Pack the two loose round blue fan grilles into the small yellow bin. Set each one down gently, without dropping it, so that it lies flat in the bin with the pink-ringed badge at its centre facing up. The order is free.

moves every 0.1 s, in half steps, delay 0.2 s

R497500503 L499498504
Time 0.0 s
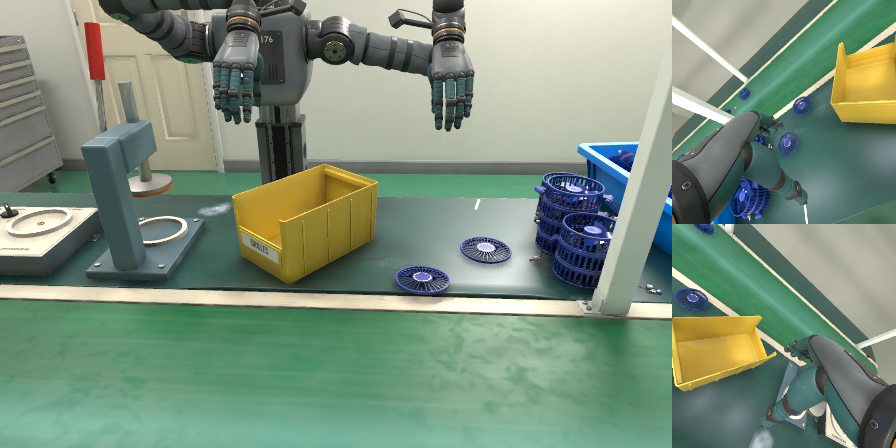C528 R460552470500600500493500400096t515488623i521606624m504606625r487607622l472604602e394505505 L550560479500600500507500600096t515512623i521394624m504394625r487393622l472396602e565547557

hold
Le497510490
R499498502 Le495520485
Le494520483
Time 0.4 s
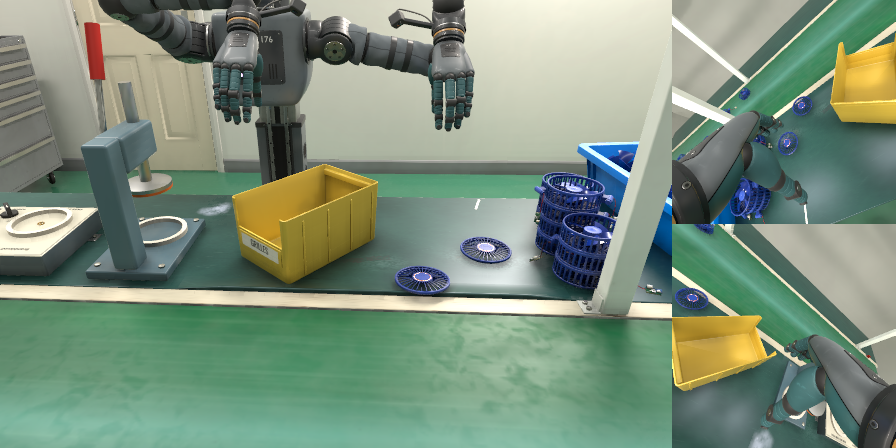C528 R459552470500600500493500400096t515488623i521606624m504606625r487607622l472604602e393505505 L550560479500600500507500600096t515512623i521394624m504394625r487393622l472396602e565548557

Le494520483
Le492522482
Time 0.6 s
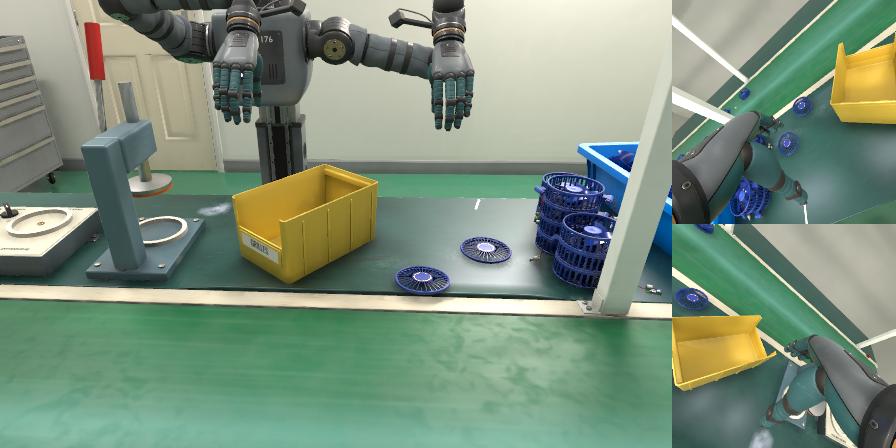C528 R460552470500600500493500400096t515488623i521606624m504606625r487607622l472604602e394505505 L550560479500600500507500600096t515512623i521394624m504394625r487393622l472396602e564550555

Le491522479
Le491522479
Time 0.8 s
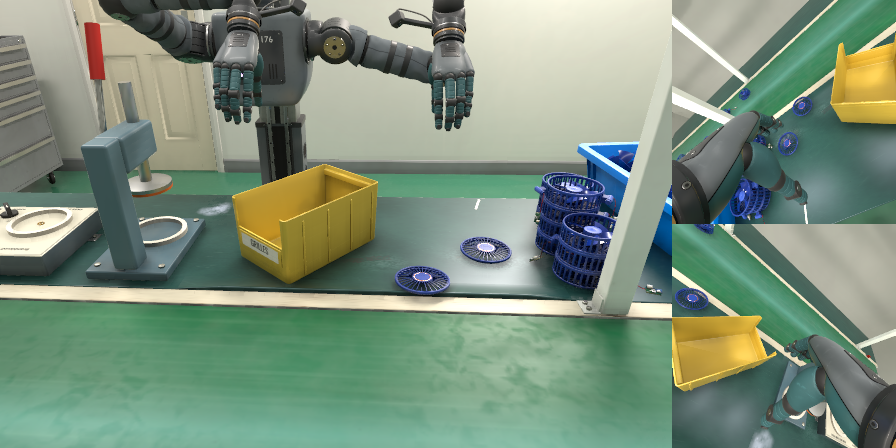C528 R460552470500600500493500400096t515488623i521606624m504606625r487607622l472604602e394505505 L550560479500600500507500600096t515512623i521394624m504394625r487393622l472396602e563553553

Le489522478
R496498505 L497500497e491514479
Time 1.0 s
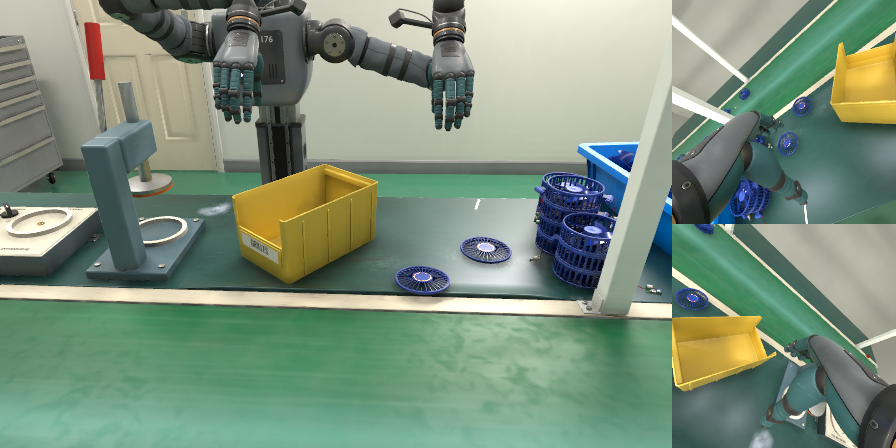C528 R460552470500600500493500400096t515488623i521606624m504606625r487607622l472604602e394505505 L550560479500600500507500600096t515512623i521394624m504394625r487393622l472396602e562555551

R494500510 L494502483e498498484
R489500517 L489504463498498499500
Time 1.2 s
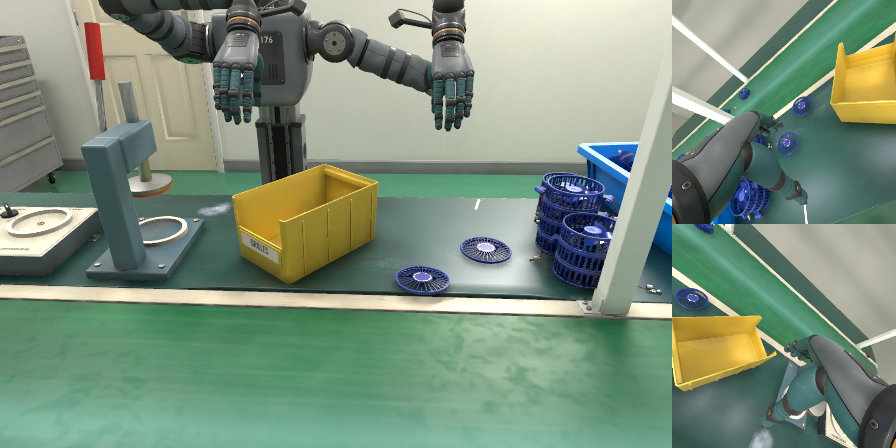C528 R460552470500600500493500400096t515488623i521606624m504606625r487607622l472604602e394505505 L550560479500600500507500600096t515512623i521394624m504394625r487393622l472396602e561557548

R484496524 L484508444498496499500
R480494529 L480518432497496501500
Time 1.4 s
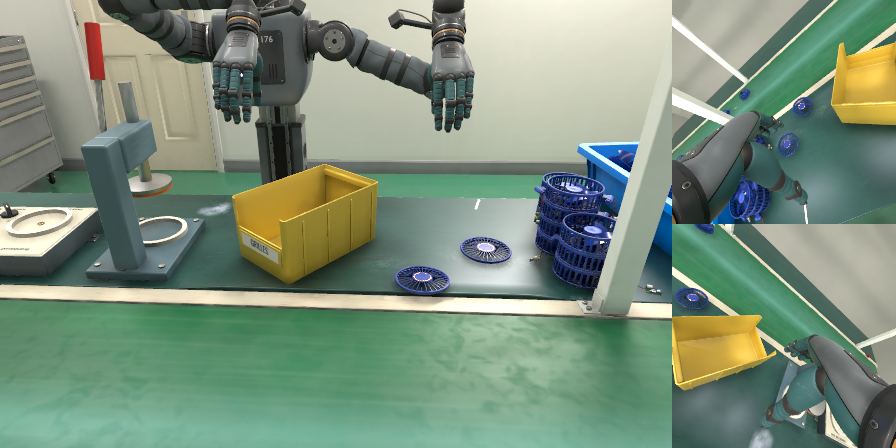C528 R459552471500600500493500400096t515488623i521606624m504606625r487607622l472604602e392504505 L549560476500600500507500600096t515512623i521394624m504394625r487393622l472396602e562555547

R477492532 L481528428496494500500e499476465
R477492536 L482532426496494500500e481514445
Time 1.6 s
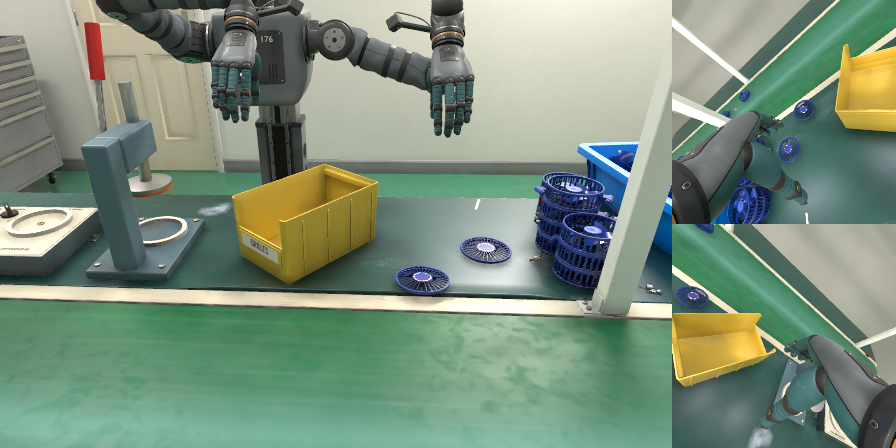C528 R457552474500600500493500400096t515488623i521606624m504606625r487607622l472604602e390504506 L547562469500600500506500600096t515512623i521394624m504394625r487393622l472396602e563549545

R472488543 L479540418495494502500
R467482549 L475548412494492500500
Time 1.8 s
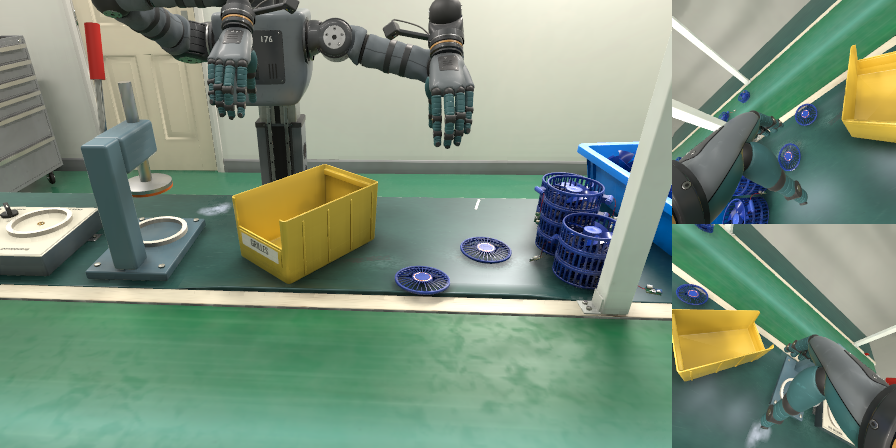C528 R455551477500600500493500400096t515488623i521606624m504606625r487607622l472604602e388503507 L546565460500600499503501600096t515512623i521394624m504394625r487393622l472396602e561550539

R466480553 L475554412494492500500
R465478555 L476558415494492500500
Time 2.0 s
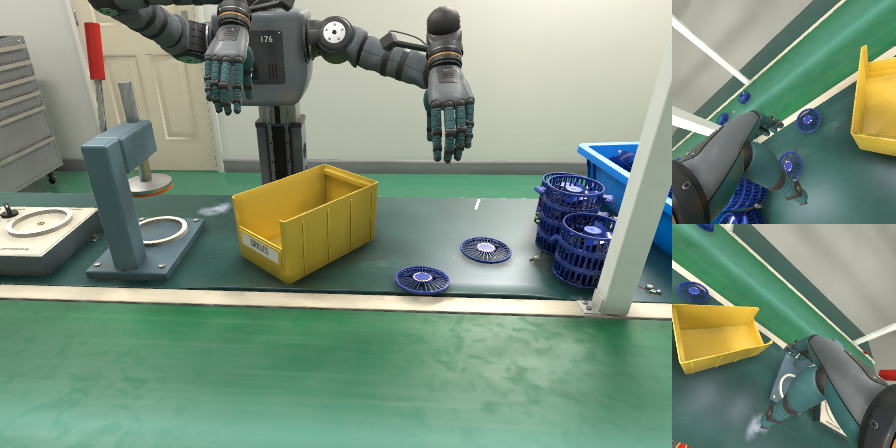C528 R452549482500600500493500400096t515488623i521606624m504606625r487607622l472604602e384502509 L544570451499600498501502600096t515512623i521394624m504394625r487393622l472396602e557554531

R466480553 L477562418494492500500
R468484548 L478566420494492500500
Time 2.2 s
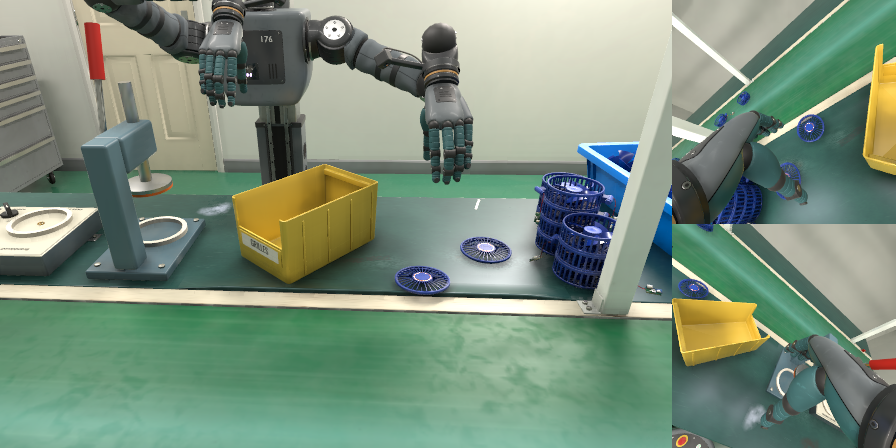C528 R448547488500600499493499400096t515488623i521606624m504606625r487607622l472604602e381500511 L541576441499600497498503600096t515512623i521394624m504394625r487393622l472396602e552558525

R472488543 L479570425496492500500
R476492538 L480572432496494500500
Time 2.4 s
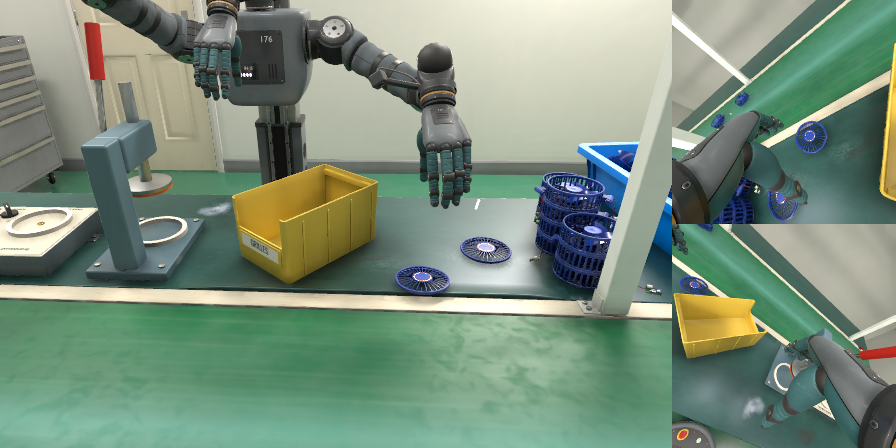C528 R444545493500600499493499400096t515488623i521606624m504606625r487607622l472604602e378499514 L539583432499600495495505600096t515512623i521394624m504394625r487393622l472396602e546560519

R481494531 L485566447496496500500
R483496526 L489558463496496499500
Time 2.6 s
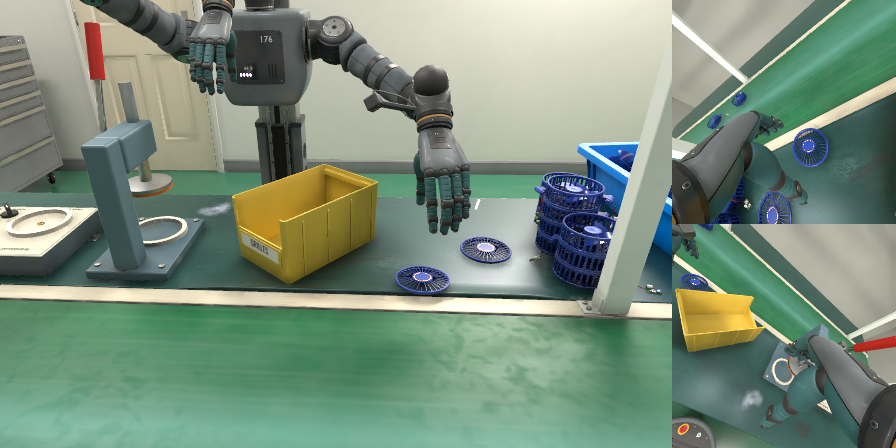C528 R442544497500600499493499400096t515488623i521606624m504606625r487607622l472604602e376498515 L537591423499600494492505600096t515512623i521394624m504394625r487393622l472396602e540562513

R487498521 L493544480496496499500
R491498516 L494530493
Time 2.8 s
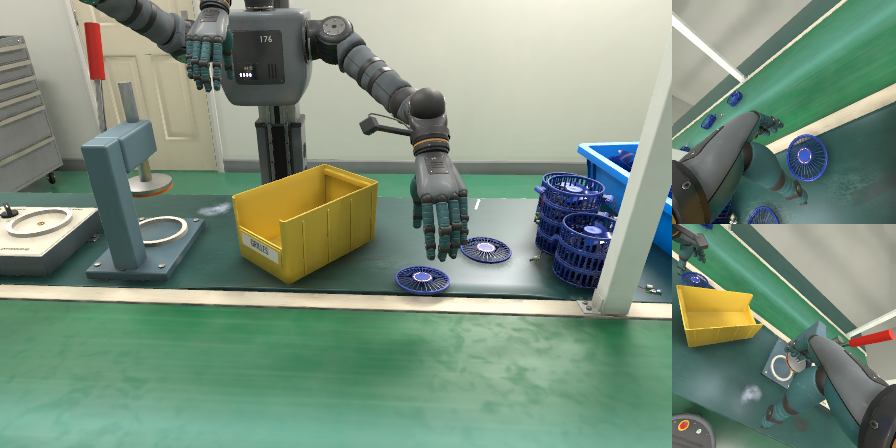C528 R440543500500600500493500400096t515488623i521606624m504606625r487607622l472604602e374498517 L536598418499600494491506599096t515512623i521394624m504394625r487393622l472396602e536563510

R494498509 L496516499
L499506502
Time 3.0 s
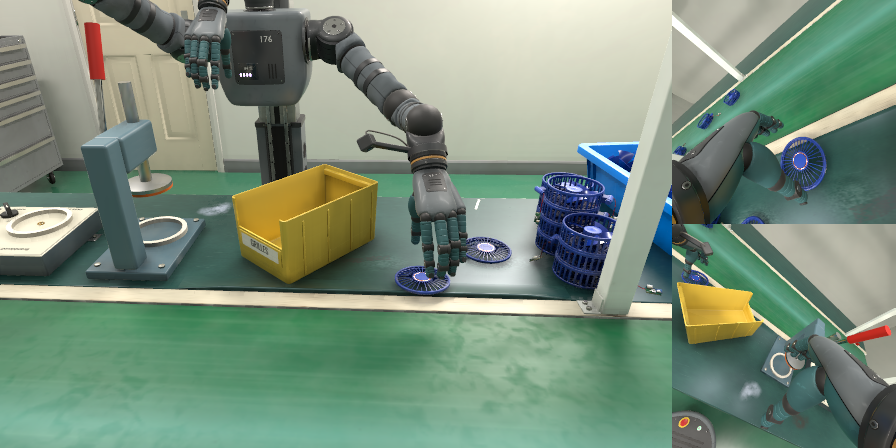C528 R439543502500600500493500400096t515488623i521606624m504606625r487607622l472604602e374497517 L535602416499600493490507599096t515512623i521394624m504394625r487393622l472396602e534564510

hold
hold
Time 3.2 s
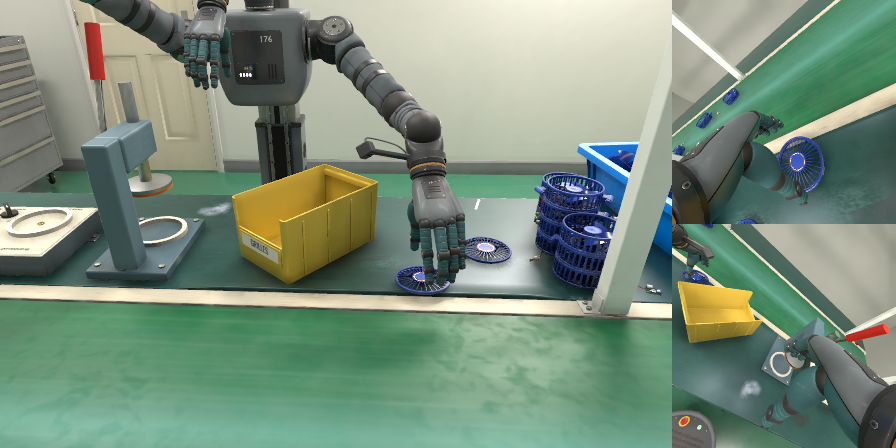C528 R438543502500600500493500400096t515488623i521606624m504606625r487607622l472604602e374497517 L535604415499600492489507599096t515512623i521394624m504394625r487393622l472396602e534564510

hold
hold
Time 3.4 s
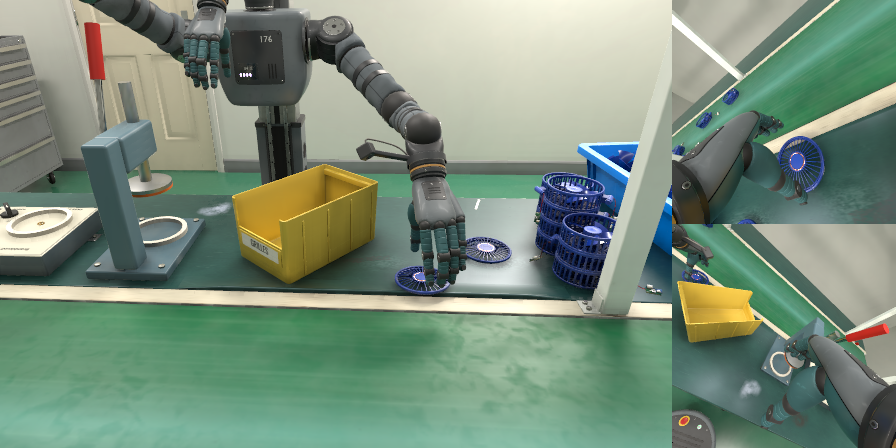C528 R438543502500600500493500400096t515488623i521606624m504606625r487607622l472604602e374497517 L535604415499600492489508599096t515512623i521394624m504394625r487393622l472396602e534564510

L497496503
R496500505 L496496505
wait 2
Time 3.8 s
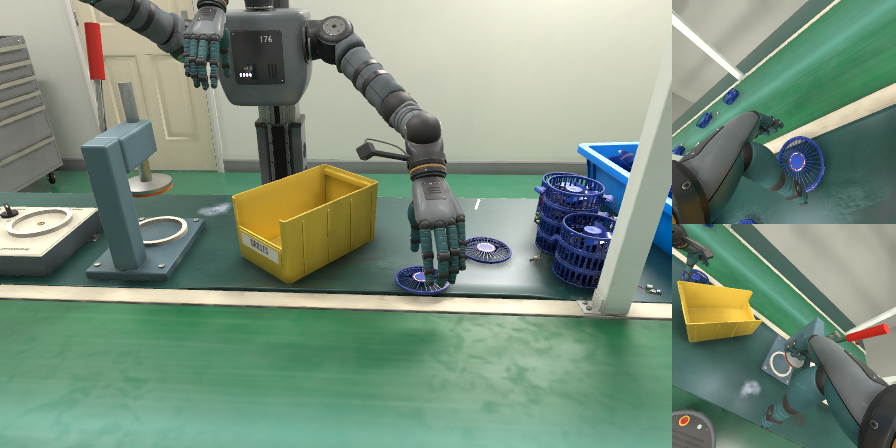C528 R438543502500600500493500400096t515488623i521606624m504606625r487607622l472604602e373497517 L535604415499600492489508599096t515512623i521394624m504394625r487393622l472396602e534564510

hold
L499510504
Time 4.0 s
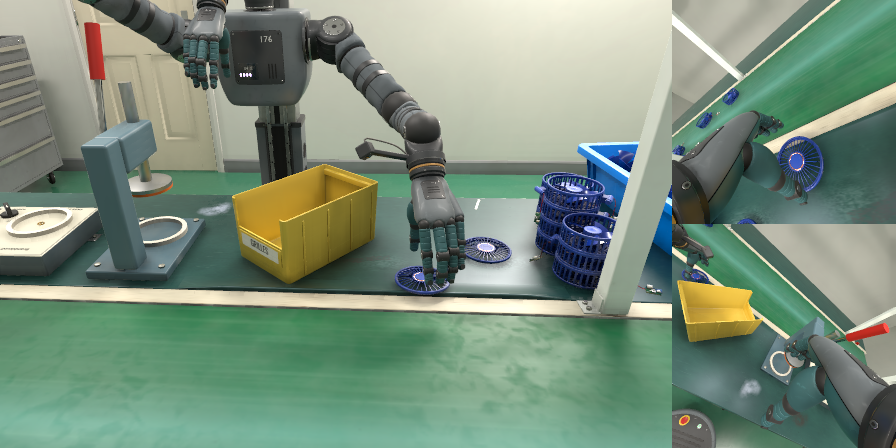C528 R438543503500600500493500400096t515488623i521606624m504606625r487607622l472604602e373497517 L535604416499600492490508599096t515512623i521394624m504394625r487393622l472396602e534564510

L499522504
L497530503
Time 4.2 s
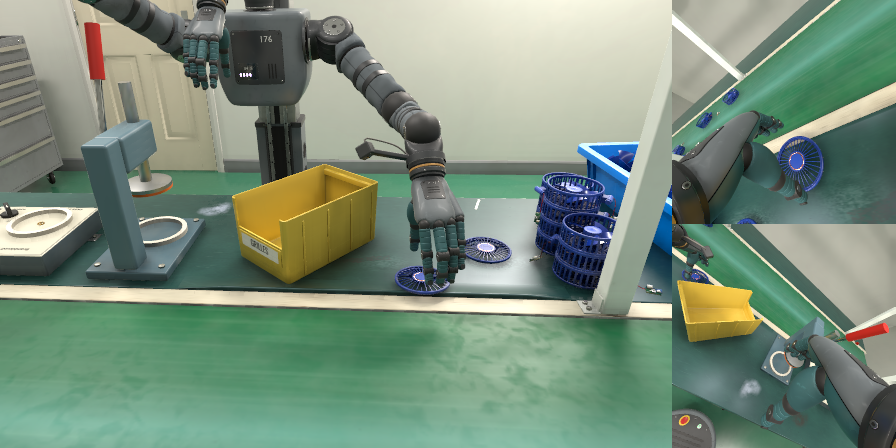C528 R438543503500600500493500400096t515488623i521606624m504606625r487607622l472604602e373497517 L535605416499600492489508599096t515512623i521394624m504394625r487393622l472396602e534565510

L497530503
L499524504
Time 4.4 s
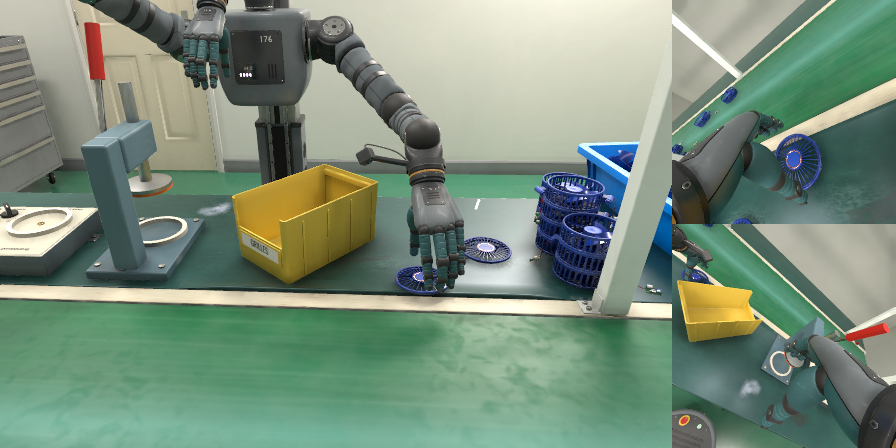C528 R438543503500600500493500400096t515488623i521606624m504606625r487607622l472604602e373497517 L535608416499600492489508599096t515512623i521394624m504394625r487393622l472396602e533566511

L499516504
hold
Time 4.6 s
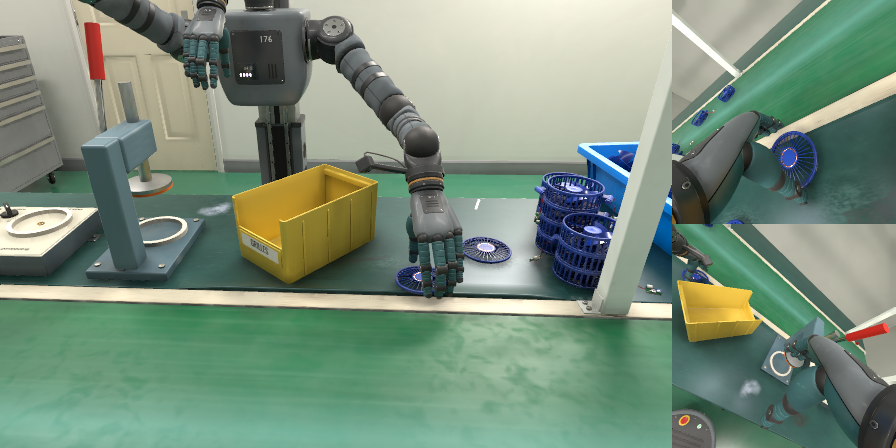C528 R438543503500600500493500400096t515488623i521606624m504606625r487607622l472604602e373497517 L535611416499600492489507599096t515512623i521394624m504394625r487393622l472396602e533566511

hold
L499498504
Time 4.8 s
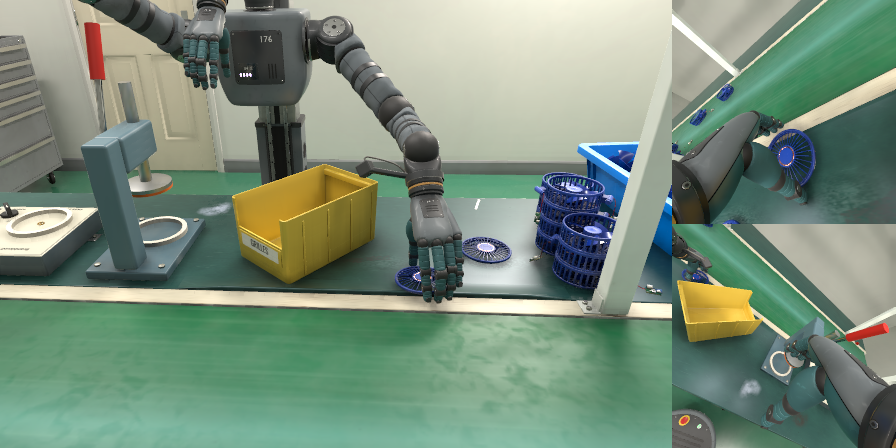C528 R438543503500600500493500400096t515488623i521606624m504606625r487607622l472604602e373497517 L535612416499600492489508599096t515512623i521394624m504394625r487393622l472396602e533567511

hold
Lt500498501i500502501m500503500r500503500l500502501
Lt500496501i500505501m500505500r500505500l500503502
Lt500496501m500505500r500505500
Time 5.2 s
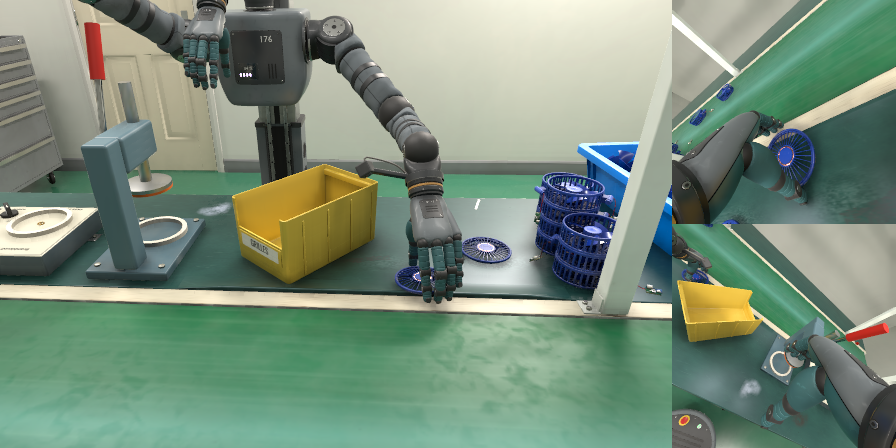C528 R438543503500600500493500400096t515488623i521606624m504606625r487607622l472604602e373497517 L535612416499600492489508599096t515512623i521395624m504394625r487394622l472396603e533567511

Lt500494501i500506500m500505500r500505500
Lt500492501i500505500m500505500r500505500l500503502
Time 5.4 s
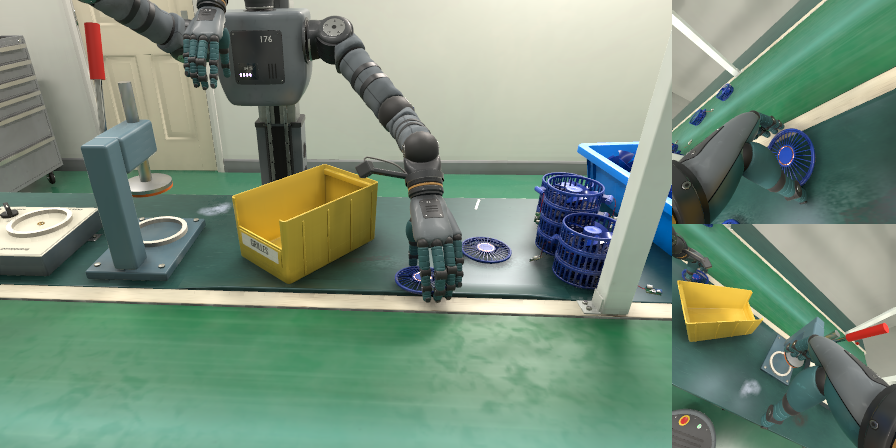C528 R438543503500600500493500400096t515488623i521606624m504606625r487607622l472604602e373497517 L535612416499600492489507599096t515510624i521399625m504398625r488398622l472398604e533567511

Li500505500m500505500r500505500l500504502
Lt500498500i500501500m500505500r500505500
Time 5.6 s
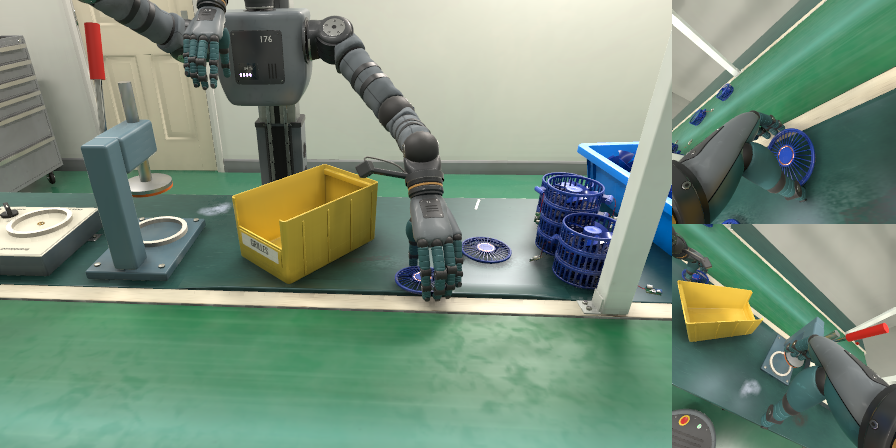C528 R438543503500600500493500400096t515488623i521606624m504606625r487607622l472604602e373497517 L535612416499600492489507599091t515508624i521402625m504401625r488401622l472399604e533567511

Lt500495501i500503500m500501500r500506500l501504502
Lt500489502i500505501m500501500l501505502
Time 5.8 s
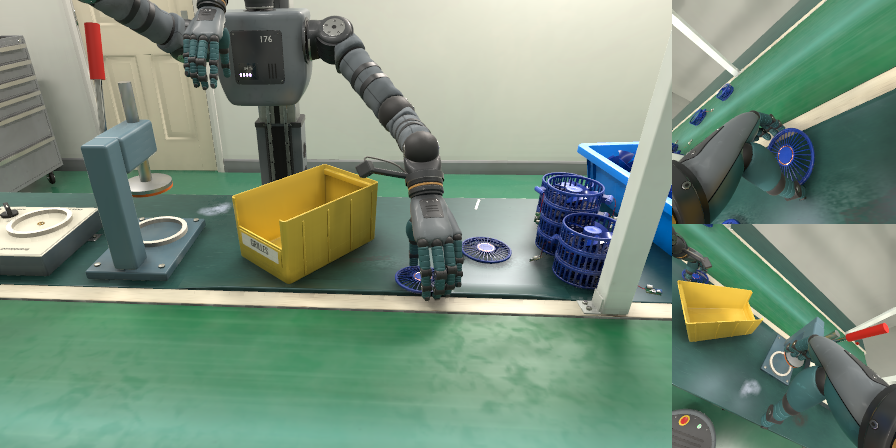C528 R438543503500600500493500400096t515488623i521606624m504606625r487607622l472604602e373497517 L535612416499600493489507599090t515507624i521403625m504403625r488404622l472402606e533567511

Lt500482502i500508501m500502500
Lt500481502i500508501m500503500l500502501
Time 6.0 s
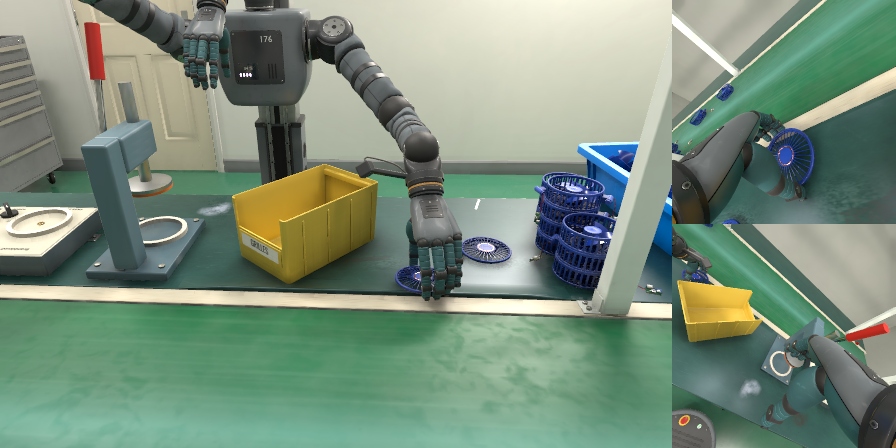C528 R438543503500600500493500400096t515488623i521606624m504606625r487607622l472604602e373497517 L535612416499600493489507599090t515507624i521403625m504403625r488408622l472405607e533567511

Li499510501m500505500r500501500l500501501
Lr500503500
L497500501
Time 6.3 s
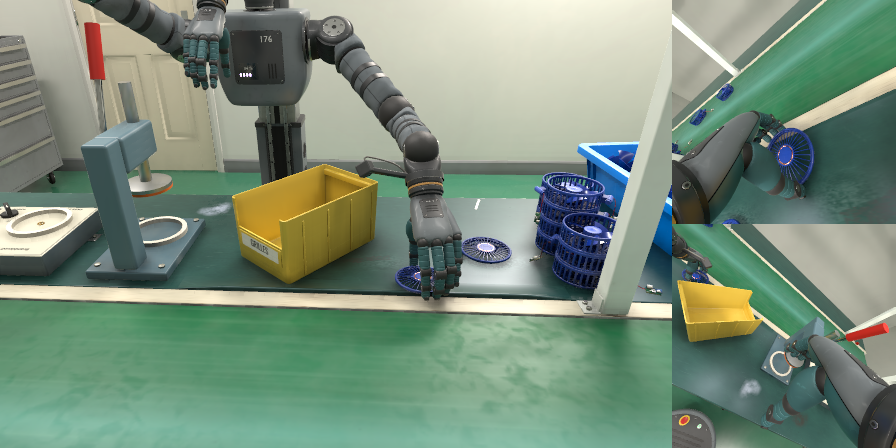C528 R438543503500600500493500400096t515488623i521606624m504606625r487607622l472604602e373497517 L535612416499600493489507599088t515506624i521403625m504402625r488408621l473407608e533567511

hold
hold
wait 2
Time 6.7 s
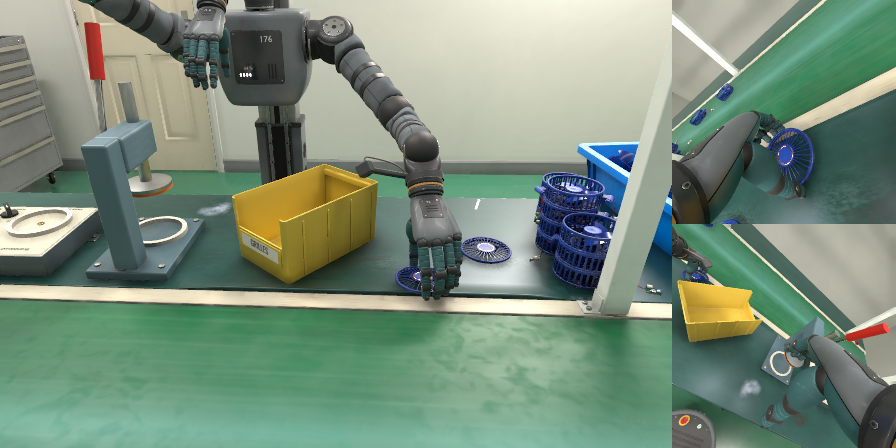C528 R438543503500600500493500400096t515488623i521606624m504606625r487607622l472604602e373497517 L535612416499600493490507599088t515506624i521403625m504403625r487408621l473408608e532567511

L499488504
L497472503
L496448505
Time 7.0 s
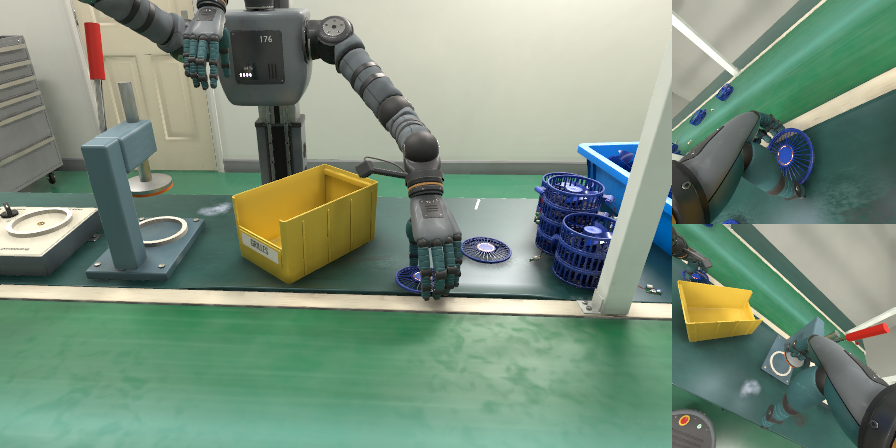C528 R438543503500600500493500400096t515488623i521606624m504606625r487607622l472604602e373497517 L535612416499600493490507599088t515506624i521403625m504403625r487408621l473408608e533566511

L492430510
L484416519
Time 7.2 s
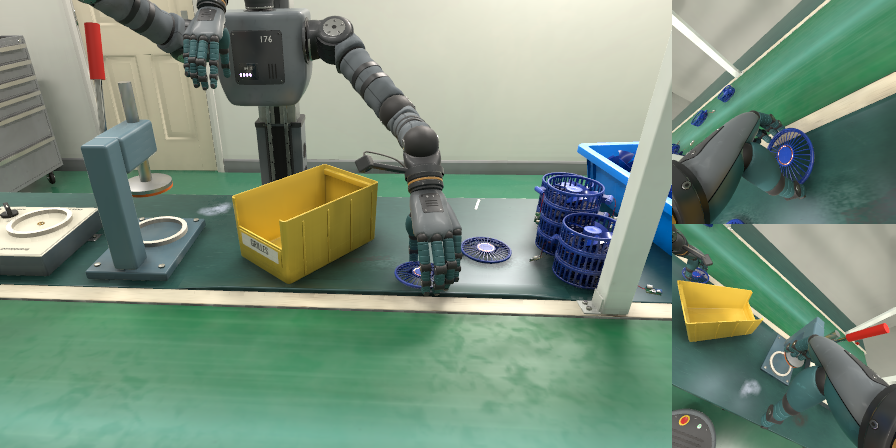C528 R438543503500600500493500400096t515488623i521606624m504606625r487607622l472604602e373497517 L535607416499600492490508599088t515506624i521403625m504403625r487408621l473408608e534566511

L476410527503500499500
L464412535504500500500
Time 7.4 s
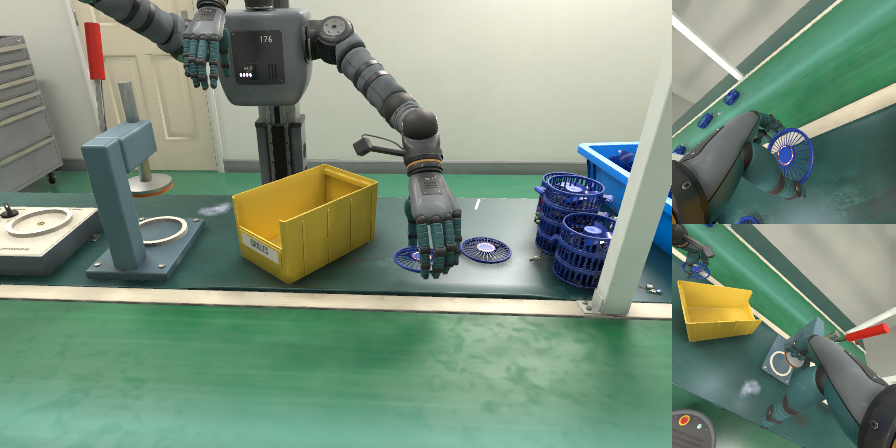C528 R438543503500600500493500400096t515488623i521606624m504606625r487607622l472604602e373497517 L533598418500600492489508599088t515506624i521403625m504403625r487408621l473408608e536564512

L454418544
L446430554504500501500
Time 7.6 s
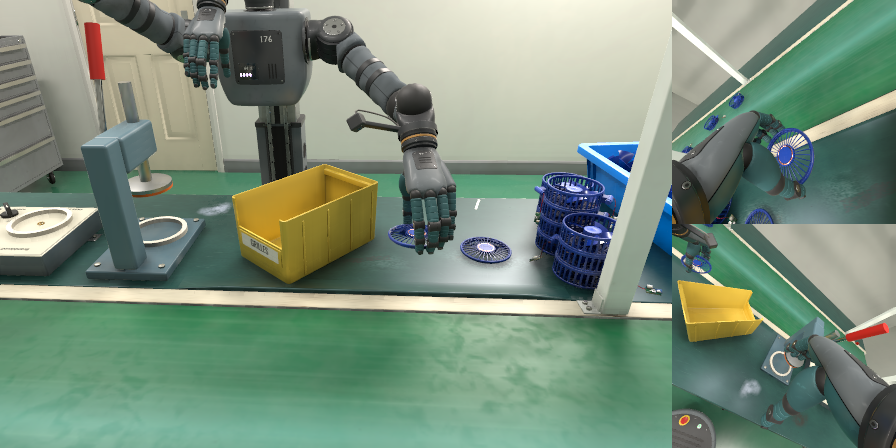C528 R438543503500600500493500400096t515488623i521606624m504606625r487607622l472604602e373497517 L530588421500600493489507599088t515506624i521403625m504403625r487408621l473408608e538562512

L441442560504500500500
L435456566
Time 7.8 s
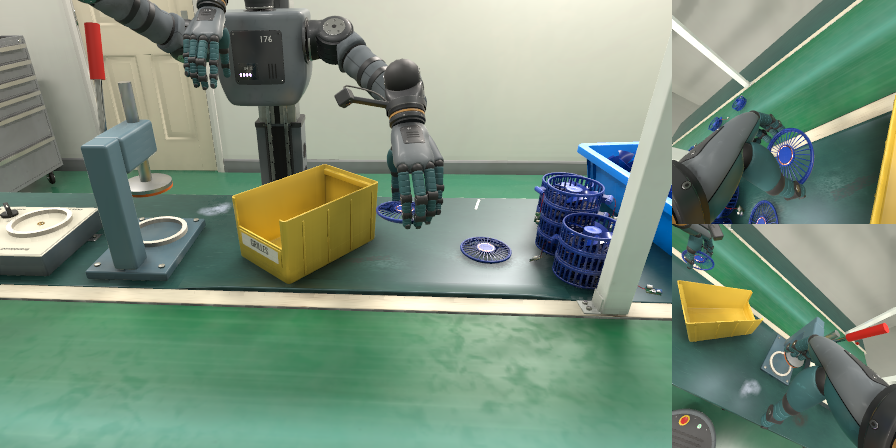C528 R438543503500600500493500400096t515488623i521606624m504606625r487607622l472604602e373497517 L524580427500600494489506599088t515506624i521403625m504403625r487408621l473408608e539562512

L431468571504500500500e502500501
L428478572
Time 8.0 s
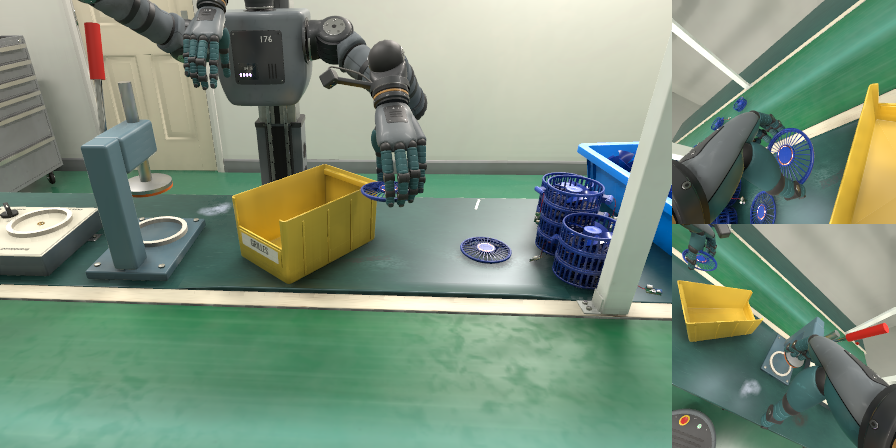C528 R438543503500600500493500400096t515488623i521606624m504606625r487607622l472604602e373497517 L517575434500600494489506599088t515506624i521403625m504403625r487408621l473408608e540562513

L426488572504502501500
L427498570504502501500
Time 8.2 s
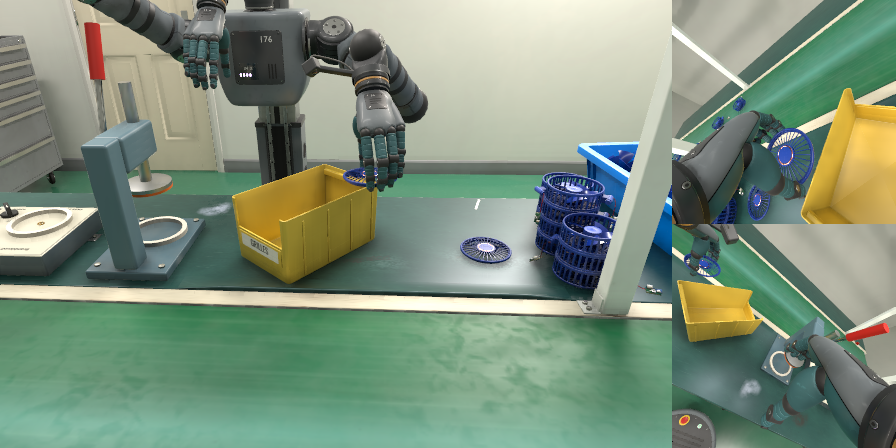C528 R438543503500600500493500400096t515488623i521606624m504606625r487607622l472604602e373498517 L510572442501600495489505599088t515506624i521403625m504403625r487408621l473408608e540562513

L433506566504500500500e487508495
L443514557e501494496
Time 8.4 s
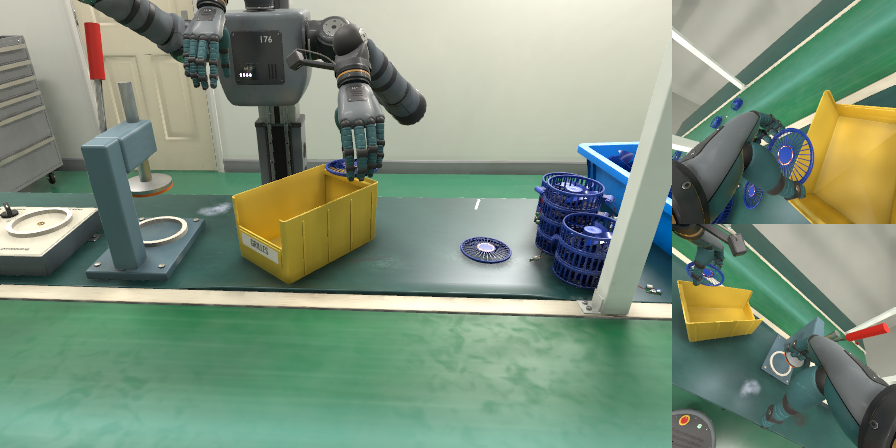C528 R438543503500600500493500400096t515488623i521606624m504606625r487607622l472604602e373498517 L500572451500600496489504599088t515506624i521403625m504403625r487408621l473408608e538564513

L456518545e509488499
L471520529504502501500e504496501
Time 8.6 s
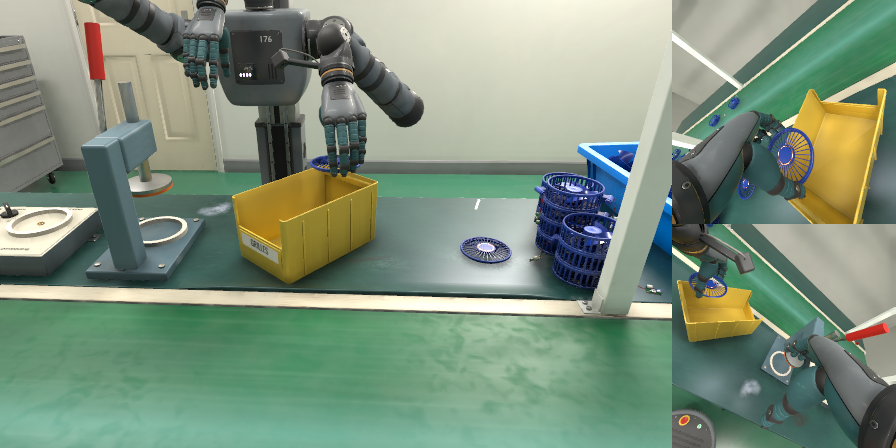C528 R438543503500600500493500400096t515488623i521606624m504606625r487607622l472604602e373497517 L496573455501600497489503599088t515506624i521403625m504403625r487408621l473408608e539563513

L483518517e499504502
L493512508
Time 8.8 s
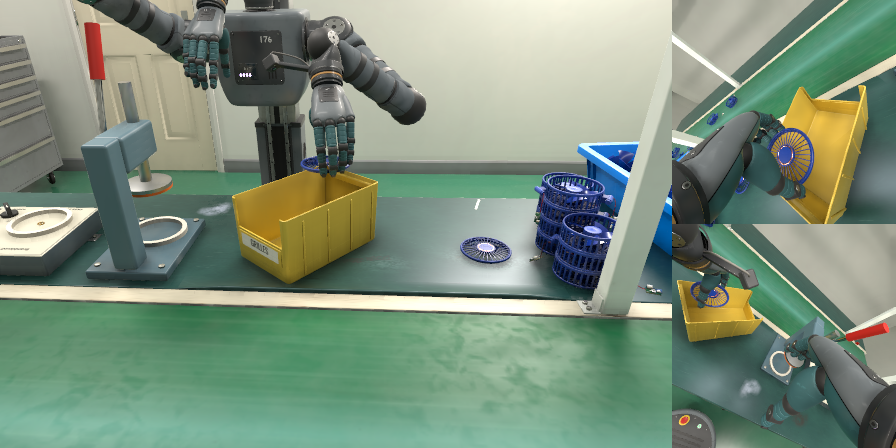C528 R438543503500600500493500400096t515488623i521606624m504606625r487607622l472604602e373497517 L492576459501600497489503599088t515506624i521403625m504403625r487408621l473408608e539563513

hold
hold
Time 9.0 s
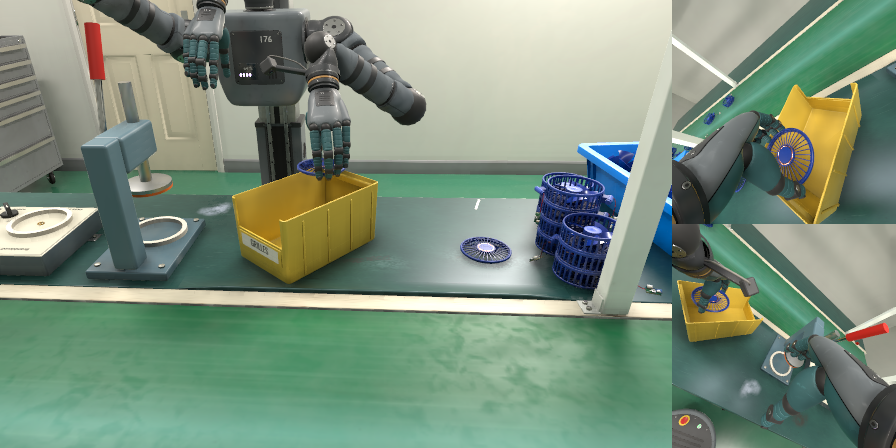C528 R438543503500600500493500400096t515488623i521606624m504606625r487607622l472604602e373498517 L492577460500600498490502599088t515506624i521403625m504403625r487408621l473408608e539563514

hold
hold
hold
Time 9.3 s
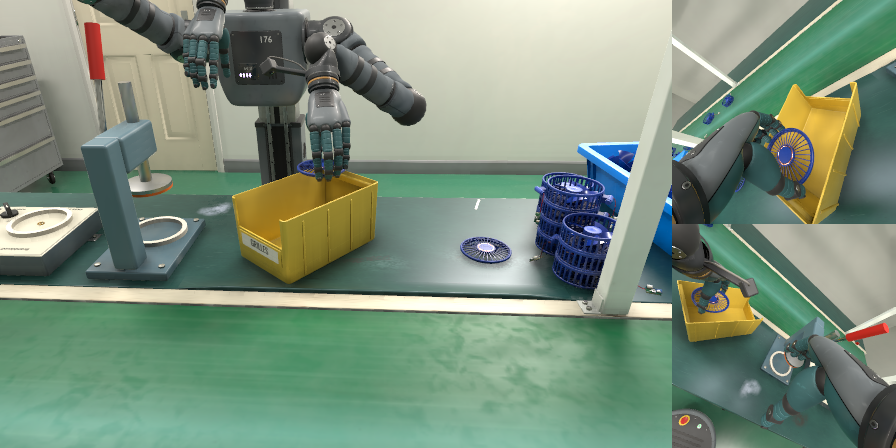C528 R438543503500600500493500400096t515488623i521606624m504606625r487607622l472604602e373498518 L492577460500600498490502599088t515506624i521403625m504403625r487408621l473408608e539563514

L499500502
hold
L499500502
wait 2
L500512500
L501528498
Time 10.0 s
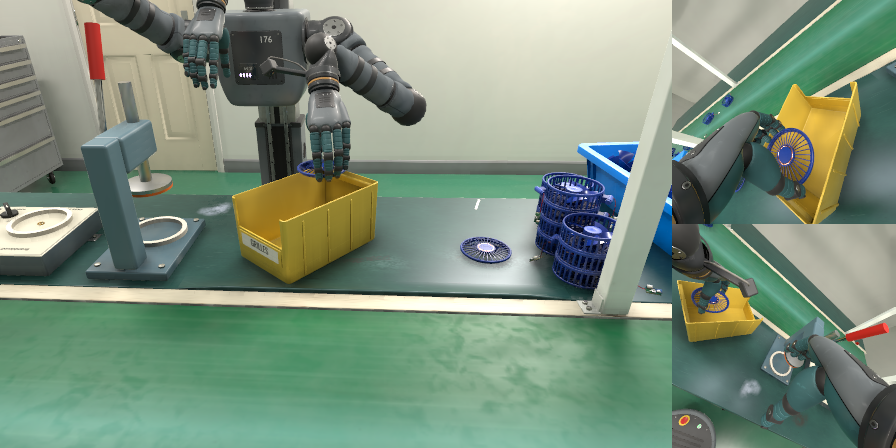C528 R438543503500600500493500400096t515488623i521606624m504606625r487607622l472604602e373498518 L492577459500600498490502599088t515506624i521403625m504403625r487408621l473408608e539564514

L501550498
L499568502
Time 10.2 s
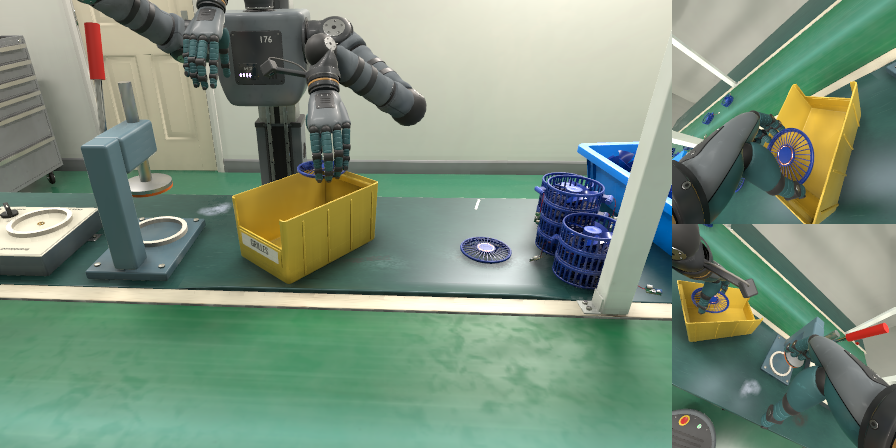C528 R438543503500600500493500400096t515488623i521606624m504606625r487607622l472604602e373498518 L492579459500600498490502599088t515506624i521403625m504403625r487408621l473408608e540565515

L499582502
L499588502
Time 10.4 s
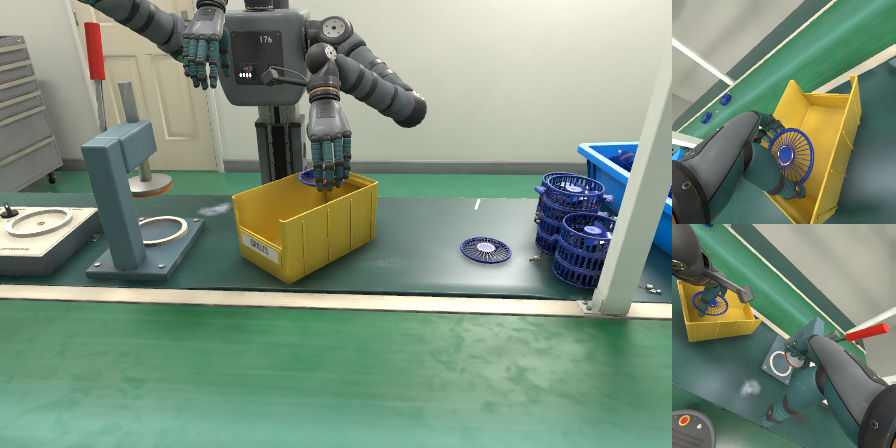C528 R438543503500600500493500400096t515488623i521606624m504606625r487607622l472604602e373498518 L492586459500600499490501599088t515506624i521403625m504403625r487408621l473408608e541568518

L499582502
L499568502
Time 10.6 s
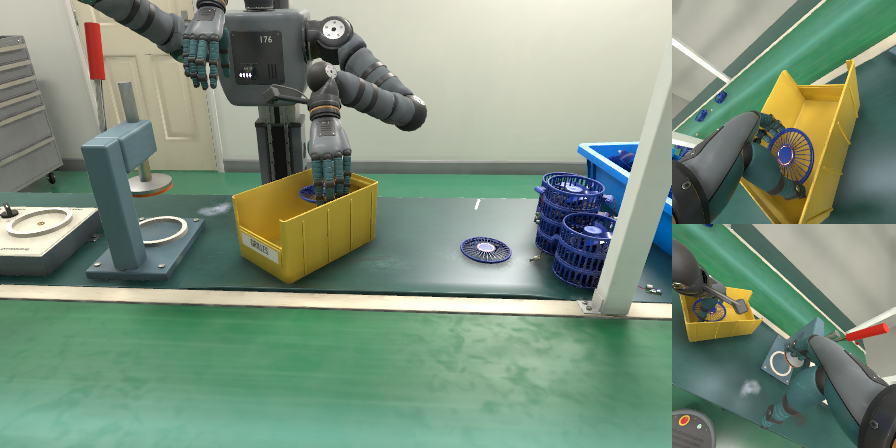C528 R438543503500600500493500400096t515488623i521606624m504606625r487607622l472604602e373498518 L492595459500600499490501599088t515506624i521403625m504403625r487408621l473408608e541571522

L499550502
L499534502
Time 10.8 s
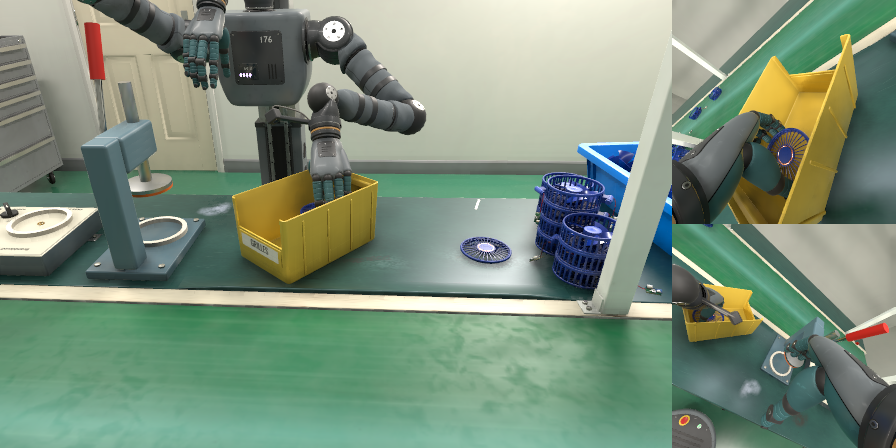C528 R438543503500600500493500400096t515488623i521606624m504606625r487607622l472604602e373498518 L492604459500600499490501599088t515506624i521403625m504403625r487408621l473408608e541573525

L499522502
L499514502
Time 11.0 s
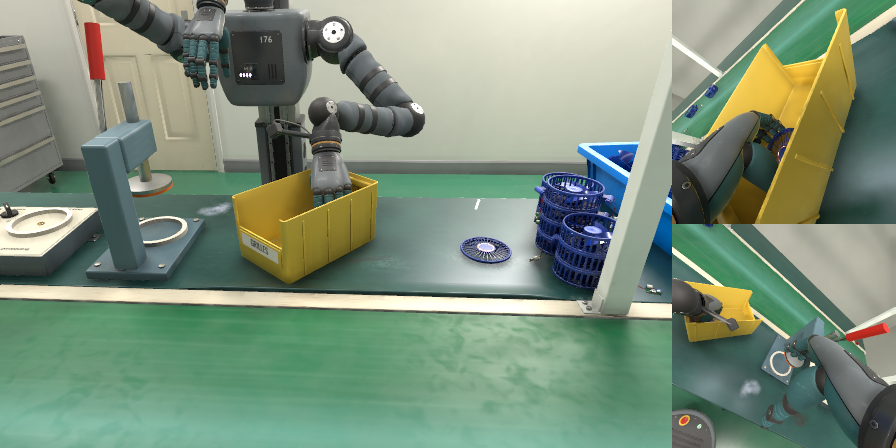C528 R438543503500600500493500400096t515488623i521606624m504606625r487607622l472604602e373498517 L492609459500600499490501599088t515506624i521403625m504403625r487408621l473408608e541575526

L499506502
hold
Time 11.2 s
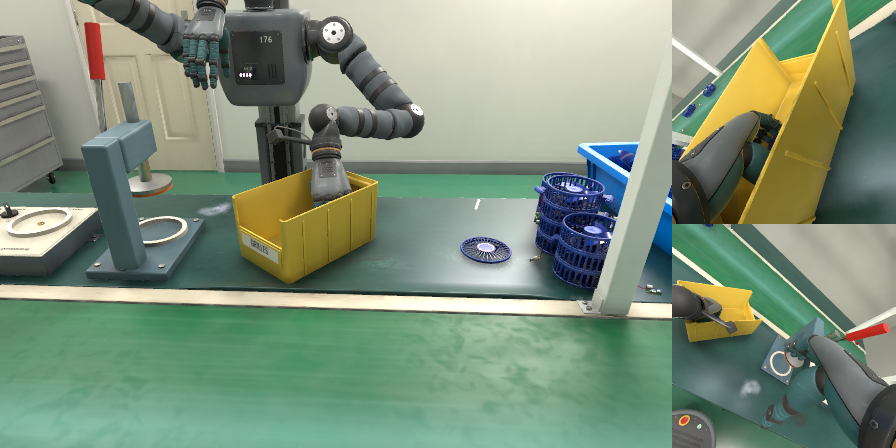C528 R438543503500600500493500400096t515488623i521606624m504606625r487607622l472604602e373498517 L492612459500600499490501599088t515506624i521403625m504403625r487408621l473408608e541575527

hold
Lt500491502i500505501m500502501r500501500
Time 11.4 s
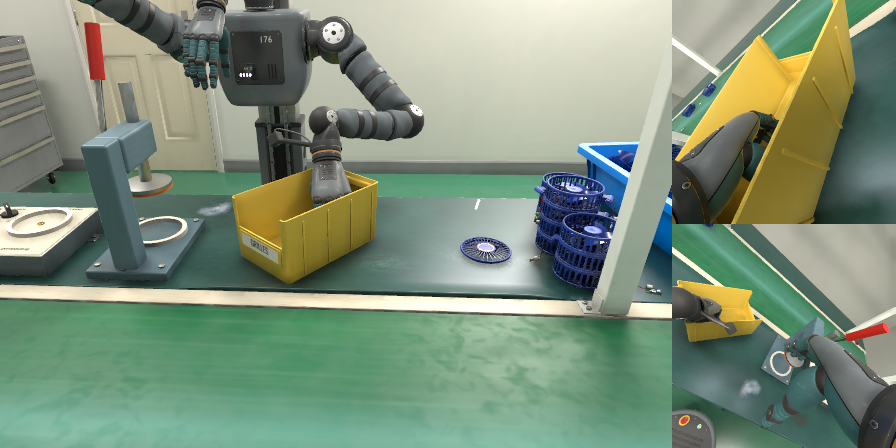C528 R438543503500600500493500400096t515488623i521606624m504606625r487607622l472604602e373498517 L492612459500600498490502599088t515506624i521403625m504403625r487408621l473408608e541575527

L499498504t501500500i500501500m500500501r500501500
Lt500501500i500499500m500499500r500499500l500499500
Lt500501500i500498500m500498500r500498500l500498499
Lt500501500i500497500m500497499r500497500l500497499
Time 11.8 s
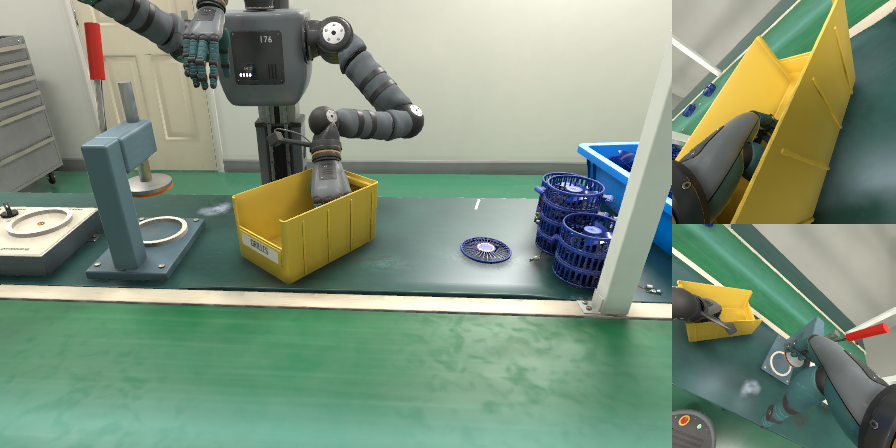C528 R438543503500600500493500400096t515488623i521606624m504606625r487607622l472604602e373498517 L492612459500600498490502599090t515507624i521403625m504402625r487408621l473408608e541575527

Lt500502500i500497500m500497500r500496500l500497499
Lt500504499i500496500m500493500r500489500l500492497
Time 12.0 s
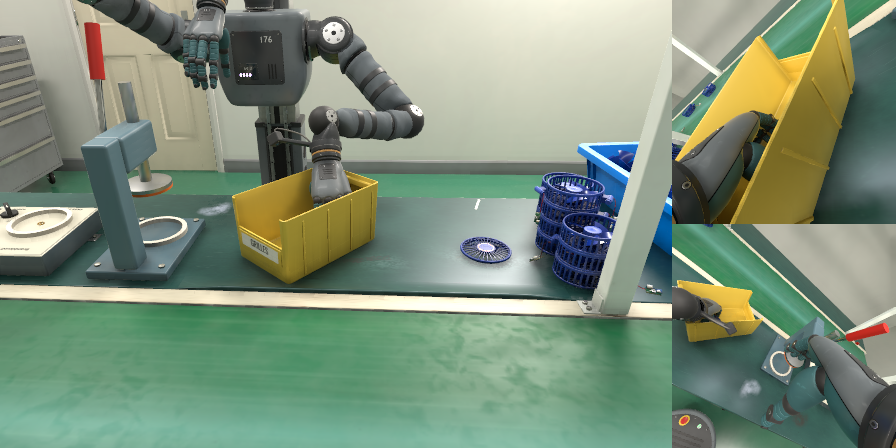C528 R438543503500600500493500400096t515488623i521606624m504606625r487607622l472604602e373498517 L492612459500600498490502599092t515508624i521401625m504401625r487407621l473408608e541575527

Lt500502500i500496500m500495500r500489500l500492496
Lr500493500l499492496
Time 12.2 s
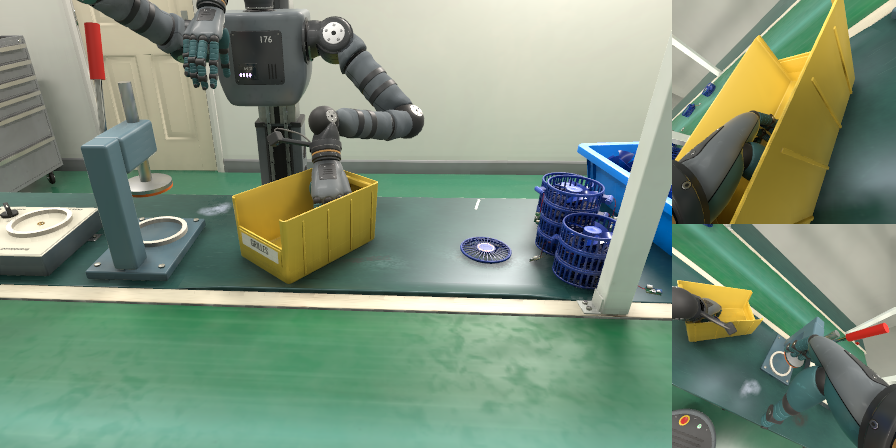C528 R438543503500600500493500400096t515488623i521606624m504606625r487607622l472604602e373498517 L492612459500600498490502599096t515510624i521399625m504399625r487404621l473405607e541575527

hold
L499496502r500499500
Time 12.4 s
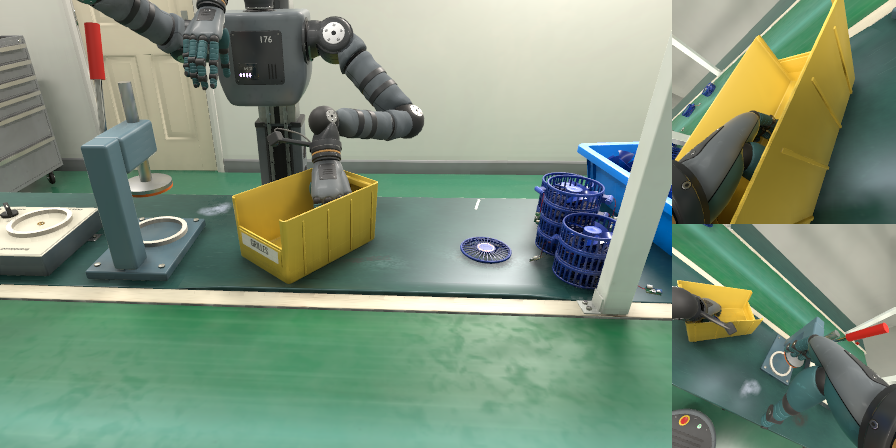C528 R438543503500600500493500400096t515488623i521606624m504606625r487607622l472604602e373498517 L492612459500600498490502599096t515512623i521395625m504395625r487396622l473401605e541575527

L499486502t500501500i500499500m500499501r500498500l500498499
L499470502
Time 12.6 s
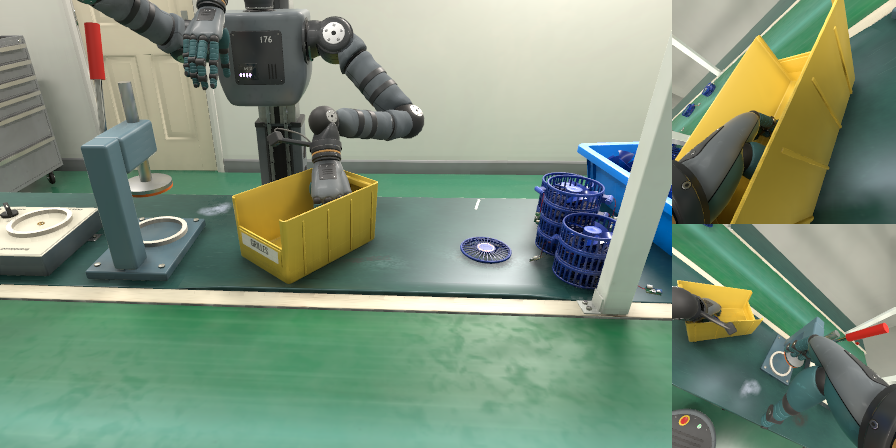C528 R438543503500600500493500400096t515488623i521606624m504606625r487607622l472604602e373498517 L492612459500600498490502599096t515511623i521395625m504395625r487395622l472397603e541575527

L499448502e502480479
L497428501
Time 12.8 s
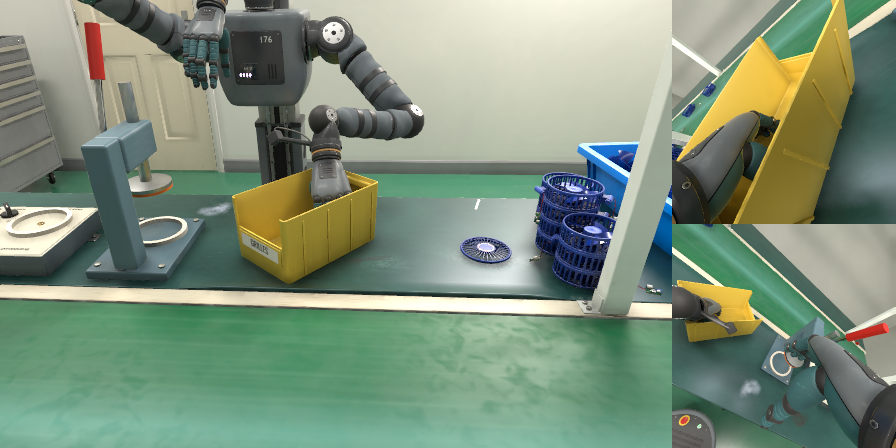C528 R438543503500600500493500400096t515488623i521606624m504606625r487607622l472604602e373498517 L492610459500600498490502599096t515512623i521395625m504394625r487394622l472396602e541574526

L499410502
L499398502
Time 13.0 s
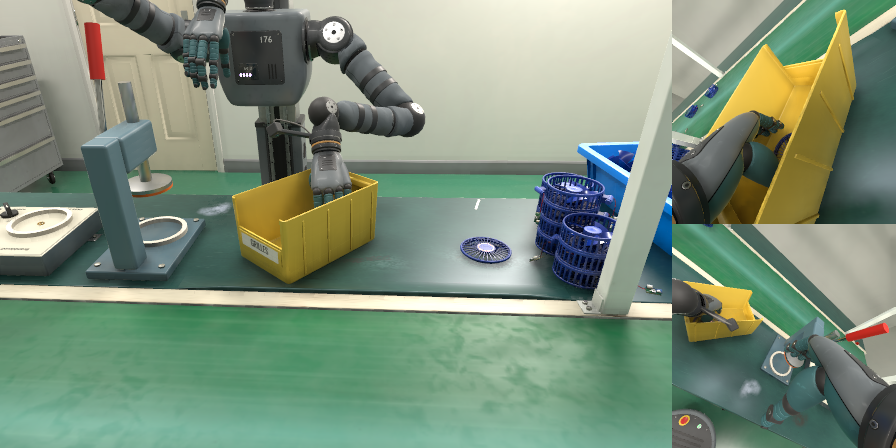C528 R438543503500600500493500400096t515488623i521606624m504606625r487607622l472604602e373498517 L492603459500600498490502599096t515512623i521396625m503394626r487393622l472395602e542571523

L497394501
L504400501
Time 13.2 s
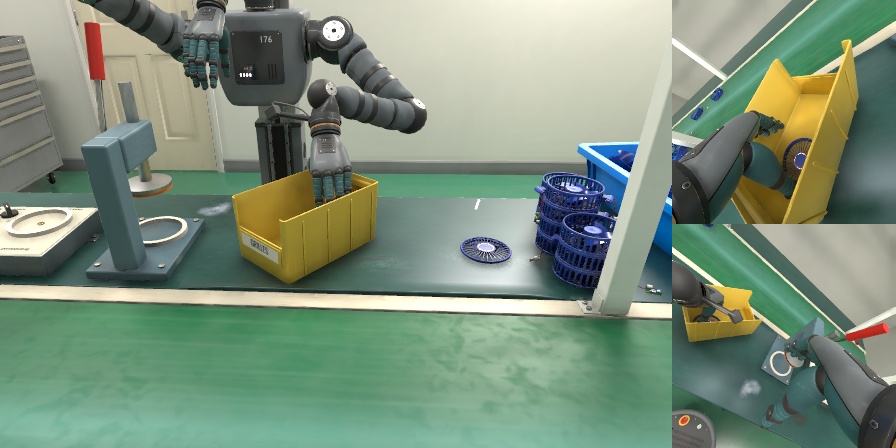C528 R438543503500600500493500400096t515488623i521606624m504606625r487607622l472604602e373498517 L492593459500600498490502599096t515512623i521396625m503394626r487393622l472395602e541568519

L535424494
L567456488
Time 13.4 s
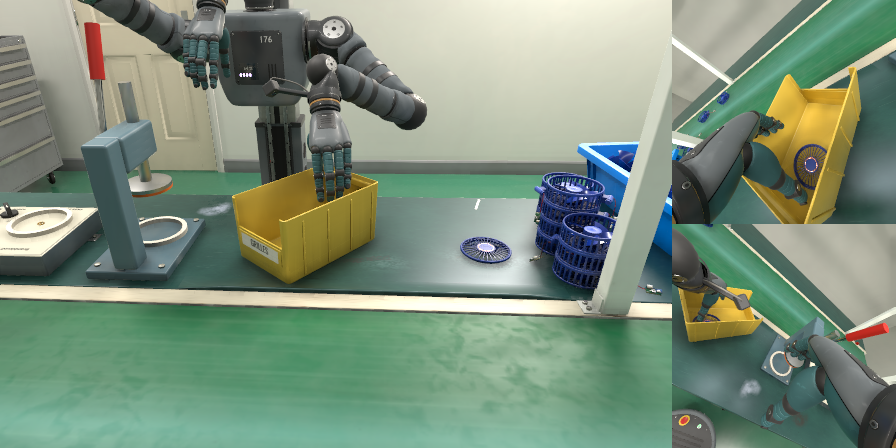C528 R438543503500600500493500400096t515488623i521606624m504606625r487607622l472604602e373498517 L492581459500600498490502599096t515512623i521396625m503394626r487393622l472395602e540564515

L589488482
L596512480
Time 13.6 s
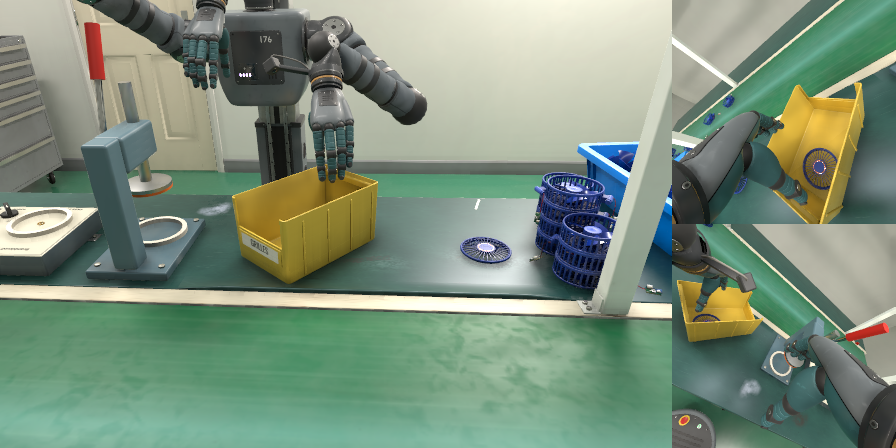C528 R438543503500600500493500400096t515488623i521606624m504606625r487607622l472604602e373498517 L497574458500600498490502599096t515512623i521396625m504394626r487393622l472395602e543561516

L599522479
L598528481
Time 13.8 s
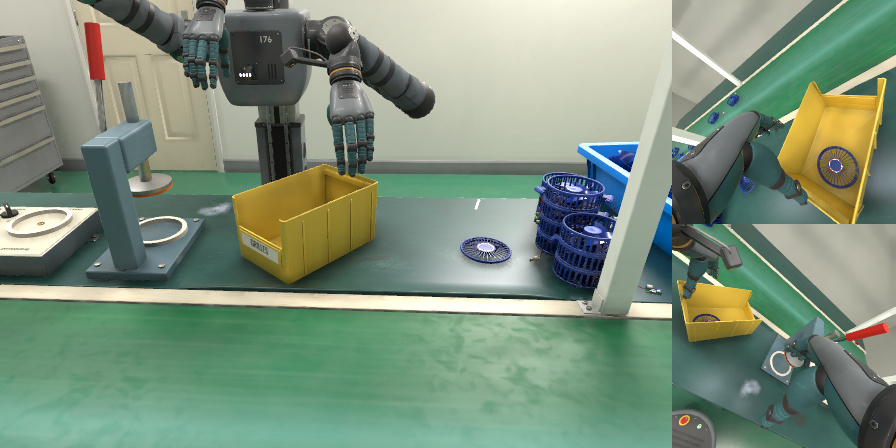C528 R438543503500600500493500400096t515488623i521606624m504606625r487607622l472604602e373498517 L507574455500600499490501599096t515512623i521396625m504394626r487393622l472395602e549559522

L596532480
L594534480
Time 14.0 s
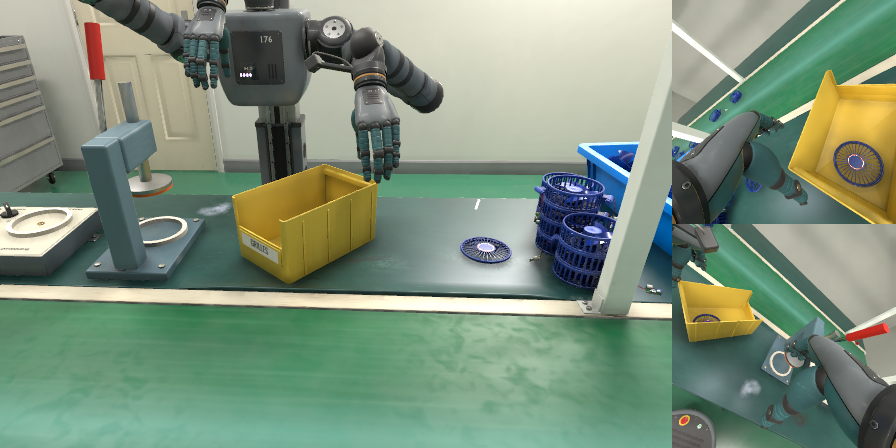C528 R438543503500600500493500400096t515488623i521606624m504606625r487607622l472604602e373498517 L519577453500600499490501600096t515512623i521396625m504394626r487393622l472395602e554558528

L594536481
L594538481
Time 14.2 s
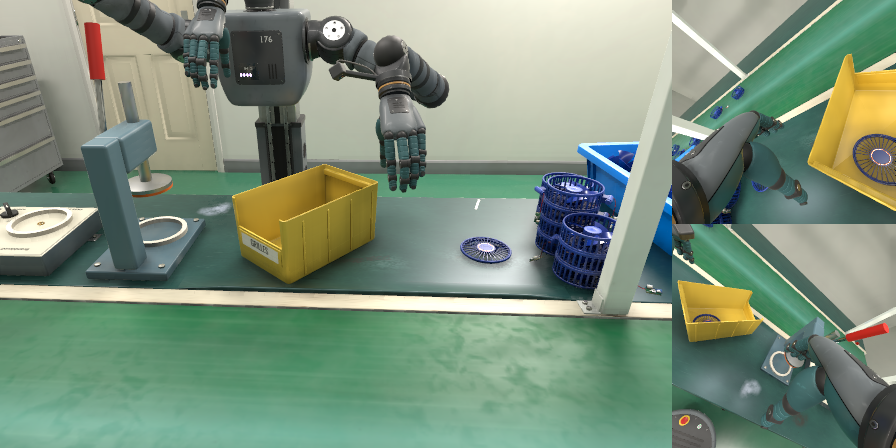C528 R438543503500600500493500400096t515488623i521606624m504606625r487607622l472604602e373498518 L529580450500600499490501600096t515512623i521396625m504394626r487393622l472395602e556557532

L593540483
L591544483
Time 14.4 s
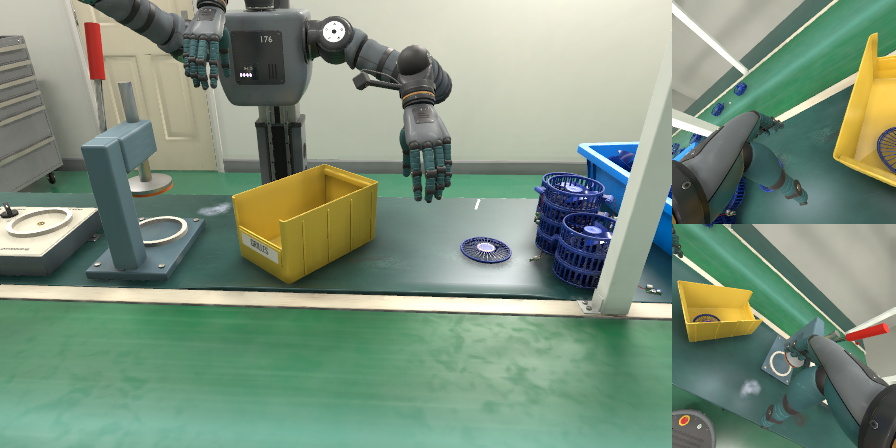C528 R438543503500600500493500400096t515488623i521606624m504606625r487607622l472604602e373498518 L540585448500600499490501600096t515512623i521396625m504394626r487393622l472395602e558556535

L585546482
L575548485
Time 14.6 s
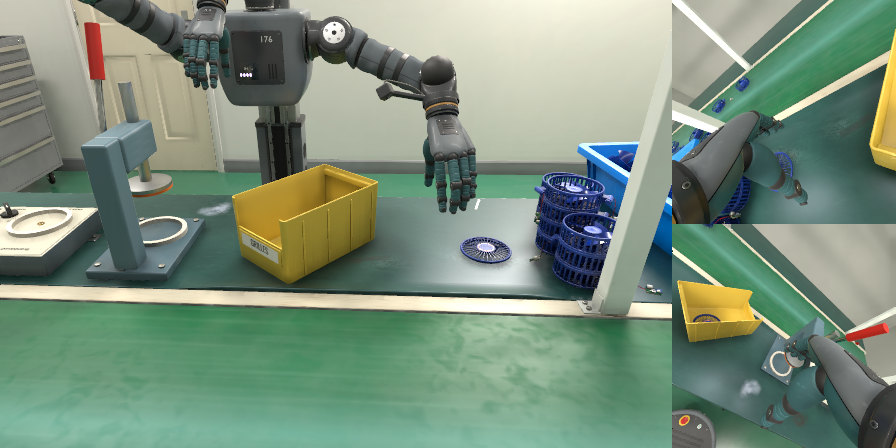C528 R438543503500600500493500400096t515488623i521606624m504606625r487607622l472604602e373498518 L551590446500600499490501600096t515512623i521396625m504394626r487393622l472395602e558556535

L561546488
L544542492
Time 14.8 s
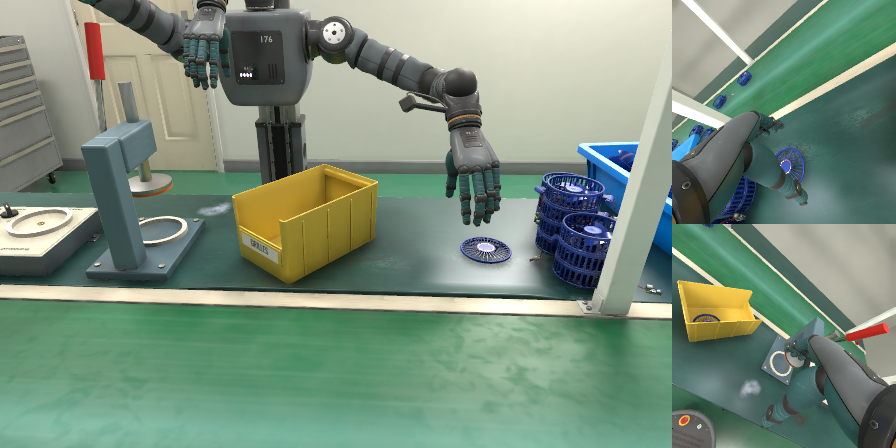C528 R438543503500600500493500400096t515488623i521606624m504606625r487607622l472604602e373498518 L560595444500600499490501599096t515512623i521396625m504394626r487393622l472395602e557557534

L525534497
L511524500
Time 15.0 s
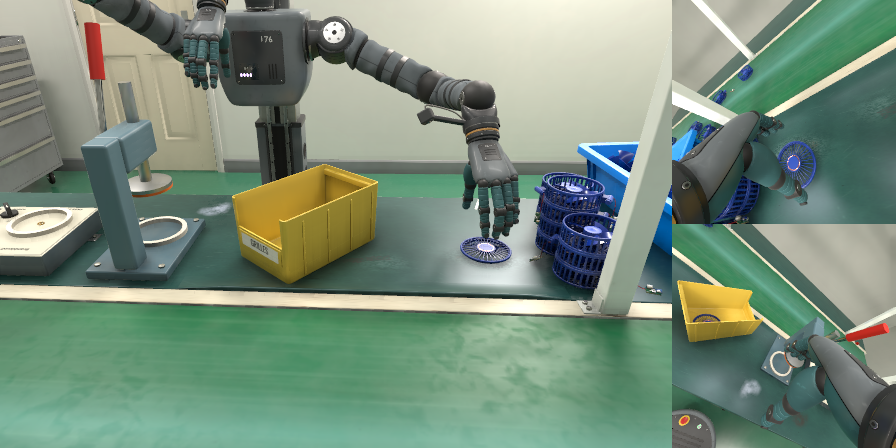C528 R438543503500600500493500400096t515488623i521606624m504606625r487607622l472604602e373498518 L567600442500600499490501599096t515512623i521396625m504394626r487393622l472395602e556559532

L502510501
hold
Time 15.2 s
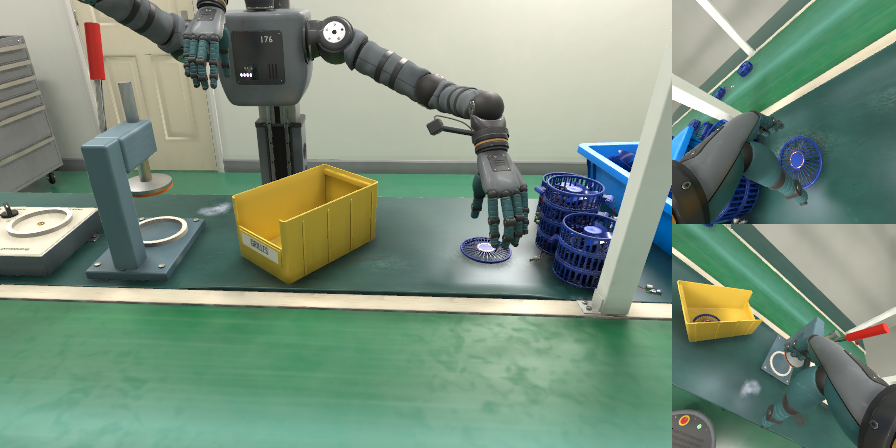C528 R438543503500600500493500400096t515488623i521606624m504606625r487607622l472604602e373498518 L569604442500600498490501599096t515512623i521396625m504394626r487393622l472395602e555560532

hold
hold
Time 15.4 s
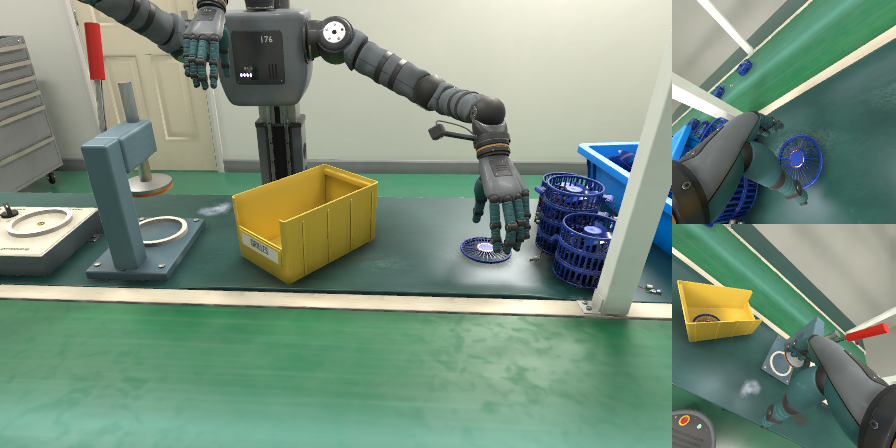C528 R438543503500600500493500400096t515488623i521606624m504606625r487607622l472604602e373498518 L569605442500600498490502599096t515512623i521396625m504394626r487393622l472395602e555560532

hold
hold
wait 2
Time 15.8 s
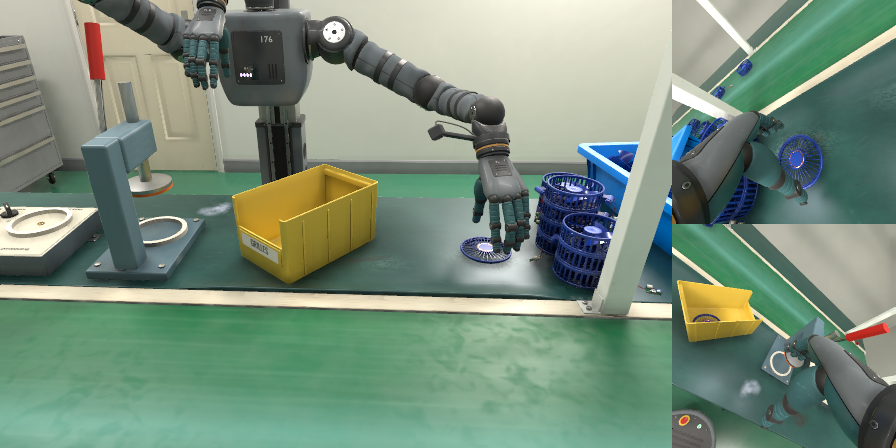C528 R438543503500600500493500400096t515488623i521606624m504606625r487607622l472604602e373498518 L569605442500600498490502599096t515512623i521396625m504394626r487393622l472395602e555560532

L497508503
L497522503
L499530502
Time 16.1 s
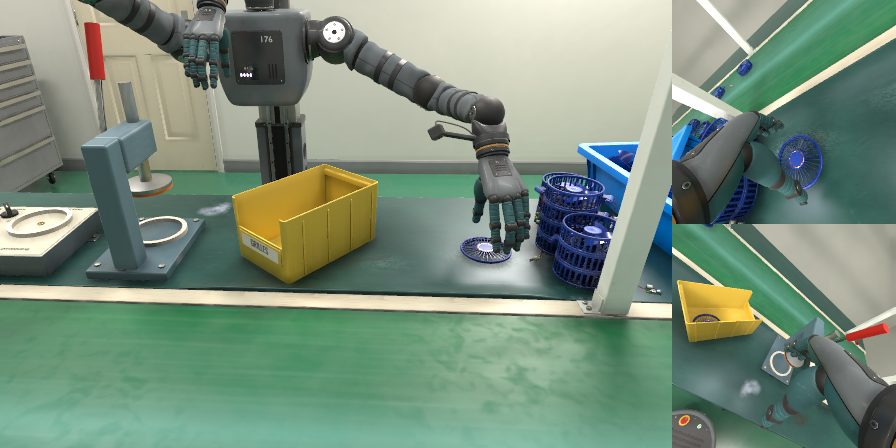C528 R438543503500600500493500400096t515488623i521606624m504606625r487607622l472604602e373498518 L569605442500600498490502599096t515512623i521396625m504394626r487393622l472395602e555560532

L499532502
L499524504
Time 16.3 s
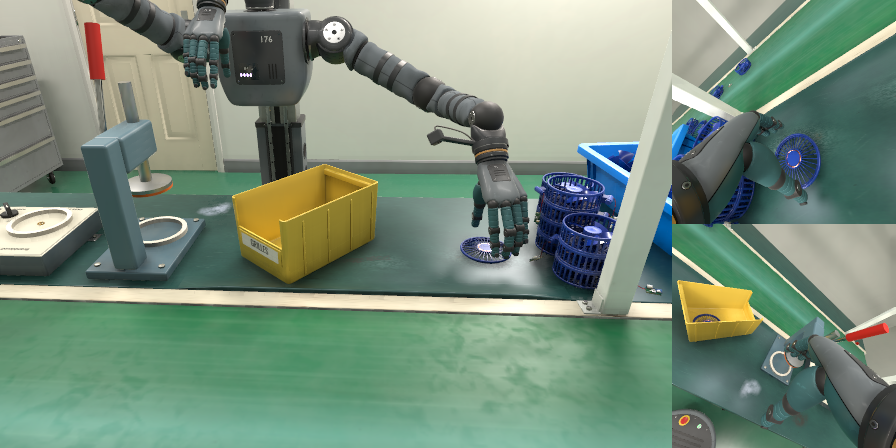C528 R438543503500600500493500400096t515488623i521606624m504606625r487607622l472604602e373498518 L569609442500600498490502599096t515512623i521396625m504394626r487393622l472395602e554561531

L497516503
L497506501
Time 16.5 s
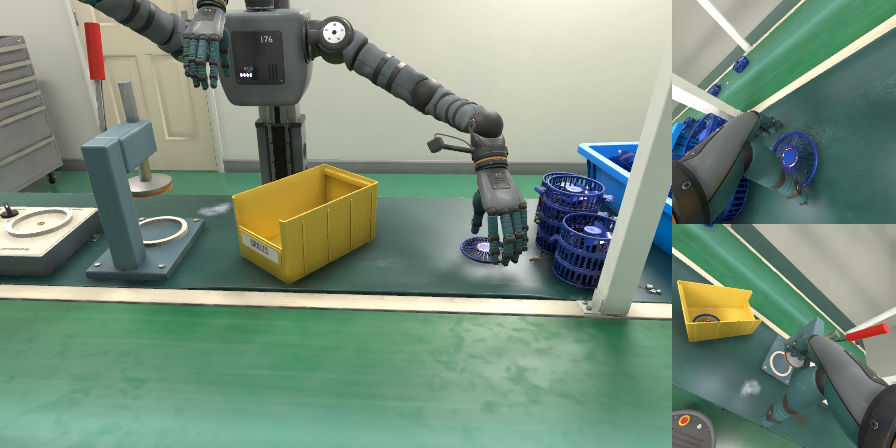C528 R438543503500600500493500400096t515488623i521606624m504606625r487607622l472604602e373498518 L569612442500600499490501599096t515512623i521396625m504394626r487393622l472395602e553562531

hold
L499500504m501500499
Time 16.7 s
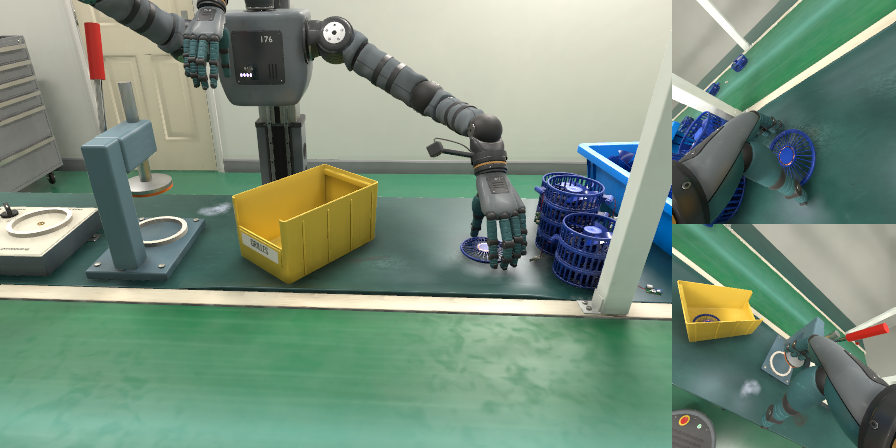C528 R438543503500600500493500400096t515488623i521606624m504606625r487607622l472604602e373498518 L569613441500600498490502599096t515512623i521396625m504394626r487393622l472395602e553563531

hold
Lt500496502i500503501m501503500r500503500l500502501
Lt500494501i500505500m500506500r500505500l500504502
Lt500494501r500505500
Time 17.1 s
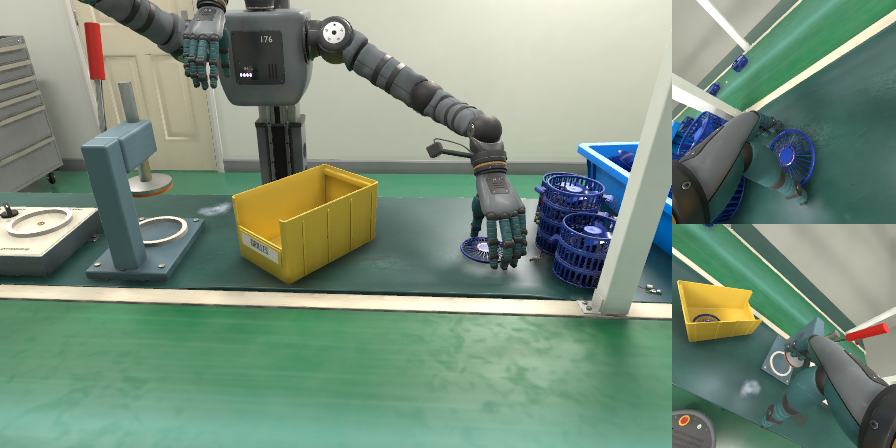C528 R438543503500600500493500400096t515488623i521606624m504606625r487607622l472604602e373498518 L569613442500600498490502599096t515512623i521396625m504394625r487393622l472395602e553563531

Lt500494500m500506500r500505500l500501501
Lt500498500i500494498m500506500r500505500
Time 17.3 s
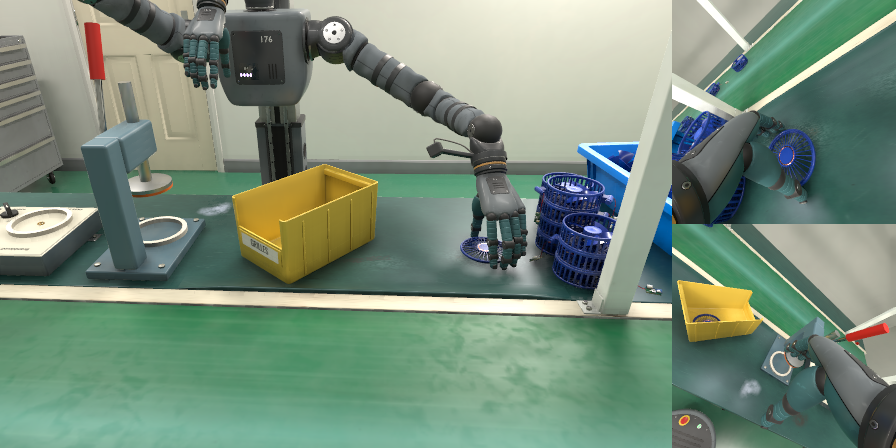C528 R438543503500600500493500400096t515488623i521606624m504606625r487607622l472604602e373498518 L569613442500600498490502599095t515509624i521401626m504397625r487397622l472399604e553563531

Lt500499501m500506501r500505500
Lm500506500r500505500l500502501
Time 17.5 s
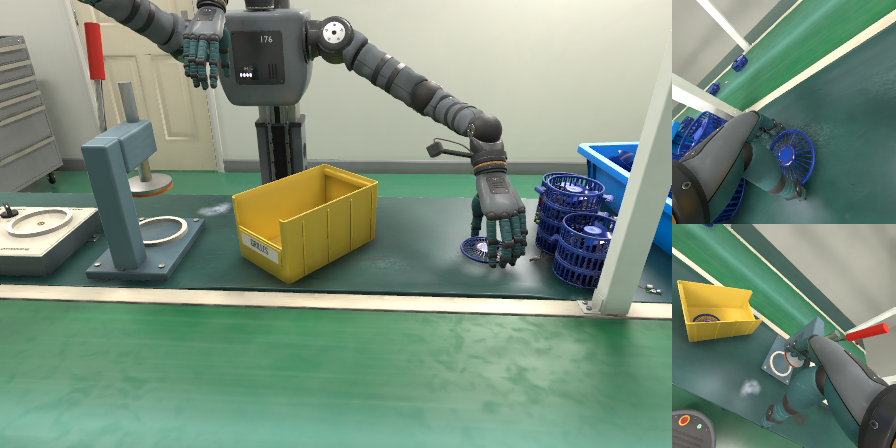C528 R438543503500600500493500400096t515488623i521606624m504606625r487607622l472604602e373498518 L569613442500600498490502599092t515508623i521402627m504400625r487400622l472399604e553563531

Lt500495501i500496499m500501500r500502500l500504502
Lt500489501i500499500m500501500l500504502
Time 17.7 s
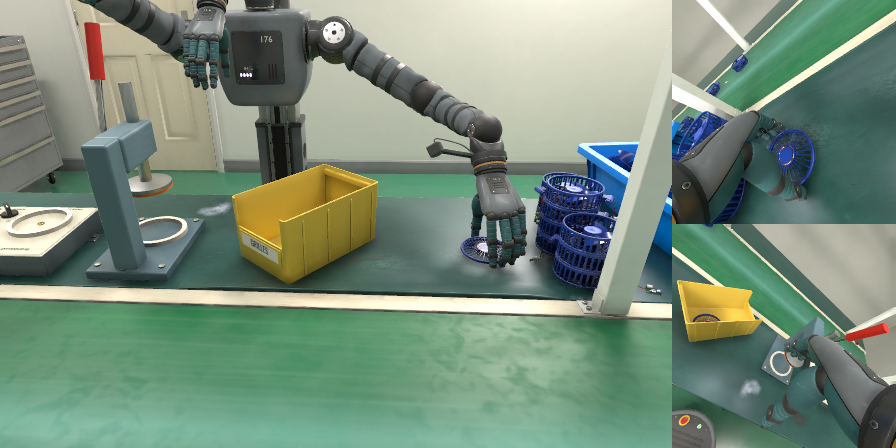C528 R438543503500600500493500400096t515488623i521606624m504606625r487607622l472604602e373498518 L569613442500600498490502599092t515508624i521400626m504402625r487403622l472399604e553563531

Lt500484502i500503501m500503501
Lt500483502i500506502m500506501
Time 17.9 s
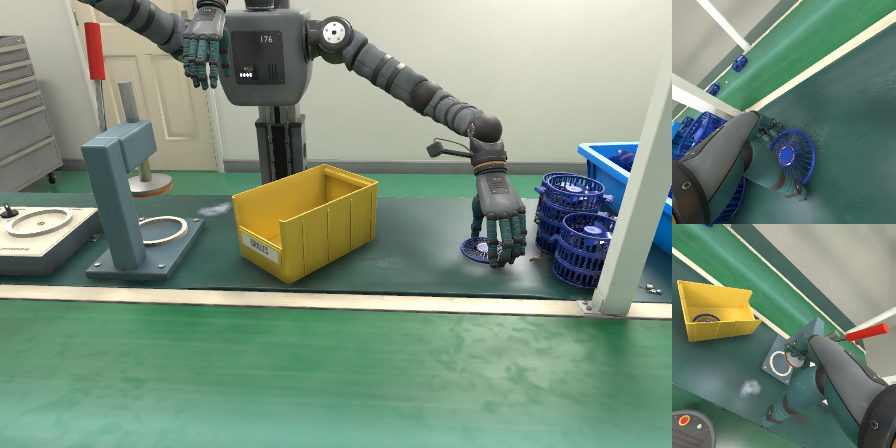C528 R438543503500600500493500400096t515488623i521606624m504606625r487607622l472604602e373498518 L569613442500600498490502599092t515507624i521398626m504402625r487405622l472401605e553563531

R499500502 Lm500508501
hold
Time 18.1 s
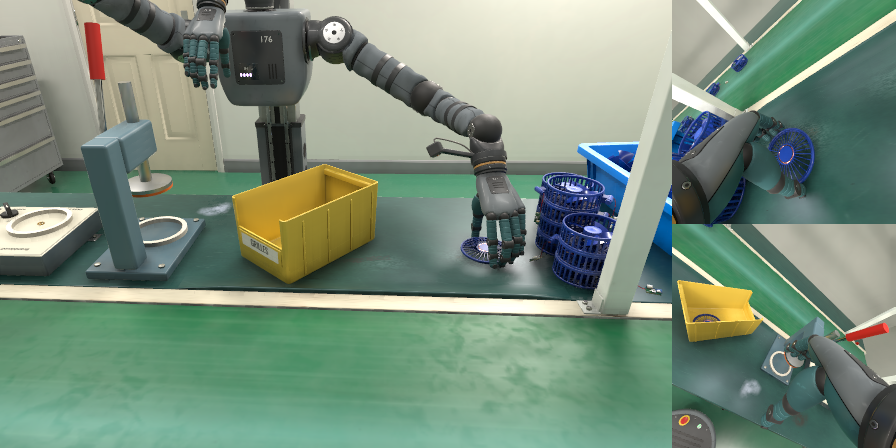C528 R438543503500600500493500400096t515488623i521606624m504606625r487607622l472604602e373498518 L569613442500600498490502599089t515504625i521399626m504401625r487405622l472403606e553563531

L497498501m500508500
L497488501
L495470502
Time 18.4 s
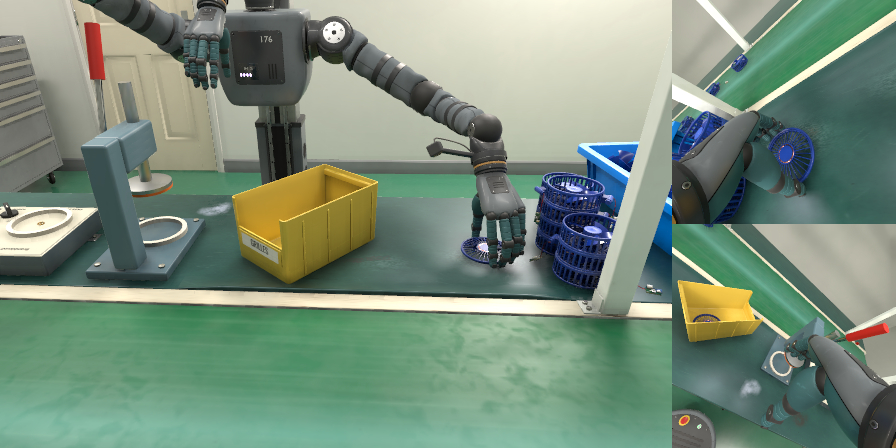C528 R438543503500600500493500400096t515488623i521606624m504606625r487607622l472604602e373498517 L569613442500600498490502599088t515504625i521400626m504401625r487405622l472403606e553563531

L487444501
L475428503e514474503
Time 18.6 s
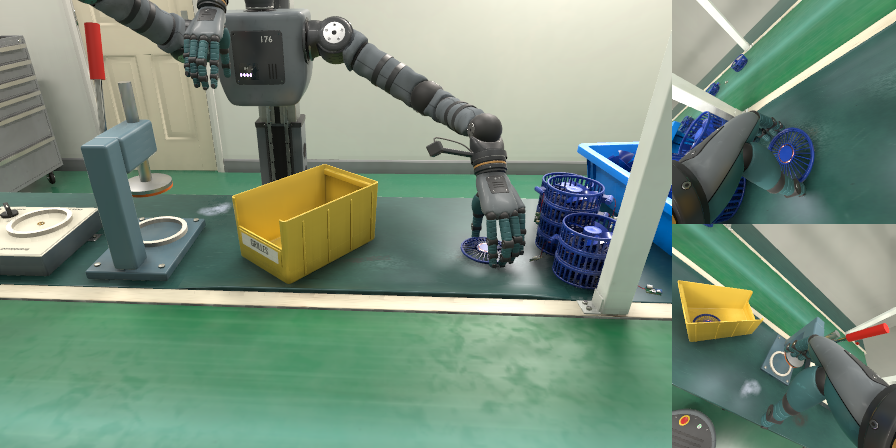C528 R438543503500600500493500400096t515488623i521606624m504606625r487607622l472604602e373498517 L569612442500600499490501599088t515503625i521400626m504401625r487405622l472403606e554562531

L458418503e514472501
L438416503
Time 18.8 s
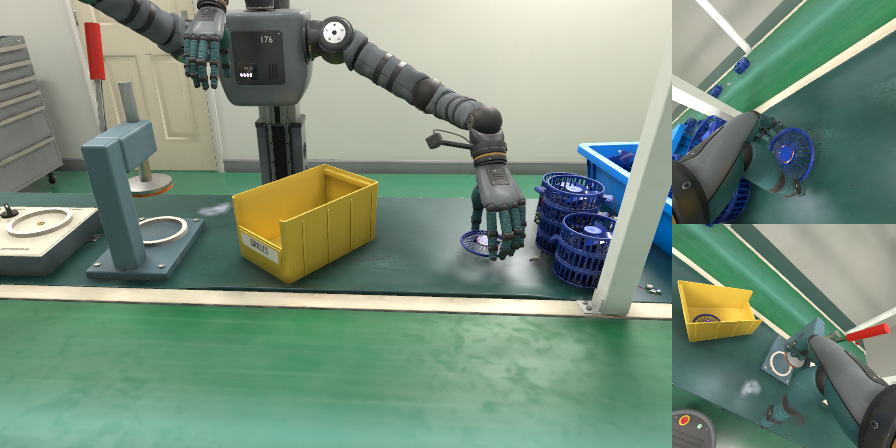C528 R438543503500600500493500400096t515488623i521606624m504606625r487607622l472604602e373498518 L567605441500600498490502599088t515503625i521400626m504401625r487405622l472403606e555559532

L426424503
L416434501
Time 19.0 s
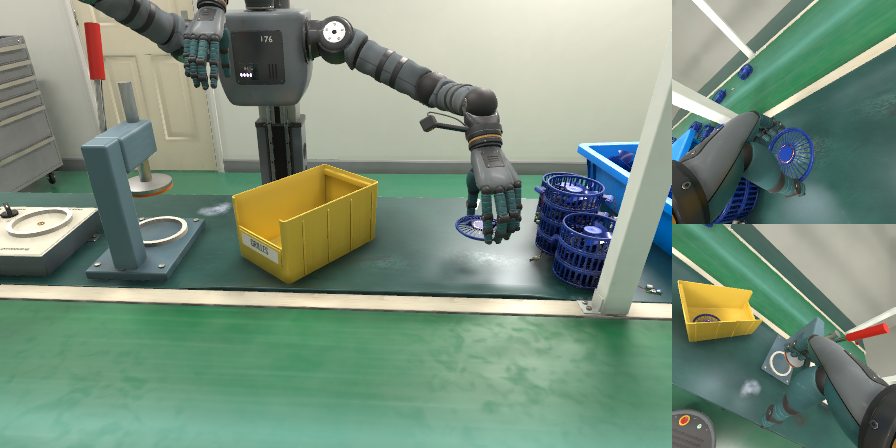C528 R438543503500600500493500400096t515488623i521606624m504606625r487607622l472604602e373498518 L562596442500600498490502599088t515503625i521400626m504401625r487405622l472403606e557556532

L407442501
L402450502
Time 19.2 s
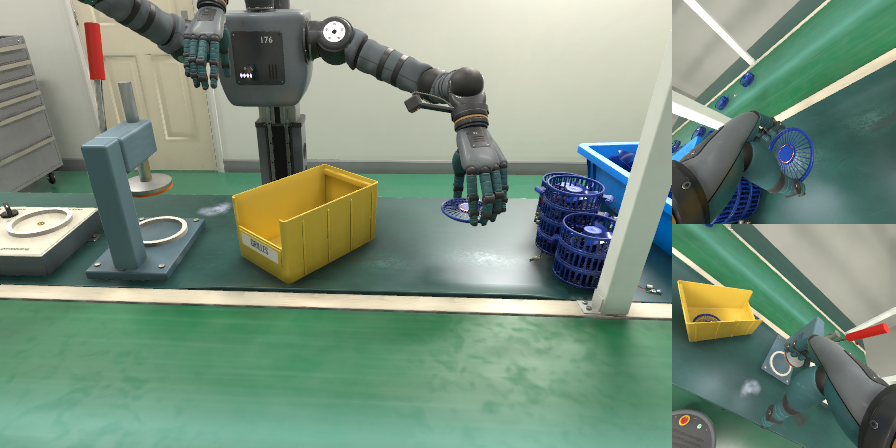C528 R438543503500600500493500400096t515488623i521606624m504606625r487607622l472604602e373498518 L554588442501600498490502599088t515503625i521400626m504401625r487405622l472403606e556555531

L400458501
L399464500
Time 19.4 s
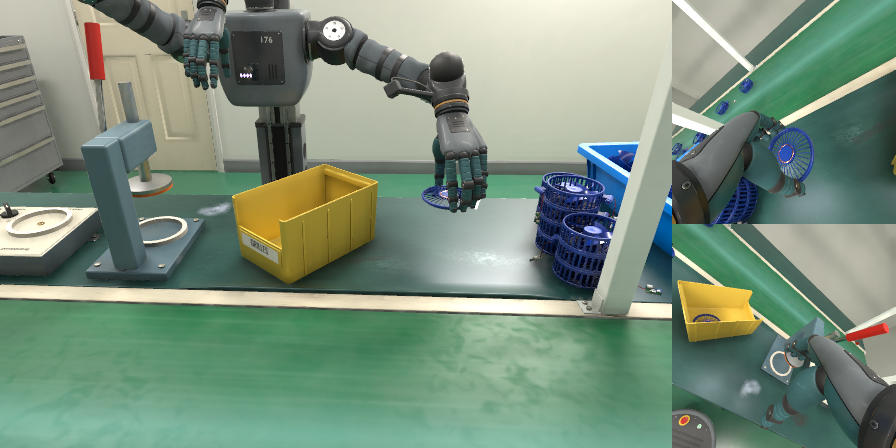C528 R438543503500600500493500400096t515488623i521606624m504606625r487607622l472604602e373498518 L543582441501600498490502599088t515503625i521400626m504401625r487405622l472403606e555556527

L396470501
L393474503
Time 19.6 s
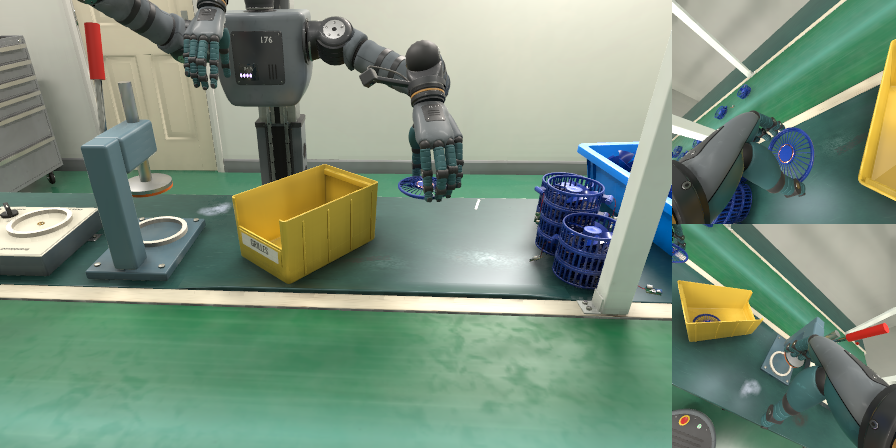C528 R438543503500600500493500400096t515488623i521606624m504606625r487607622l472604602e373498518 L532578441500600498490502599088t515503625i521400626m504401625r487405622l472403606e551557523

L393478503t499487501i500505501
L394484501
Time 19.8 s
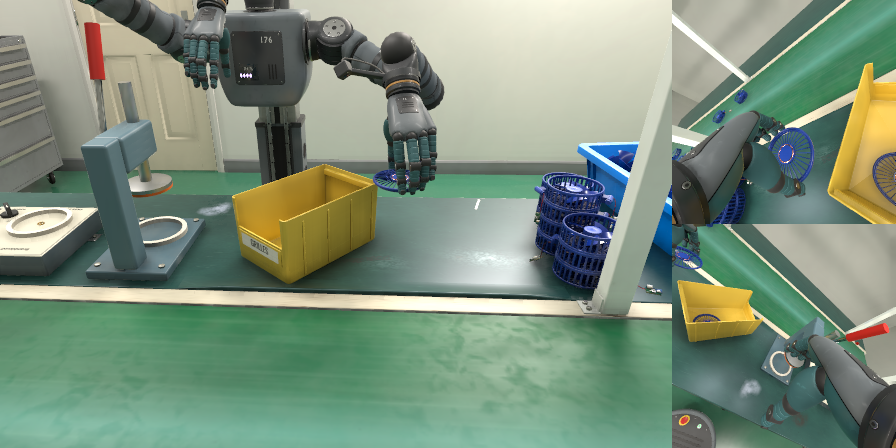C528 R438543503500600500493500400096t515488623i521606624m504606625r487607622l472604602e373498518 L521575441500600498490502599088t515503625i521400626m504401625r487405622l472403606e546558517

L392488500
L392492502
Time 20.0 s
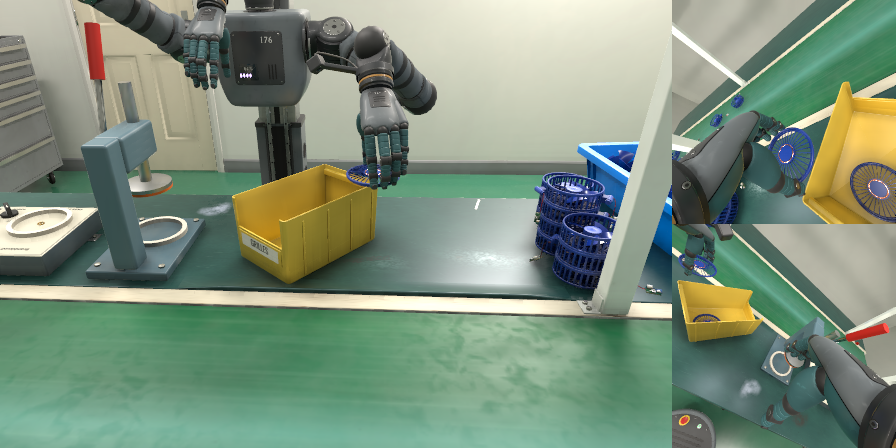C528 R438543503500600500493500400096t515488623i521606624m504606625r487607622l472604602e373498517 L509572441500600498490502599088t515503625i521400626m504401625r487405622l472403606e540558511

L395500503
L400506501
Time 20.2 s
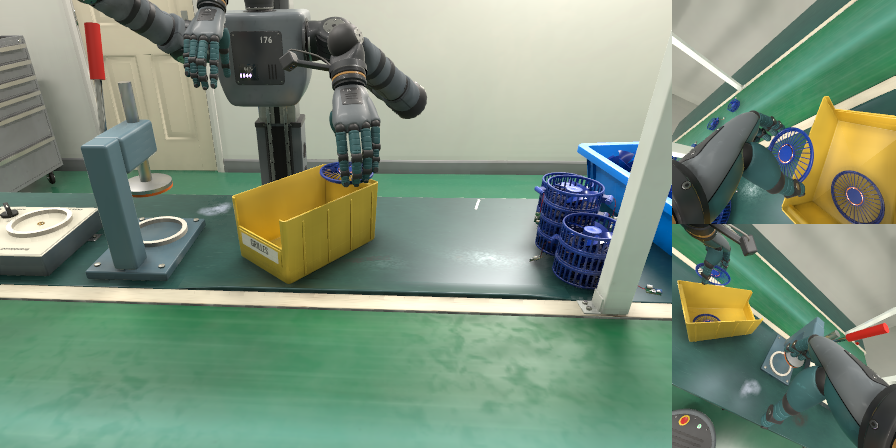C528 R438543503500600500493500400096t515488623i521606624m504606625r487607622l472604602e374498517 L497571441500600498490502599088t515503625i521400626m504401625r487405622l472403606e533559506

L416514501
L435520502
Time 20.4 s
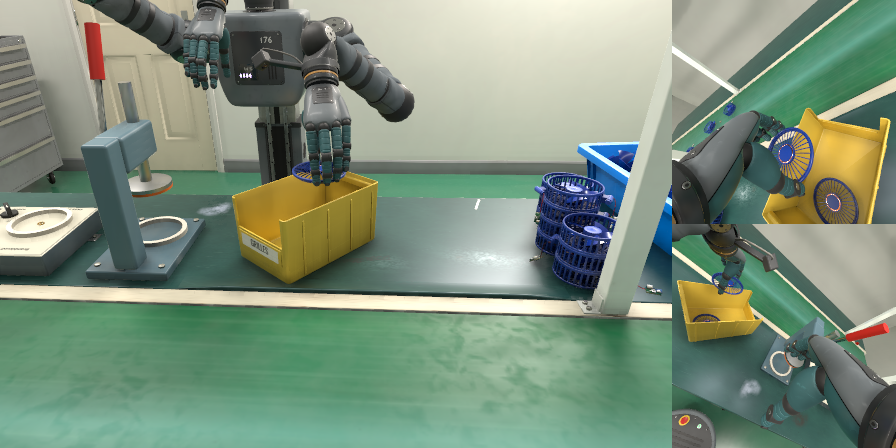C528 R438543503500600500493500400096t515488623i521606624m504606625r487607622l472604602e374498517 L486572441500600498490502599088t515503625i521400626m504401625r487405622l472403606e526559502

L461520501
L481518503
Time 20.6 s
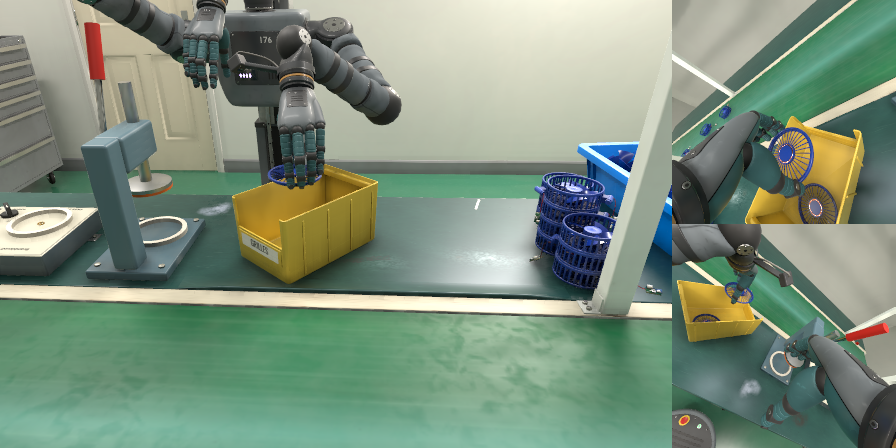C528 R438543503500600500493500400096t515488623i521606624m504606625r487607622l472604602e374498518 L477574441500600498490502599088t515503625i521400626m504401625r487405622l472403606e520560500

L494512504
hold
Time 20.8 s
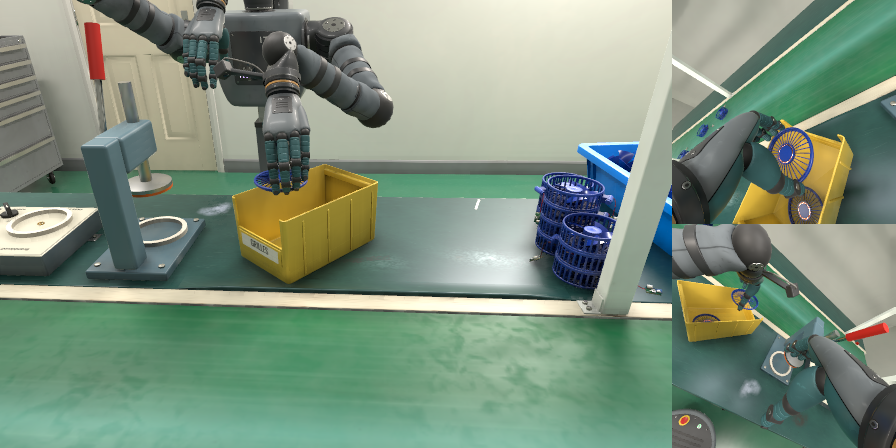C528 R438543503500600500493500400096t515488623i521606624m504606625r487607622l472604602e374498518 L474576441500600498490502599088t515503625i521400626m504401625r487405622l472403606e519561500

L499500502
hold
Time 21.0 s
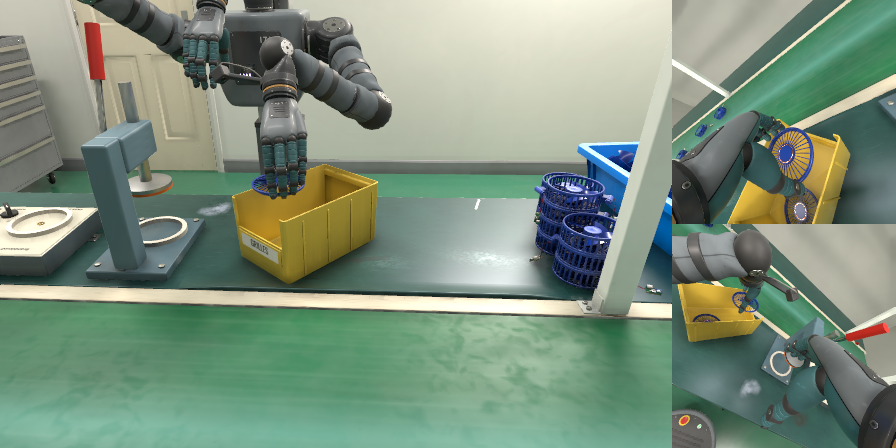C528 R438543503500600500493500400096t515488623i521606624m504606625r487607622l472604602e373498518 L473577441500600498490502599088t515503625i521400626m504401625r487405622l472403606e519562500

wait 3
L502500501
hold
hold
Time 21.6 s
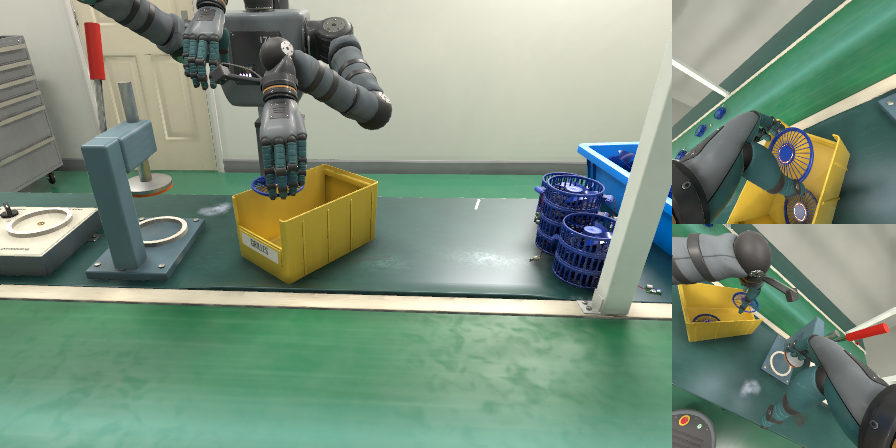C528 R438543503500600500493500400096t515488623i521606624m504606625r487607622l472604602e373498518 L473577441500600498490502599088t515503625i521400626m504401625r487405622l472403606e519562500

hold
L502512501
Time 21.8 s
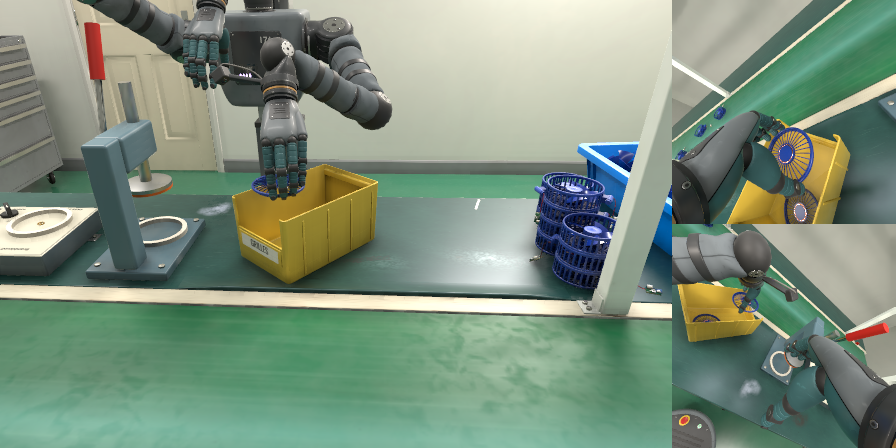C528 R438543503500600500493500400096t515488623i521606624m504606625r487607622l472604602e373498518 L473577441500600498490502599088t515503625i521400626m504401625r487405622l472403606e519562500

L504528500
L504550500e509518514
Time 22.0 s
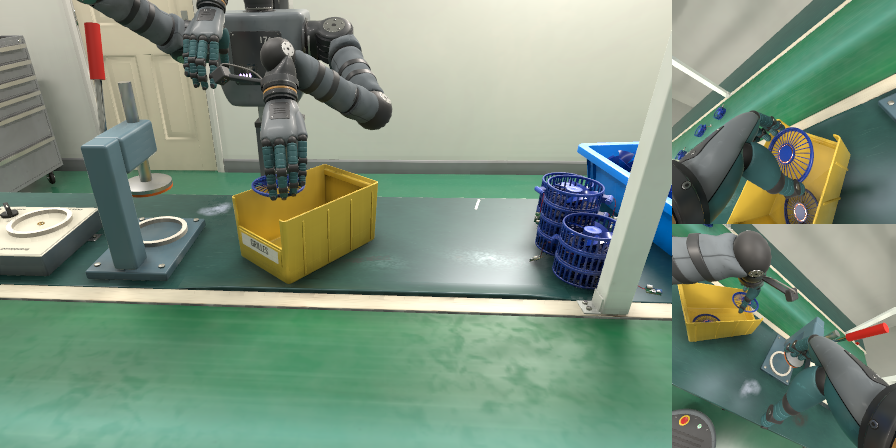C528 R438543503500600500493500400096t515488623i521606624m504606625r487607622l472604602e373498518 L473578441500600498490502599088t515503625i521400626m504401625r487405622l472403606e519562501

L502568501e510524519
L499582502i499506501m501508500e506532522
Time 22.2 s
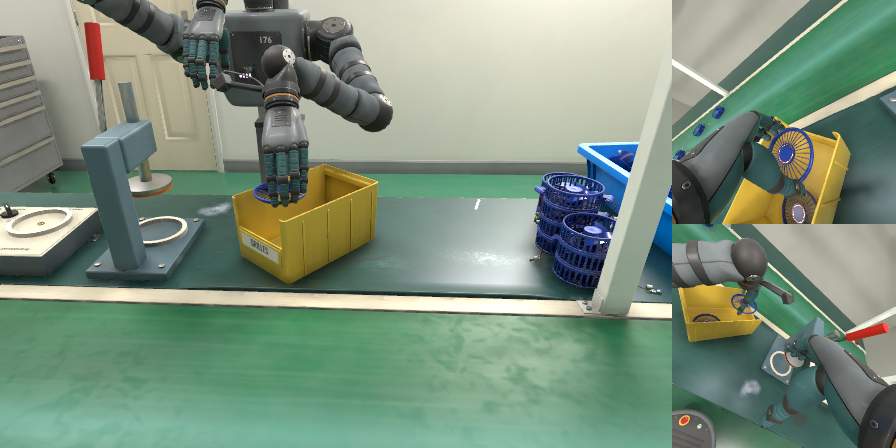C528 R438543503500600500493500400096t515488623i521606624m504606625r487607622l472604602e373497517 L474584440500600499490501599088t515503625i521400626m504401625r487405622l472403606e520564502

L499588502
L499580502
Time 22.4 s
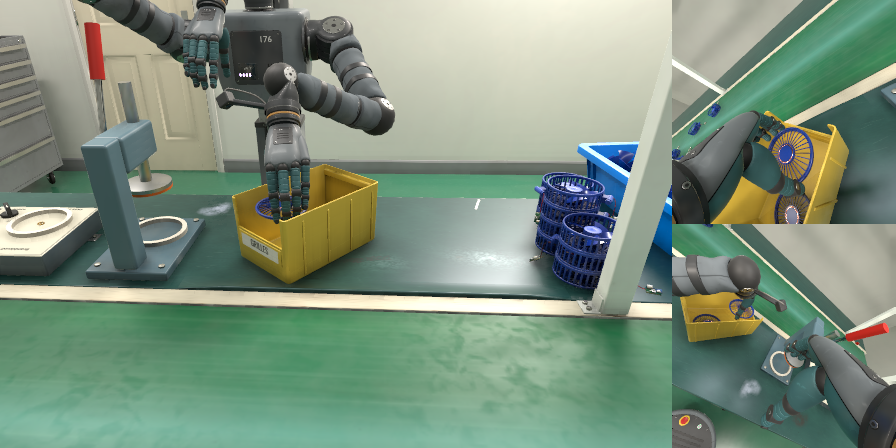C528 R438543503500600500493500400096t515488623i521606624m504606625r487607622l472604602e373497517 L474593440500600499490501599088t515503624i521400626m504401625r487405622l472403606e521568505

L501566503
L499550502
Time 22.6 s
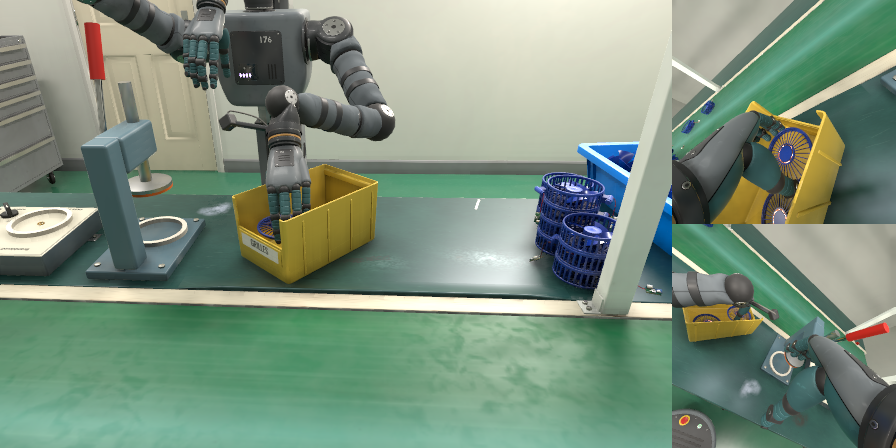C528 R438543503500600500493500400096t515488623i521606624m504606625r487607622l472604602e373498517 L474602440500600499490501599088t515504624i520400626m504401625r487405622l472403606e522571508

L499536502
L499522502
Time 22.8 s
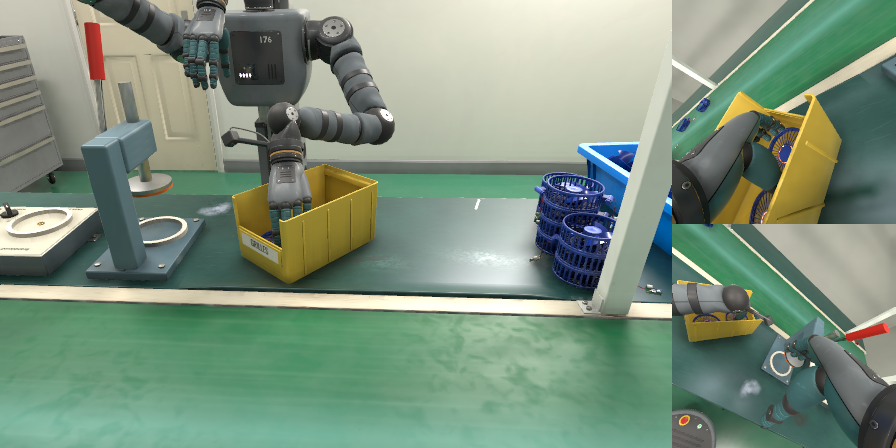C528 R438543503500600500493500400096t515488623i521606624m504606625r487607622l472604602e373497517 L474608440500600499490501599088t515504624i520400626m504401625r487405622l472403606e522574509

L501514503
L499506502
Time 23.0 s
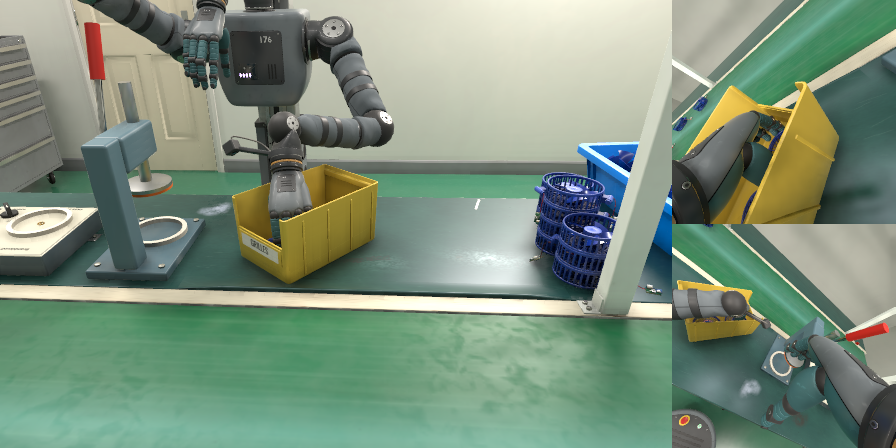C528 R438543503500600500493500400096t515488623i521606624m504606625r487607622l472604602e373497517 L474611440500600498490502599088t515504624i520400626m504401625r487405622l472403606e521575510

L499502502
hold
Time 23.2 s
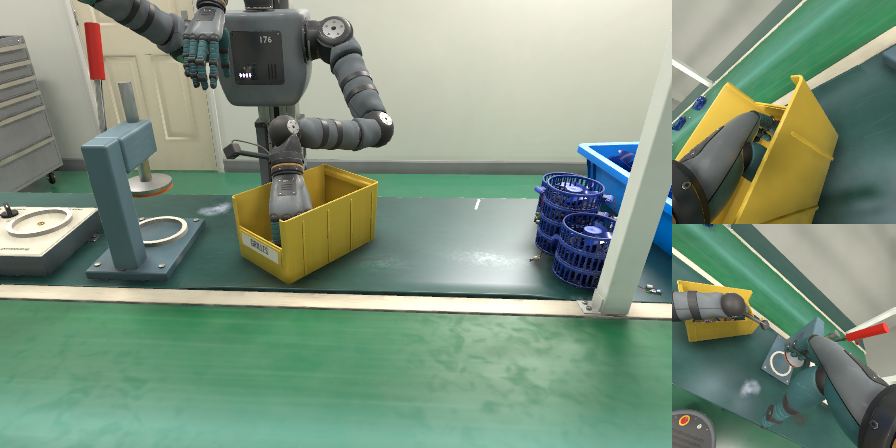C528 R438543503500600500493500400096t515488623i521606624m504606625r487607622l472604602e373497517 L474612440500600498490502599088t515504624i520400626m504401625r487405622l472403606e521575510

hold
L499500502t500493501i500502501m500504501
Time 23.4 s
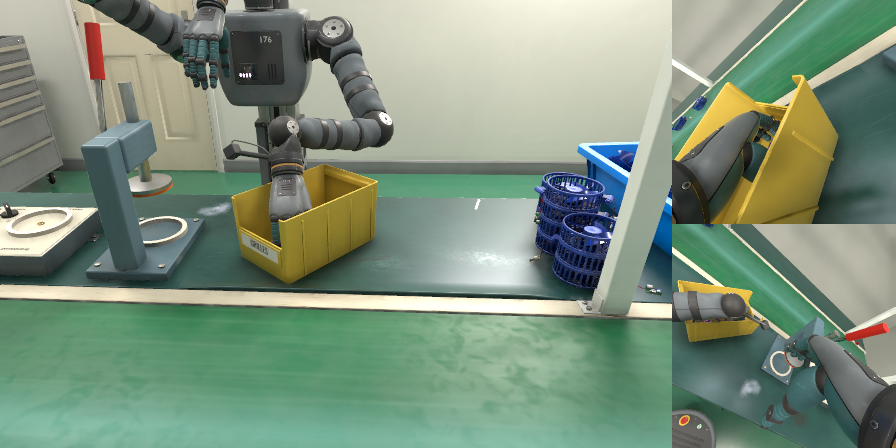C528 R438543503500600500493500400096t515488623i521606624m504606625r487607622l472604602e373498517 L474612440500600498490502599088t515504624i520400626m504401625r487405622l472403606e521575510

L499498502t500499500i500499500m500500501
Lt500501500m500499500r500499500l500499500
Lt500502500i500499500m500499500r500498500l500498499
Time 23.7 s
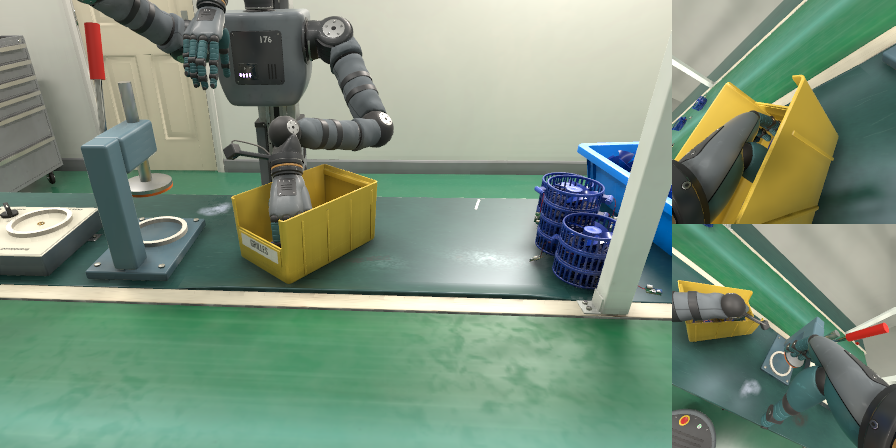C528 R438543503500600500493500400096t515488623i521606624m504606625r487607622l472604602e373498517 L474612440500600498490502599089t515504624i521400626m504401625r487405622l472403606e521575510

Lt500502500i500498499m500498499r500497500l500498499
Lt500502500i500498499m500497500r500496500l500497498
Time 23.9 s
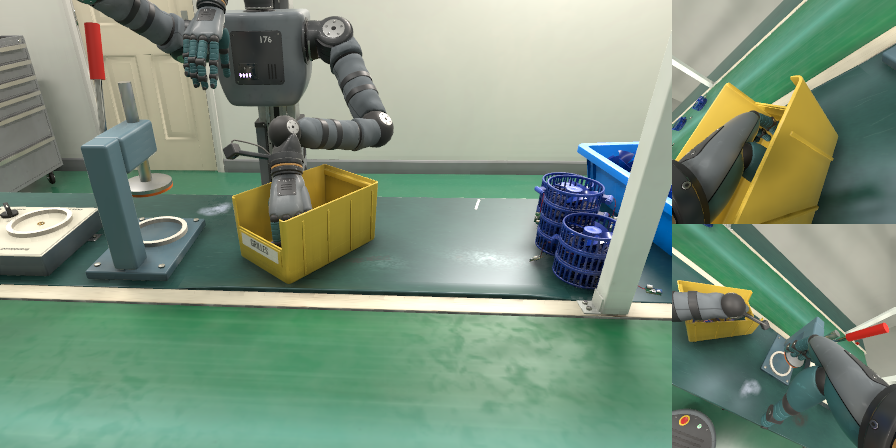C528 R438543503500600500493500400096t515488623i521606624m504606625r487607622l472604602e373498517 L474611440500600498490502599091t515506624i521399626m504400625r487404622l472403606e521575510

Lt500504499i500497499m500495500r500492500l500495497
Li500495498m500497500
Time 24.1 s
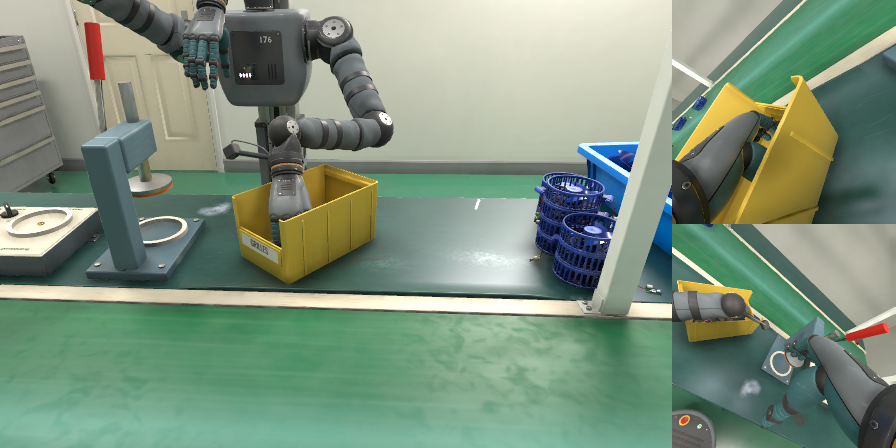C528 R438543503500600500493500400096t515488623i521606624m504606625r487607622l472604602e373498517 L474611440500600498490502599093t515507624i521399626m504399625r487402622l472402606e521575510

Lm500499500l499495497
L501496503l499495497
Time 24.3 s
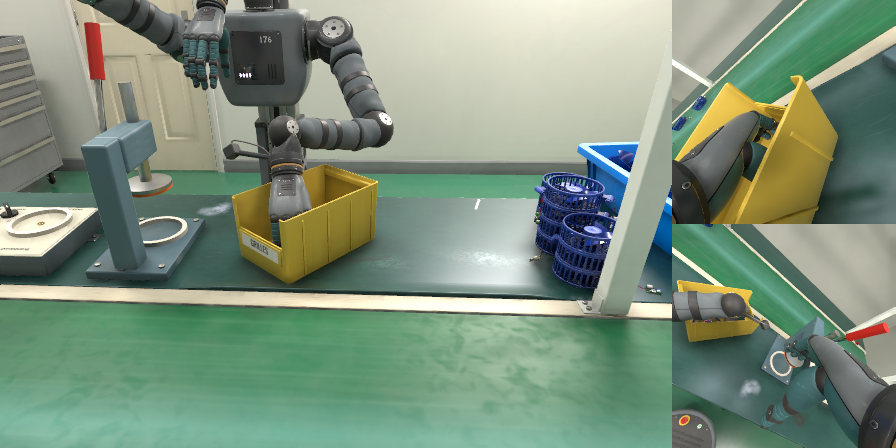C528 R438543503500600500493500400096t515488623i521606624m504606625r487607622l472604602e373498517 L474611440500600498490502599096t515509624i521399626m504396625r487397622l473402606e521575510

L501484503t501502500i501496499m500498501r500498500l499494497
L499468502
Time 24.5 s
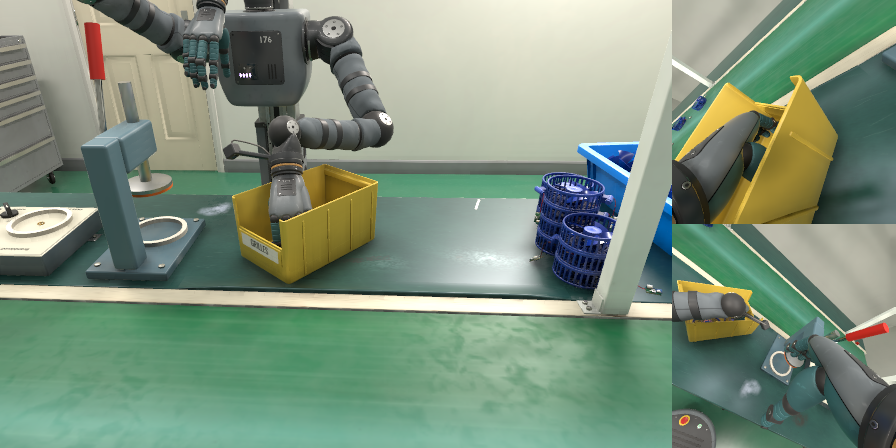C528 R438543503500600500493500400096t515488623i521606624m504606625r487607622l472604602e373498517 L474611440500600498490502599096t515510623i520399626m504395625r487395622l473401605e521575510

L499444502m500499500
L501424503
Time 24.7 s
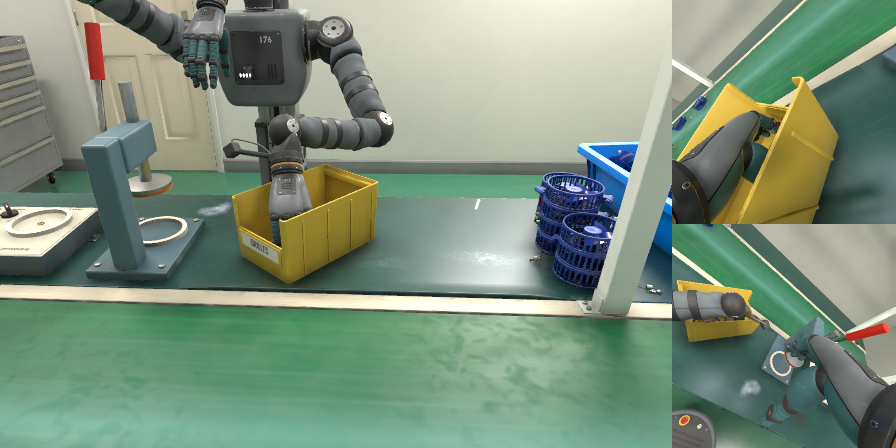C528 R438543503500600500493500400096t515488623i521606624m504606625r487607622l472604602e373497517 L474609440500600498490502599096t515512623i521397625m504394625r487394622l473398604e521574510

L501406503e497460471
L499396502e494452465
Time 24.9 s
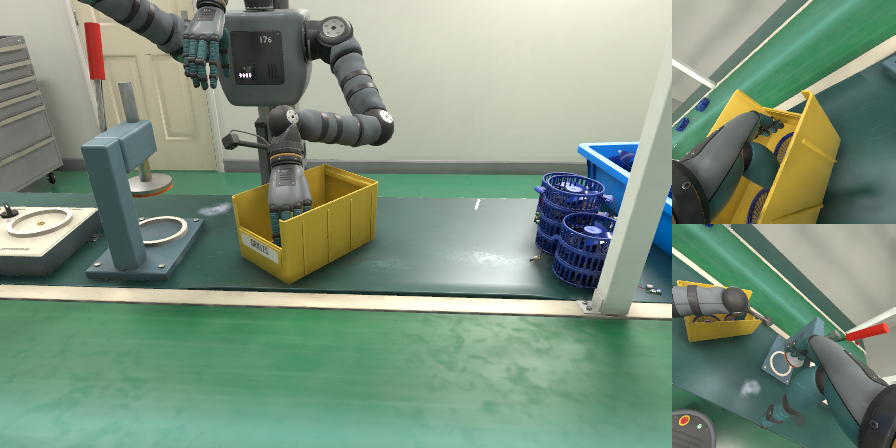C528 R438543503500600500493500400096t515488623i521606624m504606625r487607622l472604602e373497517 L474602440500600498490502599096t515512623i521395624m504394625r487393622l472396602e521571508

L503392503
L510394506
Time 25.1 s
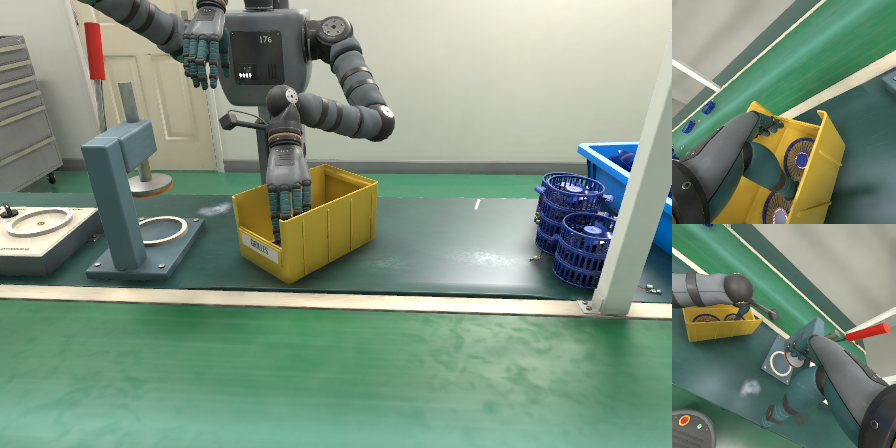C528 R438543503500600500493500400096t515488623i521606624m504606625r487607622l472604602e373497517 L474591440500600498490502599096t516512623i521395624m504394625r487393622l472395602e521566504

L536406512
L561420520
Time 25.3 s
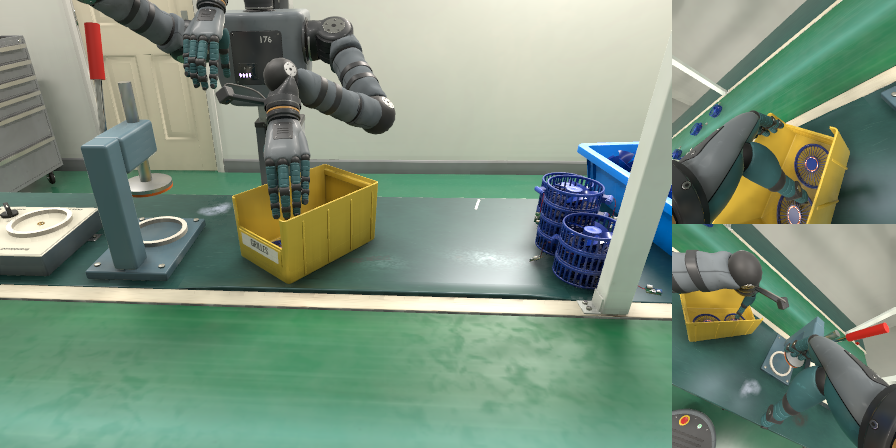C528 R438543503500600500493500400096t515488623i521606624m504606625r487607622l472604602e373498517 L475580440500600498490502599096t516512623i521395624m504394625r487393622l472395602e521561501

L580438526
L586456528e571470526
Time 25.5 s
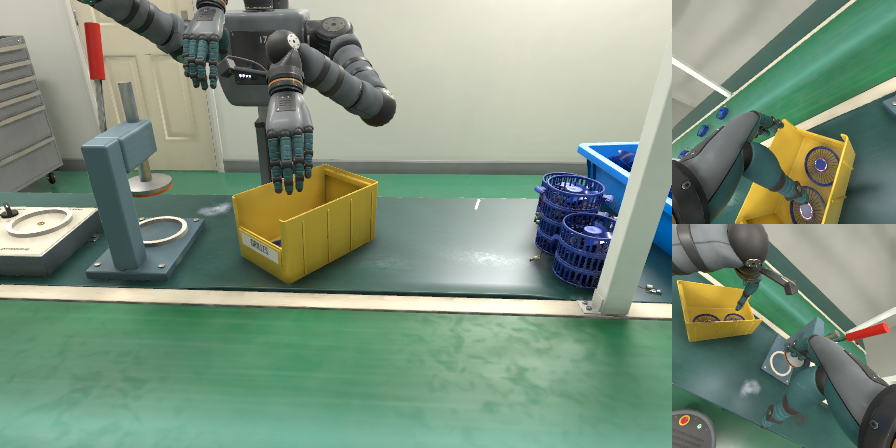C528 R438543503500600500493500400096t515488623i521606624m504606625r487607622l472604602e373497517 L479570442500600498490502599096t516512623i521395624m504394625r487393622l472395602e525557501

L578472527e574466532
L565482522e562470533
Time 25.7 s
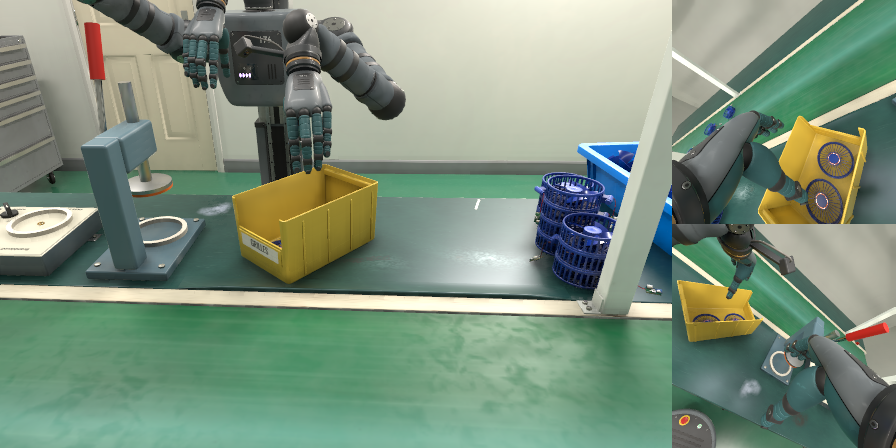C528 R438543503500600500493500400096t515488623i521606624m504606625r487607622l472604602e373497517 L489564445500600498490502599096t516512623i521395624m504394625r487393622l472395602e532554504

L545492516e540480525
L528496511
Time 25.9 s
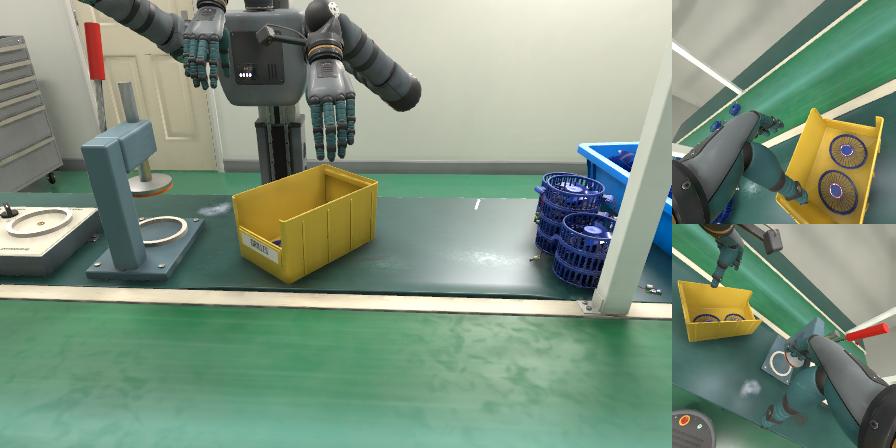C528 R438543503500600500493500400096t515488623i521606624m504606625r487607622l472604602e373497517 L497561447500600498490502599096t516512623i521395624m504394625r487393622l472395602e540551508

L513498505
hold
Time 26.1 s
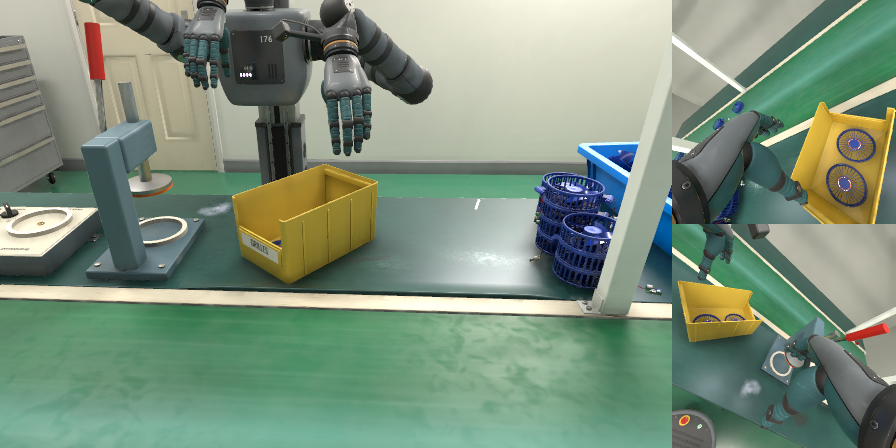C528 R438543503500600500493500400096t515488623i521606624m504606625r487607622l472604602e373498517 L502561449500600498490502599096t516512623i521395624m504394625r487393622l472395602e543550510

hold
hold
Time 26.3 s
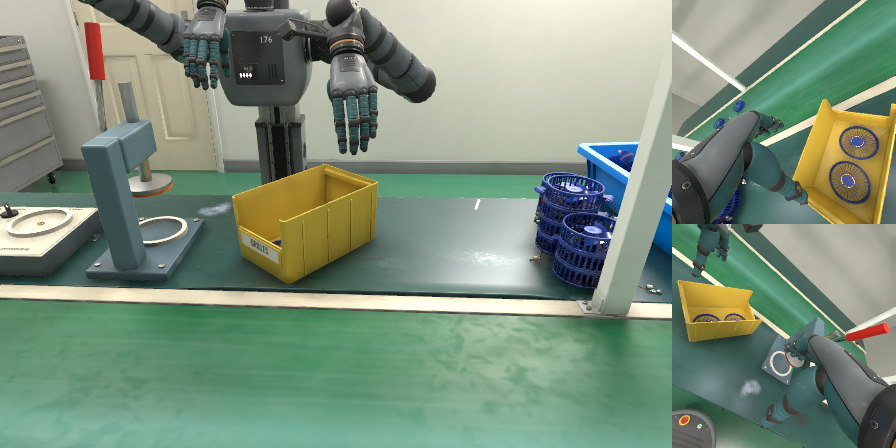C528 R438543503500600500493500400096t515488623i521606624m504606625r487607622l472604602e373498517 L503560449500600498490502599096t516512623i521395624m504394625r487393622l472395602e543550510

hold
hold
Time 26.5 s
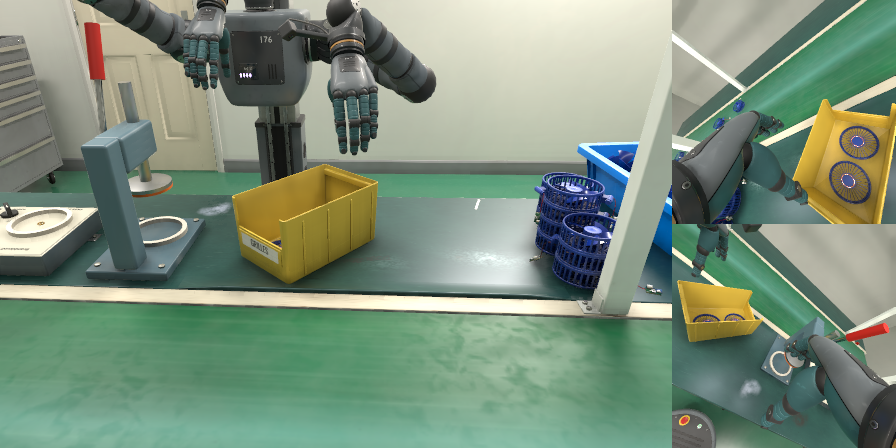C528 R438543503500600500493500400096t515488623i521606624m504606625r487607622l472604602e373498517 L503560449500600498490502599096t516512623i521395624m504394625r487393622l472395602e543550510

hold
hold
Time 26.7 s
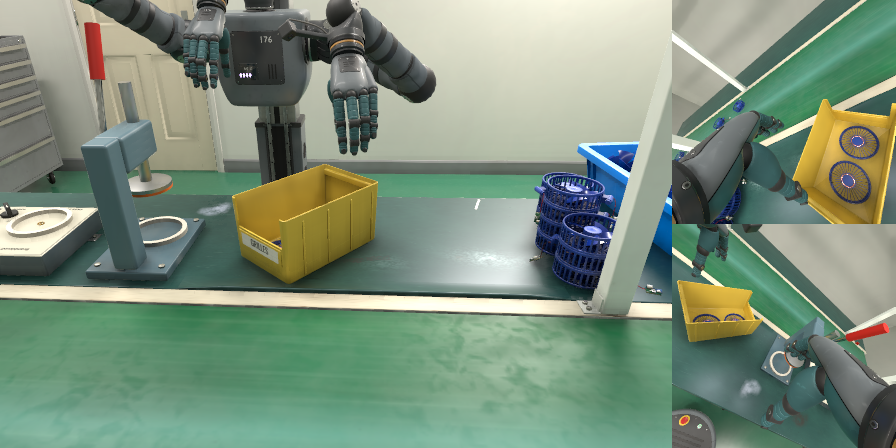C528 R438543503500600500493500400096t515488623i521606624m504606625r487607622l472604602e373498517 L503560449500600498490502599096t516512623i521395624m504394625r487393622l472395602e543550510

hold
hold
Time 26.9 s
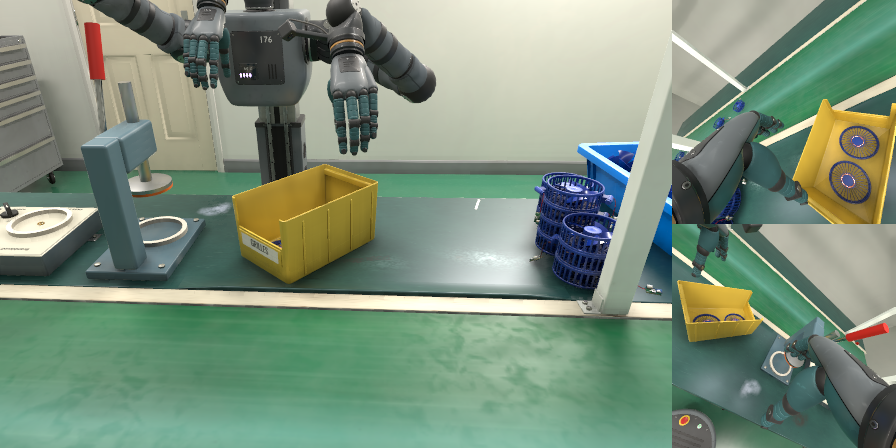C528 R438543503500600500493500400096t515488623i521606624m504606625r487607622l472604602e373498517 L503560449500600498490502599096t516512623i521395624m504394625r487393622l472395602e543550510

hold
hold
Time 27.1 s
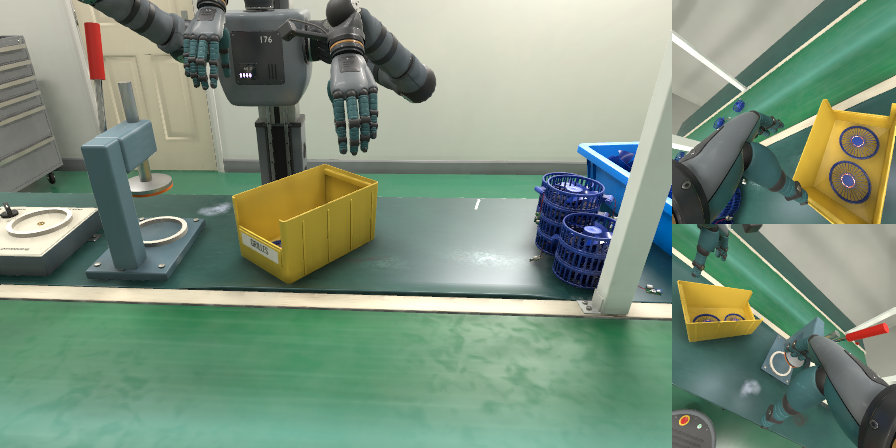C528 R438543503500600500493500400096t515488623i521606624m504606625r487607622l472604602e373498517 L503560449500600498490502599096t516512623i521395624m504394625r487393622l472395602e543550510

done
